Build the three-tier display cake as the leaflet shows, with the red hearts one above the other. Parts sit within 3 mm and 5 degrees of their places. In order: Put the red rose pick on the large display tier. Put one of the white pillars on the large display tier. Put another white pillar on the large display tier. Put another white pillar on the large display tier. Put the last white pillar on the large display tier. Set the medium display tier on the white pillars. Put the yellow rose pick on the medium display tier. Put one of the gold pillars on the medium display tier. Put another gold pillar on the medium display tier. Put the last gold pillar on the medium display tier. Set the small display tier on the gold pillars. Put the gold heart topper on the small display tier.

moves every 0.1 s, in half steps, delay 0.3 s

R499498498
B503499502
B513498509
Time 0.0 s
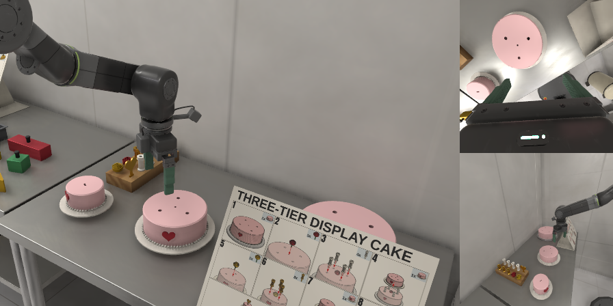C529 R467644475500600500550500413110e415539414

R502500499 B525497517
B537496525
B547495532
B555494537
B559493541
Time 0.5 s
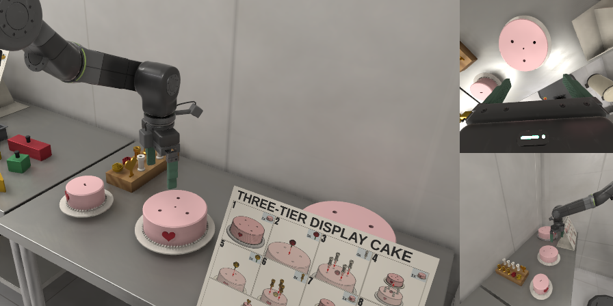C529 R469644482500600500553500415110e418539418

B562493543
B562494543
B559494541
B554494537
B546495532
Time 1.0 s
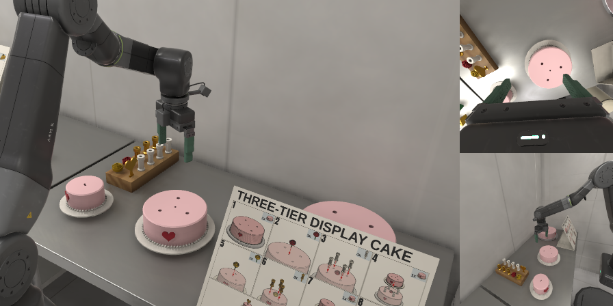C529 R474644515500600500565500424110e432539442

B536496525
B525497517
B513498509
hold
hold
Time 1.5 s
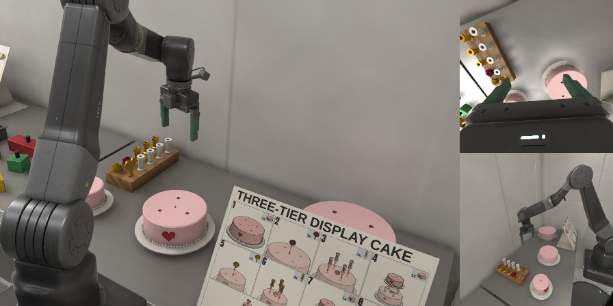C529 R473644541500600500574500433110e441538466

hold
hold
hold
hold
R497500499500500500460
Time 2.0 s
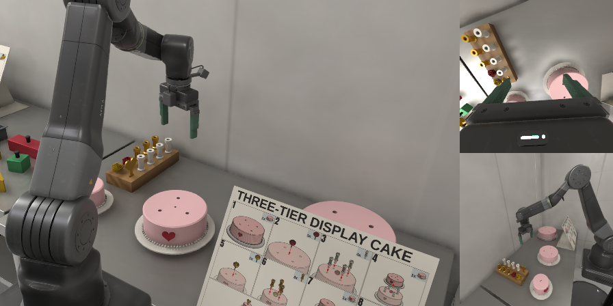C529 R473644543500600500574500433110e442539468

R482506509502504499460
R461512521503508497460
R440520533504510494460
R424528543504514494465
R417532547506516493500
R417534547506516493500
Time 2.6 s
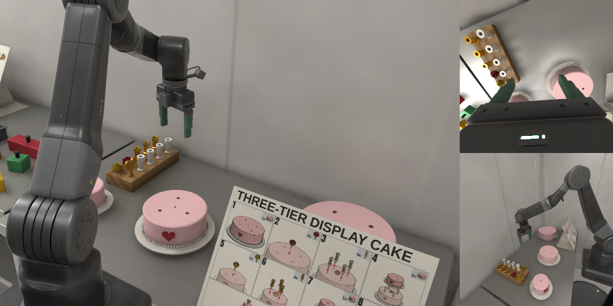C529 R469646545501600501572500431081e440539470

R418536545506514493500
R421540546506514493500
R423546545508516493500
R430552541508516493500
R445554531507514495500
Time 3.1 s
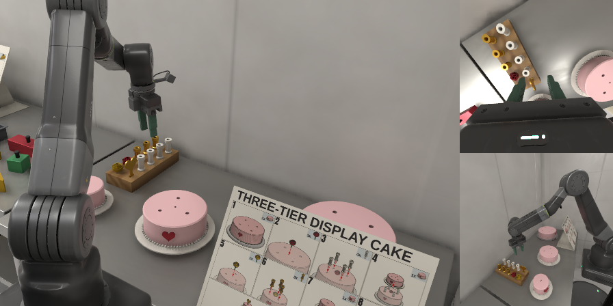C529 R447655558508600504562499422046e429546479

R464554519505510496500
R484540508
R494522500
R501508497
hold
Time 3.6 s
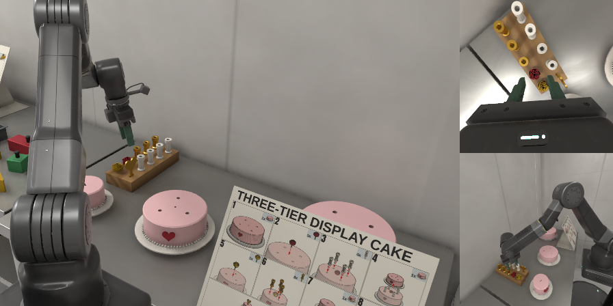C529 R430669569515599508551499414046e418557489

hold
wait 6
R501496496
hold
R501496496
hold
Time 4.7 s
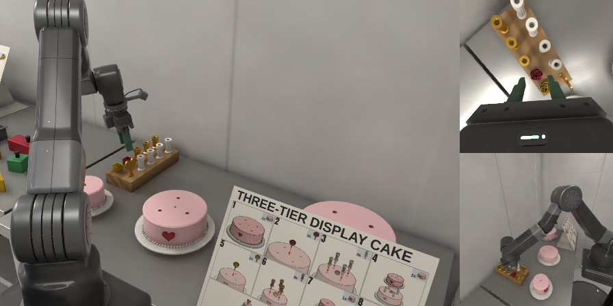C529 R429673569515598509551500414046e417559491

hold
R502518499500502500500
R501538502
R501548502
R501550497
R501548497
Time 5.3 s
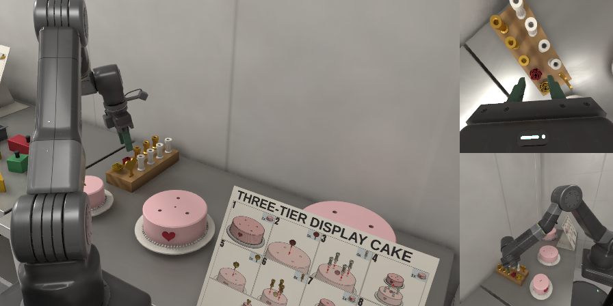C529 R429674569515598508550500413046e417559491

R499540498
R499520498503500501500
hold
R501498497
R501498497500500500481
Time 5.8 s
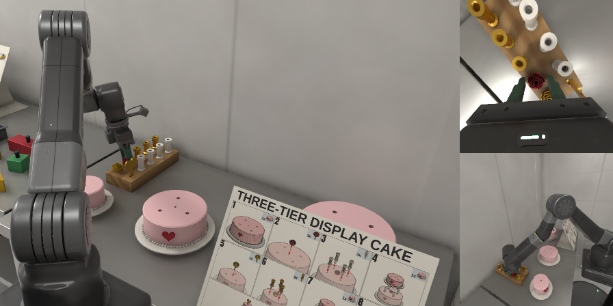C529 R429687569515598508550499413046e416567497

hold
hold
hold
hold
hold
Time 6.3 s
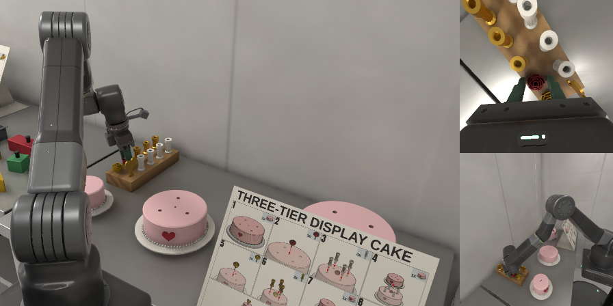C529 R429688569515598509550500413046e416567497

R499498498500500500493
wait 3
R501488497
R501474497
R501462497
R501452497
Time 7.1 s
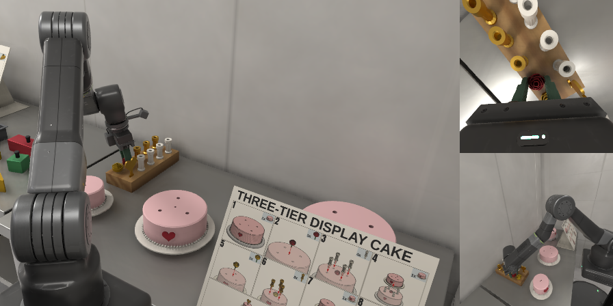C529 R429688569515598509550500413034e416567497

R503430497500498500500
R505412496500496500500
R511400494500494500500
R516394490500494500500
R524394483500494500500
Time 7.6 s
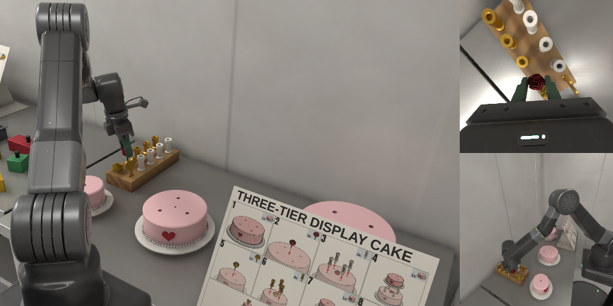C529 R429677569515598509550500414034e417560492

R530398478500494500500
R544404473498494501500
R554412467498494501500
R564424460500494500500
R573434454499494498500
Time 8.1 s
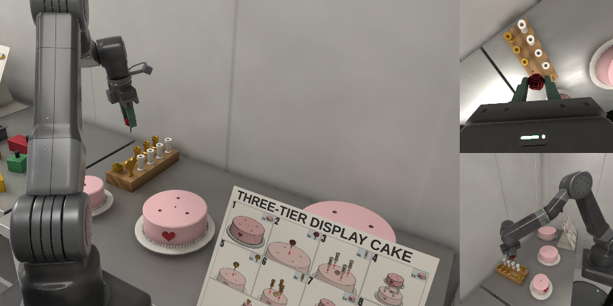C529 R434649566514598510555501417034e421546479

R582448451499494498500
R587462447500494500500
R590476444500496500500
R592486443499496498500
R594494442499494498500
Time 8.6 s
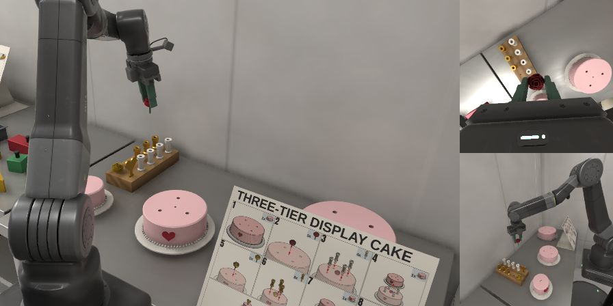C529 R453629555514599511560500420034e430536465

R594502442500494500500
R592508443500494500500
R590514444499494498500
R590518444499494498500
R591522446500494500500
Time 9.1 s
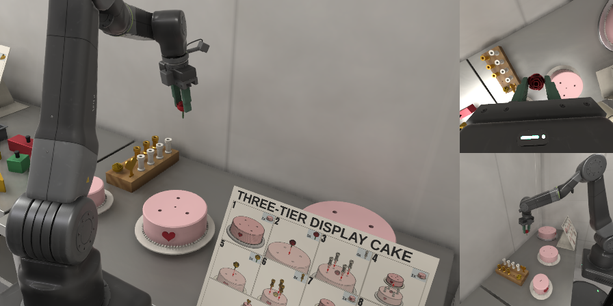C529 R479626540513599511565501424034e440531455

R589526446500494500500
R588528444499494498500
R588528444499494498500
R586530445500494500500
R587532447500494500500
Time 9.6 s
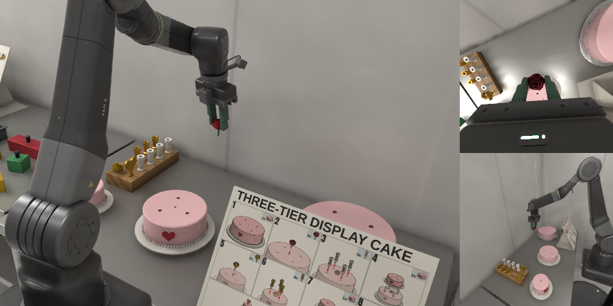C529 R504632525512599512569501428034e450530452

R587530447499494498500
R586530445499496498500
R586530445501496497500
R587532447502494499500
R587532447500494500500
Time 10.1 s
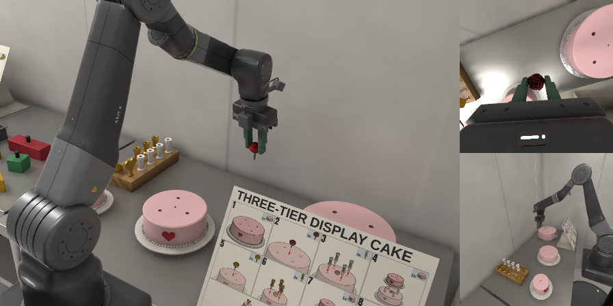C529 R528641511511599512573500432034e463534452

R587532447499494498500
R587532447499494498500
R585532448500494500500
R585534448500494500500
R585534448499494498500
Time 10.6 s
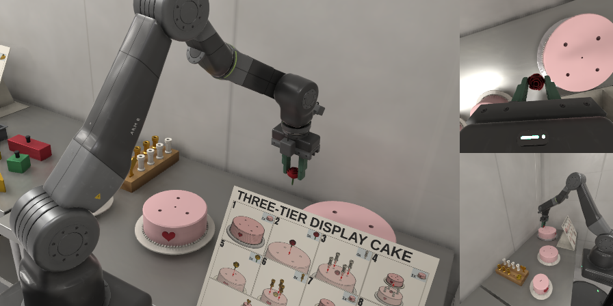C529 R553650496511599514577500436034e479541451

R581536449499494498500
R569536456499496498500
R553532466499496498500
R529524481
R507518495
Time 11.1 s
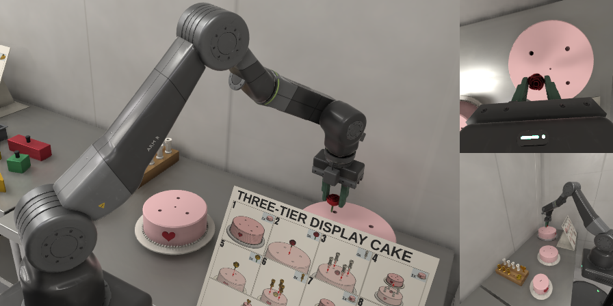C529 R577660482510599514581501441034e497552448

hold
hold
R497498499
hold
hold
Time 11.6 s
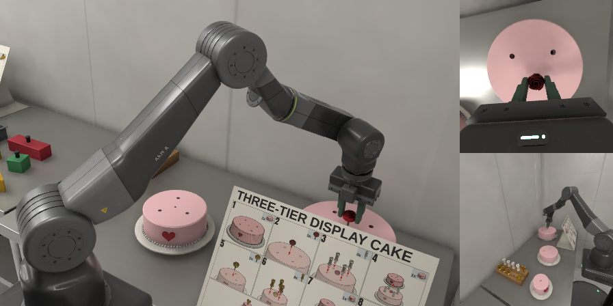C529 R585667478510599514582500442034e504558448

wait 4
R496498499
hold
R496498501
hold
hold
hold
R497498503
R498500505498500501500
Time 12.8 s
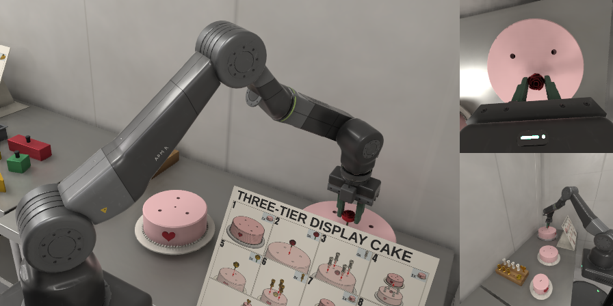C529 R585667478510599514582500442034e504558448

R498500507
R498502507498500501500
R497504503
R496506501
R497508499
R497508499
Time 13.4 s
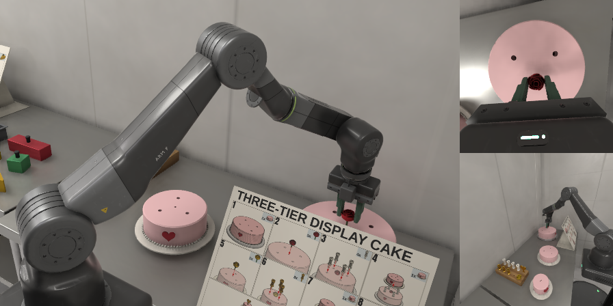C529 R585668479509599512582500442034e504559449

R498508501
R498508501
R497508499
R497508499
R497508499
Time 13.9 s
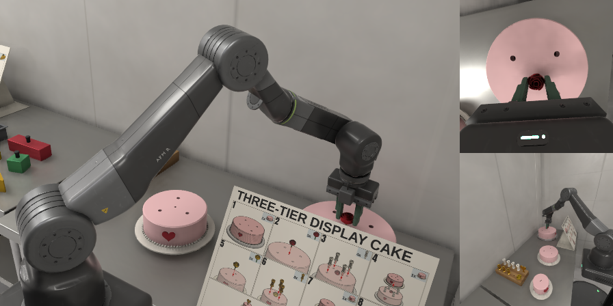C529 R585670480509599512582500442034e505560450

R497510499
R497508499
R497508499
R497508499
R498508501
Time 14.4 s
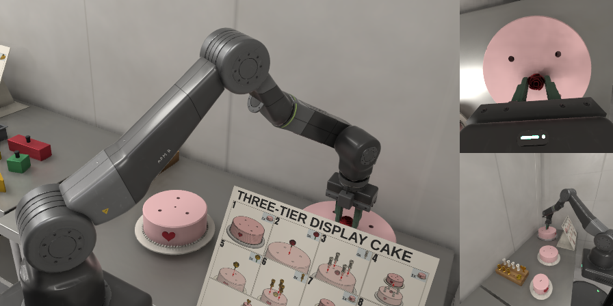C529 R585673480509599512582500442034e506562450

R497498499
hold
hold
hold
hold
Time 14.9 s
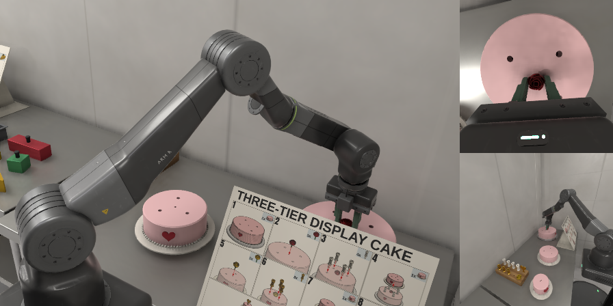C529 R585675479509599512582500442034e507563450

hold
R498498501500500500514
R498498501500500500512
hold
hold
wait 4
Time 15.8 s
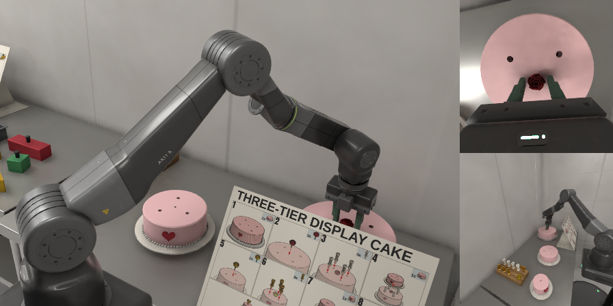C529 R585675480509599512582500442046e507563450

R497488499
R497476499
R497464499
R494456502500500500489
R475452520
R451450541
R432460559
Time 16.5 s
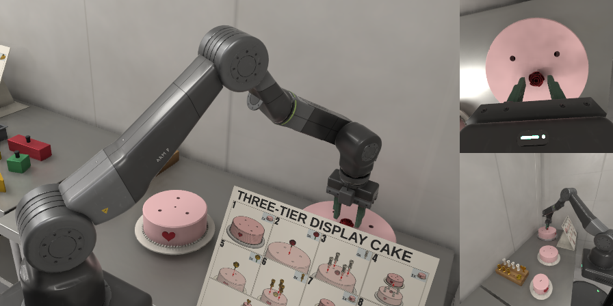C529 R585669479509599512582500442046e505561450

R423472569
R420482572
R419486570
R417490571
R418492573
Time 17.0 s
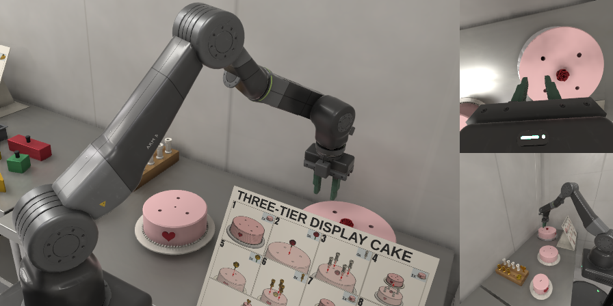C529 R569659494509599512582499442035e494552453

R418494573
R418494573
R417496571502500499500
R417498571
R420498572
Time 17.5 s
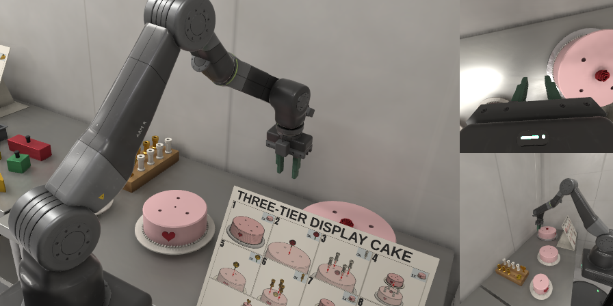C529 R547657514509599512582499442035e480547461

R420500572
R417500571
R417500571503500501500
R420500572
R420500572
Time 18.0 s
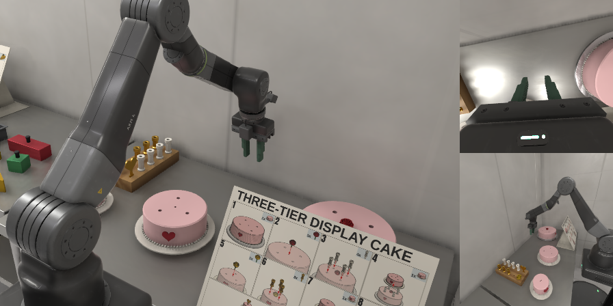C529 R525657534510599513582499442035e468546469

R419502570
R419504570
R420504572
R419504570
R419506570
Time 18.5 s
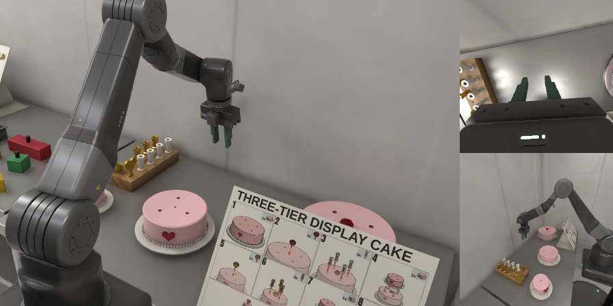C529 R502658554510599513581500442035e457549478

R421508569
R422510571502502499500
R421512569
R421516569
R424522566
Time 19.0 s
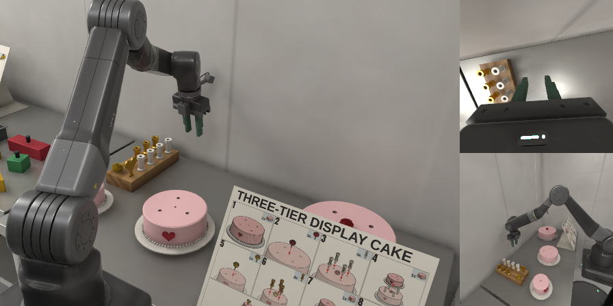C529 R480660574510599513581500442035e446557489

R439534554
R457540539
R477534519
R493520505
R501508497
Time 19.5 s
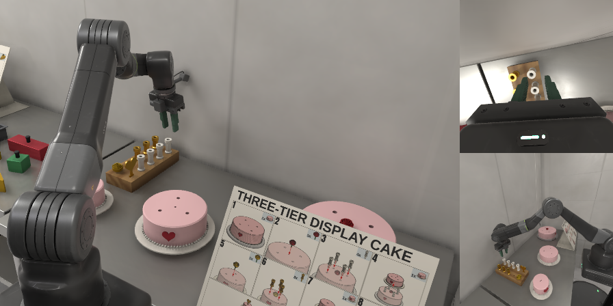C529 R460667592510599513581500441035e436571500

hold
hold
hold
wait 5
R502498495
hold
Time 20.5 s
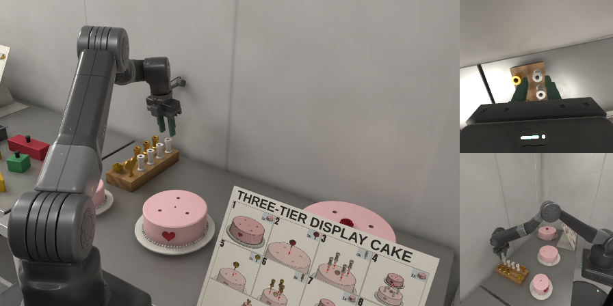C529 R459672594510599514581500441035e434575503

R503496497
hold
hold
R502518499
R502538499
R502546499
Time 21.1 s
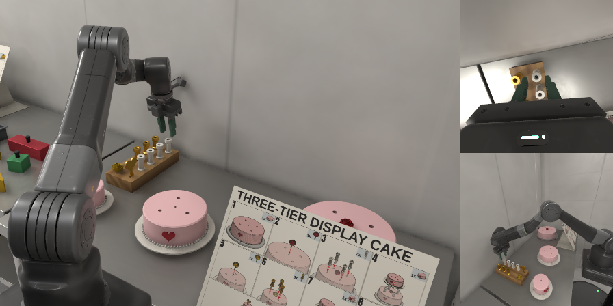C529 R459671593510599514581500441035e434575503

R502538499
R501522497
R501504497
hold
R501496497502500499482
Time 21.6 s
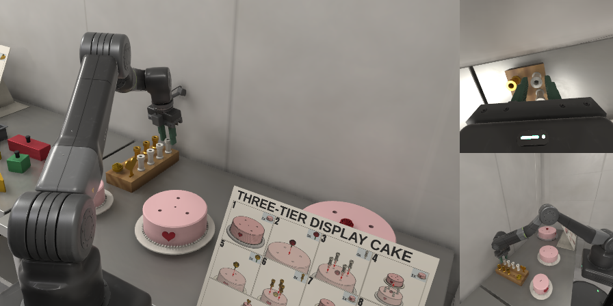C529 R459681594510599514581500441035e435580506

hold
hold
hold
hold
hold
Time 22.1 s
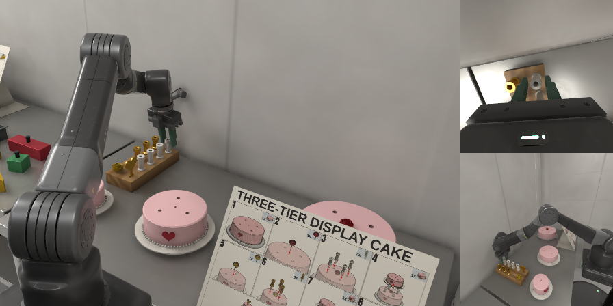C529 R459681594510598514581500441035e435580505

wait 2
R501486497
R501472497
R501456497
R504448494
R524442478
R548442461
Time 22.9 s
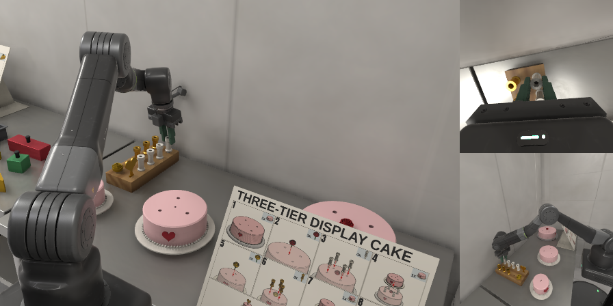C529 R460679594510598515581500441023e435579505

R567452446
R577464438498498501500
R582472434
R584476433
R585478430
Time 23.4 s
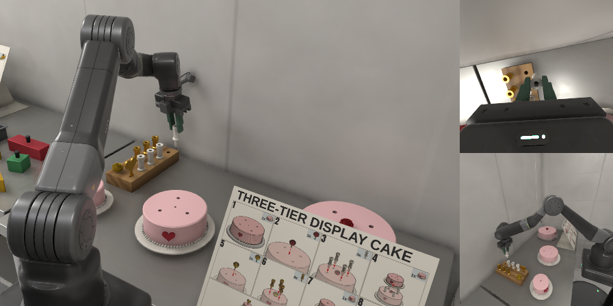C529 R469665586510598515581500441023e439567497

R586480432
R584484433
R584484433
R585484430
R585486430
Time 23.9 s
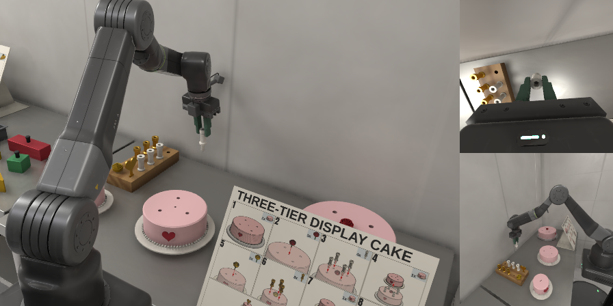C529 R492658569510598514582500442023e451556487

R584488433
R584488433
R583488431
R583488431
R584488433
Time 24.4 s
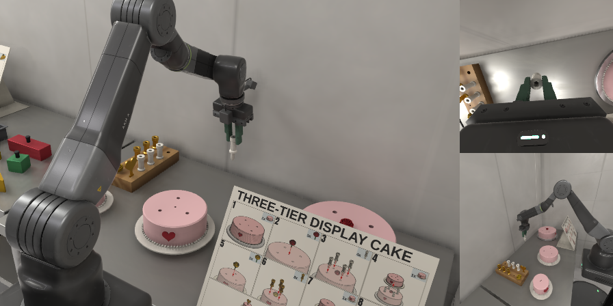C529 R516655550510599514582500442023e463550477

R584488433
R584490433
R584490433
R583492431500498500500
R583492431
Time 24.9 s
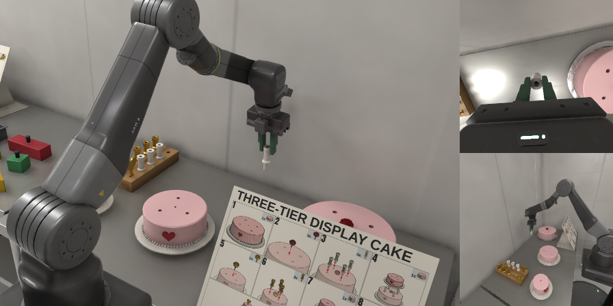C529 R539652532510599514582500442023e474549468

R584494433
R584494433
R584496433
R582496434
R582498434
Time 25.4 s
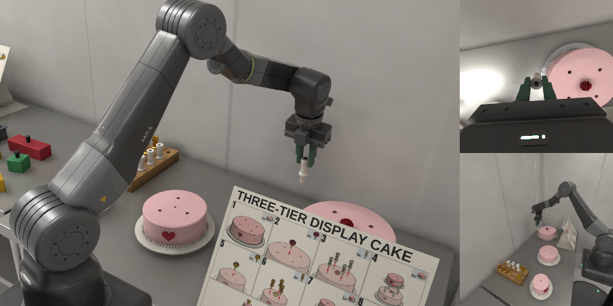C529 R563650513509599515582501443023e487551461

R584500433499500498500
R582508432
R578514435
R564524447
R546532462
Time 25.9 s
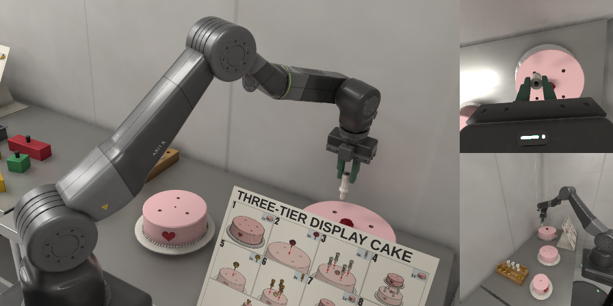C529 R587650495509599514582501443023e501559454

R523528481
R506518493
R496508499
hold
hold
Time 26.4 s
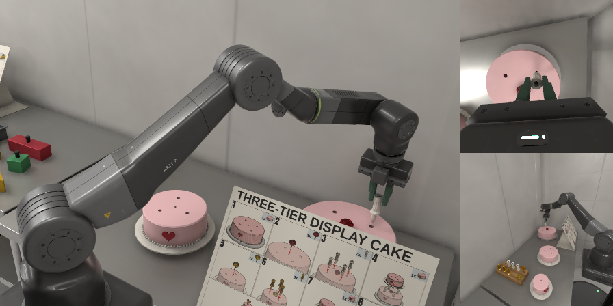C529 R603657483509599514582500443023e512569450

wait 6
R496498501
R494498502
hold
R497496499
hold
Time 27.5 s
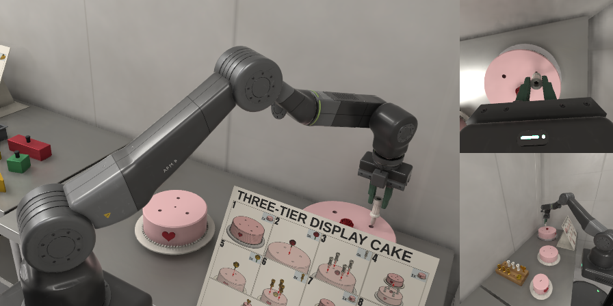C529 R602659483510599514582500443023e512570450

R497498499
R497500499502500499500
R497502499
R497504497
R497508499
R497510499
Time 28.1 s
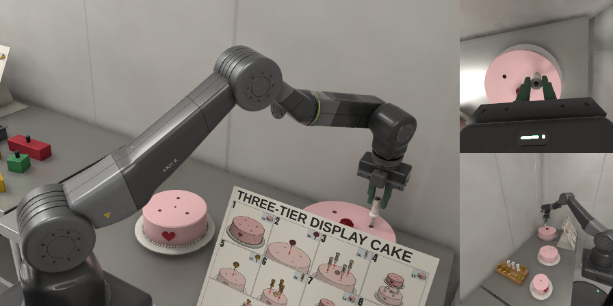C529 R602659483510598515582500443023e512569450

R497508499
R496508499
R496508501
R498508501
R497508499
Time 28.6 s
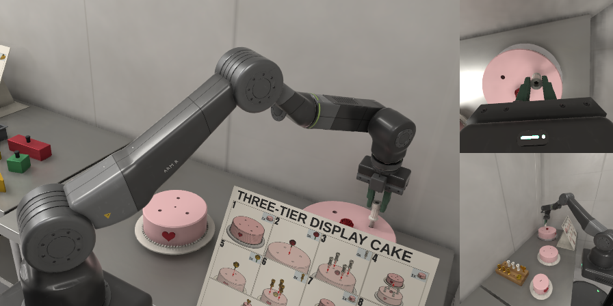C529 R602662483510598515582500443023e513570450

R497508499
R497508499
R497508499
R497508499
R498508501
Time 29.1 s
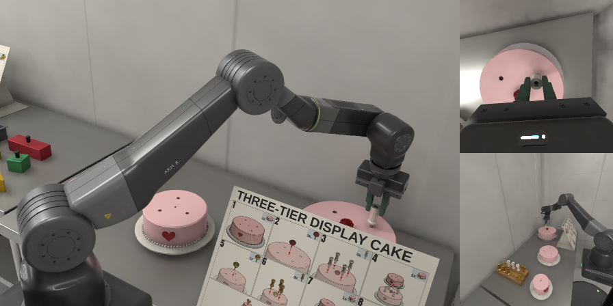C529 R602665483510598515582500443023e513571450

R498508501
R497508499
R497506499
R497504499
hold
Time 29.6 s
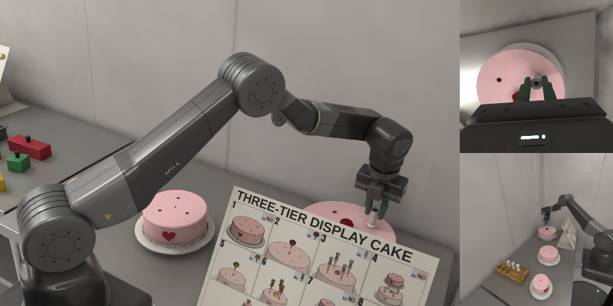C529 R602668483510598515582500443023e514573451

R497498499
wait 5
R497498499500500500514
R497498499500500500512
hold
hold
hold
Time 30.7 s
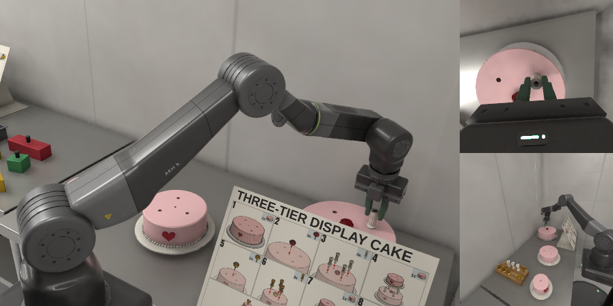C529 R602668483510598515582500443023e514573451

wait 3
R496488501
R496478499
R497468499
R494462502
R472456517
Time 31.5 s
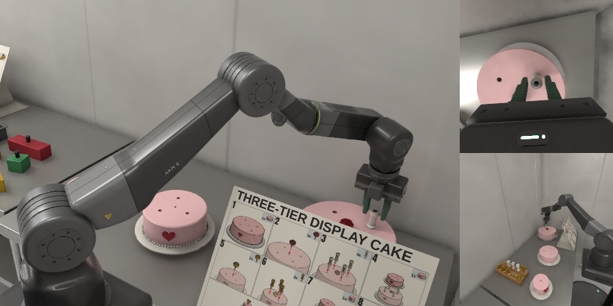C529 R602666483510598515582501443035e514573450

R445454535
R424462549
R414476555
R410486556
R411490558
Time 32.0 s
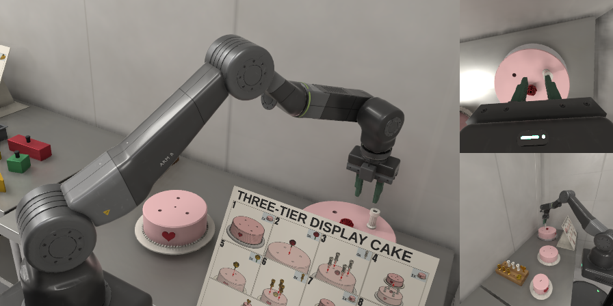C529 R594656488510598515582500443035e508565451

R409494559
R409496559500500500500
R409498559
R409498559
R409500559
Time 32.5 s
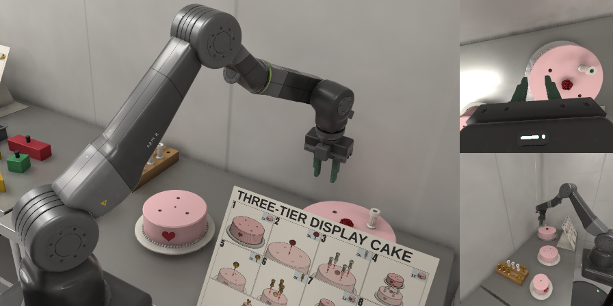C529 R570653504510598515582500443035e493553457

R409500559
R409502559
R408502557
R408502557
R411504558500502500500
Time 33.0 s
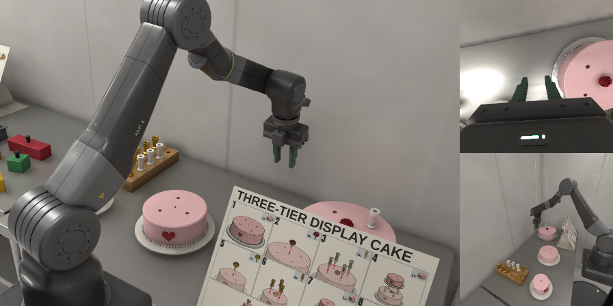C529 R545654521510598515582500443035e478547463

R411504558
R411504558
R411504558
R411506558
R411506558
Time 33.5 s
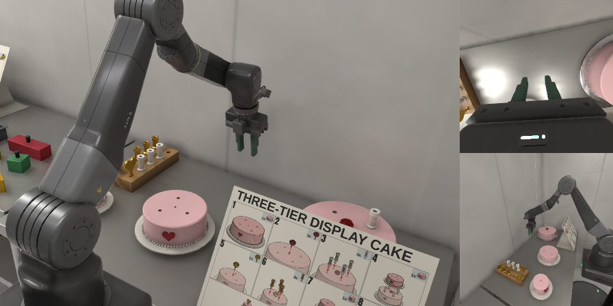C529 R520655537511598514581499442035e465545470

R411508558
R411508558
R410508556
R412510556
R412512556
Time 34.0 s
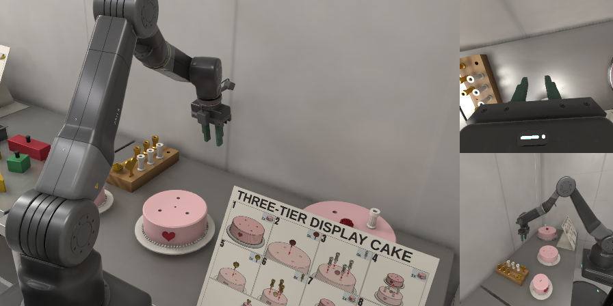C529 R495657554511598514581499442035e453547477

R412514558
R412518558
R414522555
R417526554
R433536544
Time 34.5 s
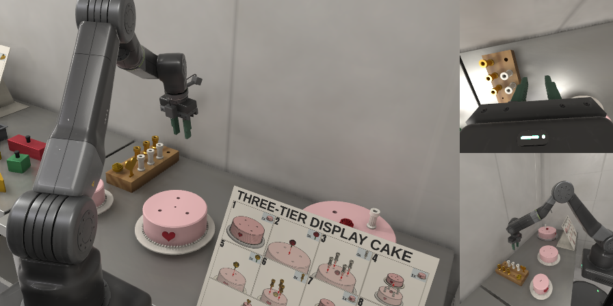C529 R471661570511598514581499442035e441553486

R452542530
R475532513
R492520503
R501508497
hold
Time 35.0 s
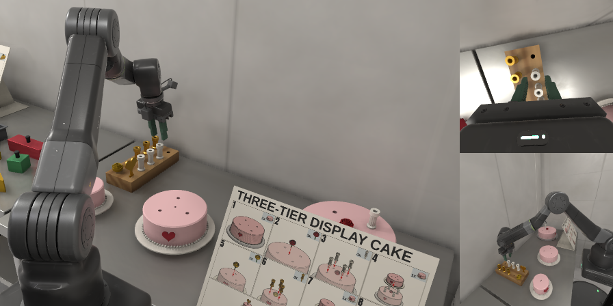C529 R453671583511598514581499442035e431564496

hold
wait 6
R503498497
hold
hold
hold
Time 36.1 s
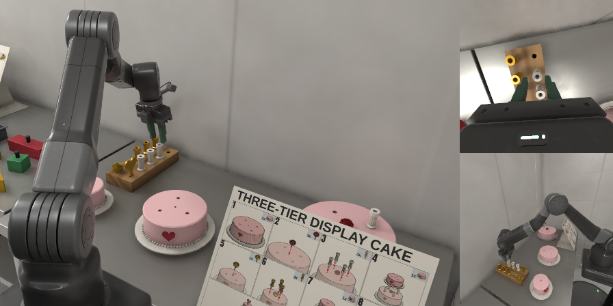C529 R452673583511598514582500442035e431566497

R504514499500502500500
R506532500
R506540500
R504534499
R501520497501500502500
hold
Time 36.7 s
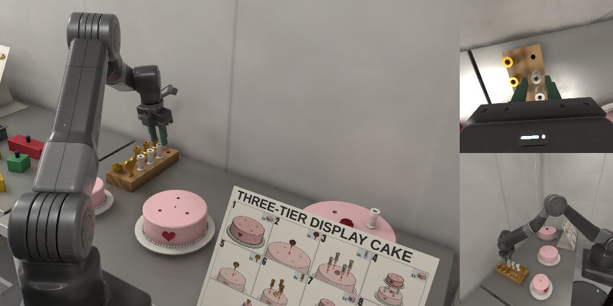C529 R453676583511598514581500441035e431568499

R499498498500500500500
R499498498500500500482
hold
R501496497
hold
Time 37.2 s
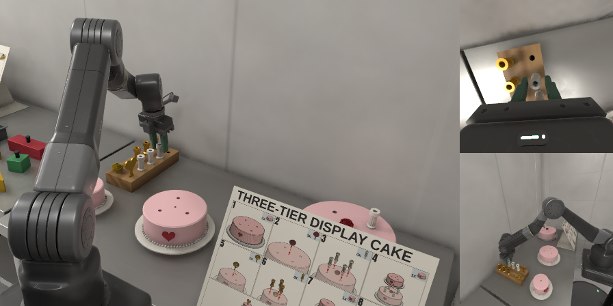C529 R454681583510599514581500441035e431571500

hold
hold
R501498497500500500493
R501498497500500500504
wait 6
R501486497
R501470497
R501456497
R504448494
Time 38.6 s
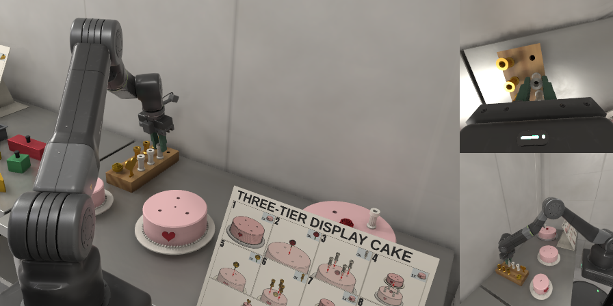C529 R454681583510599514581500441023e431571500

R521442477
R544444458
R563452441
R573464431
R578472427
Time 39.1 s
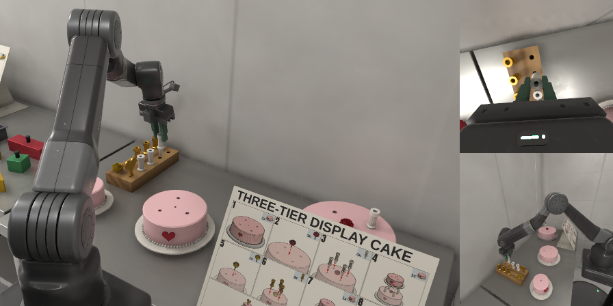C529 R455670581510599514581500441023e432564496

R579476426
R580478426
R580480426
R580482426
R580484426
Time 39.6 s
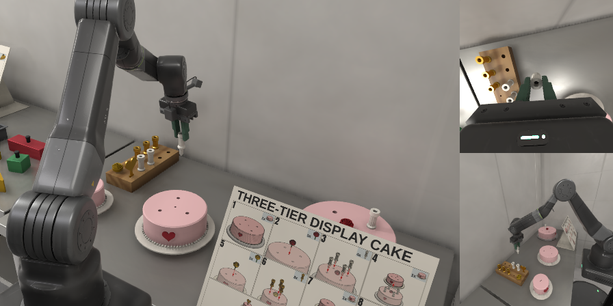C529 R475660563510599514581500441023e442550483

R580484426
R577486425
R577486425
R580488426
R580488426
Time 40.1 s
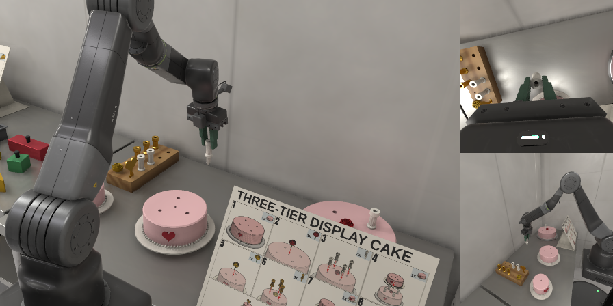C529 R497656543510599514581500441023e453543472

R579488424
R580488426
R580490426499498498500
R578490427
R578490427
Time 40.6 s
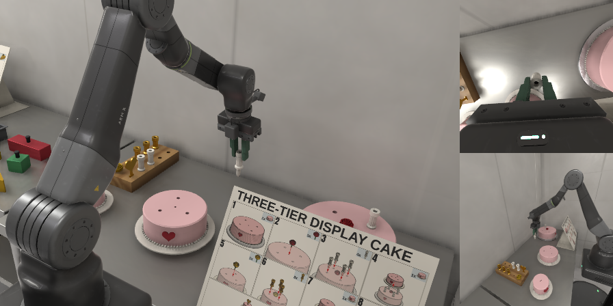C529 R519653523510599514581501441023e463539461

R580490426
R579492424
R577494425
R578494427
R578494427
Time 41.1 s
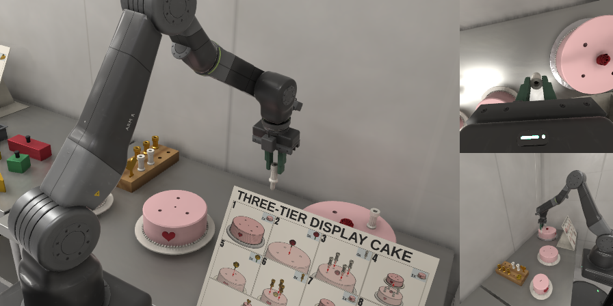C529 R542650503510598514582500442023e473539453

R578496427
R578500427
R578502427
R577506425
R574512428
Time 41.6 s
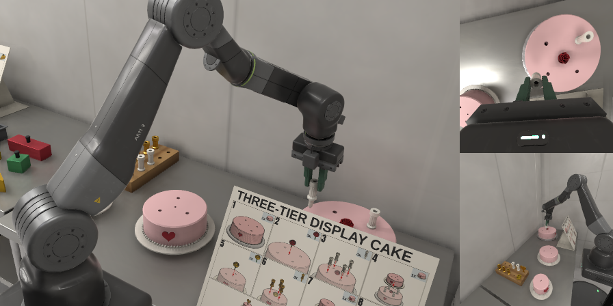C529 R564649483510599514582500442023e485542445

R560524442
R542532459
R520528478
R504518492
R497508499
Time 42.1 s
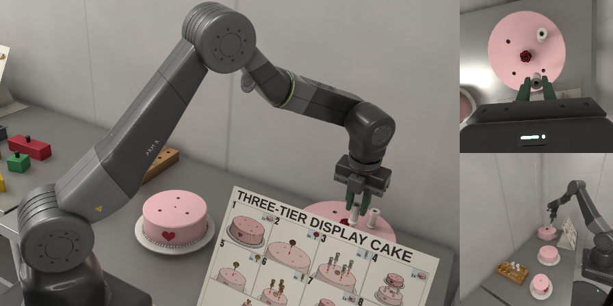C529 R585653464510599514582500442023e499549438

hold
hold
R497498499500498500500
hold
R498498501500500500500
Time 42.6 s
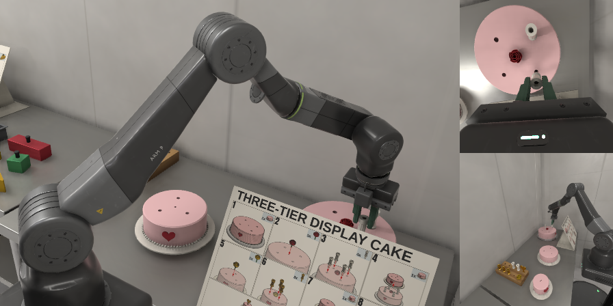C529 R588658461510599514582500442023e503552438

hold
hold
hold
hold
R496498499
R494498500
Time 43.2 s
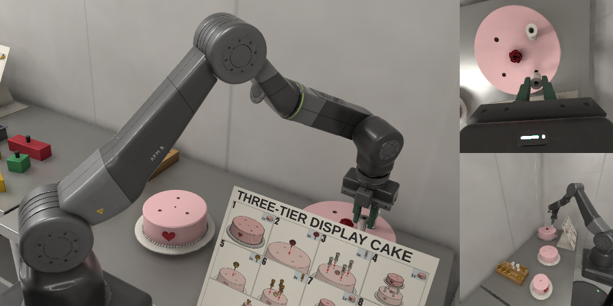C529 R588658461510599514582500443023e503553438

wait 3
R498498501
R499500503
R499504503
R499504503
R499504503
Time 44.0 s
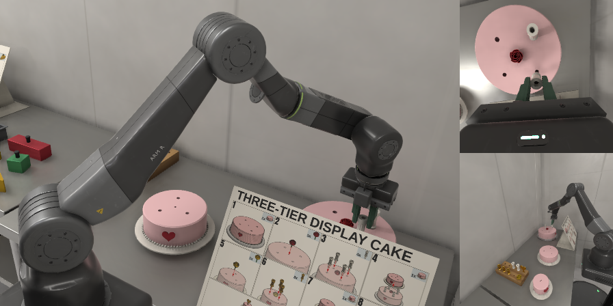C529 R587658461510599514582500443023e503552438

R498506501
R497508499
R497510499
R497510499
R497508499
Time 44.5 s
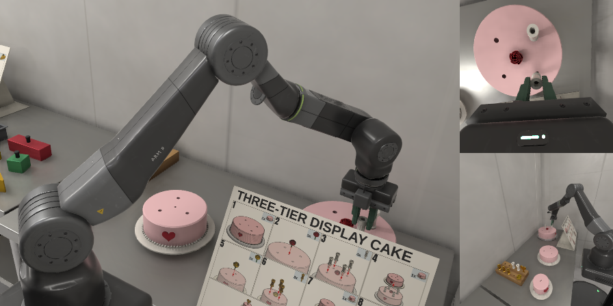C529 R587660462510599514582500443023e504554439

R496508499
R496510499
R498508501
R498508501
R498508501
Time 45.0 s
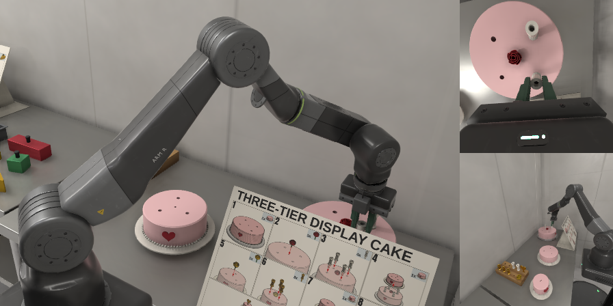C529 R587663462510599514582499443023e505555439

R497508499
R496508499
R496508499
R498508501
R498510501501500502500
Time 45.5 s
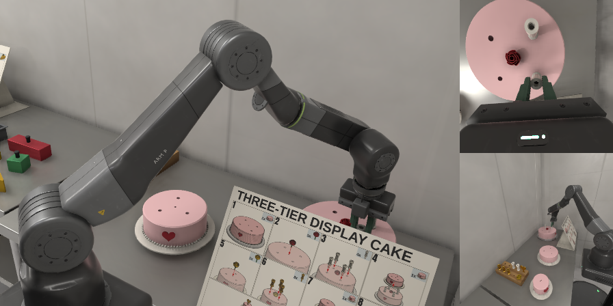C529 R588666462510599514582500443023e506556440

R496506499
hold
hold
hold
R497498499500500500500
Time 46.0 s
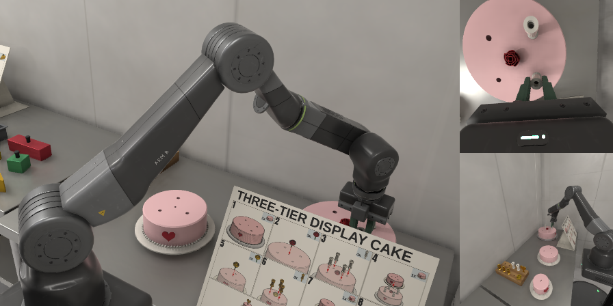C529 R588668462510599514582500443023e507557440

hold
hold
hold
R497498499500500500514
R497498499500500500512
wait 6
R498492501
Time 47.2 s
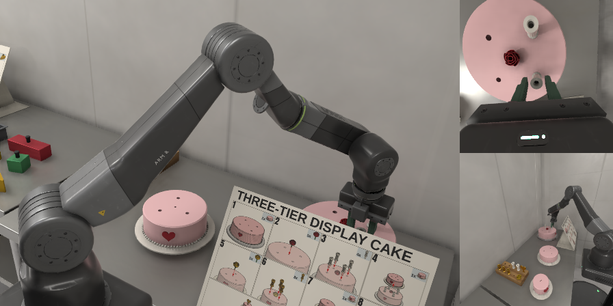C529 R588668462510599514582500442035e507557440

R496484499
R496472499
R492462503
R475454518
R450452538
R428464554
R418478562
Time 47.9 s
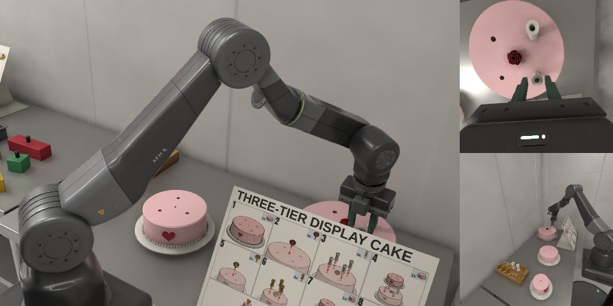C529 R587663462510598514582500442035e504554439

R415486565
R415490565
R415492565
R415494565
R415496565
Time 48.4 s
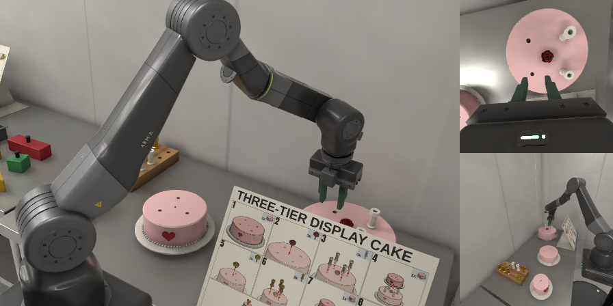C529 R569655477510599514582500442035e490544444

R413498566
R413500566
R415500565
R415502565
R415502565
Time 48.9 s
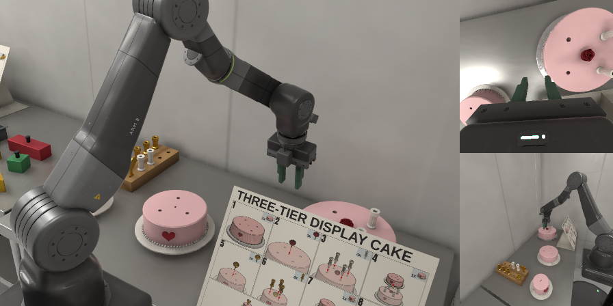C529 R546654495510599514582500442035e476539450

R415502565
R415502565501502502500
R415502565
R417504564
R417506564
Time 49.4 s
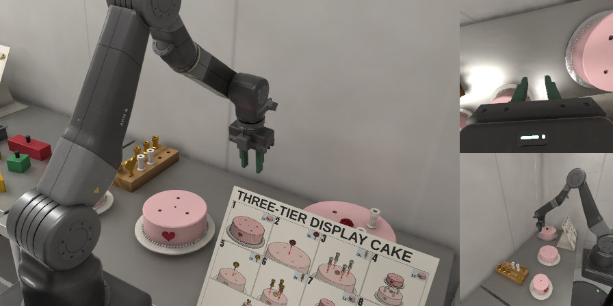C529 R522654514510599514582500442035e464537457

R415506565
R414506563
R416506563
R417506564
R417508564
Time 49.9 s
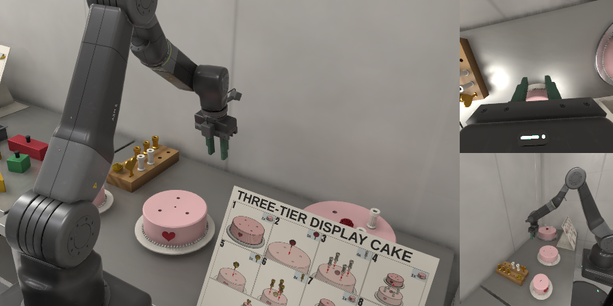C529 R499656532510599513581500442035e453539466

R417510564
R417512564
R417512564
R418516562
R420520561
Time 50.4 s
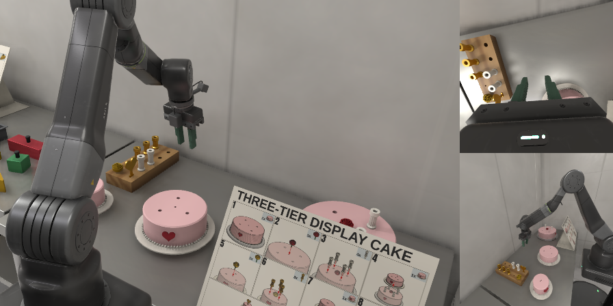C529 R476659550510599513581500442035e442543475

R424526560
R437536549502502499500
R453540534
R476532517
R495520504
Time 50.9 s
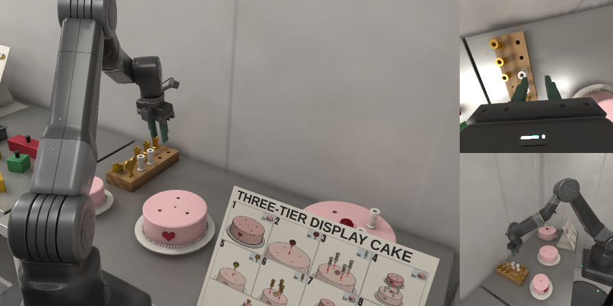C529 R454664568510599513581500442035e431553486

R501508497
hold
hold
hold
hold
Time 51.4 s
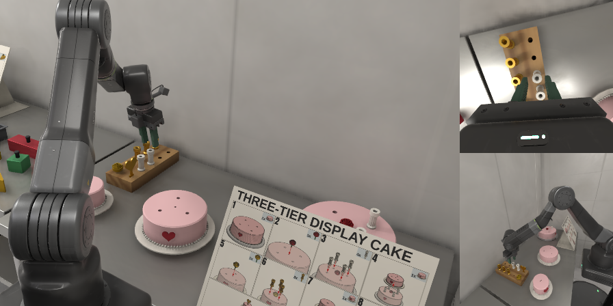C529 R447672573510598514581500441035e428559492

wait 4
R502498495
R504498494
R503498497
hold
hold
R499516498
R499536498500498500500
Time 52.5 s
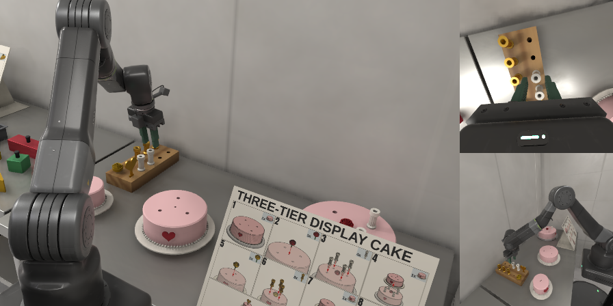C529 R448672573510598514581500441035e428559492

R499544498
R501536497
R501520497
hold
hold
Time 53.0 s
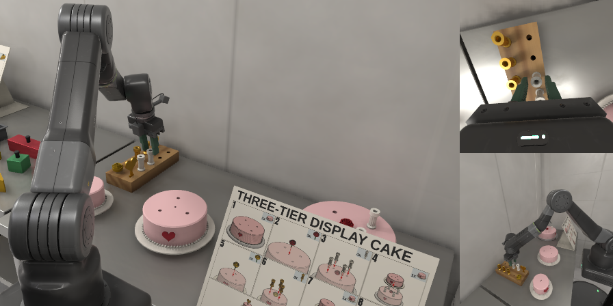C529 R447680573510599514581500442035e428562494

R499498498500500500482
hold
hold
R501498497
hold
hold
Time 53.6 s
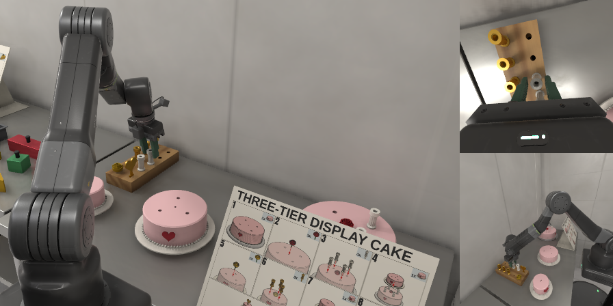C529 R447681573510599514581500442035e428564496

hold
R501498497500500500493
R501498497500500500504
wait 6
R499486498
R499472498
R501456497
R505446496
R526442484
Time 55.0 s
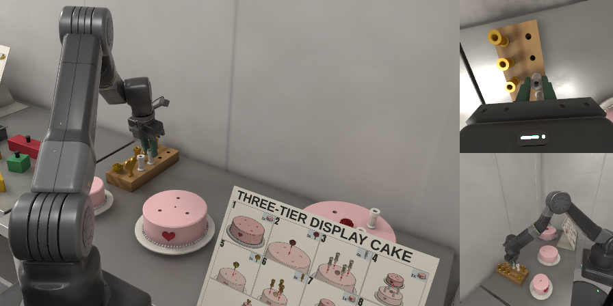C529 R447681573510599514581500442023e428563495

R549444471
R572454457
R584466450
R590476448
R591480447
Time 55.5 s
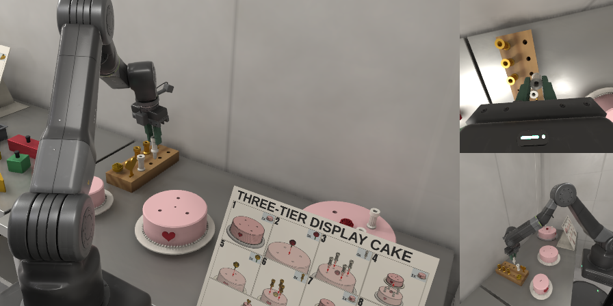C529 R453667570510598514581500442023e431555488

R591482447
R591484446
R591486446500498500500
R591488446
R592490447
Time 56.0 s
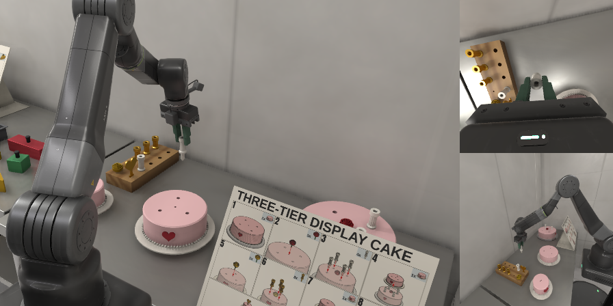C529 R477660556510599514581500442023e443547480

R592490447
R591492446
R591492446
R590492448
R590492448
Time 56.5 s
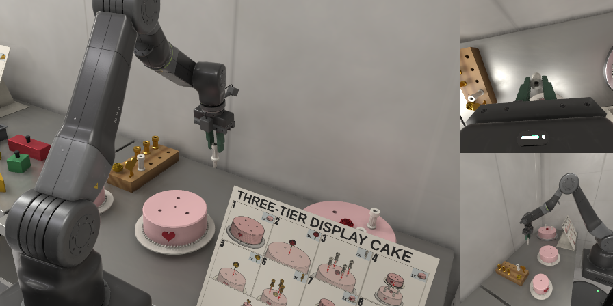C529 R503658542510599514582500443023e456544472

R592494447
R592494447
R589494446
R590492448
R592494447
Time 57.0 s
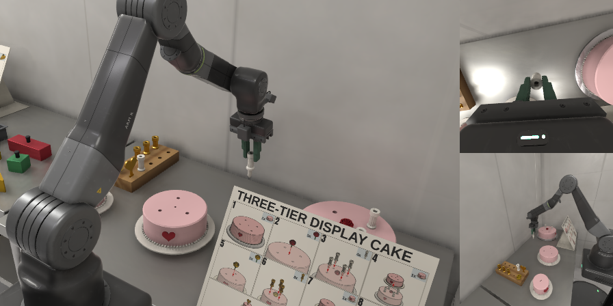C529 R528656528510599514582500443023e469544466

R591496446
R589496446500498500500
R590496448
R590498448
R586500449
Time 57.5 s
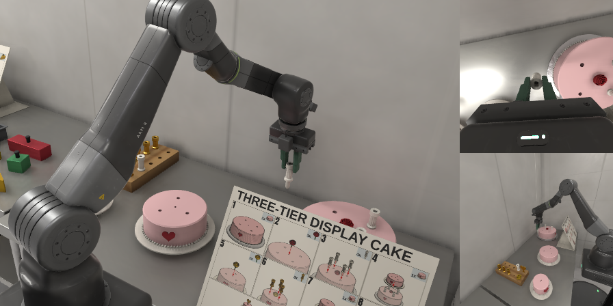C529 R554655513509599514582500443023e482548461

R575506455
R560510465
R531514480499500498500
R506514493
hold
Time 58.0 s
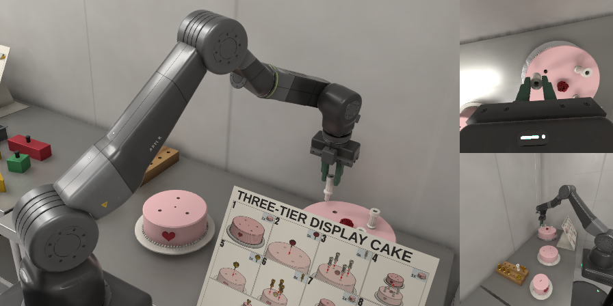C529 R578655500509599514582501443023e497556456

hold
hold
hold
hold
hold
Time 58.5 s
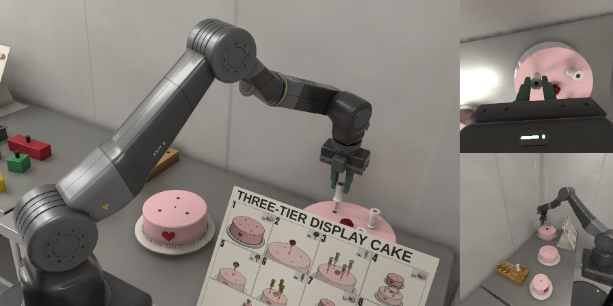C529 R582658497510599514582500443023e500559456

hold
hold
hold
R496498501
hold
R496498499
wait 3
R497500499
R497502497
R496504495
R496504495
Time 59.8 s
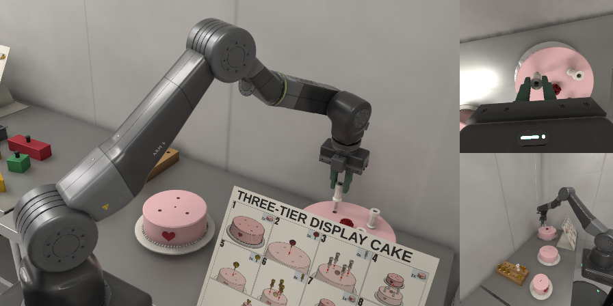C529 R582658498510599514582500443023e500559456

R497504497
R497506499
R498508501
R498508501
R497508499
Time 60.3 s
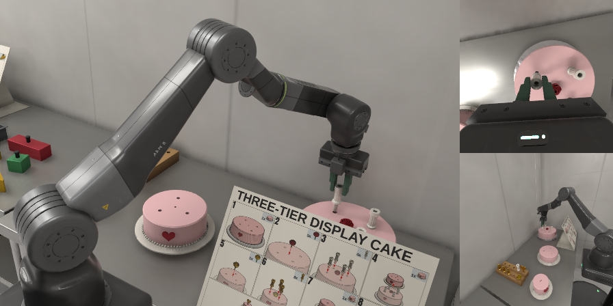C529 R581660497510599514582500443023e500559456

R497508499
R497508499
R497508499
R497510499
R497510499
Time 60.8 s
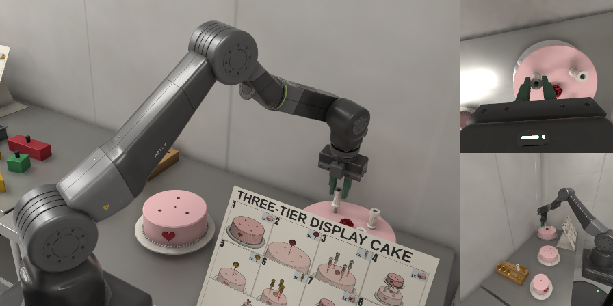C529 R582663497510599514582500443023e501560456

R497508499
R497508499
R497508499
R497508499
R498508501
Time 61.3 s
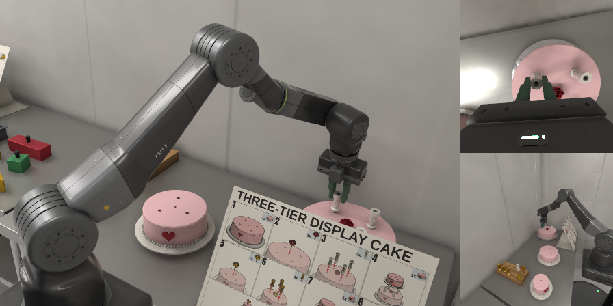C529 R582666497510599514582500443023e501562457

R498506501
R497504499
hold
hold
R497498499
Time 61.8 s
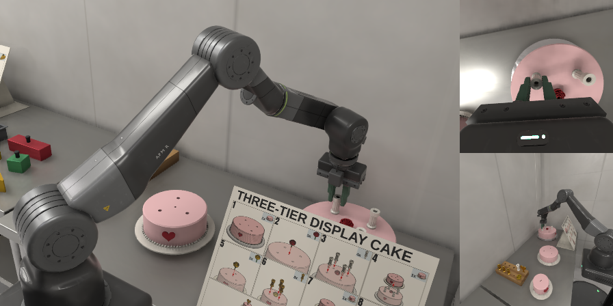C529 R582668497510599514582500443023e502563458

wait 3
R497498499500500500515
R498498501500500500512
hold
hold
R497498499
hold
hold
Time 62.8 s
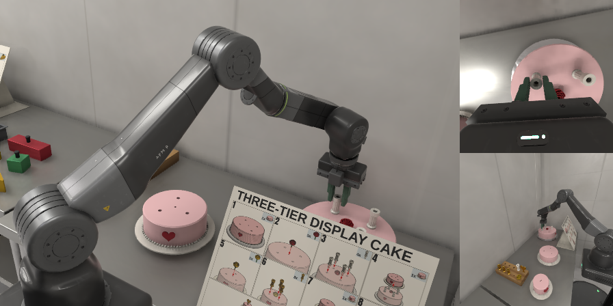C529 R582668497509599514582500443035e502563457

hold
R497492499
R497484499
R497472499
R490464502
R463468516
R433476531
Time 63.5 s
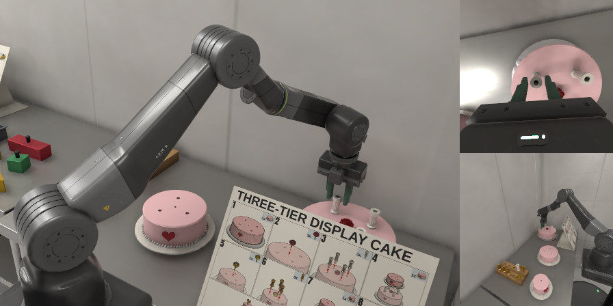C529 R582666497509599514582500443035e502562457

R413484540
R404490541
R403494544
R403494544500502500500
R403496544
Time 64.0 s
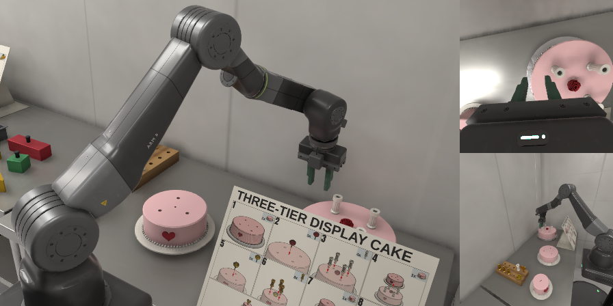C529 R566660504510599514582500443035e492554458

R403496542
R403496544
R403496544
R403498544
R403500544
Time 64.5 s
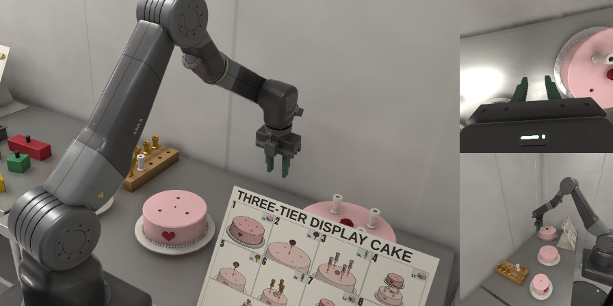C529 R540659516510599514582500442035e477546462

R405498543
R404498541
R403500544502502499500
R403500544
R405498543
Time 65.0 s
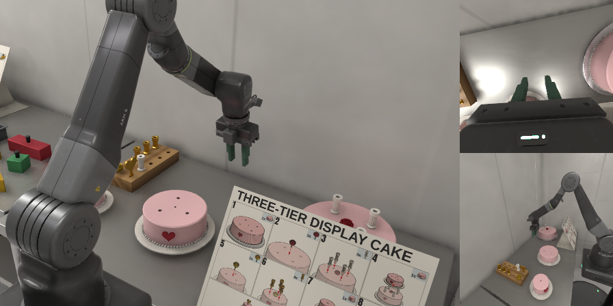C529 R514659529510599514582499443035e463542466

R405500543
R404502541
R404504541501500502500
R405504543
R407506543
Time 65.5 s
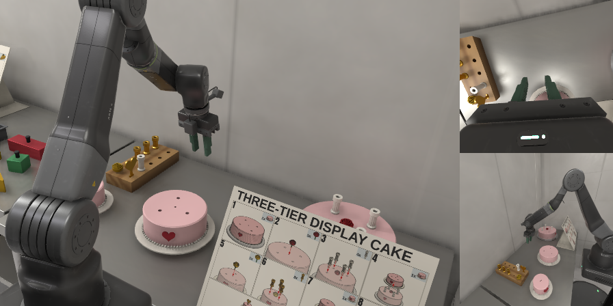C529 R487659541511598514581499442035e449541470

R407510543
R405512543
R407516543
R412524539
R429534532
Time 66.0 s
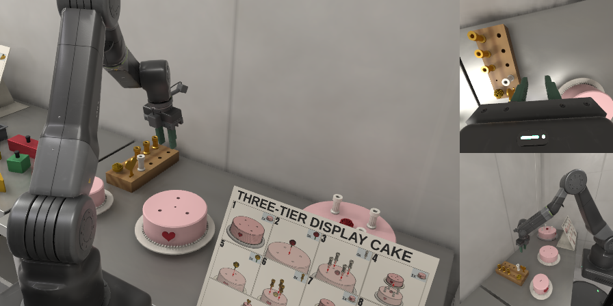C529 R461661553511598514581499442035e436544476

R449540523501502502500
R474532510
R492520501
R501508497
hold
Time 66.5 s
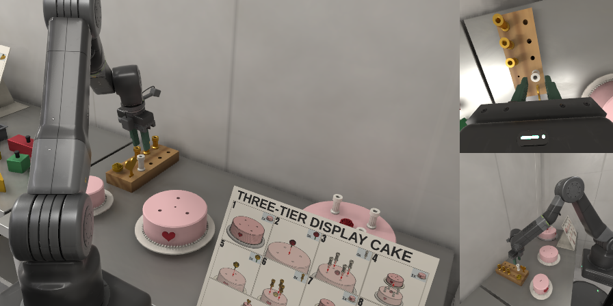C529 R441670563510599514581500441035e425551485

hold
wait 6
R503498497
hold
hold
hold
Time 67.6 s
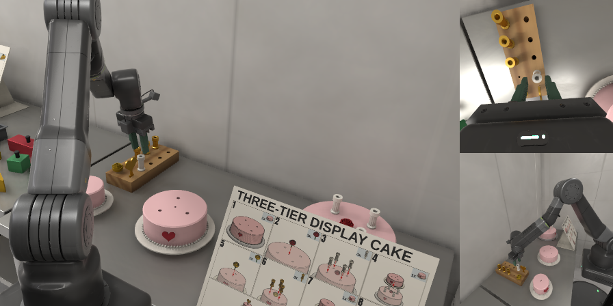C529 R441672563510599514581500441035e425553486

R501516496
R502536495
R503544497
R501538497
R501520497
R501504497
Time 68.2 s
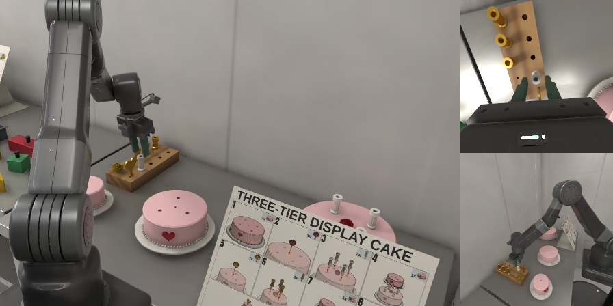C529 R442676562510599514581500441035e425555488

hold
R499498498499500498482
hold
hold
hold
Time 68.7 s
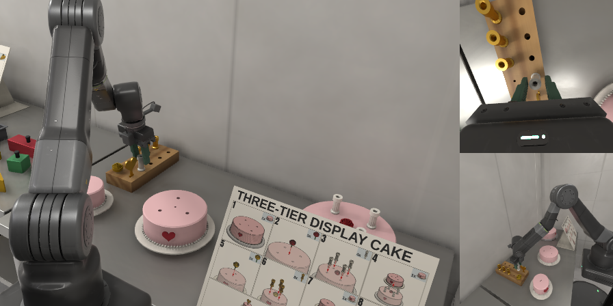C529 R442682562510599514581500441035e425557490

hold
hold
hold
R501498497502500499493
R501498497503500501504
hold
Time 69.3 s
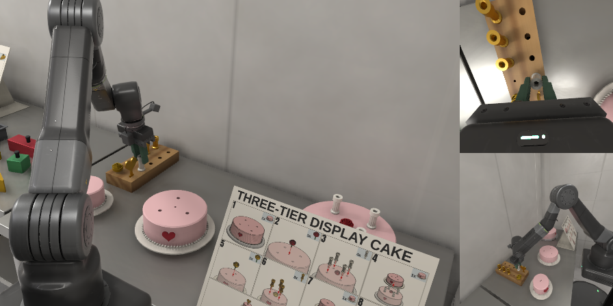C529 R442682562511598514581499441023e424558490

R501498497500500500500
hold
hold
hold
hold
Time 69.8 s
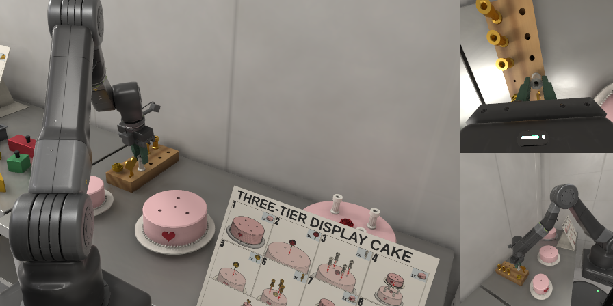C529 R442682562511598514581500441023e425557490

R501486497
R501470497
R499456498
R504450494
R530454478
R557464458498502501500
R574470447500504500500
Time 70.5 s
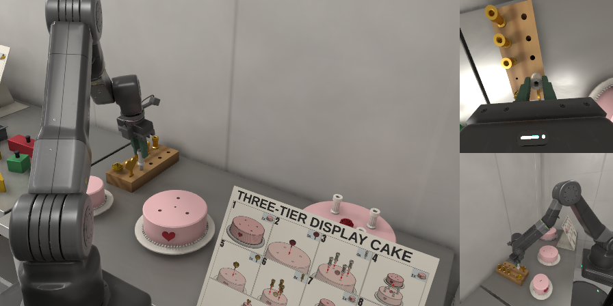C529 R442675562511598514581500441023e425554488

R581474443500504500500
R584476439500504500500
R585478441
R585480441499504498500
R584480439
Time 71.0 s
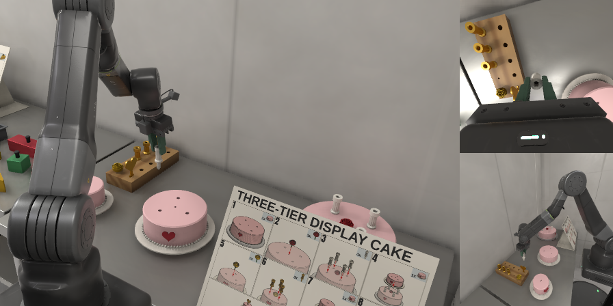C529 R459666550510598514579500439023e433545478

R584480439500504500500
R586480439500504500500
R586482439499504498500
R584482439499504498500
R583482442500504500500
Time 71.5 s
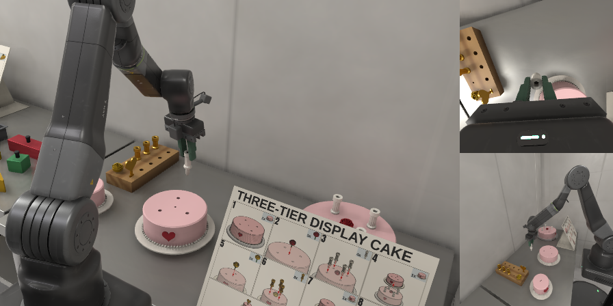C529 R483661534511598514577500436023e444539468

R585482441500504500500
R584484439499504498500
R584484439499504498500
R584484439498504501500
R585484441498504501500
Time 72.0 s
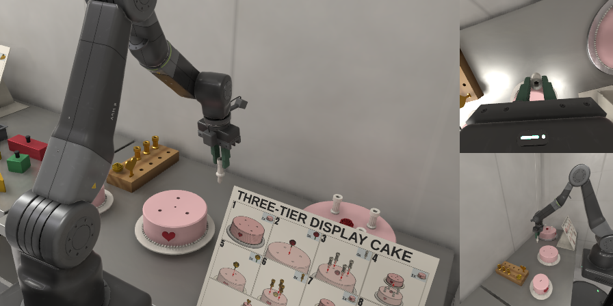C529 R507656518512598514575500434023e455535459

R583486442499504498500
R582486440
R584488439499504498500
R584490439500504500500
R584492439500504500500
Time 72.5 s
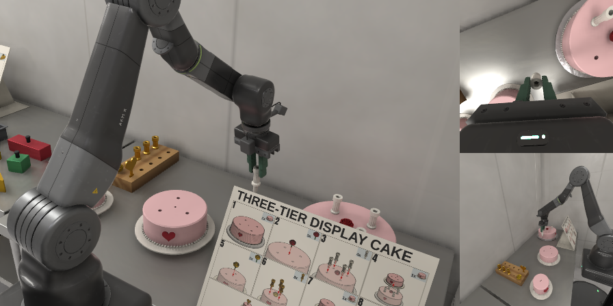C529 R530652502512598513573500431023e466535452

R584496439499504498500
R583500442499504498500
R579508443500504500500
R566522453500504500500
R545530466
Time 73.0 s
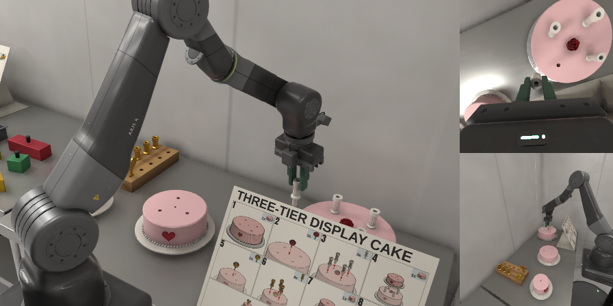C529 R554651485513598512570500429023e478538446

R522526484
R504518494
R497510499
hold
hold
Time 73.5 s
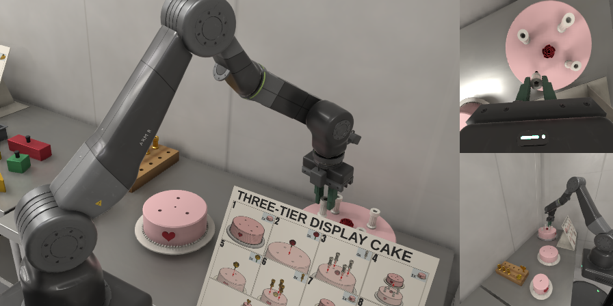C529 R568657476513598512569500427023e489544444

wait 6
R494498500
hold
hold
hold
hold
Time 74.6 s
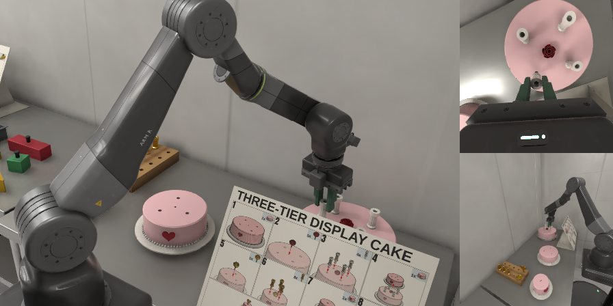C529 R567658476513598512569500427023e490544445

R496502501
R496504501
R496504499
R496504499
R497506499
R497508499
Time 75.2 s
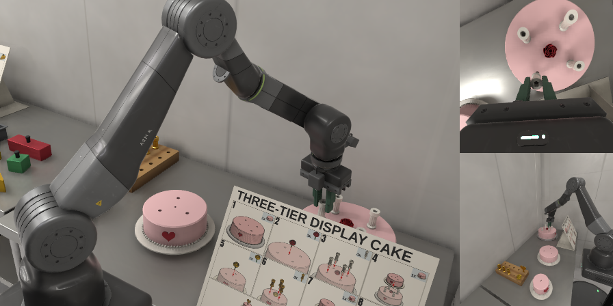C529 R567659476513598512569500427023e490545445

R497510499
R497508499
R498508501
R496510501
R496512499
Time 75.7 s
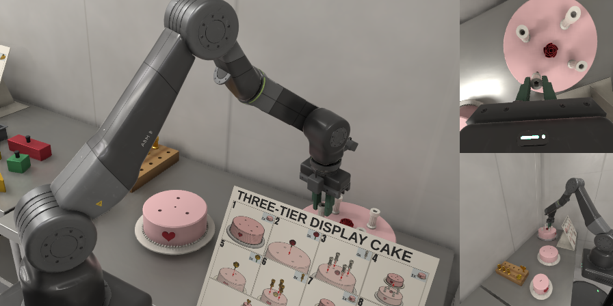C529 R567662476513598512569500427023e491546446

R496510499
R497508499
R498508501
R498508501
R496508499
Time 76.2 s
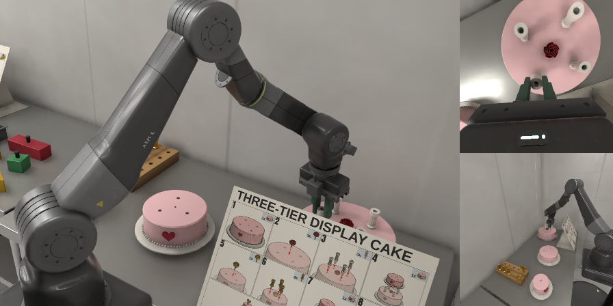C529 R567664476513598512569500427023e492547446

R496508499
R496508499
R498510501
R498508501
hold
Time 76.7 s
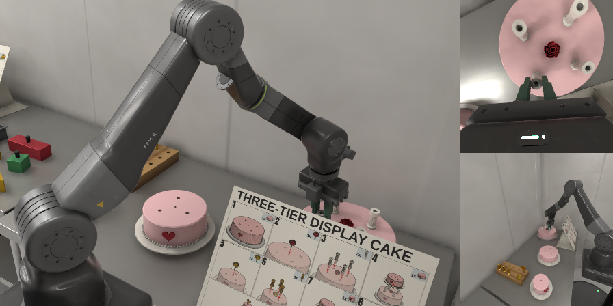C529 R567667476513598512569500427023e493548447

hold
R497498499
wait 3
R498498501500500500514
R498498501500500500512
hold
hold
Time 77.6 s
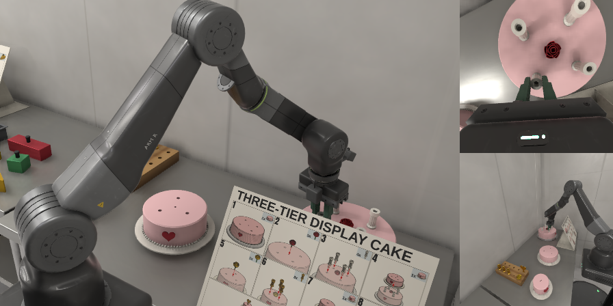C529 R567668476513598512569500427023e494549447

R497498499
hold
hold
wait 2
R496492499
R496484499
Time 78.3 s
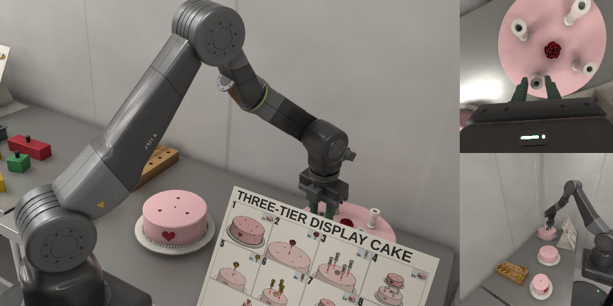C529 R567668477513598512569500427035e494549447

R496472499
R494462500499500498540
R473450501496496489540
R448448504491492480540
R424454508489490474540
R412468511487490475532
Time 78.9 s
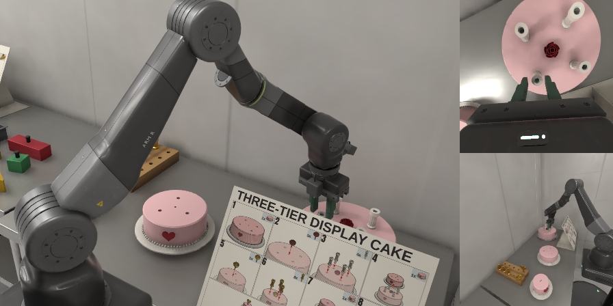C529 R567663477513598512569499427035e491546446

R406478511487490475500
R404484512486488473500
R402486510486488473500
R403488510489488474500
R404490512489490474500
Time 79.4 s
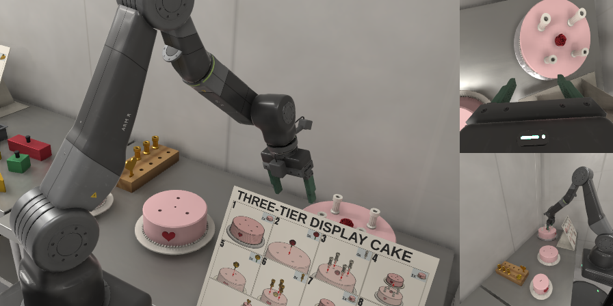C529 R547652479534594503572476435087e470533444

R404492512489490474500
R404494512488488473500
R404494512486488473500
R405494513487490475500
R407496513489490474500
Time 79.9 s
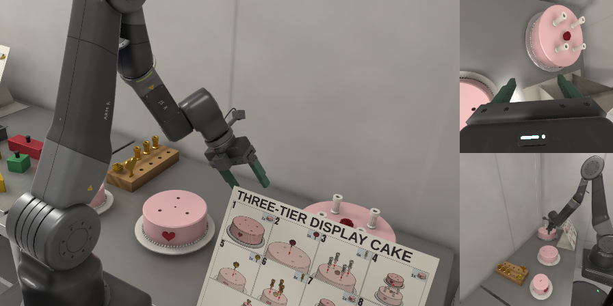C529 R520650482557582497569451447087e453528443

R407498513487490475500
R405500513486490473500
R405506513486490473500
R405510513487490475500
R405516513487490475500
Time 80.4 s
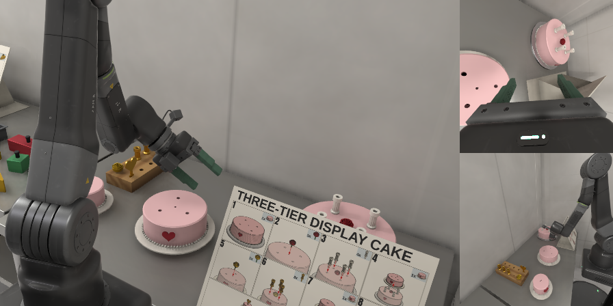C529 R493648486576565495559429462087e438529451

R407522513486490473500
R409530514486492473500
R413538513486492473500
R419552512486490473500
R429562511487490475500
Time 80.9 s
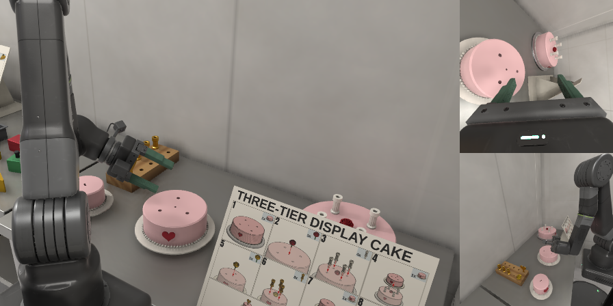C529 R467652490590543498542412478087e414539468

R445574507487490475500
R460582506487490475500
R476578504487492477500
R490568502489492483500
R497546499495496491500
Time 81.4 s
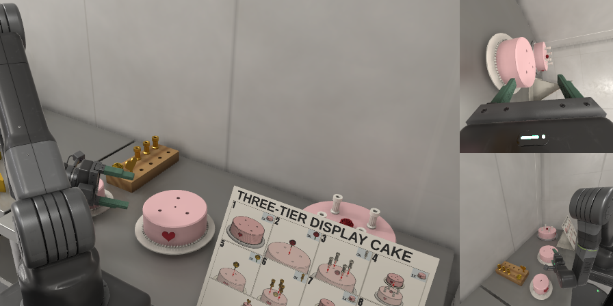C529 R446667493598519503519402493087e383566483

R501526497
hold
R502502499
hold
hold
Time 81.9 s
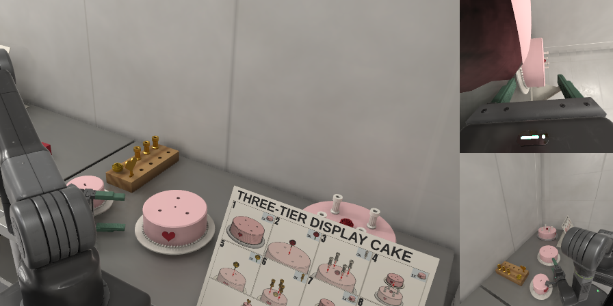C529 R442683494600505507505400500087e373589491

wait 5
R504500499
R506500498
hold
hold
hold
R501500497
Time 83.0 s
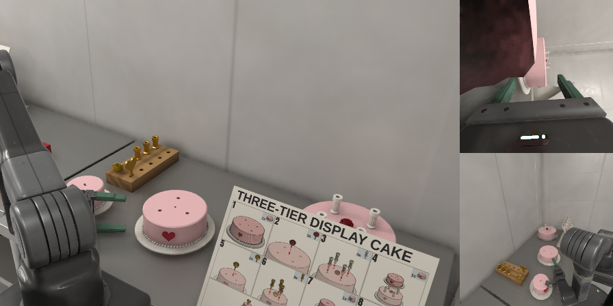C529 R443683494600506507506400500087e373590491

R505504496
R508508497500498500500
R506510498
R504510499
R502510499
R502508499
R502498499
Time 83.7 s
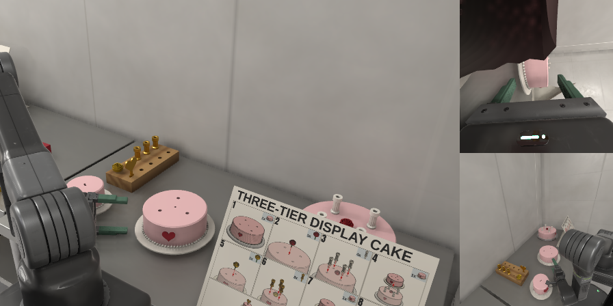C529 R444685493600506508506400501087e373592492

hold
hold
hold
hold
hold
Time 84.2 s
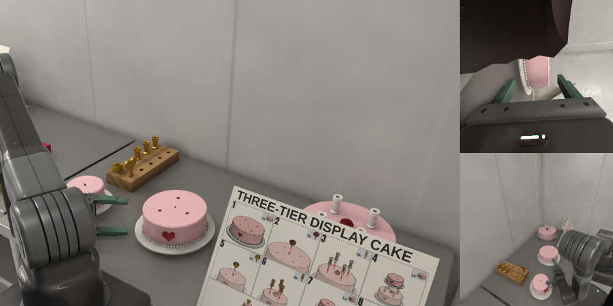C529 R444685493599506508506400501087e373592492

R513500500
R523500500
R535500502
R541500502
R545500501
R543500501
R535500502
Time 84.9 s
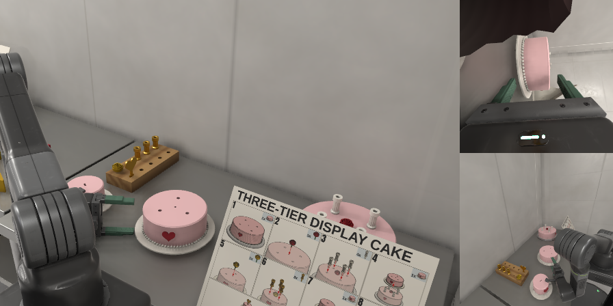C529 R449685494599506508506400501087e377592495

R526500501499502498468
R515500501501502496500
R506500500500500494500
hold
R501498497
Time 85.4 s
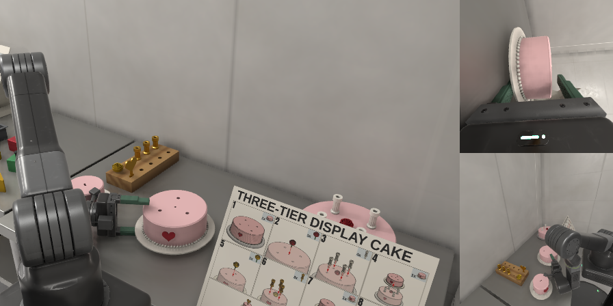C529 R458685495600506507506400501086e388593501

hold
hold
R501484497
R501466497
R506440498501504497500
R515418501502508495500
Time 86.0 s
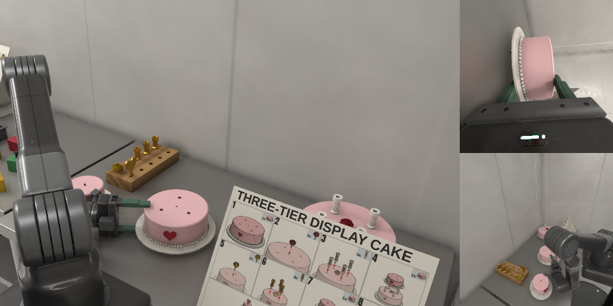C529 R458685495600504507504400501071e389594502

R534410507501510496500
R554412514501512496500
R573424520501512496500
R584438525501510496500
R593452528501512496500
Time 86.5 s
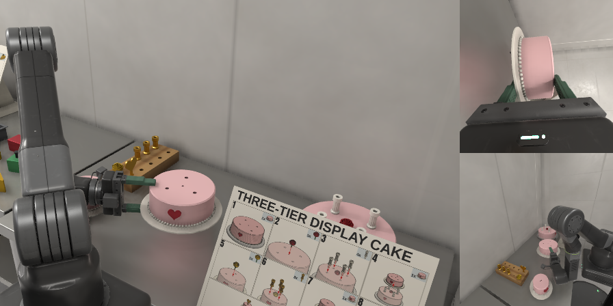C529 R464666496600504501504400500071e397576497

R598464528501512496500
R599472528501512497500
R603474524501512497500
R604476515499510496500
R605476507499510496500
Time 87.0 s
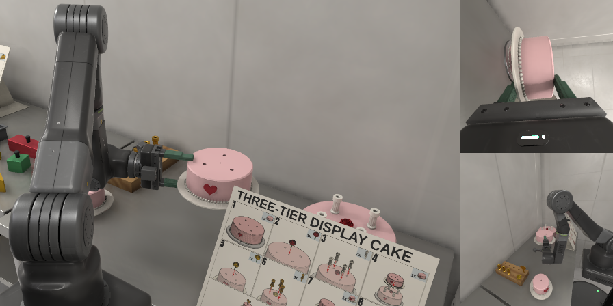C529 R488653504599503490503400500071e425563495

R606476499501512496500
R605476491501512496500
R604476481499512496500
R601474474501512497500
R600476465501510497500
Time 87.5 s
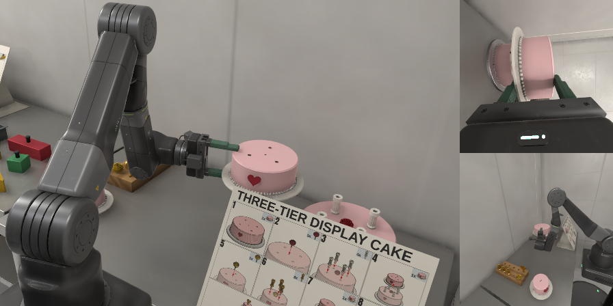C529 R517646506598502479502400500071e451560490

R597478458499510496500
R598480454499512496500
R595486452501512496500
R594498453501512496500
R587512458499510496500
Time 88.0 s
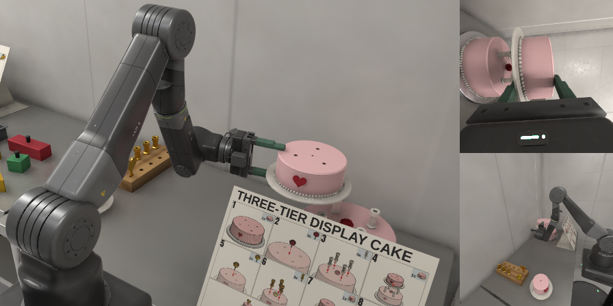C529 R546640497595501468501400500071e471558481

R563530468499508496500
R536540481499506498500
R512534493499504498500
R502520499
R498508501
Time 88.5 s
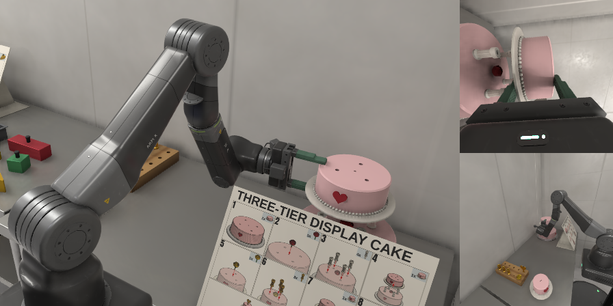C529 R568644486591501459500400500071e488563475

hold
R497498499499500496500
hold
R498496501
hold
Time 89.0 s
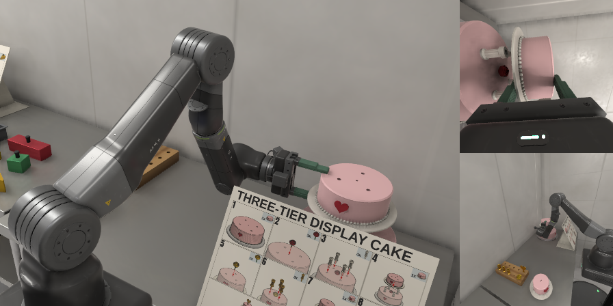C529 R569649486591501458501400500071e491568476

R497496499499500496500
R497496499
hold
hold
hold
hold
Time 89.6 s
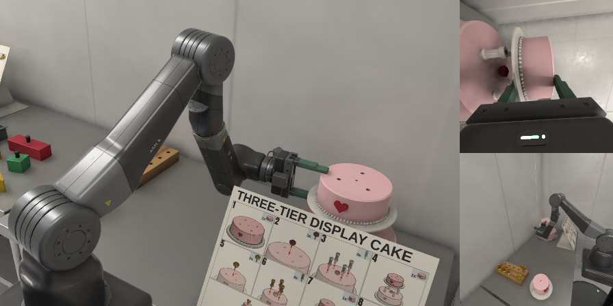C529 R569649486591500458500400500071e491569477

R496494499
hold
hold
R497496499
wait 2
R498498501
R498502501
R498506501
R498506501
R497506499
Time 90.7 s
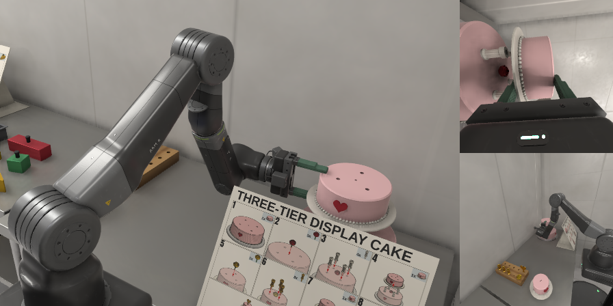C529 R568649486591500458500400500071e491569477

R497504499
R497504499
R497504499
R497506499
R497506499
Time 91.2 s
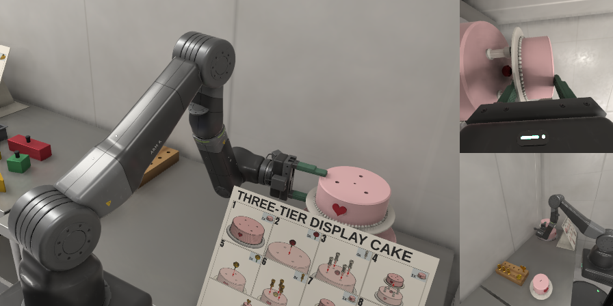C529 R568651487591500458500400500071e491571478

hold
hold
R497498499499500498500
hold
hold
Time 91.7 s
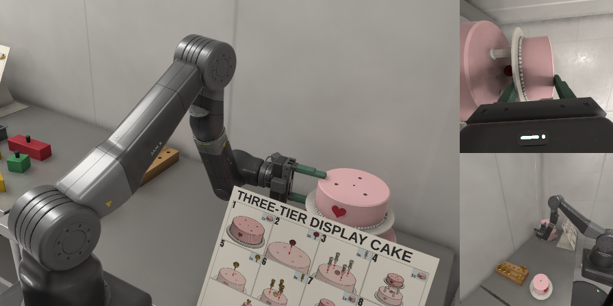C529 R568653487591499458499400501071e492572479

hold
R499498498500500500517
hold
R497498499
hold
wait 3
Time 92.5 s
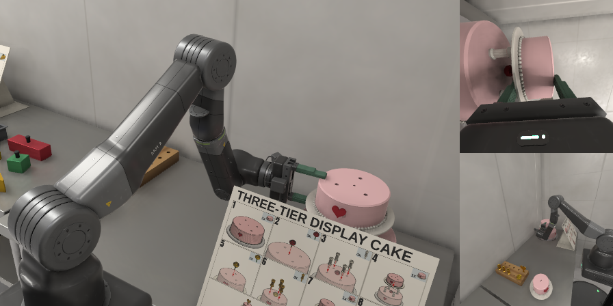C529 R568653487591499458500400501071e492572478

hold
R483500506503500501500
R467502514
R450500520
R439498526501500502460
R429494532508500510460
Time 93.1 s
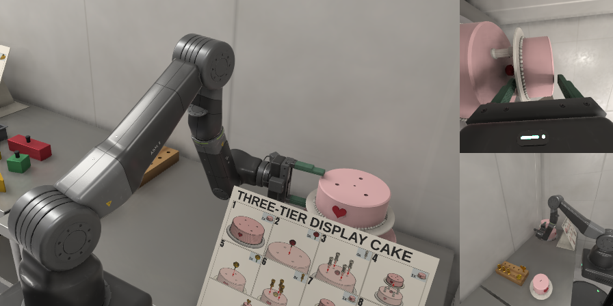C529 R566653488591500458500400500088e491572479

R419492536513502519460
R411494541517502524500
R406498545518500525500
R404502546520500527481
R404504546520502527500
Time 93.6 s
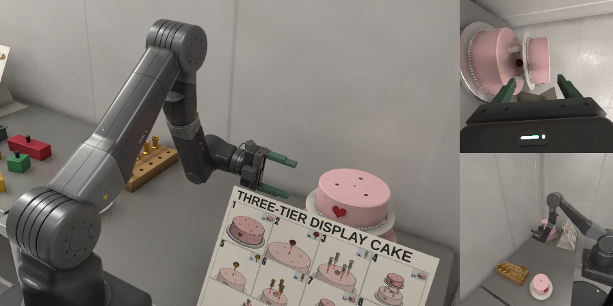C529 R547652497590511458509401493076e477566485

R404504546519502527500
R405506548519500527500
R403506548519500527500
R402506546519502527500
R402508546520502527500
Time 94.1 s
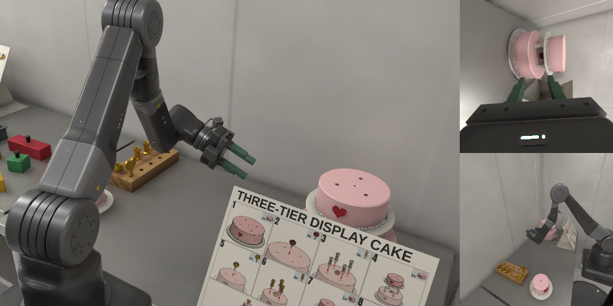C529 R521654510583541463533409476046e455555485

R404508546520500527500
R404506546519500527500
R403506548519500527500
R401508549519500527500
R403508548519502527500
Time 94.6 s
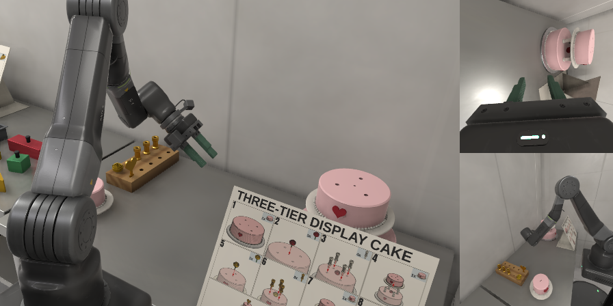C529 R493656523570566472554426461046e438549482

R403508548520502527500
R403508548520500527500
R403510548519500527500
R403512548518500527500
R403514548520500527500
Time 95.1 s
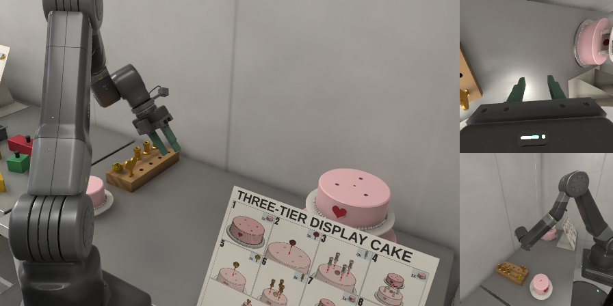C529 R466658537551585486570450449046e428546479

R402516546521500529500
R404522546519500529500
R408528546518500527500
R426538538517500524500
R448542526514500520500
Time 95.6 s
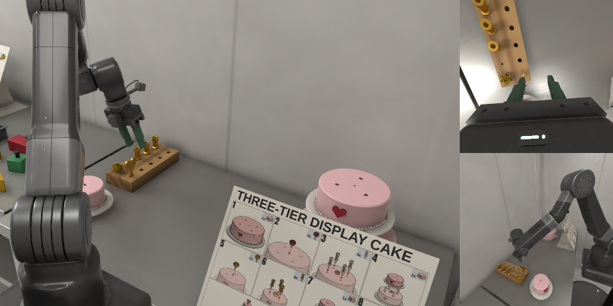C529 R438663551527596503579479443046e419547479

R477536513509500512500
R496522501
R501510496
hold
hold
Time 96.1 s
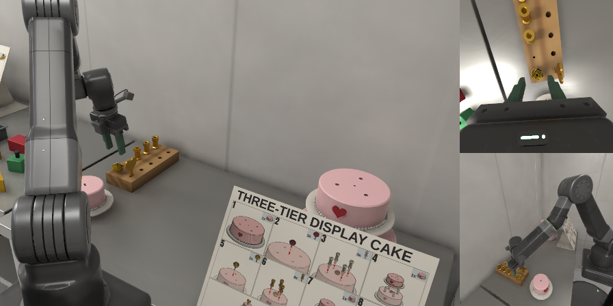C529 R423672559511598514581499441046e415551483

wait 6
R503498497
hold
R504498499
hold
hold
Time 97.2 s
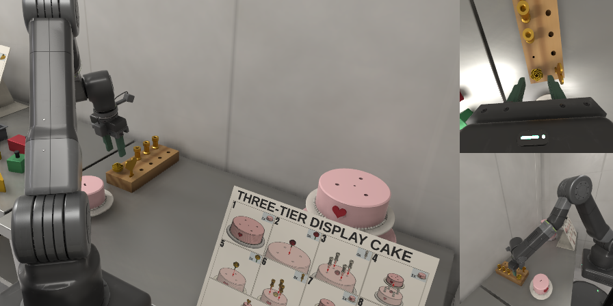C529 R423673559511598514581499441046e415552484

R501518497
R501536497
R501546497500502500500
R501548497501502502500
R499546498
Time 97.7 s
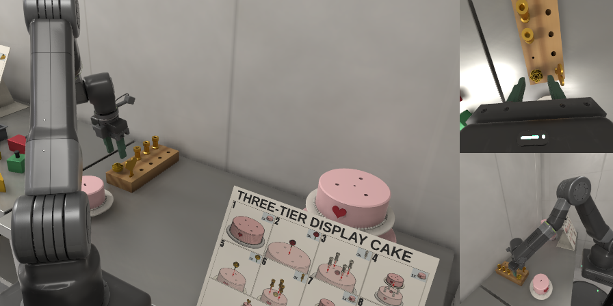C529 R423676559511598514581499441046e415553485

R501538497
R501520497
R501506497
hold
R499498498500500500481
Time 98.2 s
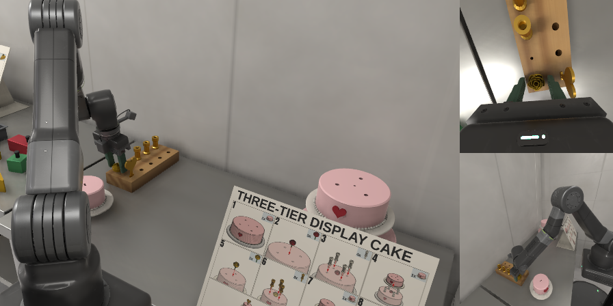C529 R423688559510599514581500441046e414560491

hold
hold
hold
hold
hold
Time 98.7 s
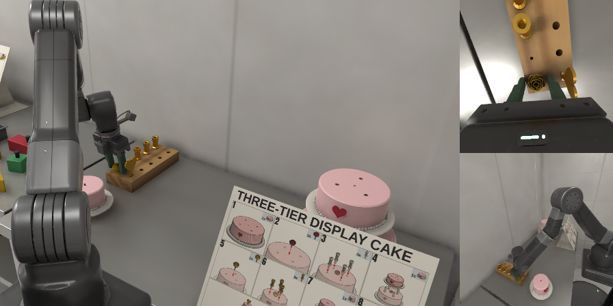C529 R423689559510599514581500441046e414560491

hold
R502498499500500500493
R502498499500500500504
R501498497
hold
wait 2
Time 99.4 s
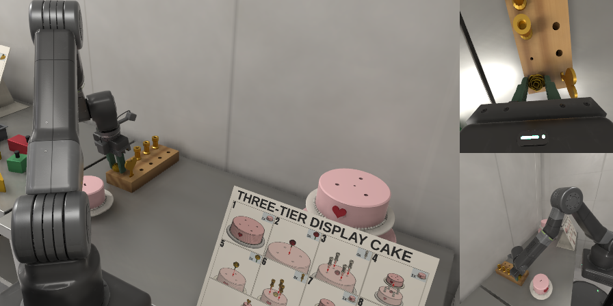C529 R423689559510599514581500441033e414560491

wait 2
R501486497
R501474497
R501462497
R501452497
R509432495
R519416489
R539412477
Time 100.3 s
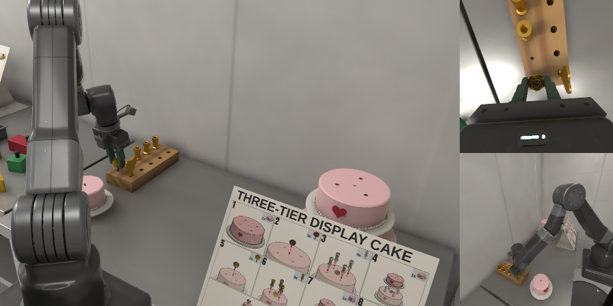C529 R424683559510599514581500441033e414557489

R555414469
R568424465
R577434459
R582442457
R586448456
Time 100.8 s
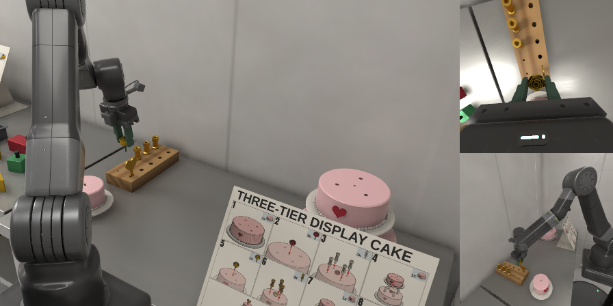C529 R433660554510599514581500441033e420545477

R589454453
R591458452
R591462452500498500500
R591464452
R593468451
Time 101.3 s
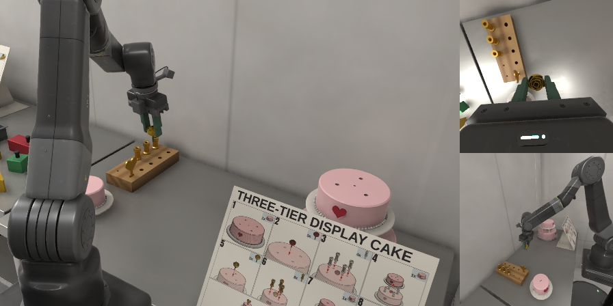C529 R457646542510599514581500441033e432534463

R593470451
R595472450
R595474450499500498500
R595476450
R593478451
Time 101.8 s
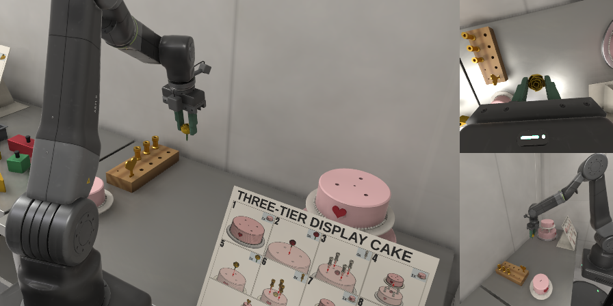C529 R482637529509599514581501442033e441530452

R595480450
R595482450
R595486450
R595488450
R595490450
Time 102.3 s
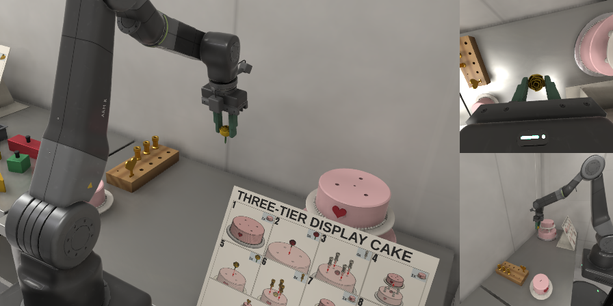C529 R509632516509599514581501442033e450528446

R597492450
R597494450
R595496450
R594500449499498498500
R595500450
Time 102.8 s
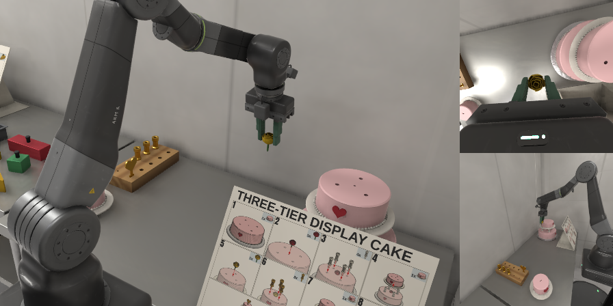C529 R536629503509599514581500442033e462531444

R595500450
R595502450
R595504450
R591506452
R577512459
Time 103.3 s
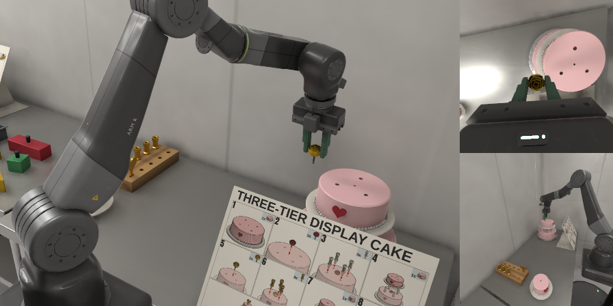C529 R563629489510599514582500443033e477537444

R559518468
R532518482
R508516493
hold
hold
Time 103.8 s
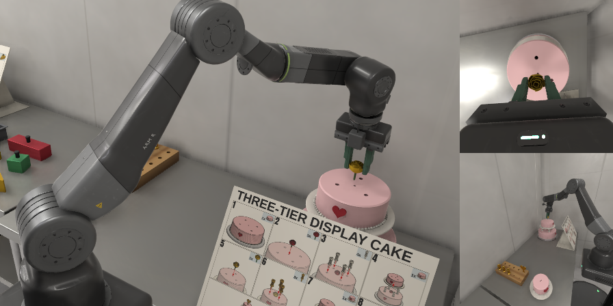C529 R584633479510599514582500443033e493546443

R498498501
hold
hold
hold
hold
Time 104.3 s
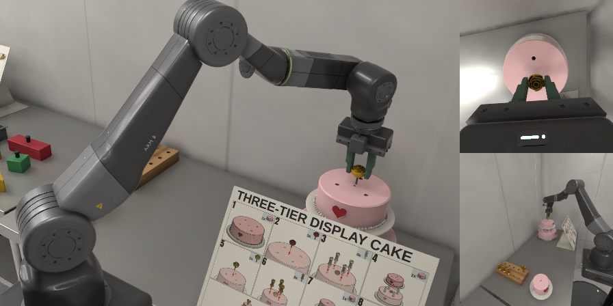C529 R585635478510599514582500443033e495547443

hold
hold
R494496500
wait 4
R498500501
R497502503501500502500
R498502505499500503500
R498502505
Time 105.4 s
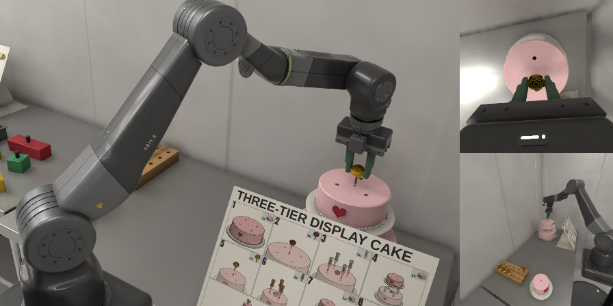C529 R584635479510599514582500443033e494547443

R497504503
R497508499
R497510499
R497508499
R496508499
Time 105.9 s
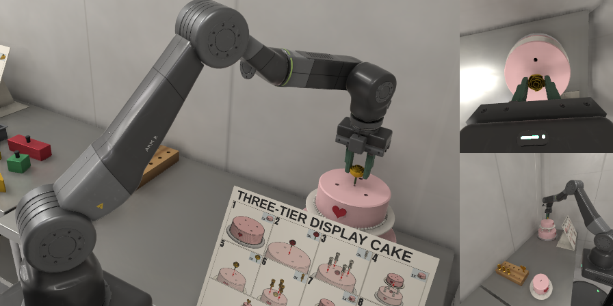C529 R584636480509599513582500442033e495548444

R496508499
R498508501
R498508501
R497508499
R497508499
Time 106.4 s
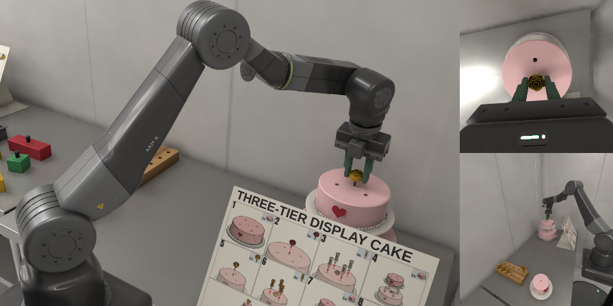C529 R584639480509599513582500442033e496549444

R497508499
R497508499
R496508499
R496508499
hold
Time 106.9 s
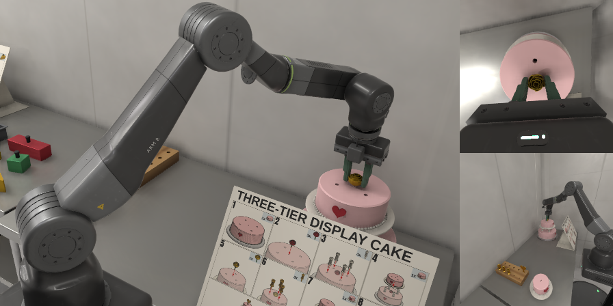C529 R584642480509599513582500443033e497550445

R497498499500500500500
hold
hold
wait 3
R498498501500500500514
R496498501498500501513
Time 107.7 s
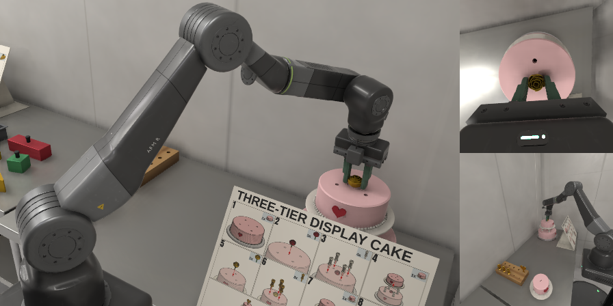C529 R584643480509599513582500442033e497550445

R496498499
hold
hold
hold
hold
hold
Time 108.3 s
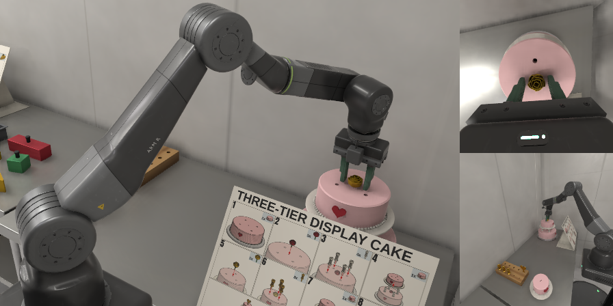C529 R584643480509599513582500442046e497550445

R497488499
R497476499
R498464501
R492458503502500499489
R471456519502498499500
R443462536
R420476550500498500500
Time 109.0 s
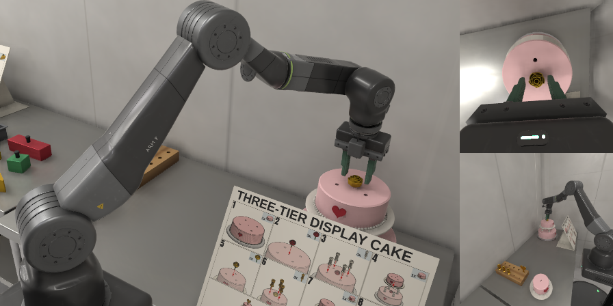C529 R584637480509599513582500442046e496549445

R411494558500496500500
R407504561500496500500
R407508560
R408510557500496500500
R409512559
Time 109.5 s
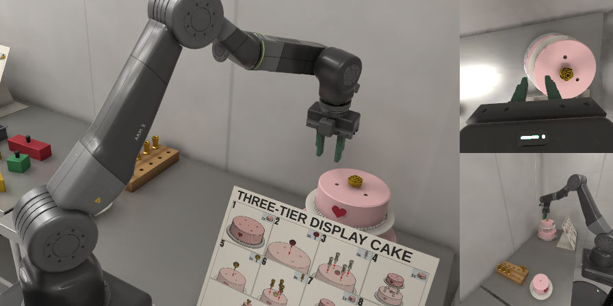C529 R566632492509599513583500445035e484541446

R409514559501496502500
R409516559
R409516559500496500500
R409518559
R408518557502498499500
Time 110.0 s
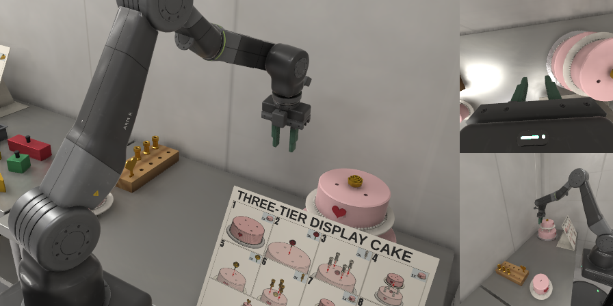C529 R541635509508599514585500447035e471536451

R409518559502496499500
R409518559501496502500
R411520558501496502500
R412520556
R410520556500496500500
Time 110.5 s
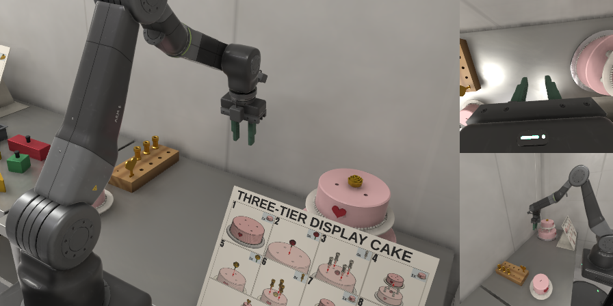C529 R516641525508599514586500450035e460535456

R411522558
R411522558503496501500
R412522556
R412524556500496500500
R412524558500496500500
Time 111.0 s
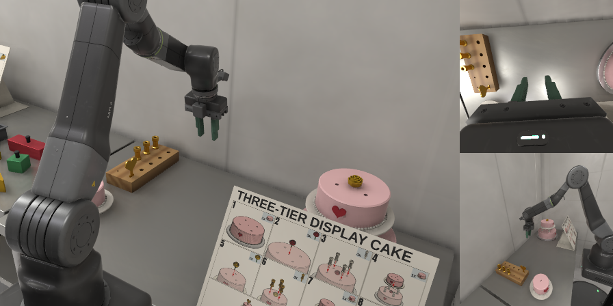C529 R491647542508599514588500452035e450538465

R412526558
R412526556503498501500
R412526556503496501500
R414528555500496500500
R416532554500496500500
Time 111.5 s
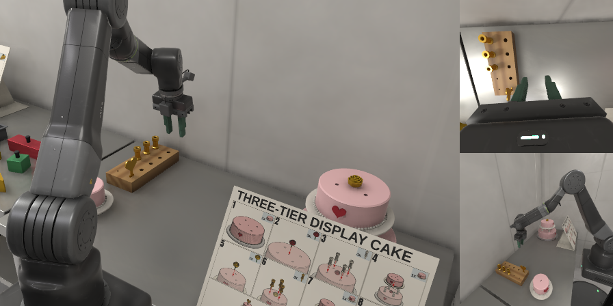C529 R467654558508599514589500455035e440544476

R416538554
R421542552503496501500
R435546543
R453548530
R477536513500498500500
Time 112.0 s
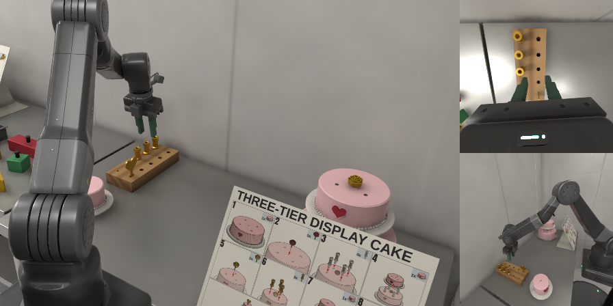C529 R443664574507599515591500458035e428554487

R494520502
R501508497
hold
hold
hold
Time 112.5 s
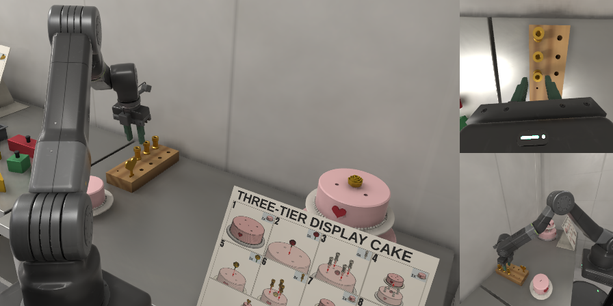C529 R435674580507599515591500459035e422563495

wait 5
R503498497
hold
hold
hold
R503516497503500501500
R506534498
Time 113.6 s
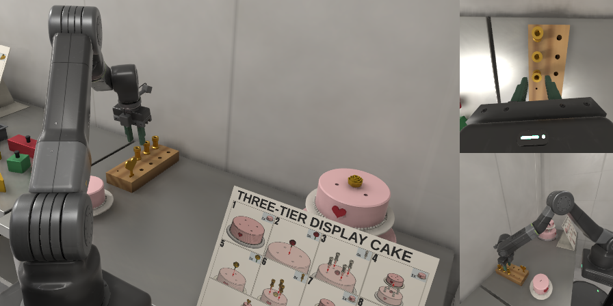C529 R435674580507599515591500459035e422563495

R504542499
R502536499
R501522497
hold
R499496498502500499500
R499496498502500499482
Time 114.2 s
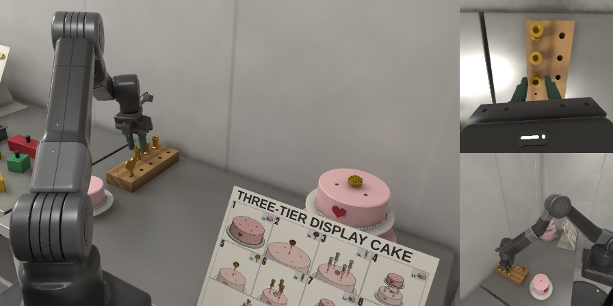C529 R436682580506599516591501459035e423567498

hold
hold
hold
hold
hold
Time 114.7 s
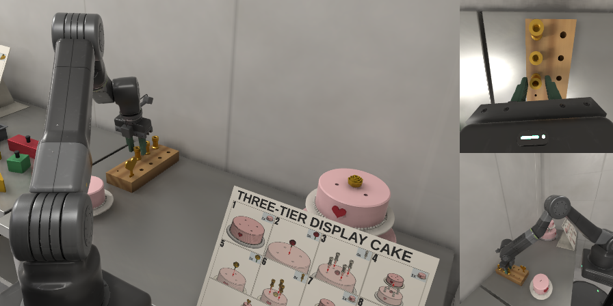C529 R436683580507598517591501459033e422568498

R501498497500500500493
R501498497500500500504
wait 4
R501486497
R501470497
R501456497
R504448492
R521446471500498500500
R543448448500494500500
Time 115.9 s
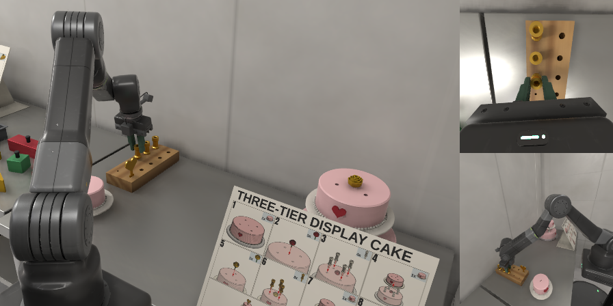C529 R436680580507598516591501459023e423566497

R559452434500490500500
R564456425500490500500
R565460421498492501500
R565460421497492499500
R567462422499490498500
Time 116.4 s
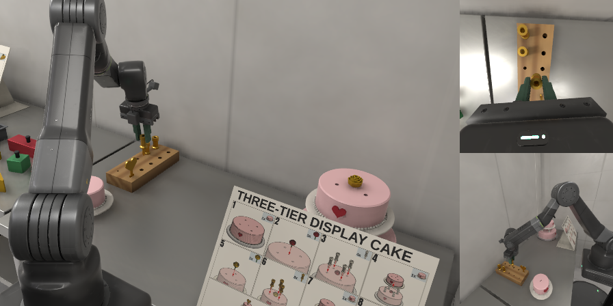C529 R444667570506598517593501464023e428554487

R567462422500490500500
R567462420500490500500
R569464420500490500500
R569464421498490501500
R571464425497492499500
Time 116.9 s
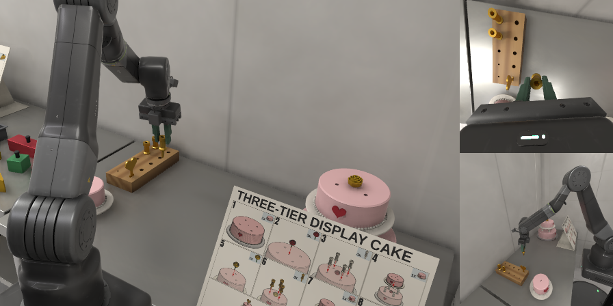C529 R462657549504598518596501472023e437540471

R571464427499492498500
R574464428499490498500
R576462429500490500500
R578462433500490500500
R578462435499490498500
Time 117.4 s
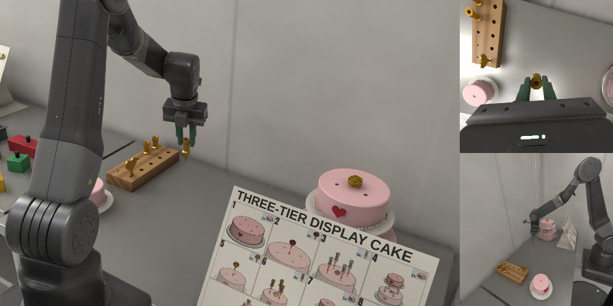C529 R481647528503598518598501481023e445531455

R579464437497492499500
R582464440498492501500
R586464443500490500500
R586464445499490498500
R585464448499492498500
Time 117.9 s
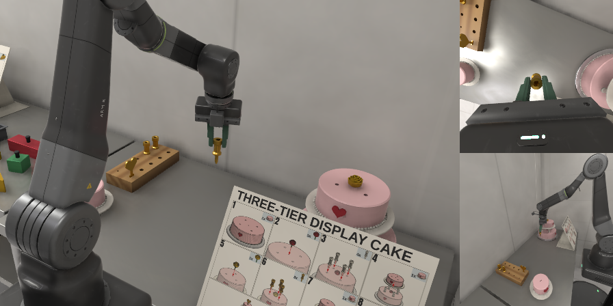C529 R503637510501598518600500490023e451527443

R587464451500492500500
R589464453500490500500
R592464454499490498500
R591464458499490498500
R592466460499490498500
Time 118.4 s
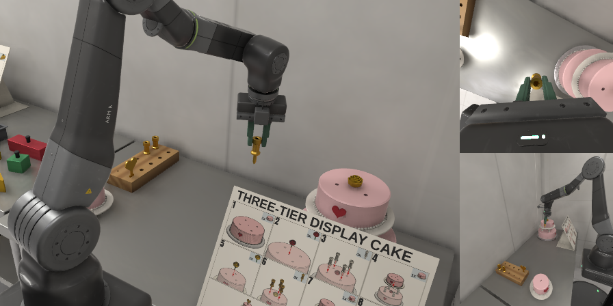C529 R527627496499598518600501499023e459528438

R594468459500492500500
R594470459500492500500
R594476459499490498500
R596484459499490498500
R596494459500492500500
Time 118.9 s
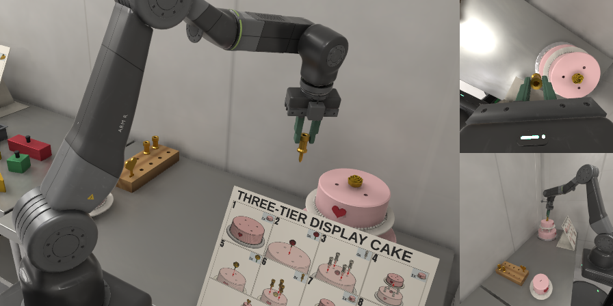C529 R554618484498598518600501509023e473533437

R592514460500490500500
R581536464501490497500
R553554476501492497500
R525560487499494498500
R507544495
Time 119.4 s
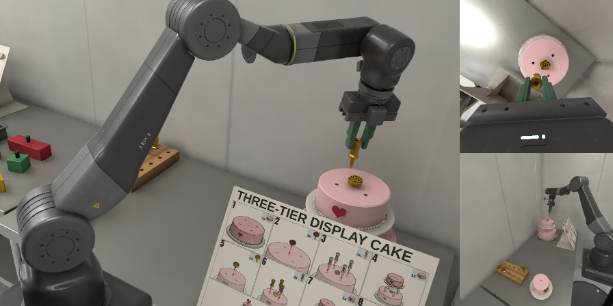C529 R580616473496598517598501518023e494545438

R500524500
R497508499
hold
hold
hold
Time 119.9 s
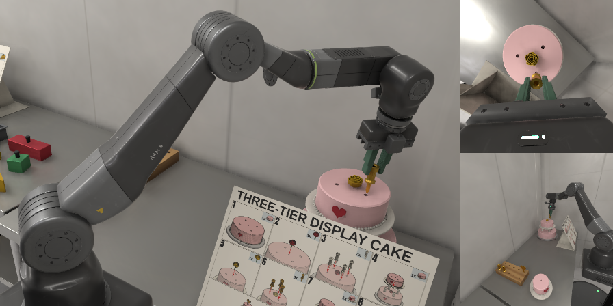C529 R589628469496598517597500523023e502552439

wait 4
R496498501
R494498502
R494498500
hold
hold
hold
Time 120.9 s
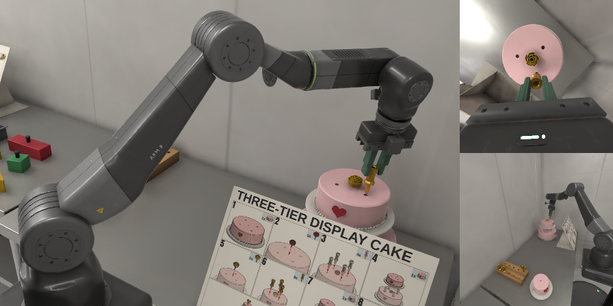C529 R589629470496598517597500523023e502552439

hold
R496500501
R496502501
R498504501
R498508501
R497508499
R497508499
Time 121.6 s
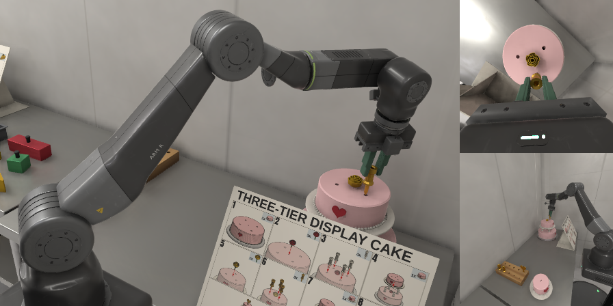C529 R588630470496598517597500523023e502552439

R497508499
R496510499
R496508499
R496508499501500502500
R496508499
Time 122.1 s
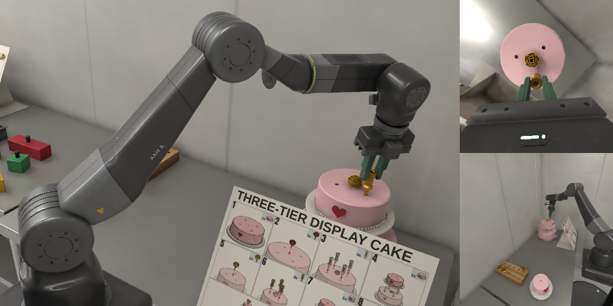C529 R588632470496598517597500523023e502552439

R497510499
R497510499
R497508499
R496508499
R496508499
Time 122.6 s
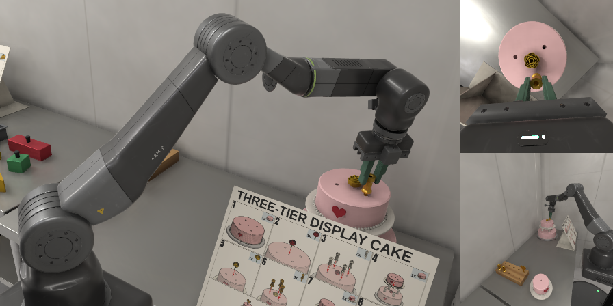C529 R588635470495598517597501523023e503553439

R496508501
R498506501
R497504499
hold
hold
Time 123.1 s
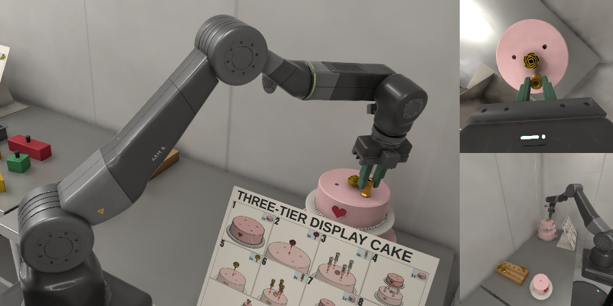C529 R588638470495598517597501523023e504554440

R497498499
hold
hold
hold
R497498499500500500514
R497498499500500500512
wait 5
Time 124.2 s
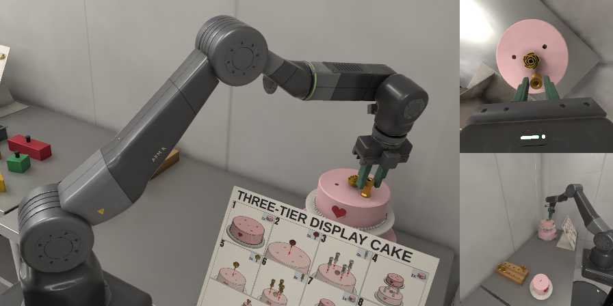C529 R588638470495598517597501523037e504554440

hold
R496492501
R496484501
R497472499
R492464503
R471462519499504498500
R445464541500506500500
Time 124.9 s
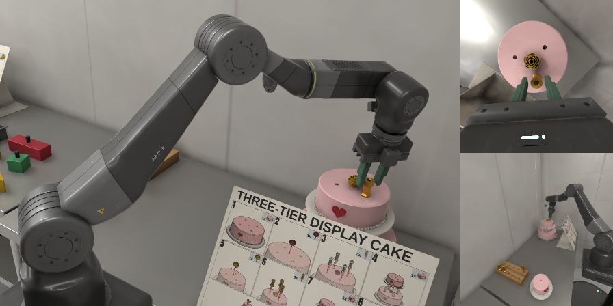C529 R588636470495598517597501523035e503554440

R425476557500508500500
R417494564500510500500
R414504568500510500500
R416508567500510500500
R414510568500510500500
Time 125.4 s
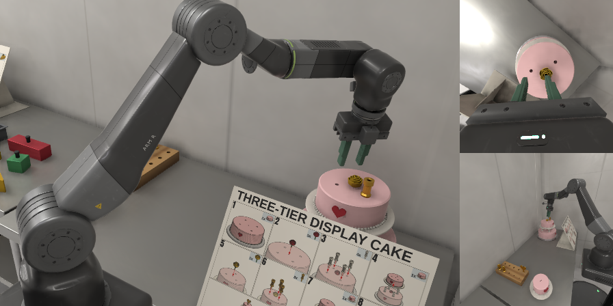C529 R576628480496598517598501518035e494546441

R414512568502510499500
R414514568502510499500
R416516567500510500500
R416516567500510500500
R415516565500510500500
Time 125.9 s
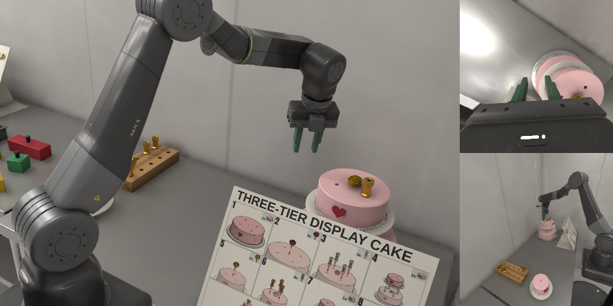C529 R553631499499598518600500508035e479539446

R415518565500510500500
R416520567501510502500
R416520567501510502500
R417520564500510500500
R417520564502510499500
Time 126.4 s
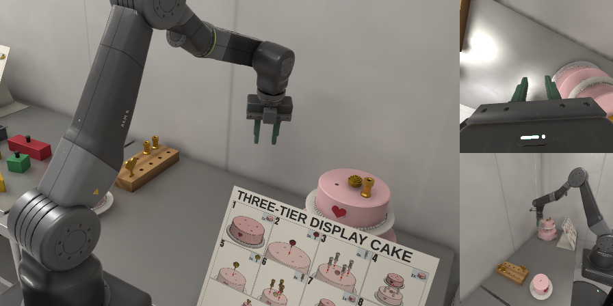C529 R530637518500598517600500498035e468536453

R418520566502510499500
R417520564500510500500
R417522564501510502500
R418522566501510502500
R418522566500510500500
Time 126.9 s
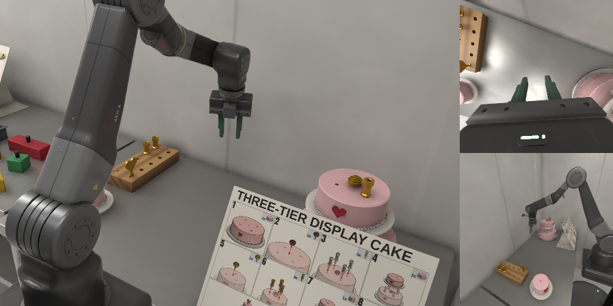C529 R507643536502598517599500488035e458537461

R417522564502510499500
R419524564502510499500
R419526564500510500500
R419526564501510502500
R419526564503510501500
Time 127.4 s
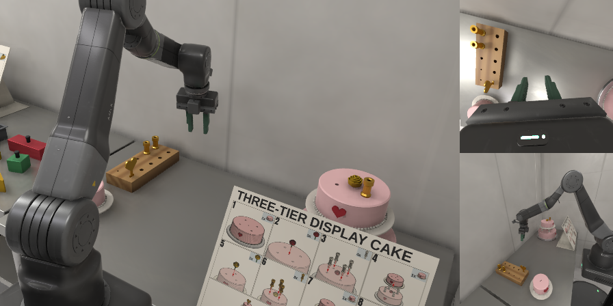C529 R484649555504598517598500478035e448542472

R421528563502510499500
R421530563500508500500
R421532563501508502500
R423538562503510501500
R428542558502510499500
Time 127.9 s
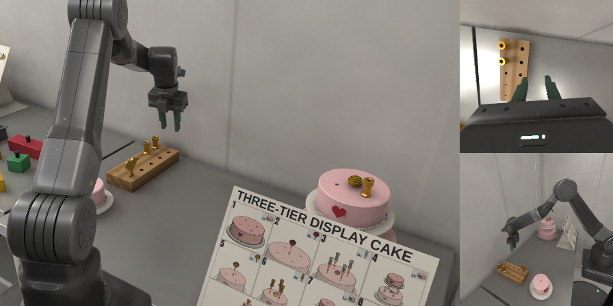C529 R462657573506598516595499469035e438552485

R441546547500508500500
R457548533500508500500
R478536516
R494520502
R501506497503500501500
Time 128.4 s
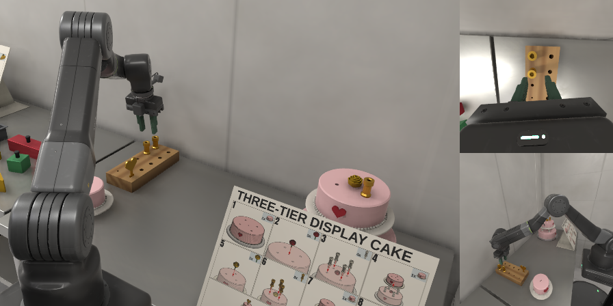C529 R442669589507599515592499461035e427567498

hold
hold
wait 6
R503498497
hold
hold
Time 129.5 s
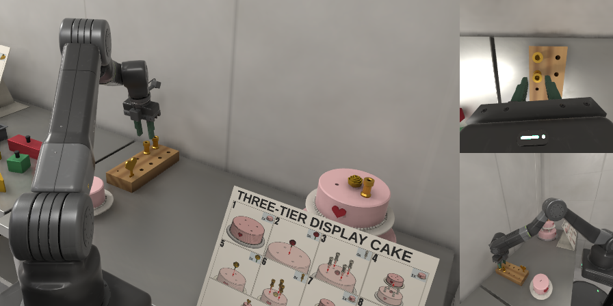C529 R441674590507598516591500459035e425571500

hold
R502516495
R502536495
R503544497
R501538497
R501522497
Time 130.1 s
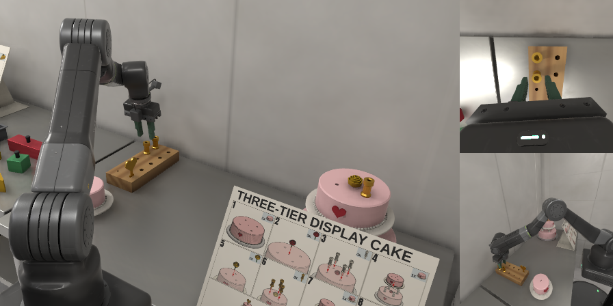C529 R441675590507598516591500459035e426572501

hold
hold
R501496497500500500482
hold
hold
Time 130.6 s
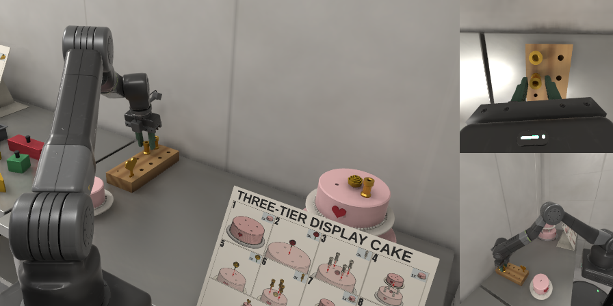C529 R442684590507598516591500459035e426576503

hold
hold
hold
R501498497500500500493
R501498497500500500504
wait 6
R499486498
R499472498
R501456497
R505446496
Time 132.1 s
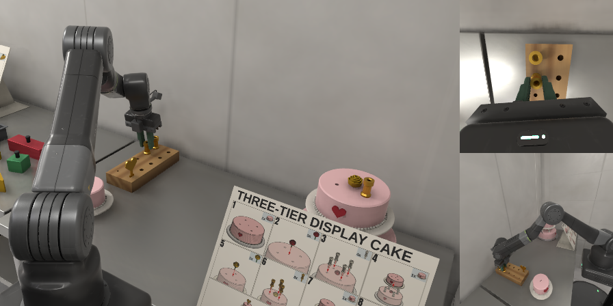C529 R442683590507598516591500459023e426576503

R522438484
R541438468500502500500
R563442456
R574448447500502500500
R579454443498504501500
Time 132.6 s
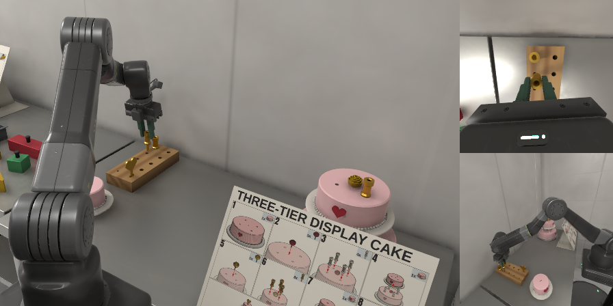C529 R443672589507598516591500459023e427569499

R579458443498504501500
R581462443500504500500
R581464443
R581466441500502500500
R582466440499504498500
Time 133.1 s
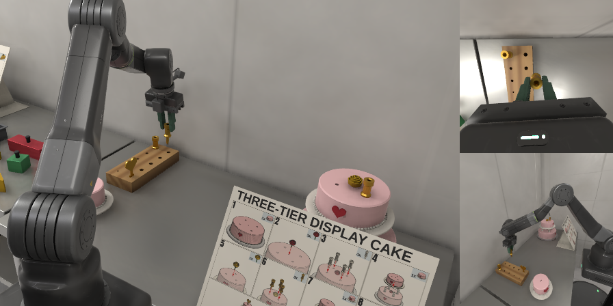C529 R463658575507599516590500457023e437555488

R583466442
R583468442498502501500
R582470440498504501500
R583470442
R583470442500502500500
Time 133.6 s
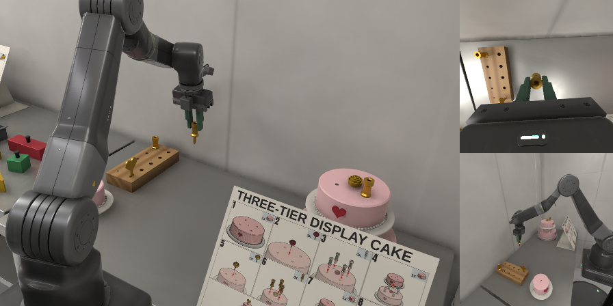C529 R486649560508598516589500454023e447546477

R582470440500504500500
R582472440
R581472443499502498500
R583472442499504498500
R583472442
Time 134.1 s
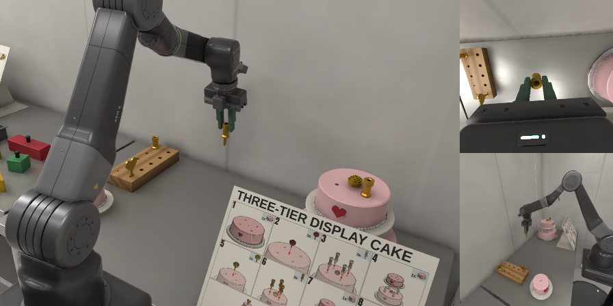C529 R509641544508599515587501452023e457541467

R583472442500502500500
R581472441500504500500
R582474440
R583474442499504498500
R583476442
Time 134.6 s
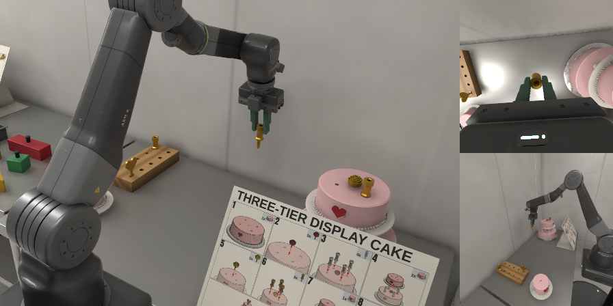C529 R532634528508598515586500450023e466539460

R581478443500502500500
R582478440500504500500
R582478440
R582480440499502498500
R583484442500504500500
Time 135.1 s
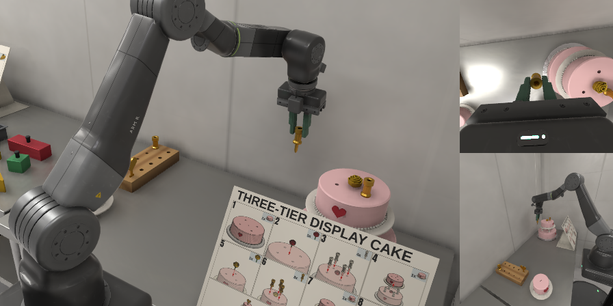C529 R556627512509599515585500447023e477541454

R583488442500504500500
R581496443
R565510451499502498500
R546522464
R523522481499502498500
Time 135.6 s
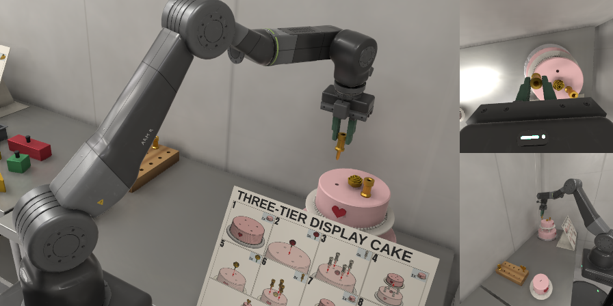C529 R579623496509599514583501444023e491548450

R506516493
R498508501
R496502501
hold
hold
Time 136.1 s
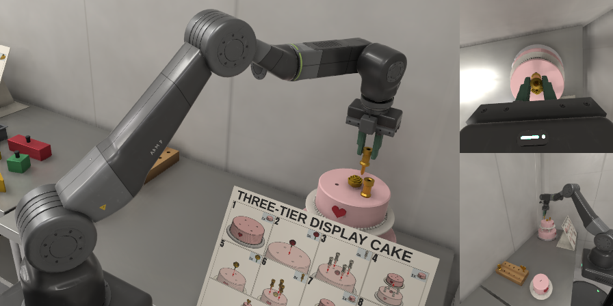C529 R591628488510599514582500443023e499553448

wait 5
R494498500
hold
hold
hold
R496500499
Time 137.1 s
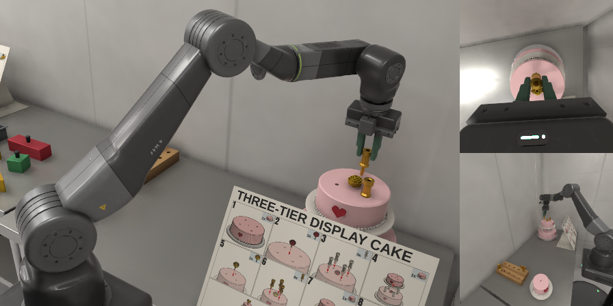C529 R591628488510599514582500443023e499553448

R493502498502500499500
R493506498
R495508498
R497508499
R497508499
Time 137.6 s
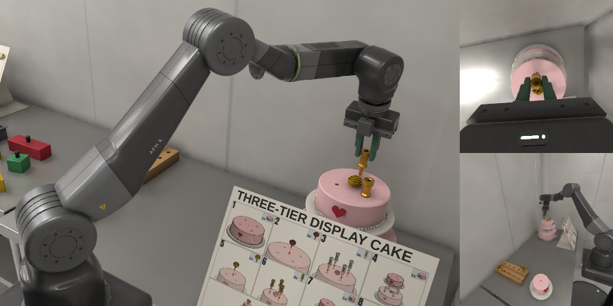C529 R590629488510598515582500443023e498553448

R497510499
R497514499
R497498499
hold
hold
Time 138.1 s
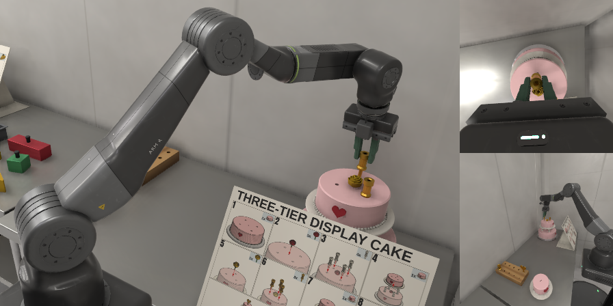C529 R590630488510598515582500443024e498553448

hold
hold
hold
R497488499
R497482499
R497486499
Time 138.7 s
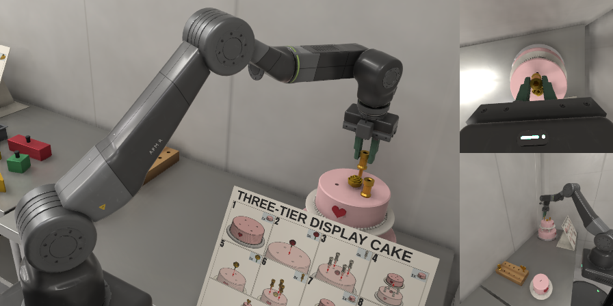C529 R590630488510598515582500443023e498553448

hold
hold
hold
hold
hold
hold
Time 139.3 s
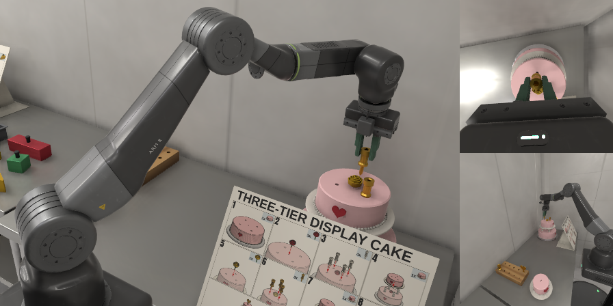C529 R590628488510598515582500443023e498552448

R498500501
R500504500
R500506500
R499508498
R497508499
R497508499
R497508499
R497510499
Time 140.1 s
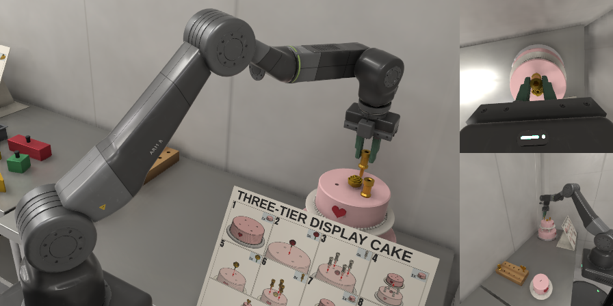C529 R590630488510598515582500443023e499553448

R497508499
R498508501
R496508501
R496508499
R496508499
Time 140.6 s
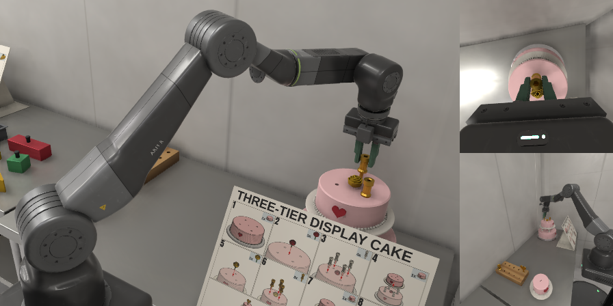C529 R590633488510598515582500443023e499554448

R497508499
R497508499
R497508499
R497508499500500500500
R497508499
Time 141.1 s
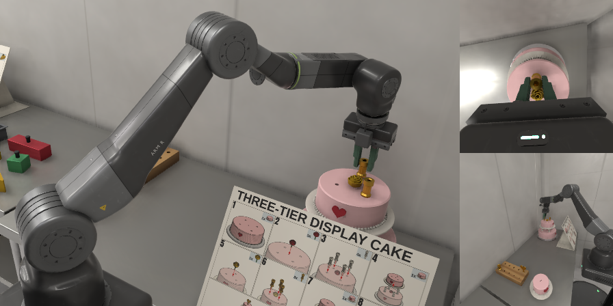C529 R590636488510598515582500443023e500554449

R497506499
hold
hold
R497500499498500501514
R497500499498500501512
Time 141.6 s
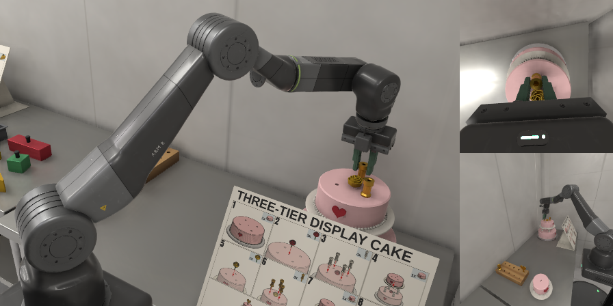C529 R590638488510598515582500443023e500555449

R496500499500500500500
hold
R498496501
hold
hold
hold
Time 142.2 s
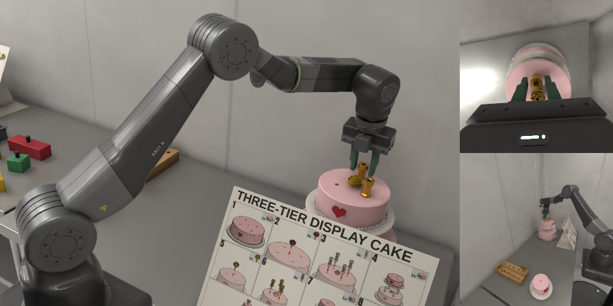C529 R590639488510599514582500443035e500555449

R497490499
R497478499
R497468499
R492462503
R471460519
R448464538
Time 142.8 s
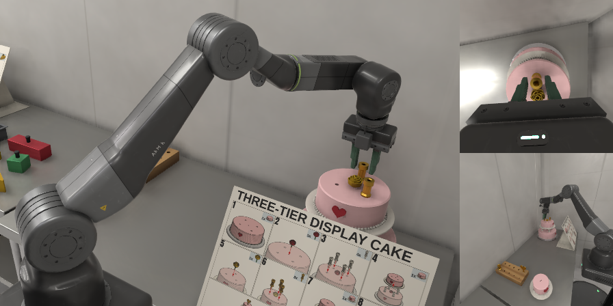C529 R590637488510599514582500443035e500555449

R428478554
R420494561
R416504562
R416508562
R416510563
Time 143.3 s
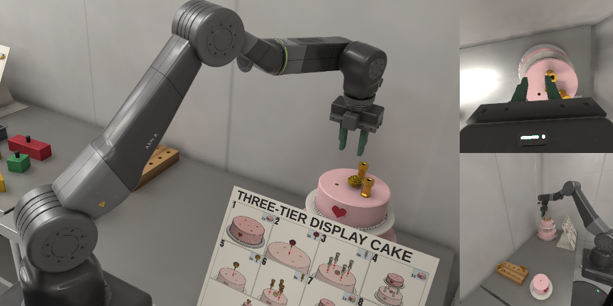C529 R581628496510599514582500443035e492549450

R416512563
R416514563
R416516563500502500500
R418516562
R418518562
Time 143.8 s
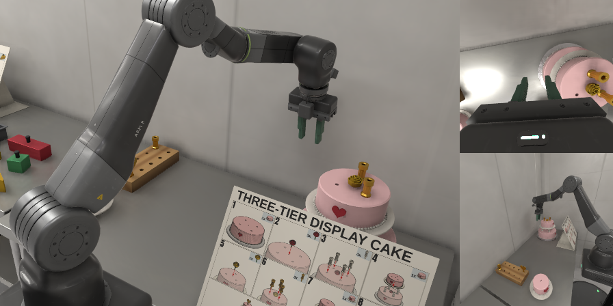C529 R558631513510599514582500443035e479543456

R418518562
R418520562
R418520562
R418520562
R418520562
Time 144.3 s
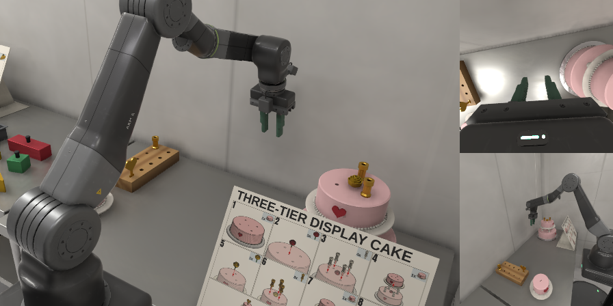C529 R536636531510599514582499442035e469542463

R420520561
R420520561
R420522561
R420522561503502501500
R420522561
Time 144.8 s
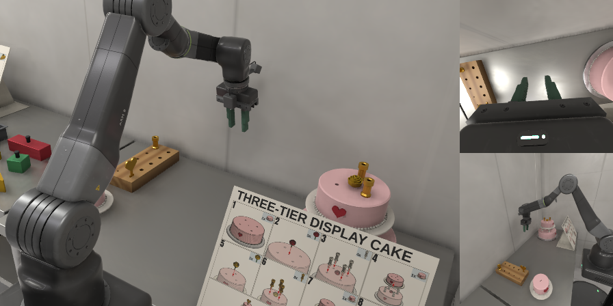C529 R513642549510599514582499442035e459545472

R420522561
R420524561
R422526560
R421526559
R421526559
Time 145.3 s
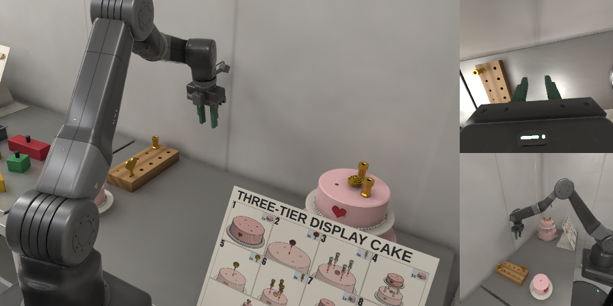C529 R491649566510598514581500442035e450551482

R421528559
R424530560
R424532560
R425538557
R430542553
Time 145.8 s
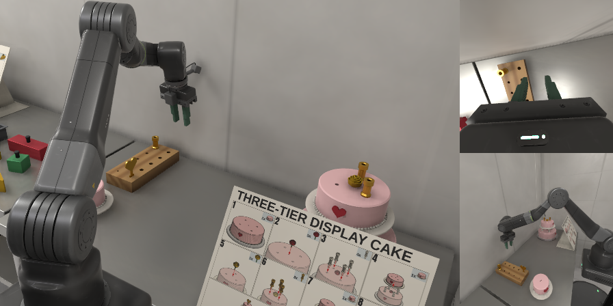C529 R469656583510598514581500442035e439561493

R443546542
R460546530500502500500
R480534514
R494520502
R501508497
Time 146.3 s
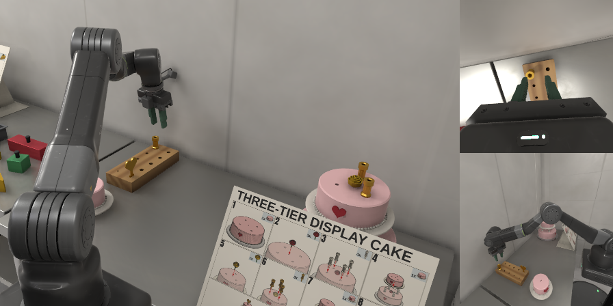C529 R450668599510599514581500442035e429578504

hold
hold
hold
hold
hold
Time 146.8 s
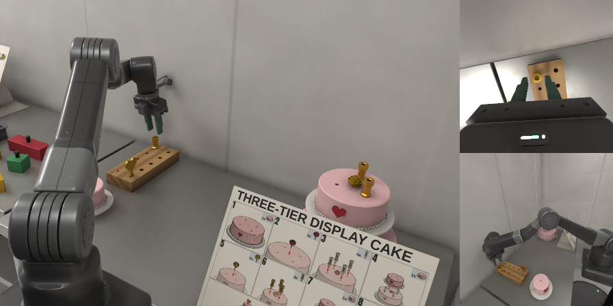C529 R447674601510599514581500441035e428583507

hold
hold
hold
R503496497
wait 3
R501518497
R503538497
R503546497
R501540497
R501522497503498501500
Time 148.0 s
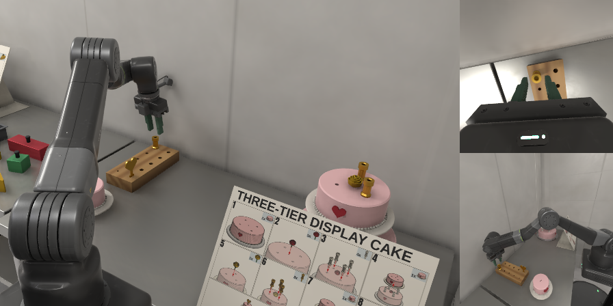C529 R447675601510599514581500441035e428584507

hold
R501496496500500500500
R499498498500500500482
hold
hold
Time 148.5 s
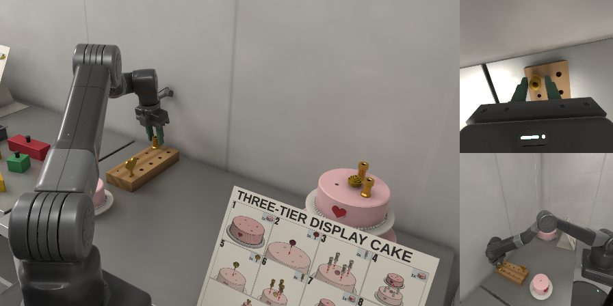C529 R448684600510598514581501442035e428587509

hold
hold
hold
R501496497500500500493
R501496497500500500504
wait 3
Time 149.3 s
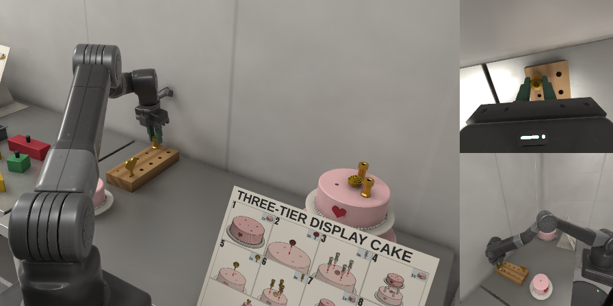C529 R448684601510599514581500442023e428587509

hold
R501486497
R501472497
R499456496
R502446495500502500500
R520438480500506500500
R541436460500512500500
R558438443500516500500
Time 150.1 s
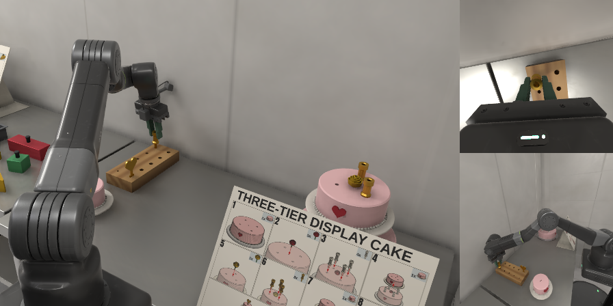C529 R448677600510598514581500441023e428584508

R568446435500518500500
R571454432500518500500
R572458429498516501500
R573460426498516501500
R576462428499518498500
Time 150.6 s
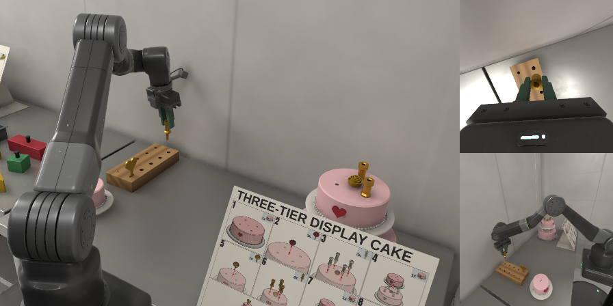C529 R462661588512598514573501431023e434568498

R576464428499518498500
R573464426500518500500
R575464426500518500500
R575466426498516501500
R576468428498516501500
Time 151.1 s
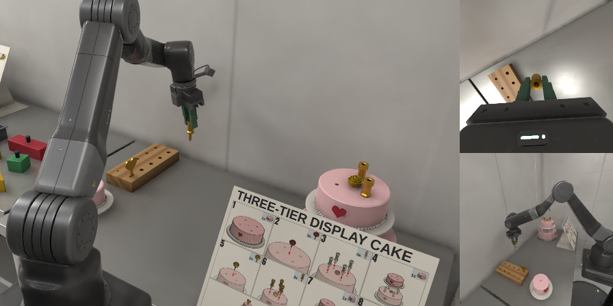C529 R482651568514598511561500420023e443553486

R576468428500518500500
R575470426499518498500
R575470426499516498500
R576470428500516500500
R575470426500518500500
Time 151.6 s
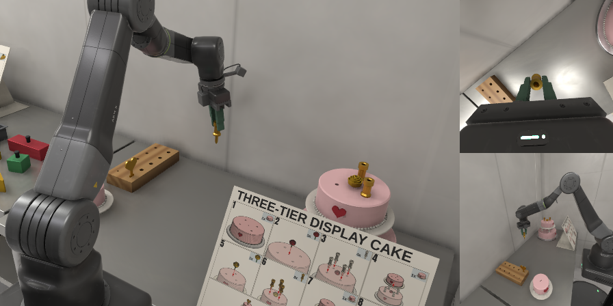C529 R503643548515599509547501412023e452544473

R573470426499518498500
R573472426497518499500
R575472426498516501500
R575472426500516500500
R575474426500518500500
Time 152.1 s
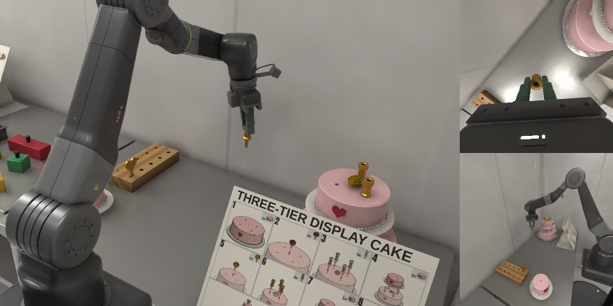C529 R524635528516598506531500405023e459538462

R575474426499518498500
R575476426499518498500
R575478426500516500500
R575480426500516500500
R575482426499518498500
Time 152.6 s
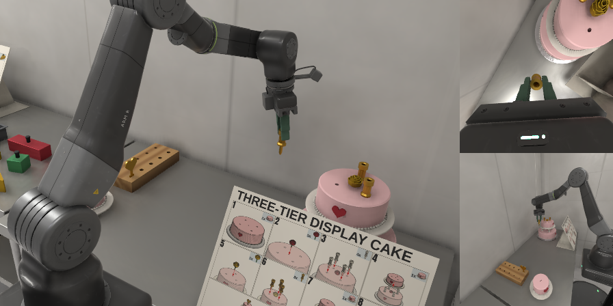C529 R545628508517599503515500401023e467536453

R575486426499518498500
R574492428499516498500
R561508439500514500500
R543524454498512501500
R521524475
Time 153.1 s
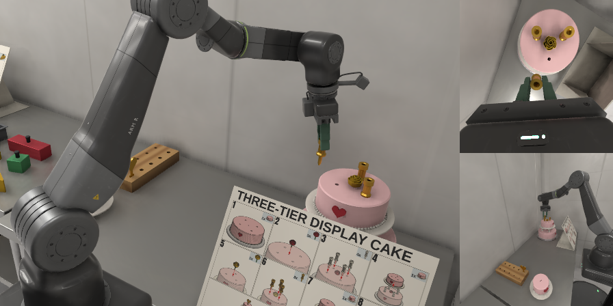C529 R567623488517599500499501400023e477538447

R504518492499502498500
hold
hold
R498498501
hold
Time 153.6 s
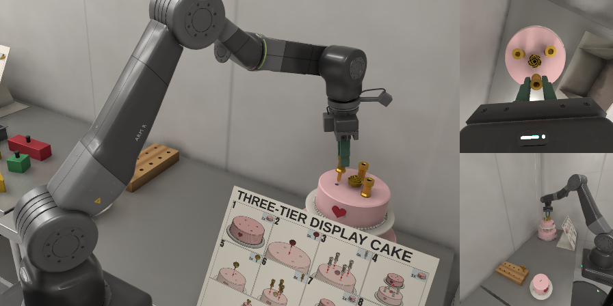C529 R575629480517599499492500400023e485541445

R497498499
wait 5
R494498502
hold
hold
hold
R496500499
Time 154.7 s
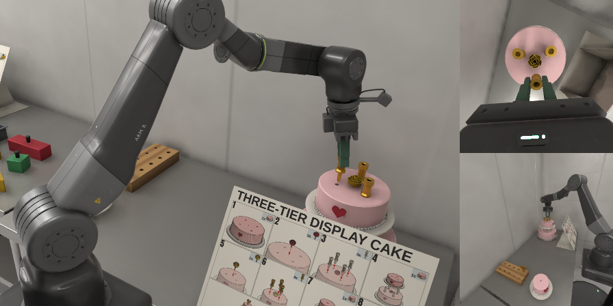C529 R575629480517599499492500400023e484541445

R491500499
R489502500502500499500
R493506498
R497508499
R498510501
R497508499
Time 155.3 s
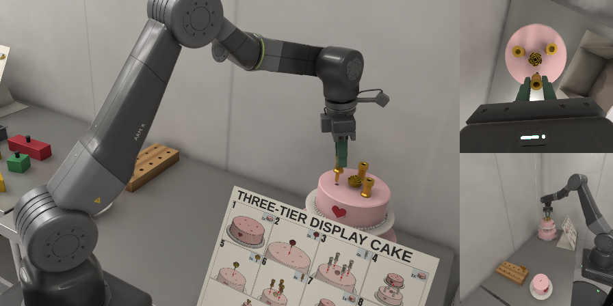C529 R574629480517598499492500400023e484541445

R497498499
hold
hold
hold
hold
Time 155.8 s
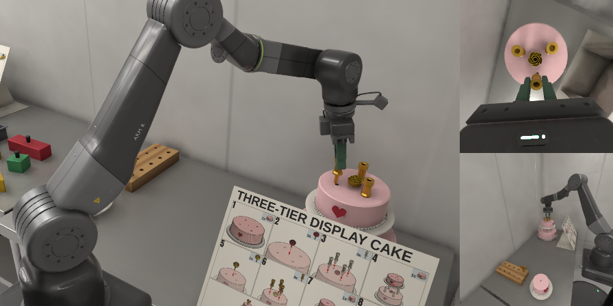C529 R574631480518598500492501400023e484541445

hold
R496490499
R496482499
R497484499
hold
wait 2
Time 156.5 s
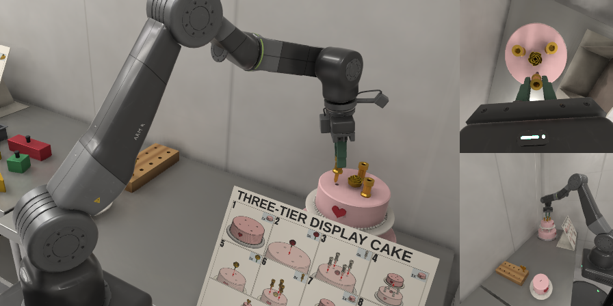C529 R573629480517598499492501400023e483540445

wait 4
R499500498
R499504498
R499508498
R497508499
R497508499
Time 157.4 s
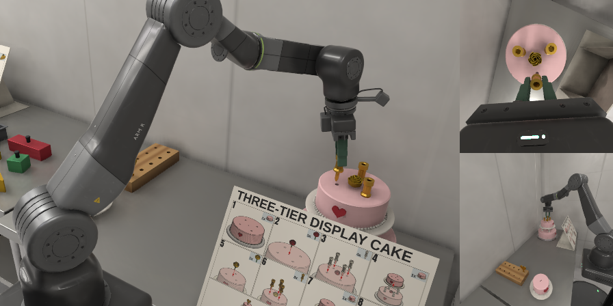C529 R574629480517598499492501400023e484540445

R497508499
R497508499
R498508501
R496508501
R496508499
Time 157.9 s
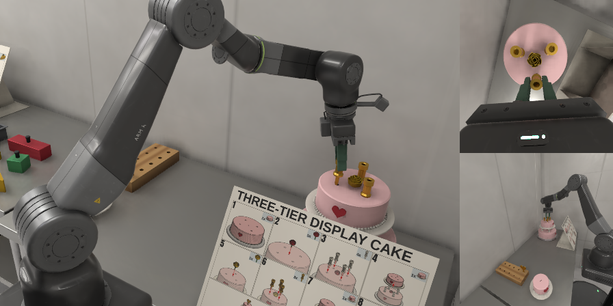C529 R574632480517598499492501400023e484541445

R496508499500500500500
R497510499
R497510499
R497508499
R497508499
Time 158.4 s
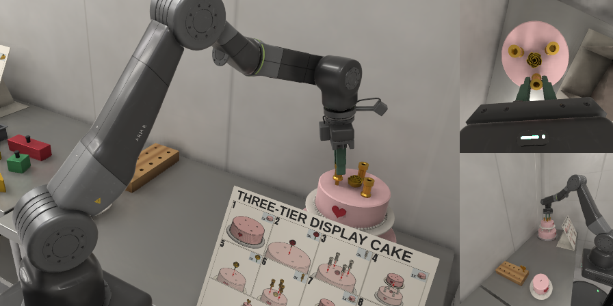C529 R574634480517598499492500400023e485542446

R498508501
R498508501
R496506499500500500500
hold
hold
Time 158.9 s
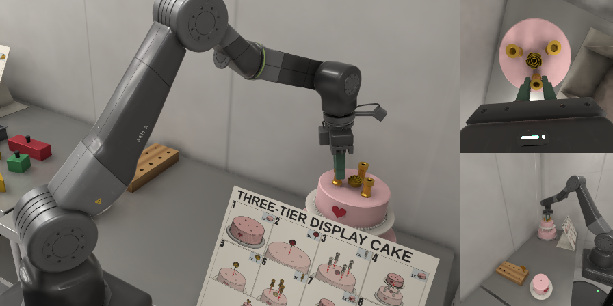C529 R574637480517599499492500400023e486543446

R498498501500500500515
R497498499500500500512
hold
R497498499
hold
hold
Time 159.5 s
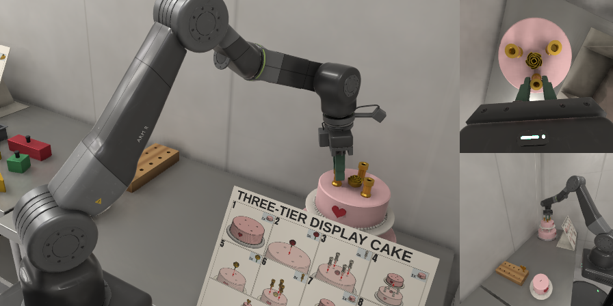C529 R574638480517599499492500400033e486543447

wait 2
R498490501
R498480501
R496468499
R489464500500500500540
R458476509500502500540
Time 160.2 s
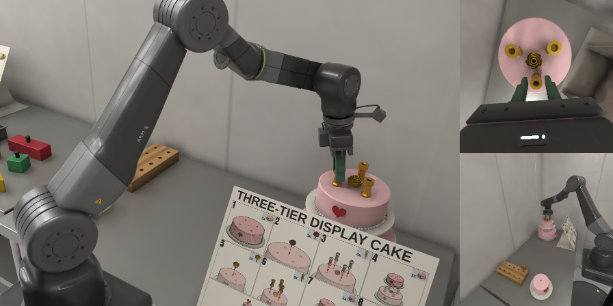C529 R574638480517599499492500400035e486543446

R424492519500502500540
R400502524500502500540
R394510524501504502540
R393514526501504502540
R393516526500504500536
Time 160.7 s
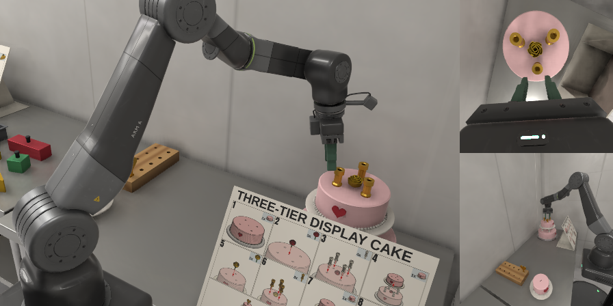C529 R566632482517599499491500400035e479538445

R393516526
R394518526501502502500
R394518526499504503500
R394518524
R394518524501502502500
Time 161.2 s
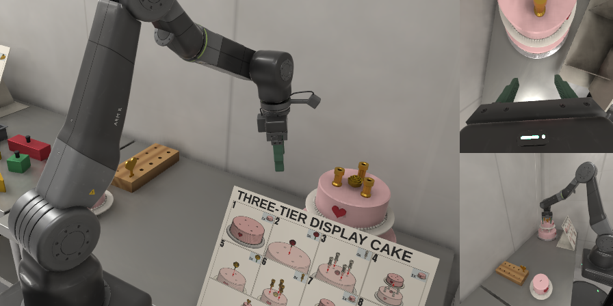C529 R536636490517598498488500401078e462530443

R394520526
R394520526501504502500
R394520526501504502500
R394520526501504502500
R394520526
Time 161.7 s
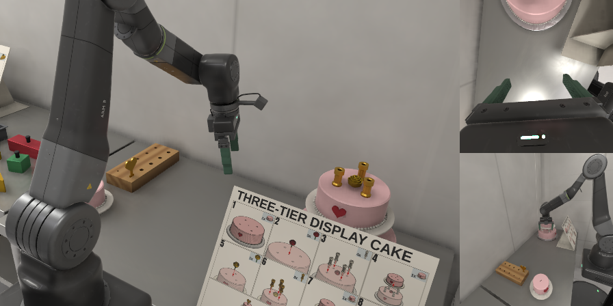C529 R507641497516599497486500401110e450527443

R394520526501502502500
R396522525501502502500
R397522527501504504500
R397524527
R396526525501502502500
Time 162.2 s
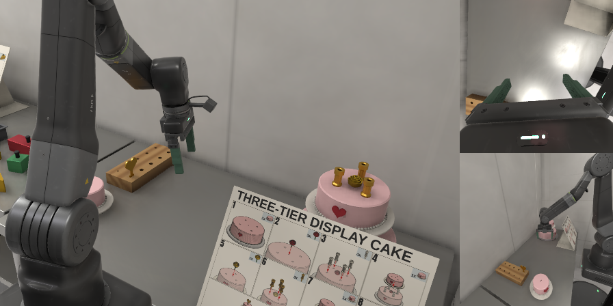C529 R478647504516599497482500402110e439526445

R396526525501504502500
R397526527
R397528527501502502500
R397530527501504502500
R399532526
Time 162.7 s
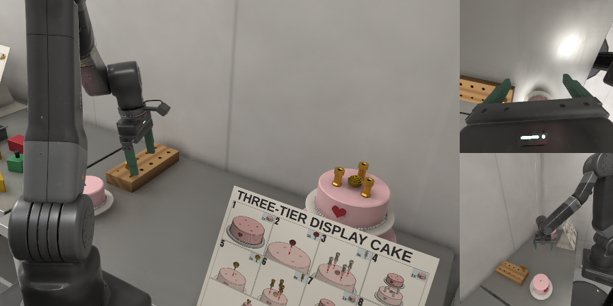C529 R450654511515599497479500402110e429529452

R401538526501502502500
R405544524501502504500
R423548522501504504500
R446550515
R473540508
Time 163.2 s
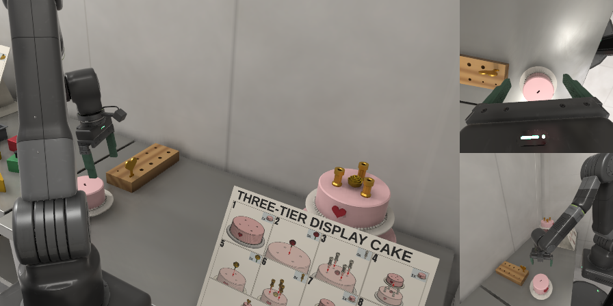C529 R421663519515599496476500403110e415535461

R492522501
R499508498
R501502497
hold
hold
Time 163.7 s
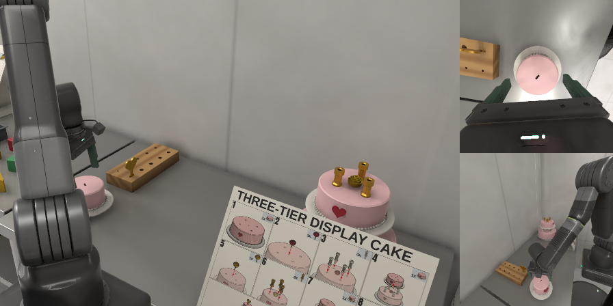C529 R409674522513599496475500403110e406542469

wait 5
R504500499
R506500498
hold
hold
hold
R499516496
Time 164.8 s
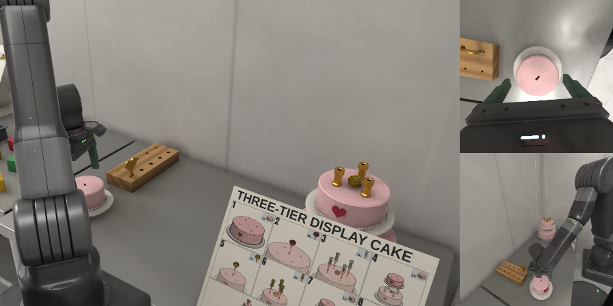C529 R409675522513599497475500403110e406542470

R498534494
R501544496
R501546497
R501544497500502500500
R501536497
R501520497500500500500
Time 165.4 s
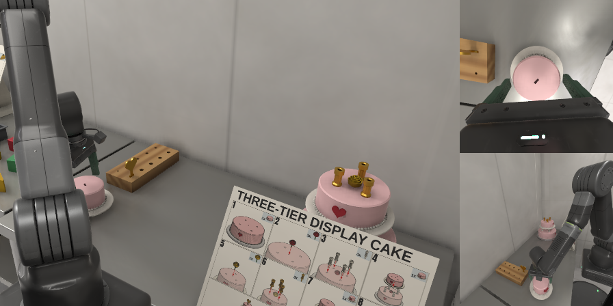C529 R409681521513599496475500403110e404546473

hold
hold
R499498498500500500485
hold
hold
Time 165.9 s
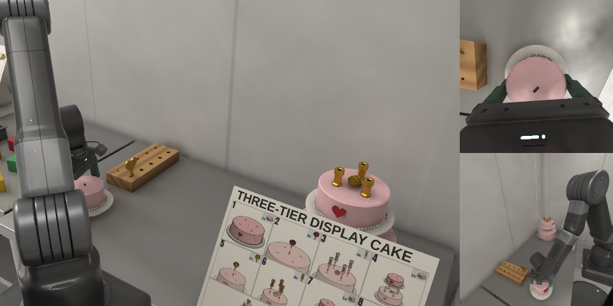C529 R409689521513599496474500403110e402550478

hold
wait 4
R502486499
R506470498
R523450494500498500500
R543436489500496500500
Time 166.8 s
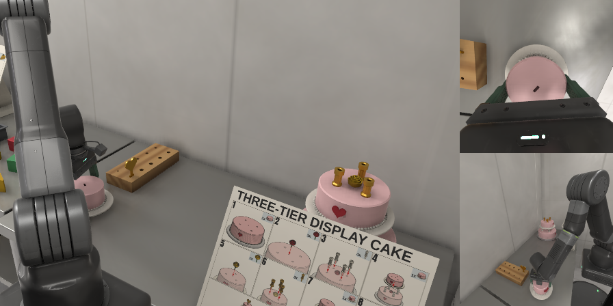C529 R409689521513599496474499403103e402551478

R563434481500494500500
R579438477500494500500
R587442477500494500500
R590444478500494500500
R592446477499494498500
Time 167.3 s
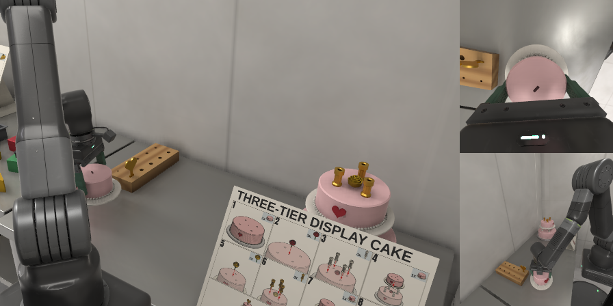C529 R418676519513599496477500403103e410541470

R592448477499492498500
R592450477499492498500
R594452476500494500500
R594452476500494500500
R594452476501494497500
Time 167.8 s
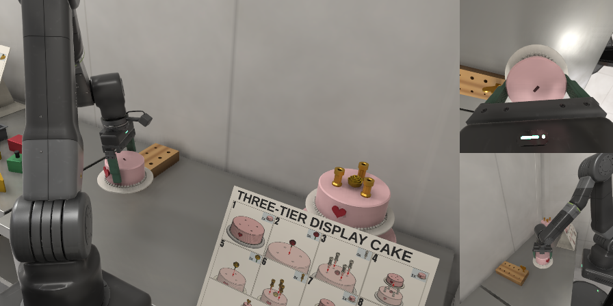C529 R442661513513599497483499401103e425532457

R594454476501494497500
R594454476499494498500
R596454478499494498500
R596454478500492500500
R595456476500492500500
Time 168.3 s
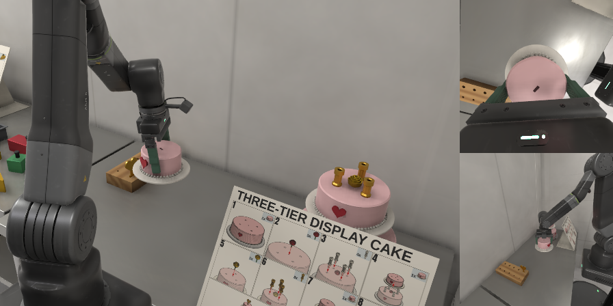C529 R468649507513599498489500401103e436527446

R594456478499494498500
R594456478499494498500
R596456478499494498500
R595458476499494498500
R595458476499494498500
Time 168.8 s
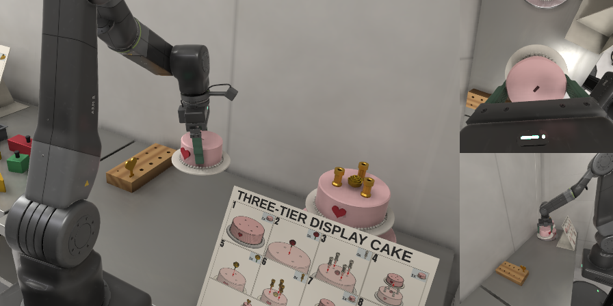C529 R494637501513599499496500400103e444525439

R595458476500494500500
R596460478500494500500
R596462478499494498500
R595462476501494497500
R595464474502494499500
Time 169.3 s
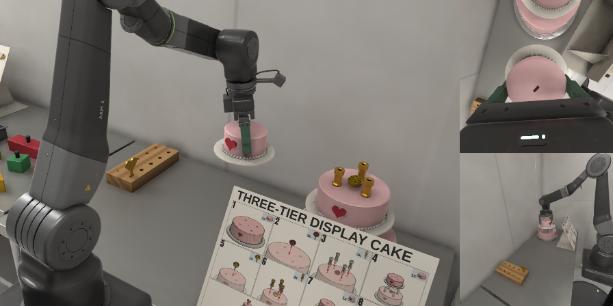C529 R521625494513599500502499400103e452526438

R595466474500492500500
R597470475499492498500
R597474475499494498500
R597478475499494498500
R599484474499494498500
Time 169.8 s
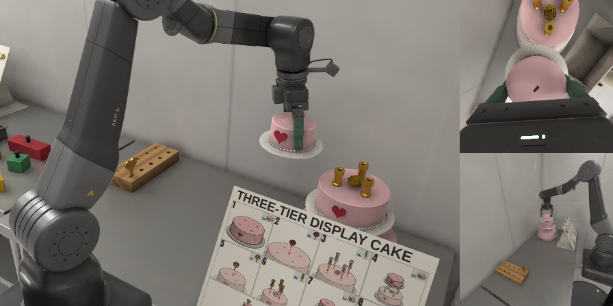C529 R548616488513599501509500400103e465530440

R595498476500494500500
R587516477500494500500
R560532482
R531540491501496497500
R508532497
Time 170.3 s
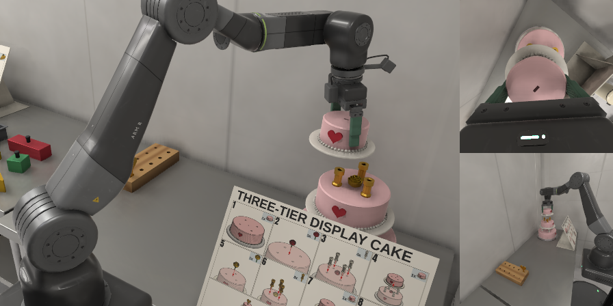C529 R575612481513599501515499401103e484540444

R499520498
R497508499
hold
hold
hold
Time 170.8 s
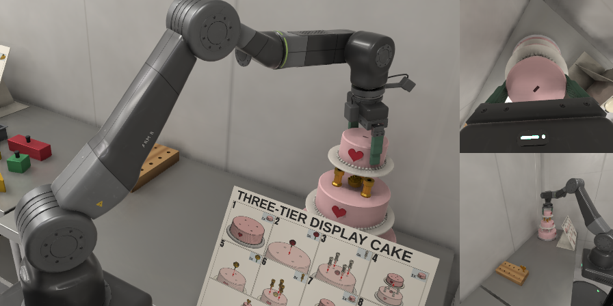C529 R585621479514599502518500402103e491546445

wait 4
R496496499
R494496500
R494496500
hold
hold
hold
R497500499
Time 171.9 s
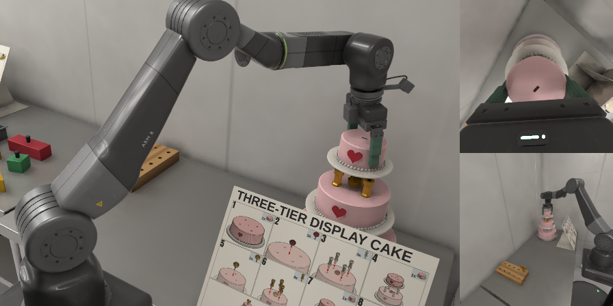C529 R584621479514599502518500402103e491546445

R499504498
R499506498
R497506499
R496506499
R497506499
R498508501
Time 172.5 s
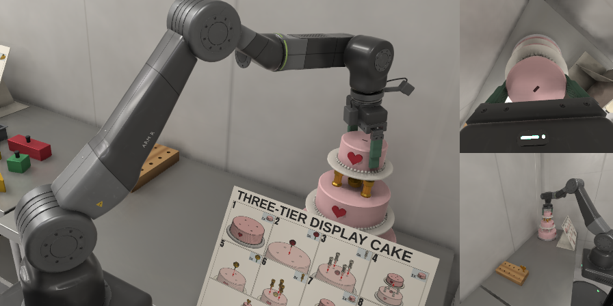C529 R585623479514599502518500402103e492546445

R497508499
R496506499
R497504499
hold
R497504499500500500500
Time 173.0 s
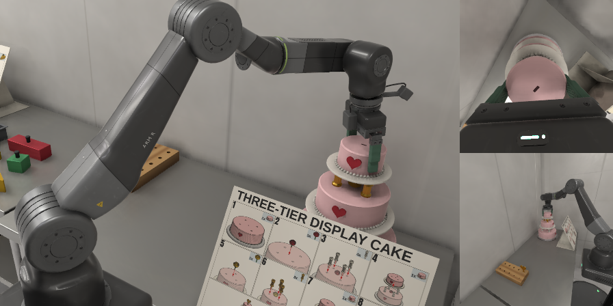C529 R585626479514599502518500402103e492547446

hold
hold
R497498499
hold
hold
hold
R497496499
hold
hold
hold
R496498499500500500514
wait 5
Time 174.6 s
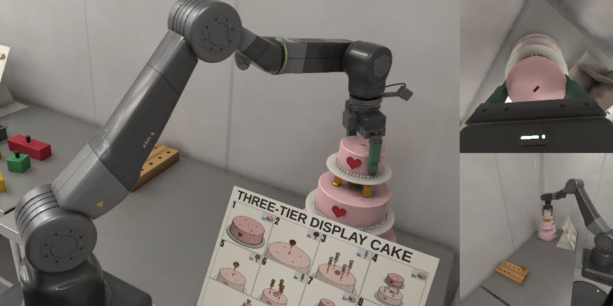C529 R585626479514599502518499402103e492547446

hold
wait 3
R497484499
R497468499
R497450499
R492440503499500498460
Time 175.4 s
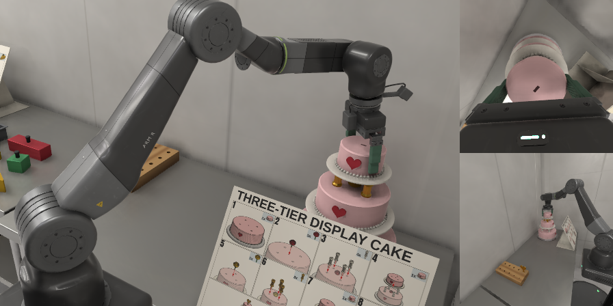C529 R585625479513599502518499402110e492547446

R467446514499504498460
R440458528499508498460
R418478538499512498500
R407498543499512498470
R404508546499512498500
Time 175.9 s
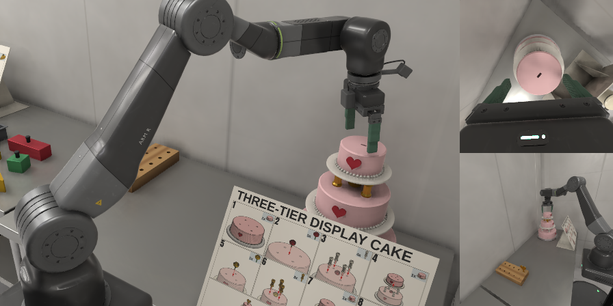C529 R580612481515599501516499401107e488543445

R402512546502512499500
R403514544502512499500
R403516544499510498500
R404518546499510498500
R406520545499512498500
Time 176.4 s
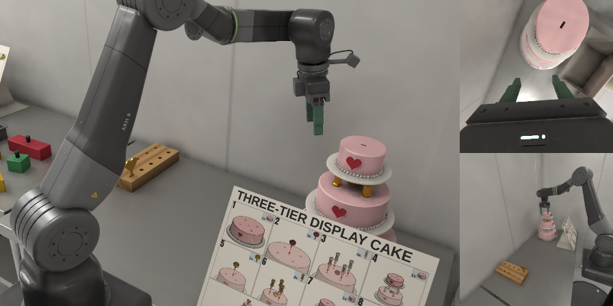C529 R555613494516599500504499400066e471534445

R405520543500512500500
R405522543500512500500
R407522543501512497500
R407524543501510497500
R405524543500510500500
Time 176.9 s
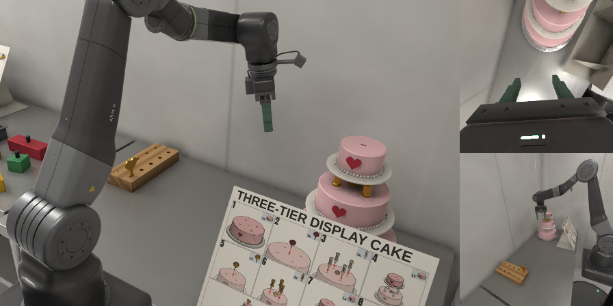C529 R529619506518598497493498400066e458530446

R405524543500512500500
R407526543499512498500
R407528543499512498500
R409528542502512499500
R409528542502510499500
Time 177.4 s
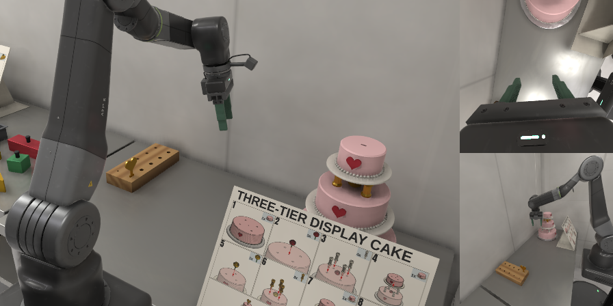C529 R503626519520598495482498402066e448530450

R409530542499510498500
R409532542499512498500
R411534541502512499500
R413536540502512499500
R413538540500512500500
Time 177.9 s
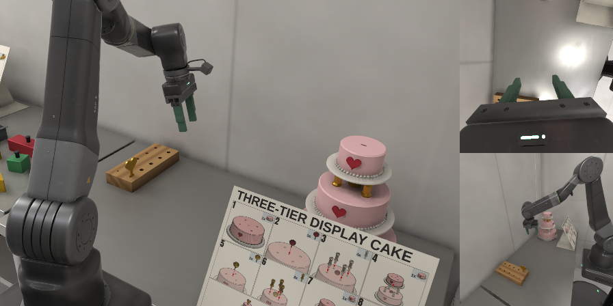C529 R478634531522597492471498404066e439532459

R413542540500510500500
R416548537501510497500
R419552536501512497500
R425560534500512500500
R434568530500512500500
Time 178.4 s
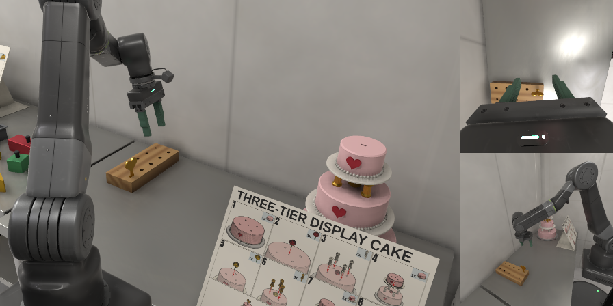C529 R454646543522597489461499408066e429539470

R454572521502510499500
R474566510502508499500
R488546502
R496524499
R501508497
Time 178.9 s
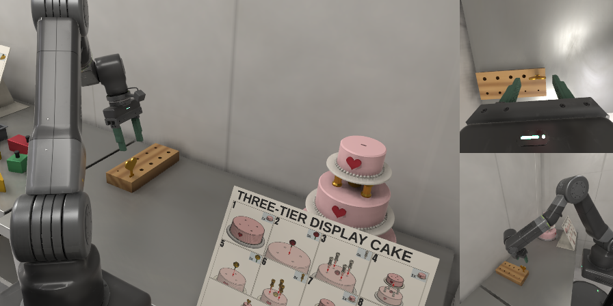C529 R436664551523596487451500413066e419551484

hold
R501498497
hold
hold
hold
hold
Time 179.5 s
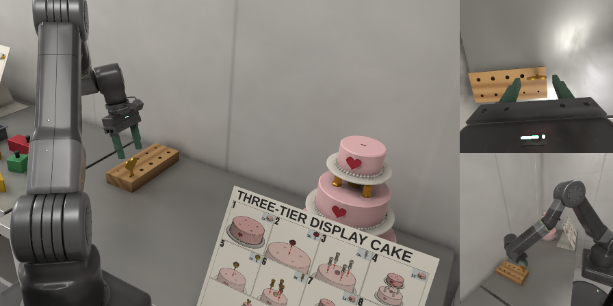C529 R435669552522597487450500413066e418555487

hold
hold
R503498497
hold
R503498497
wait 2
R501518496
R499540496
R499548498
R501542497
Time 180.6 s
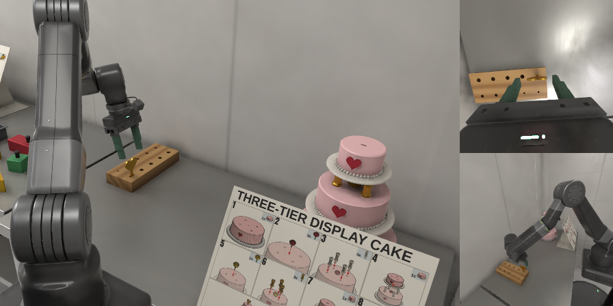C529 R436669551522597487450500413066e418555487

R501524497
hold
hold
R501496497500500500479
R501498497
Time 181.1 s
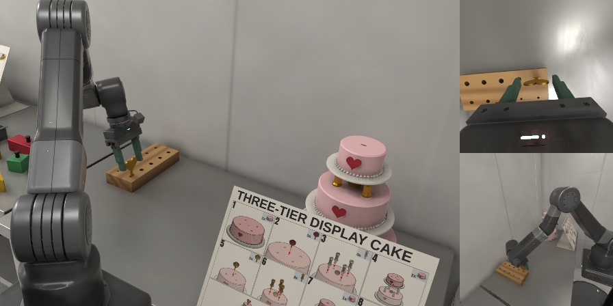C529 R436680551522597487450500413066e418560492

hold
hold
hold
hold
hold
R499498498500500500493
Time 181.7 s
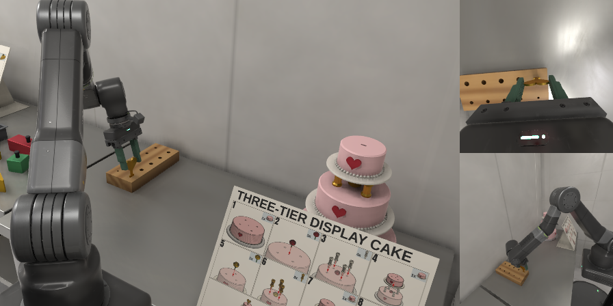C529 R436680551522597487450500413051e418560492

R499498498500500500504
hold
R501498497
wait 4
R501486497
R501474497
R501462497
R503452497
R521438488500492500500
R545430477500482500500
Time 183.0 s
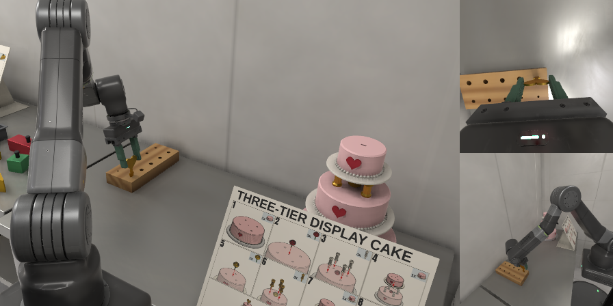C529 R436677551522597487450500413051e418559491

R565430468500476500500
R577434461500476500500
R583438459500476500500
R584442456500476500500
R586444456500476500500
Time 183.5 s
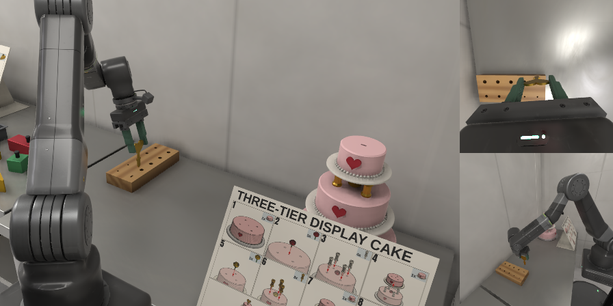C529 R445661547524597489460500408051e423548481

R587446458499476498500
R587448458499476498500
R586448456500476500500
R588448455500474500500
R588450455499474498500
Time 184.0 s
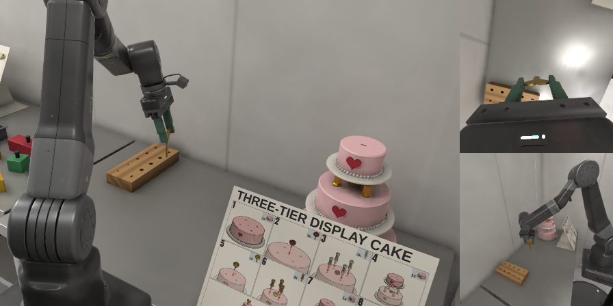C529 R468645536525597495483500401051e434536466

R588452455499476498500
R588452455500476500500
R586452456500476500500
R586452456499476498500
R588454455499476498500
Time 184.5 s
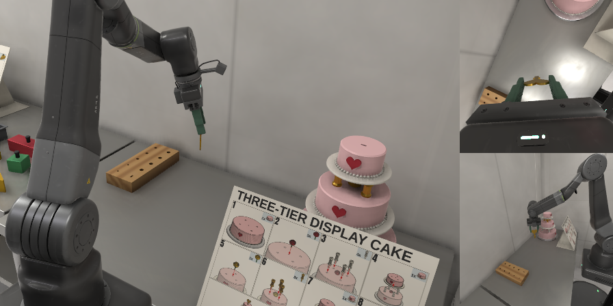C529 R492632524526597501507500400051e442529452

R588452455500476500500
R588454455500476500500
R588454455499474498500
R588454455501474497500
R586456456500476500500
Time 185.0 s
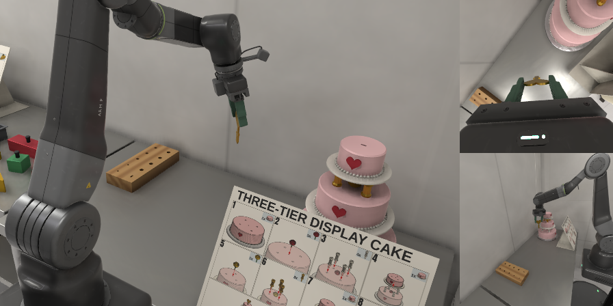C529 R517619512524597508530500405051e449527442

R588456455500476500500
R588458455499476498500
R588458455499476498500
R588458455500476500500
R587462453500476500500
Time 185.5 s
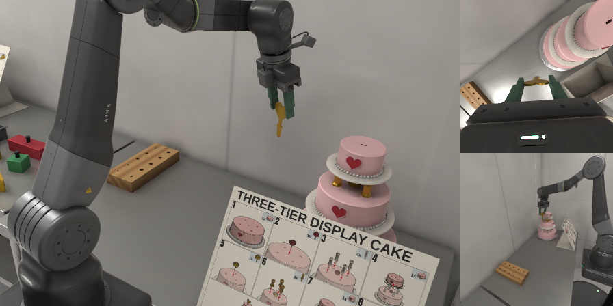C529 R542607500521597514552500415051e458527438

R589464453499476498500
R589468453499474498500
R588476455500476500500
R575494462500480500500
R557510469499482498500
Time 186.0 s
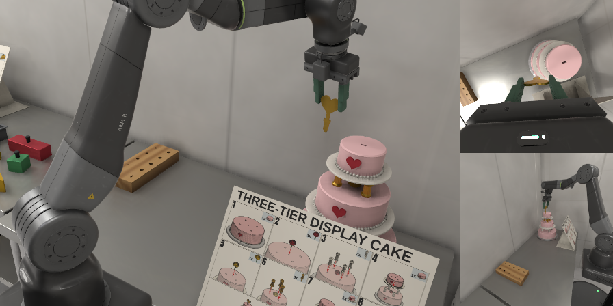C529 R567596488518597518570500429051e472532438

R528516483501490497500
R504514494
R496508499
hold
hold
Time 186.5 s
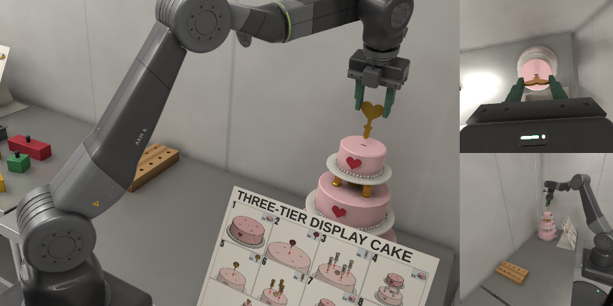C529 R585596479514597521582500443051e488541438

hold
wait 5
R494498500
hold
hold
hold
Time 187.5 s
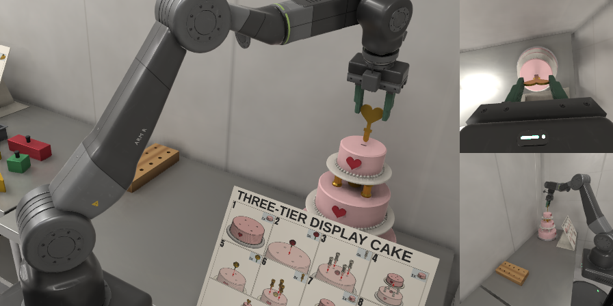C529 R585597479515597521582500443051e487540438

hold
R496500501
R495504504502498499500
R495508504
R496508499
R497508499
R497508499
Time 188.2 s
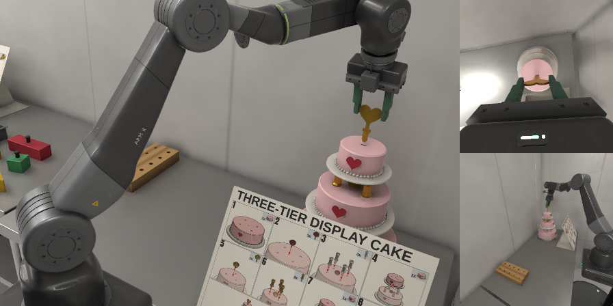C529 R584598480515596522582500443051e487540438

R497508499
R497508499
R496508499
R496508499
R496508499
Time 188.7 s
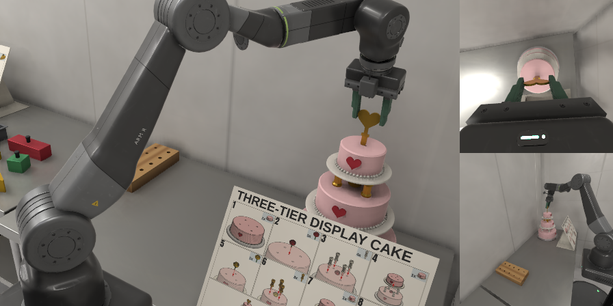C529 R584601480515596522582500443051e487540438

R497508499
R498508501
R497508499
R497508499
R497506499
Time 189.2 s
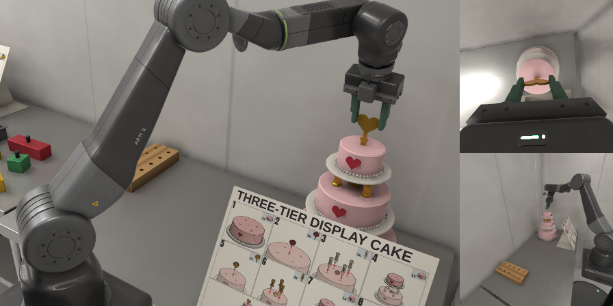C529 R584604480515596522582500443051e487540438

R497508499
R497508499
hold
hold
R497498499500500500500
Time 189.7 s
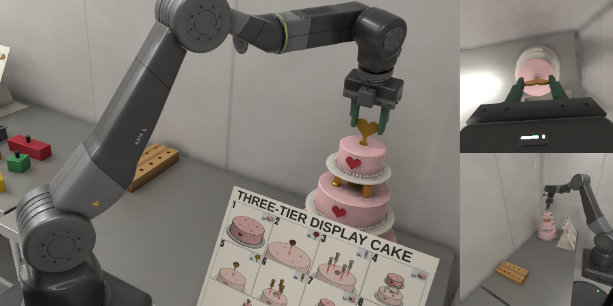C529 R585606480515596522582500443051e488541438

hold
hold
hold
R497498499500500500515
hold
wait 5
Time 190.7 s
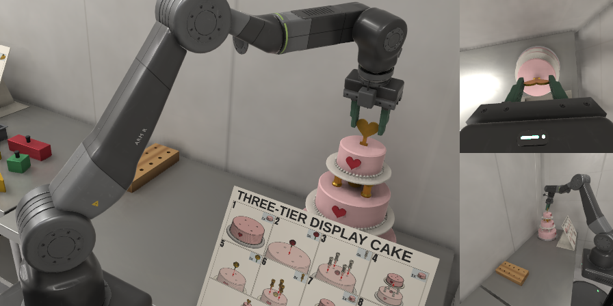C529 R585606480515596522582500443058e488541438

hold
R496492499
R496482499
R497468499
R493458498
R472460487
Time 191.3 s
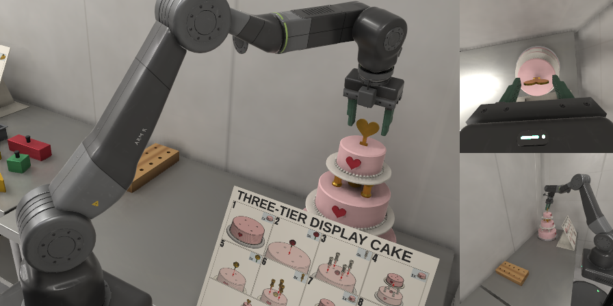C529 R585605480515596522582500443066e487540438

R448468474
R431476463
R424484460
R422490460
R427492465498500501500
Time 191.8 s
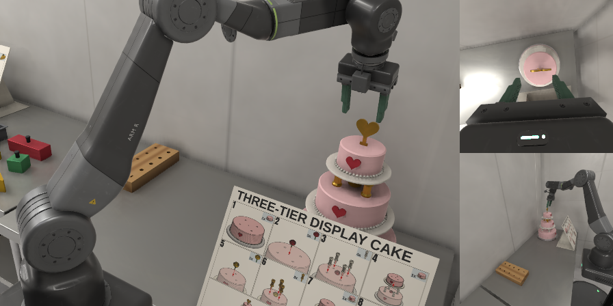C529 R577596476515596522582500443066e482536435

R443494472
R459496481
R477498489
hold
hold
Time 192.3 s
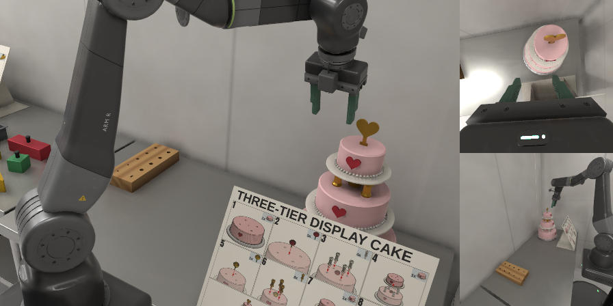C529 R559594467515596522582500443066e464526426

hold
hold
hold
hold
hold
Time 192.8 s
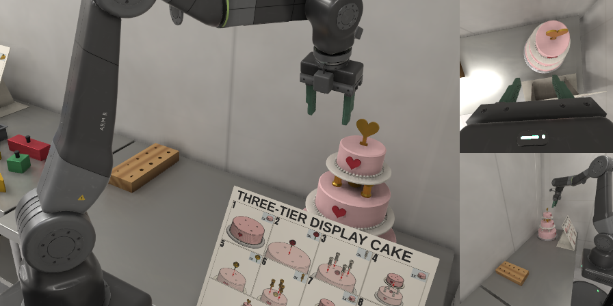C529 R558594466515596522582500443066e461525425

hold
hold
hold
hold
hold
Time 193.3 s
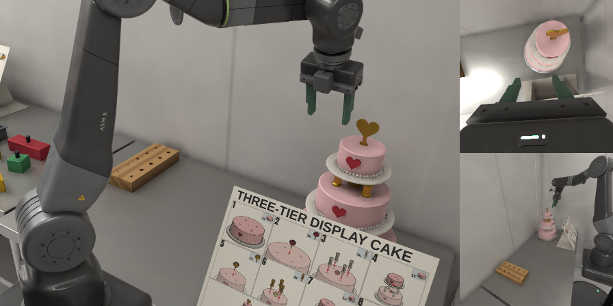C529 R558594466515596522582500443066e461525425

done
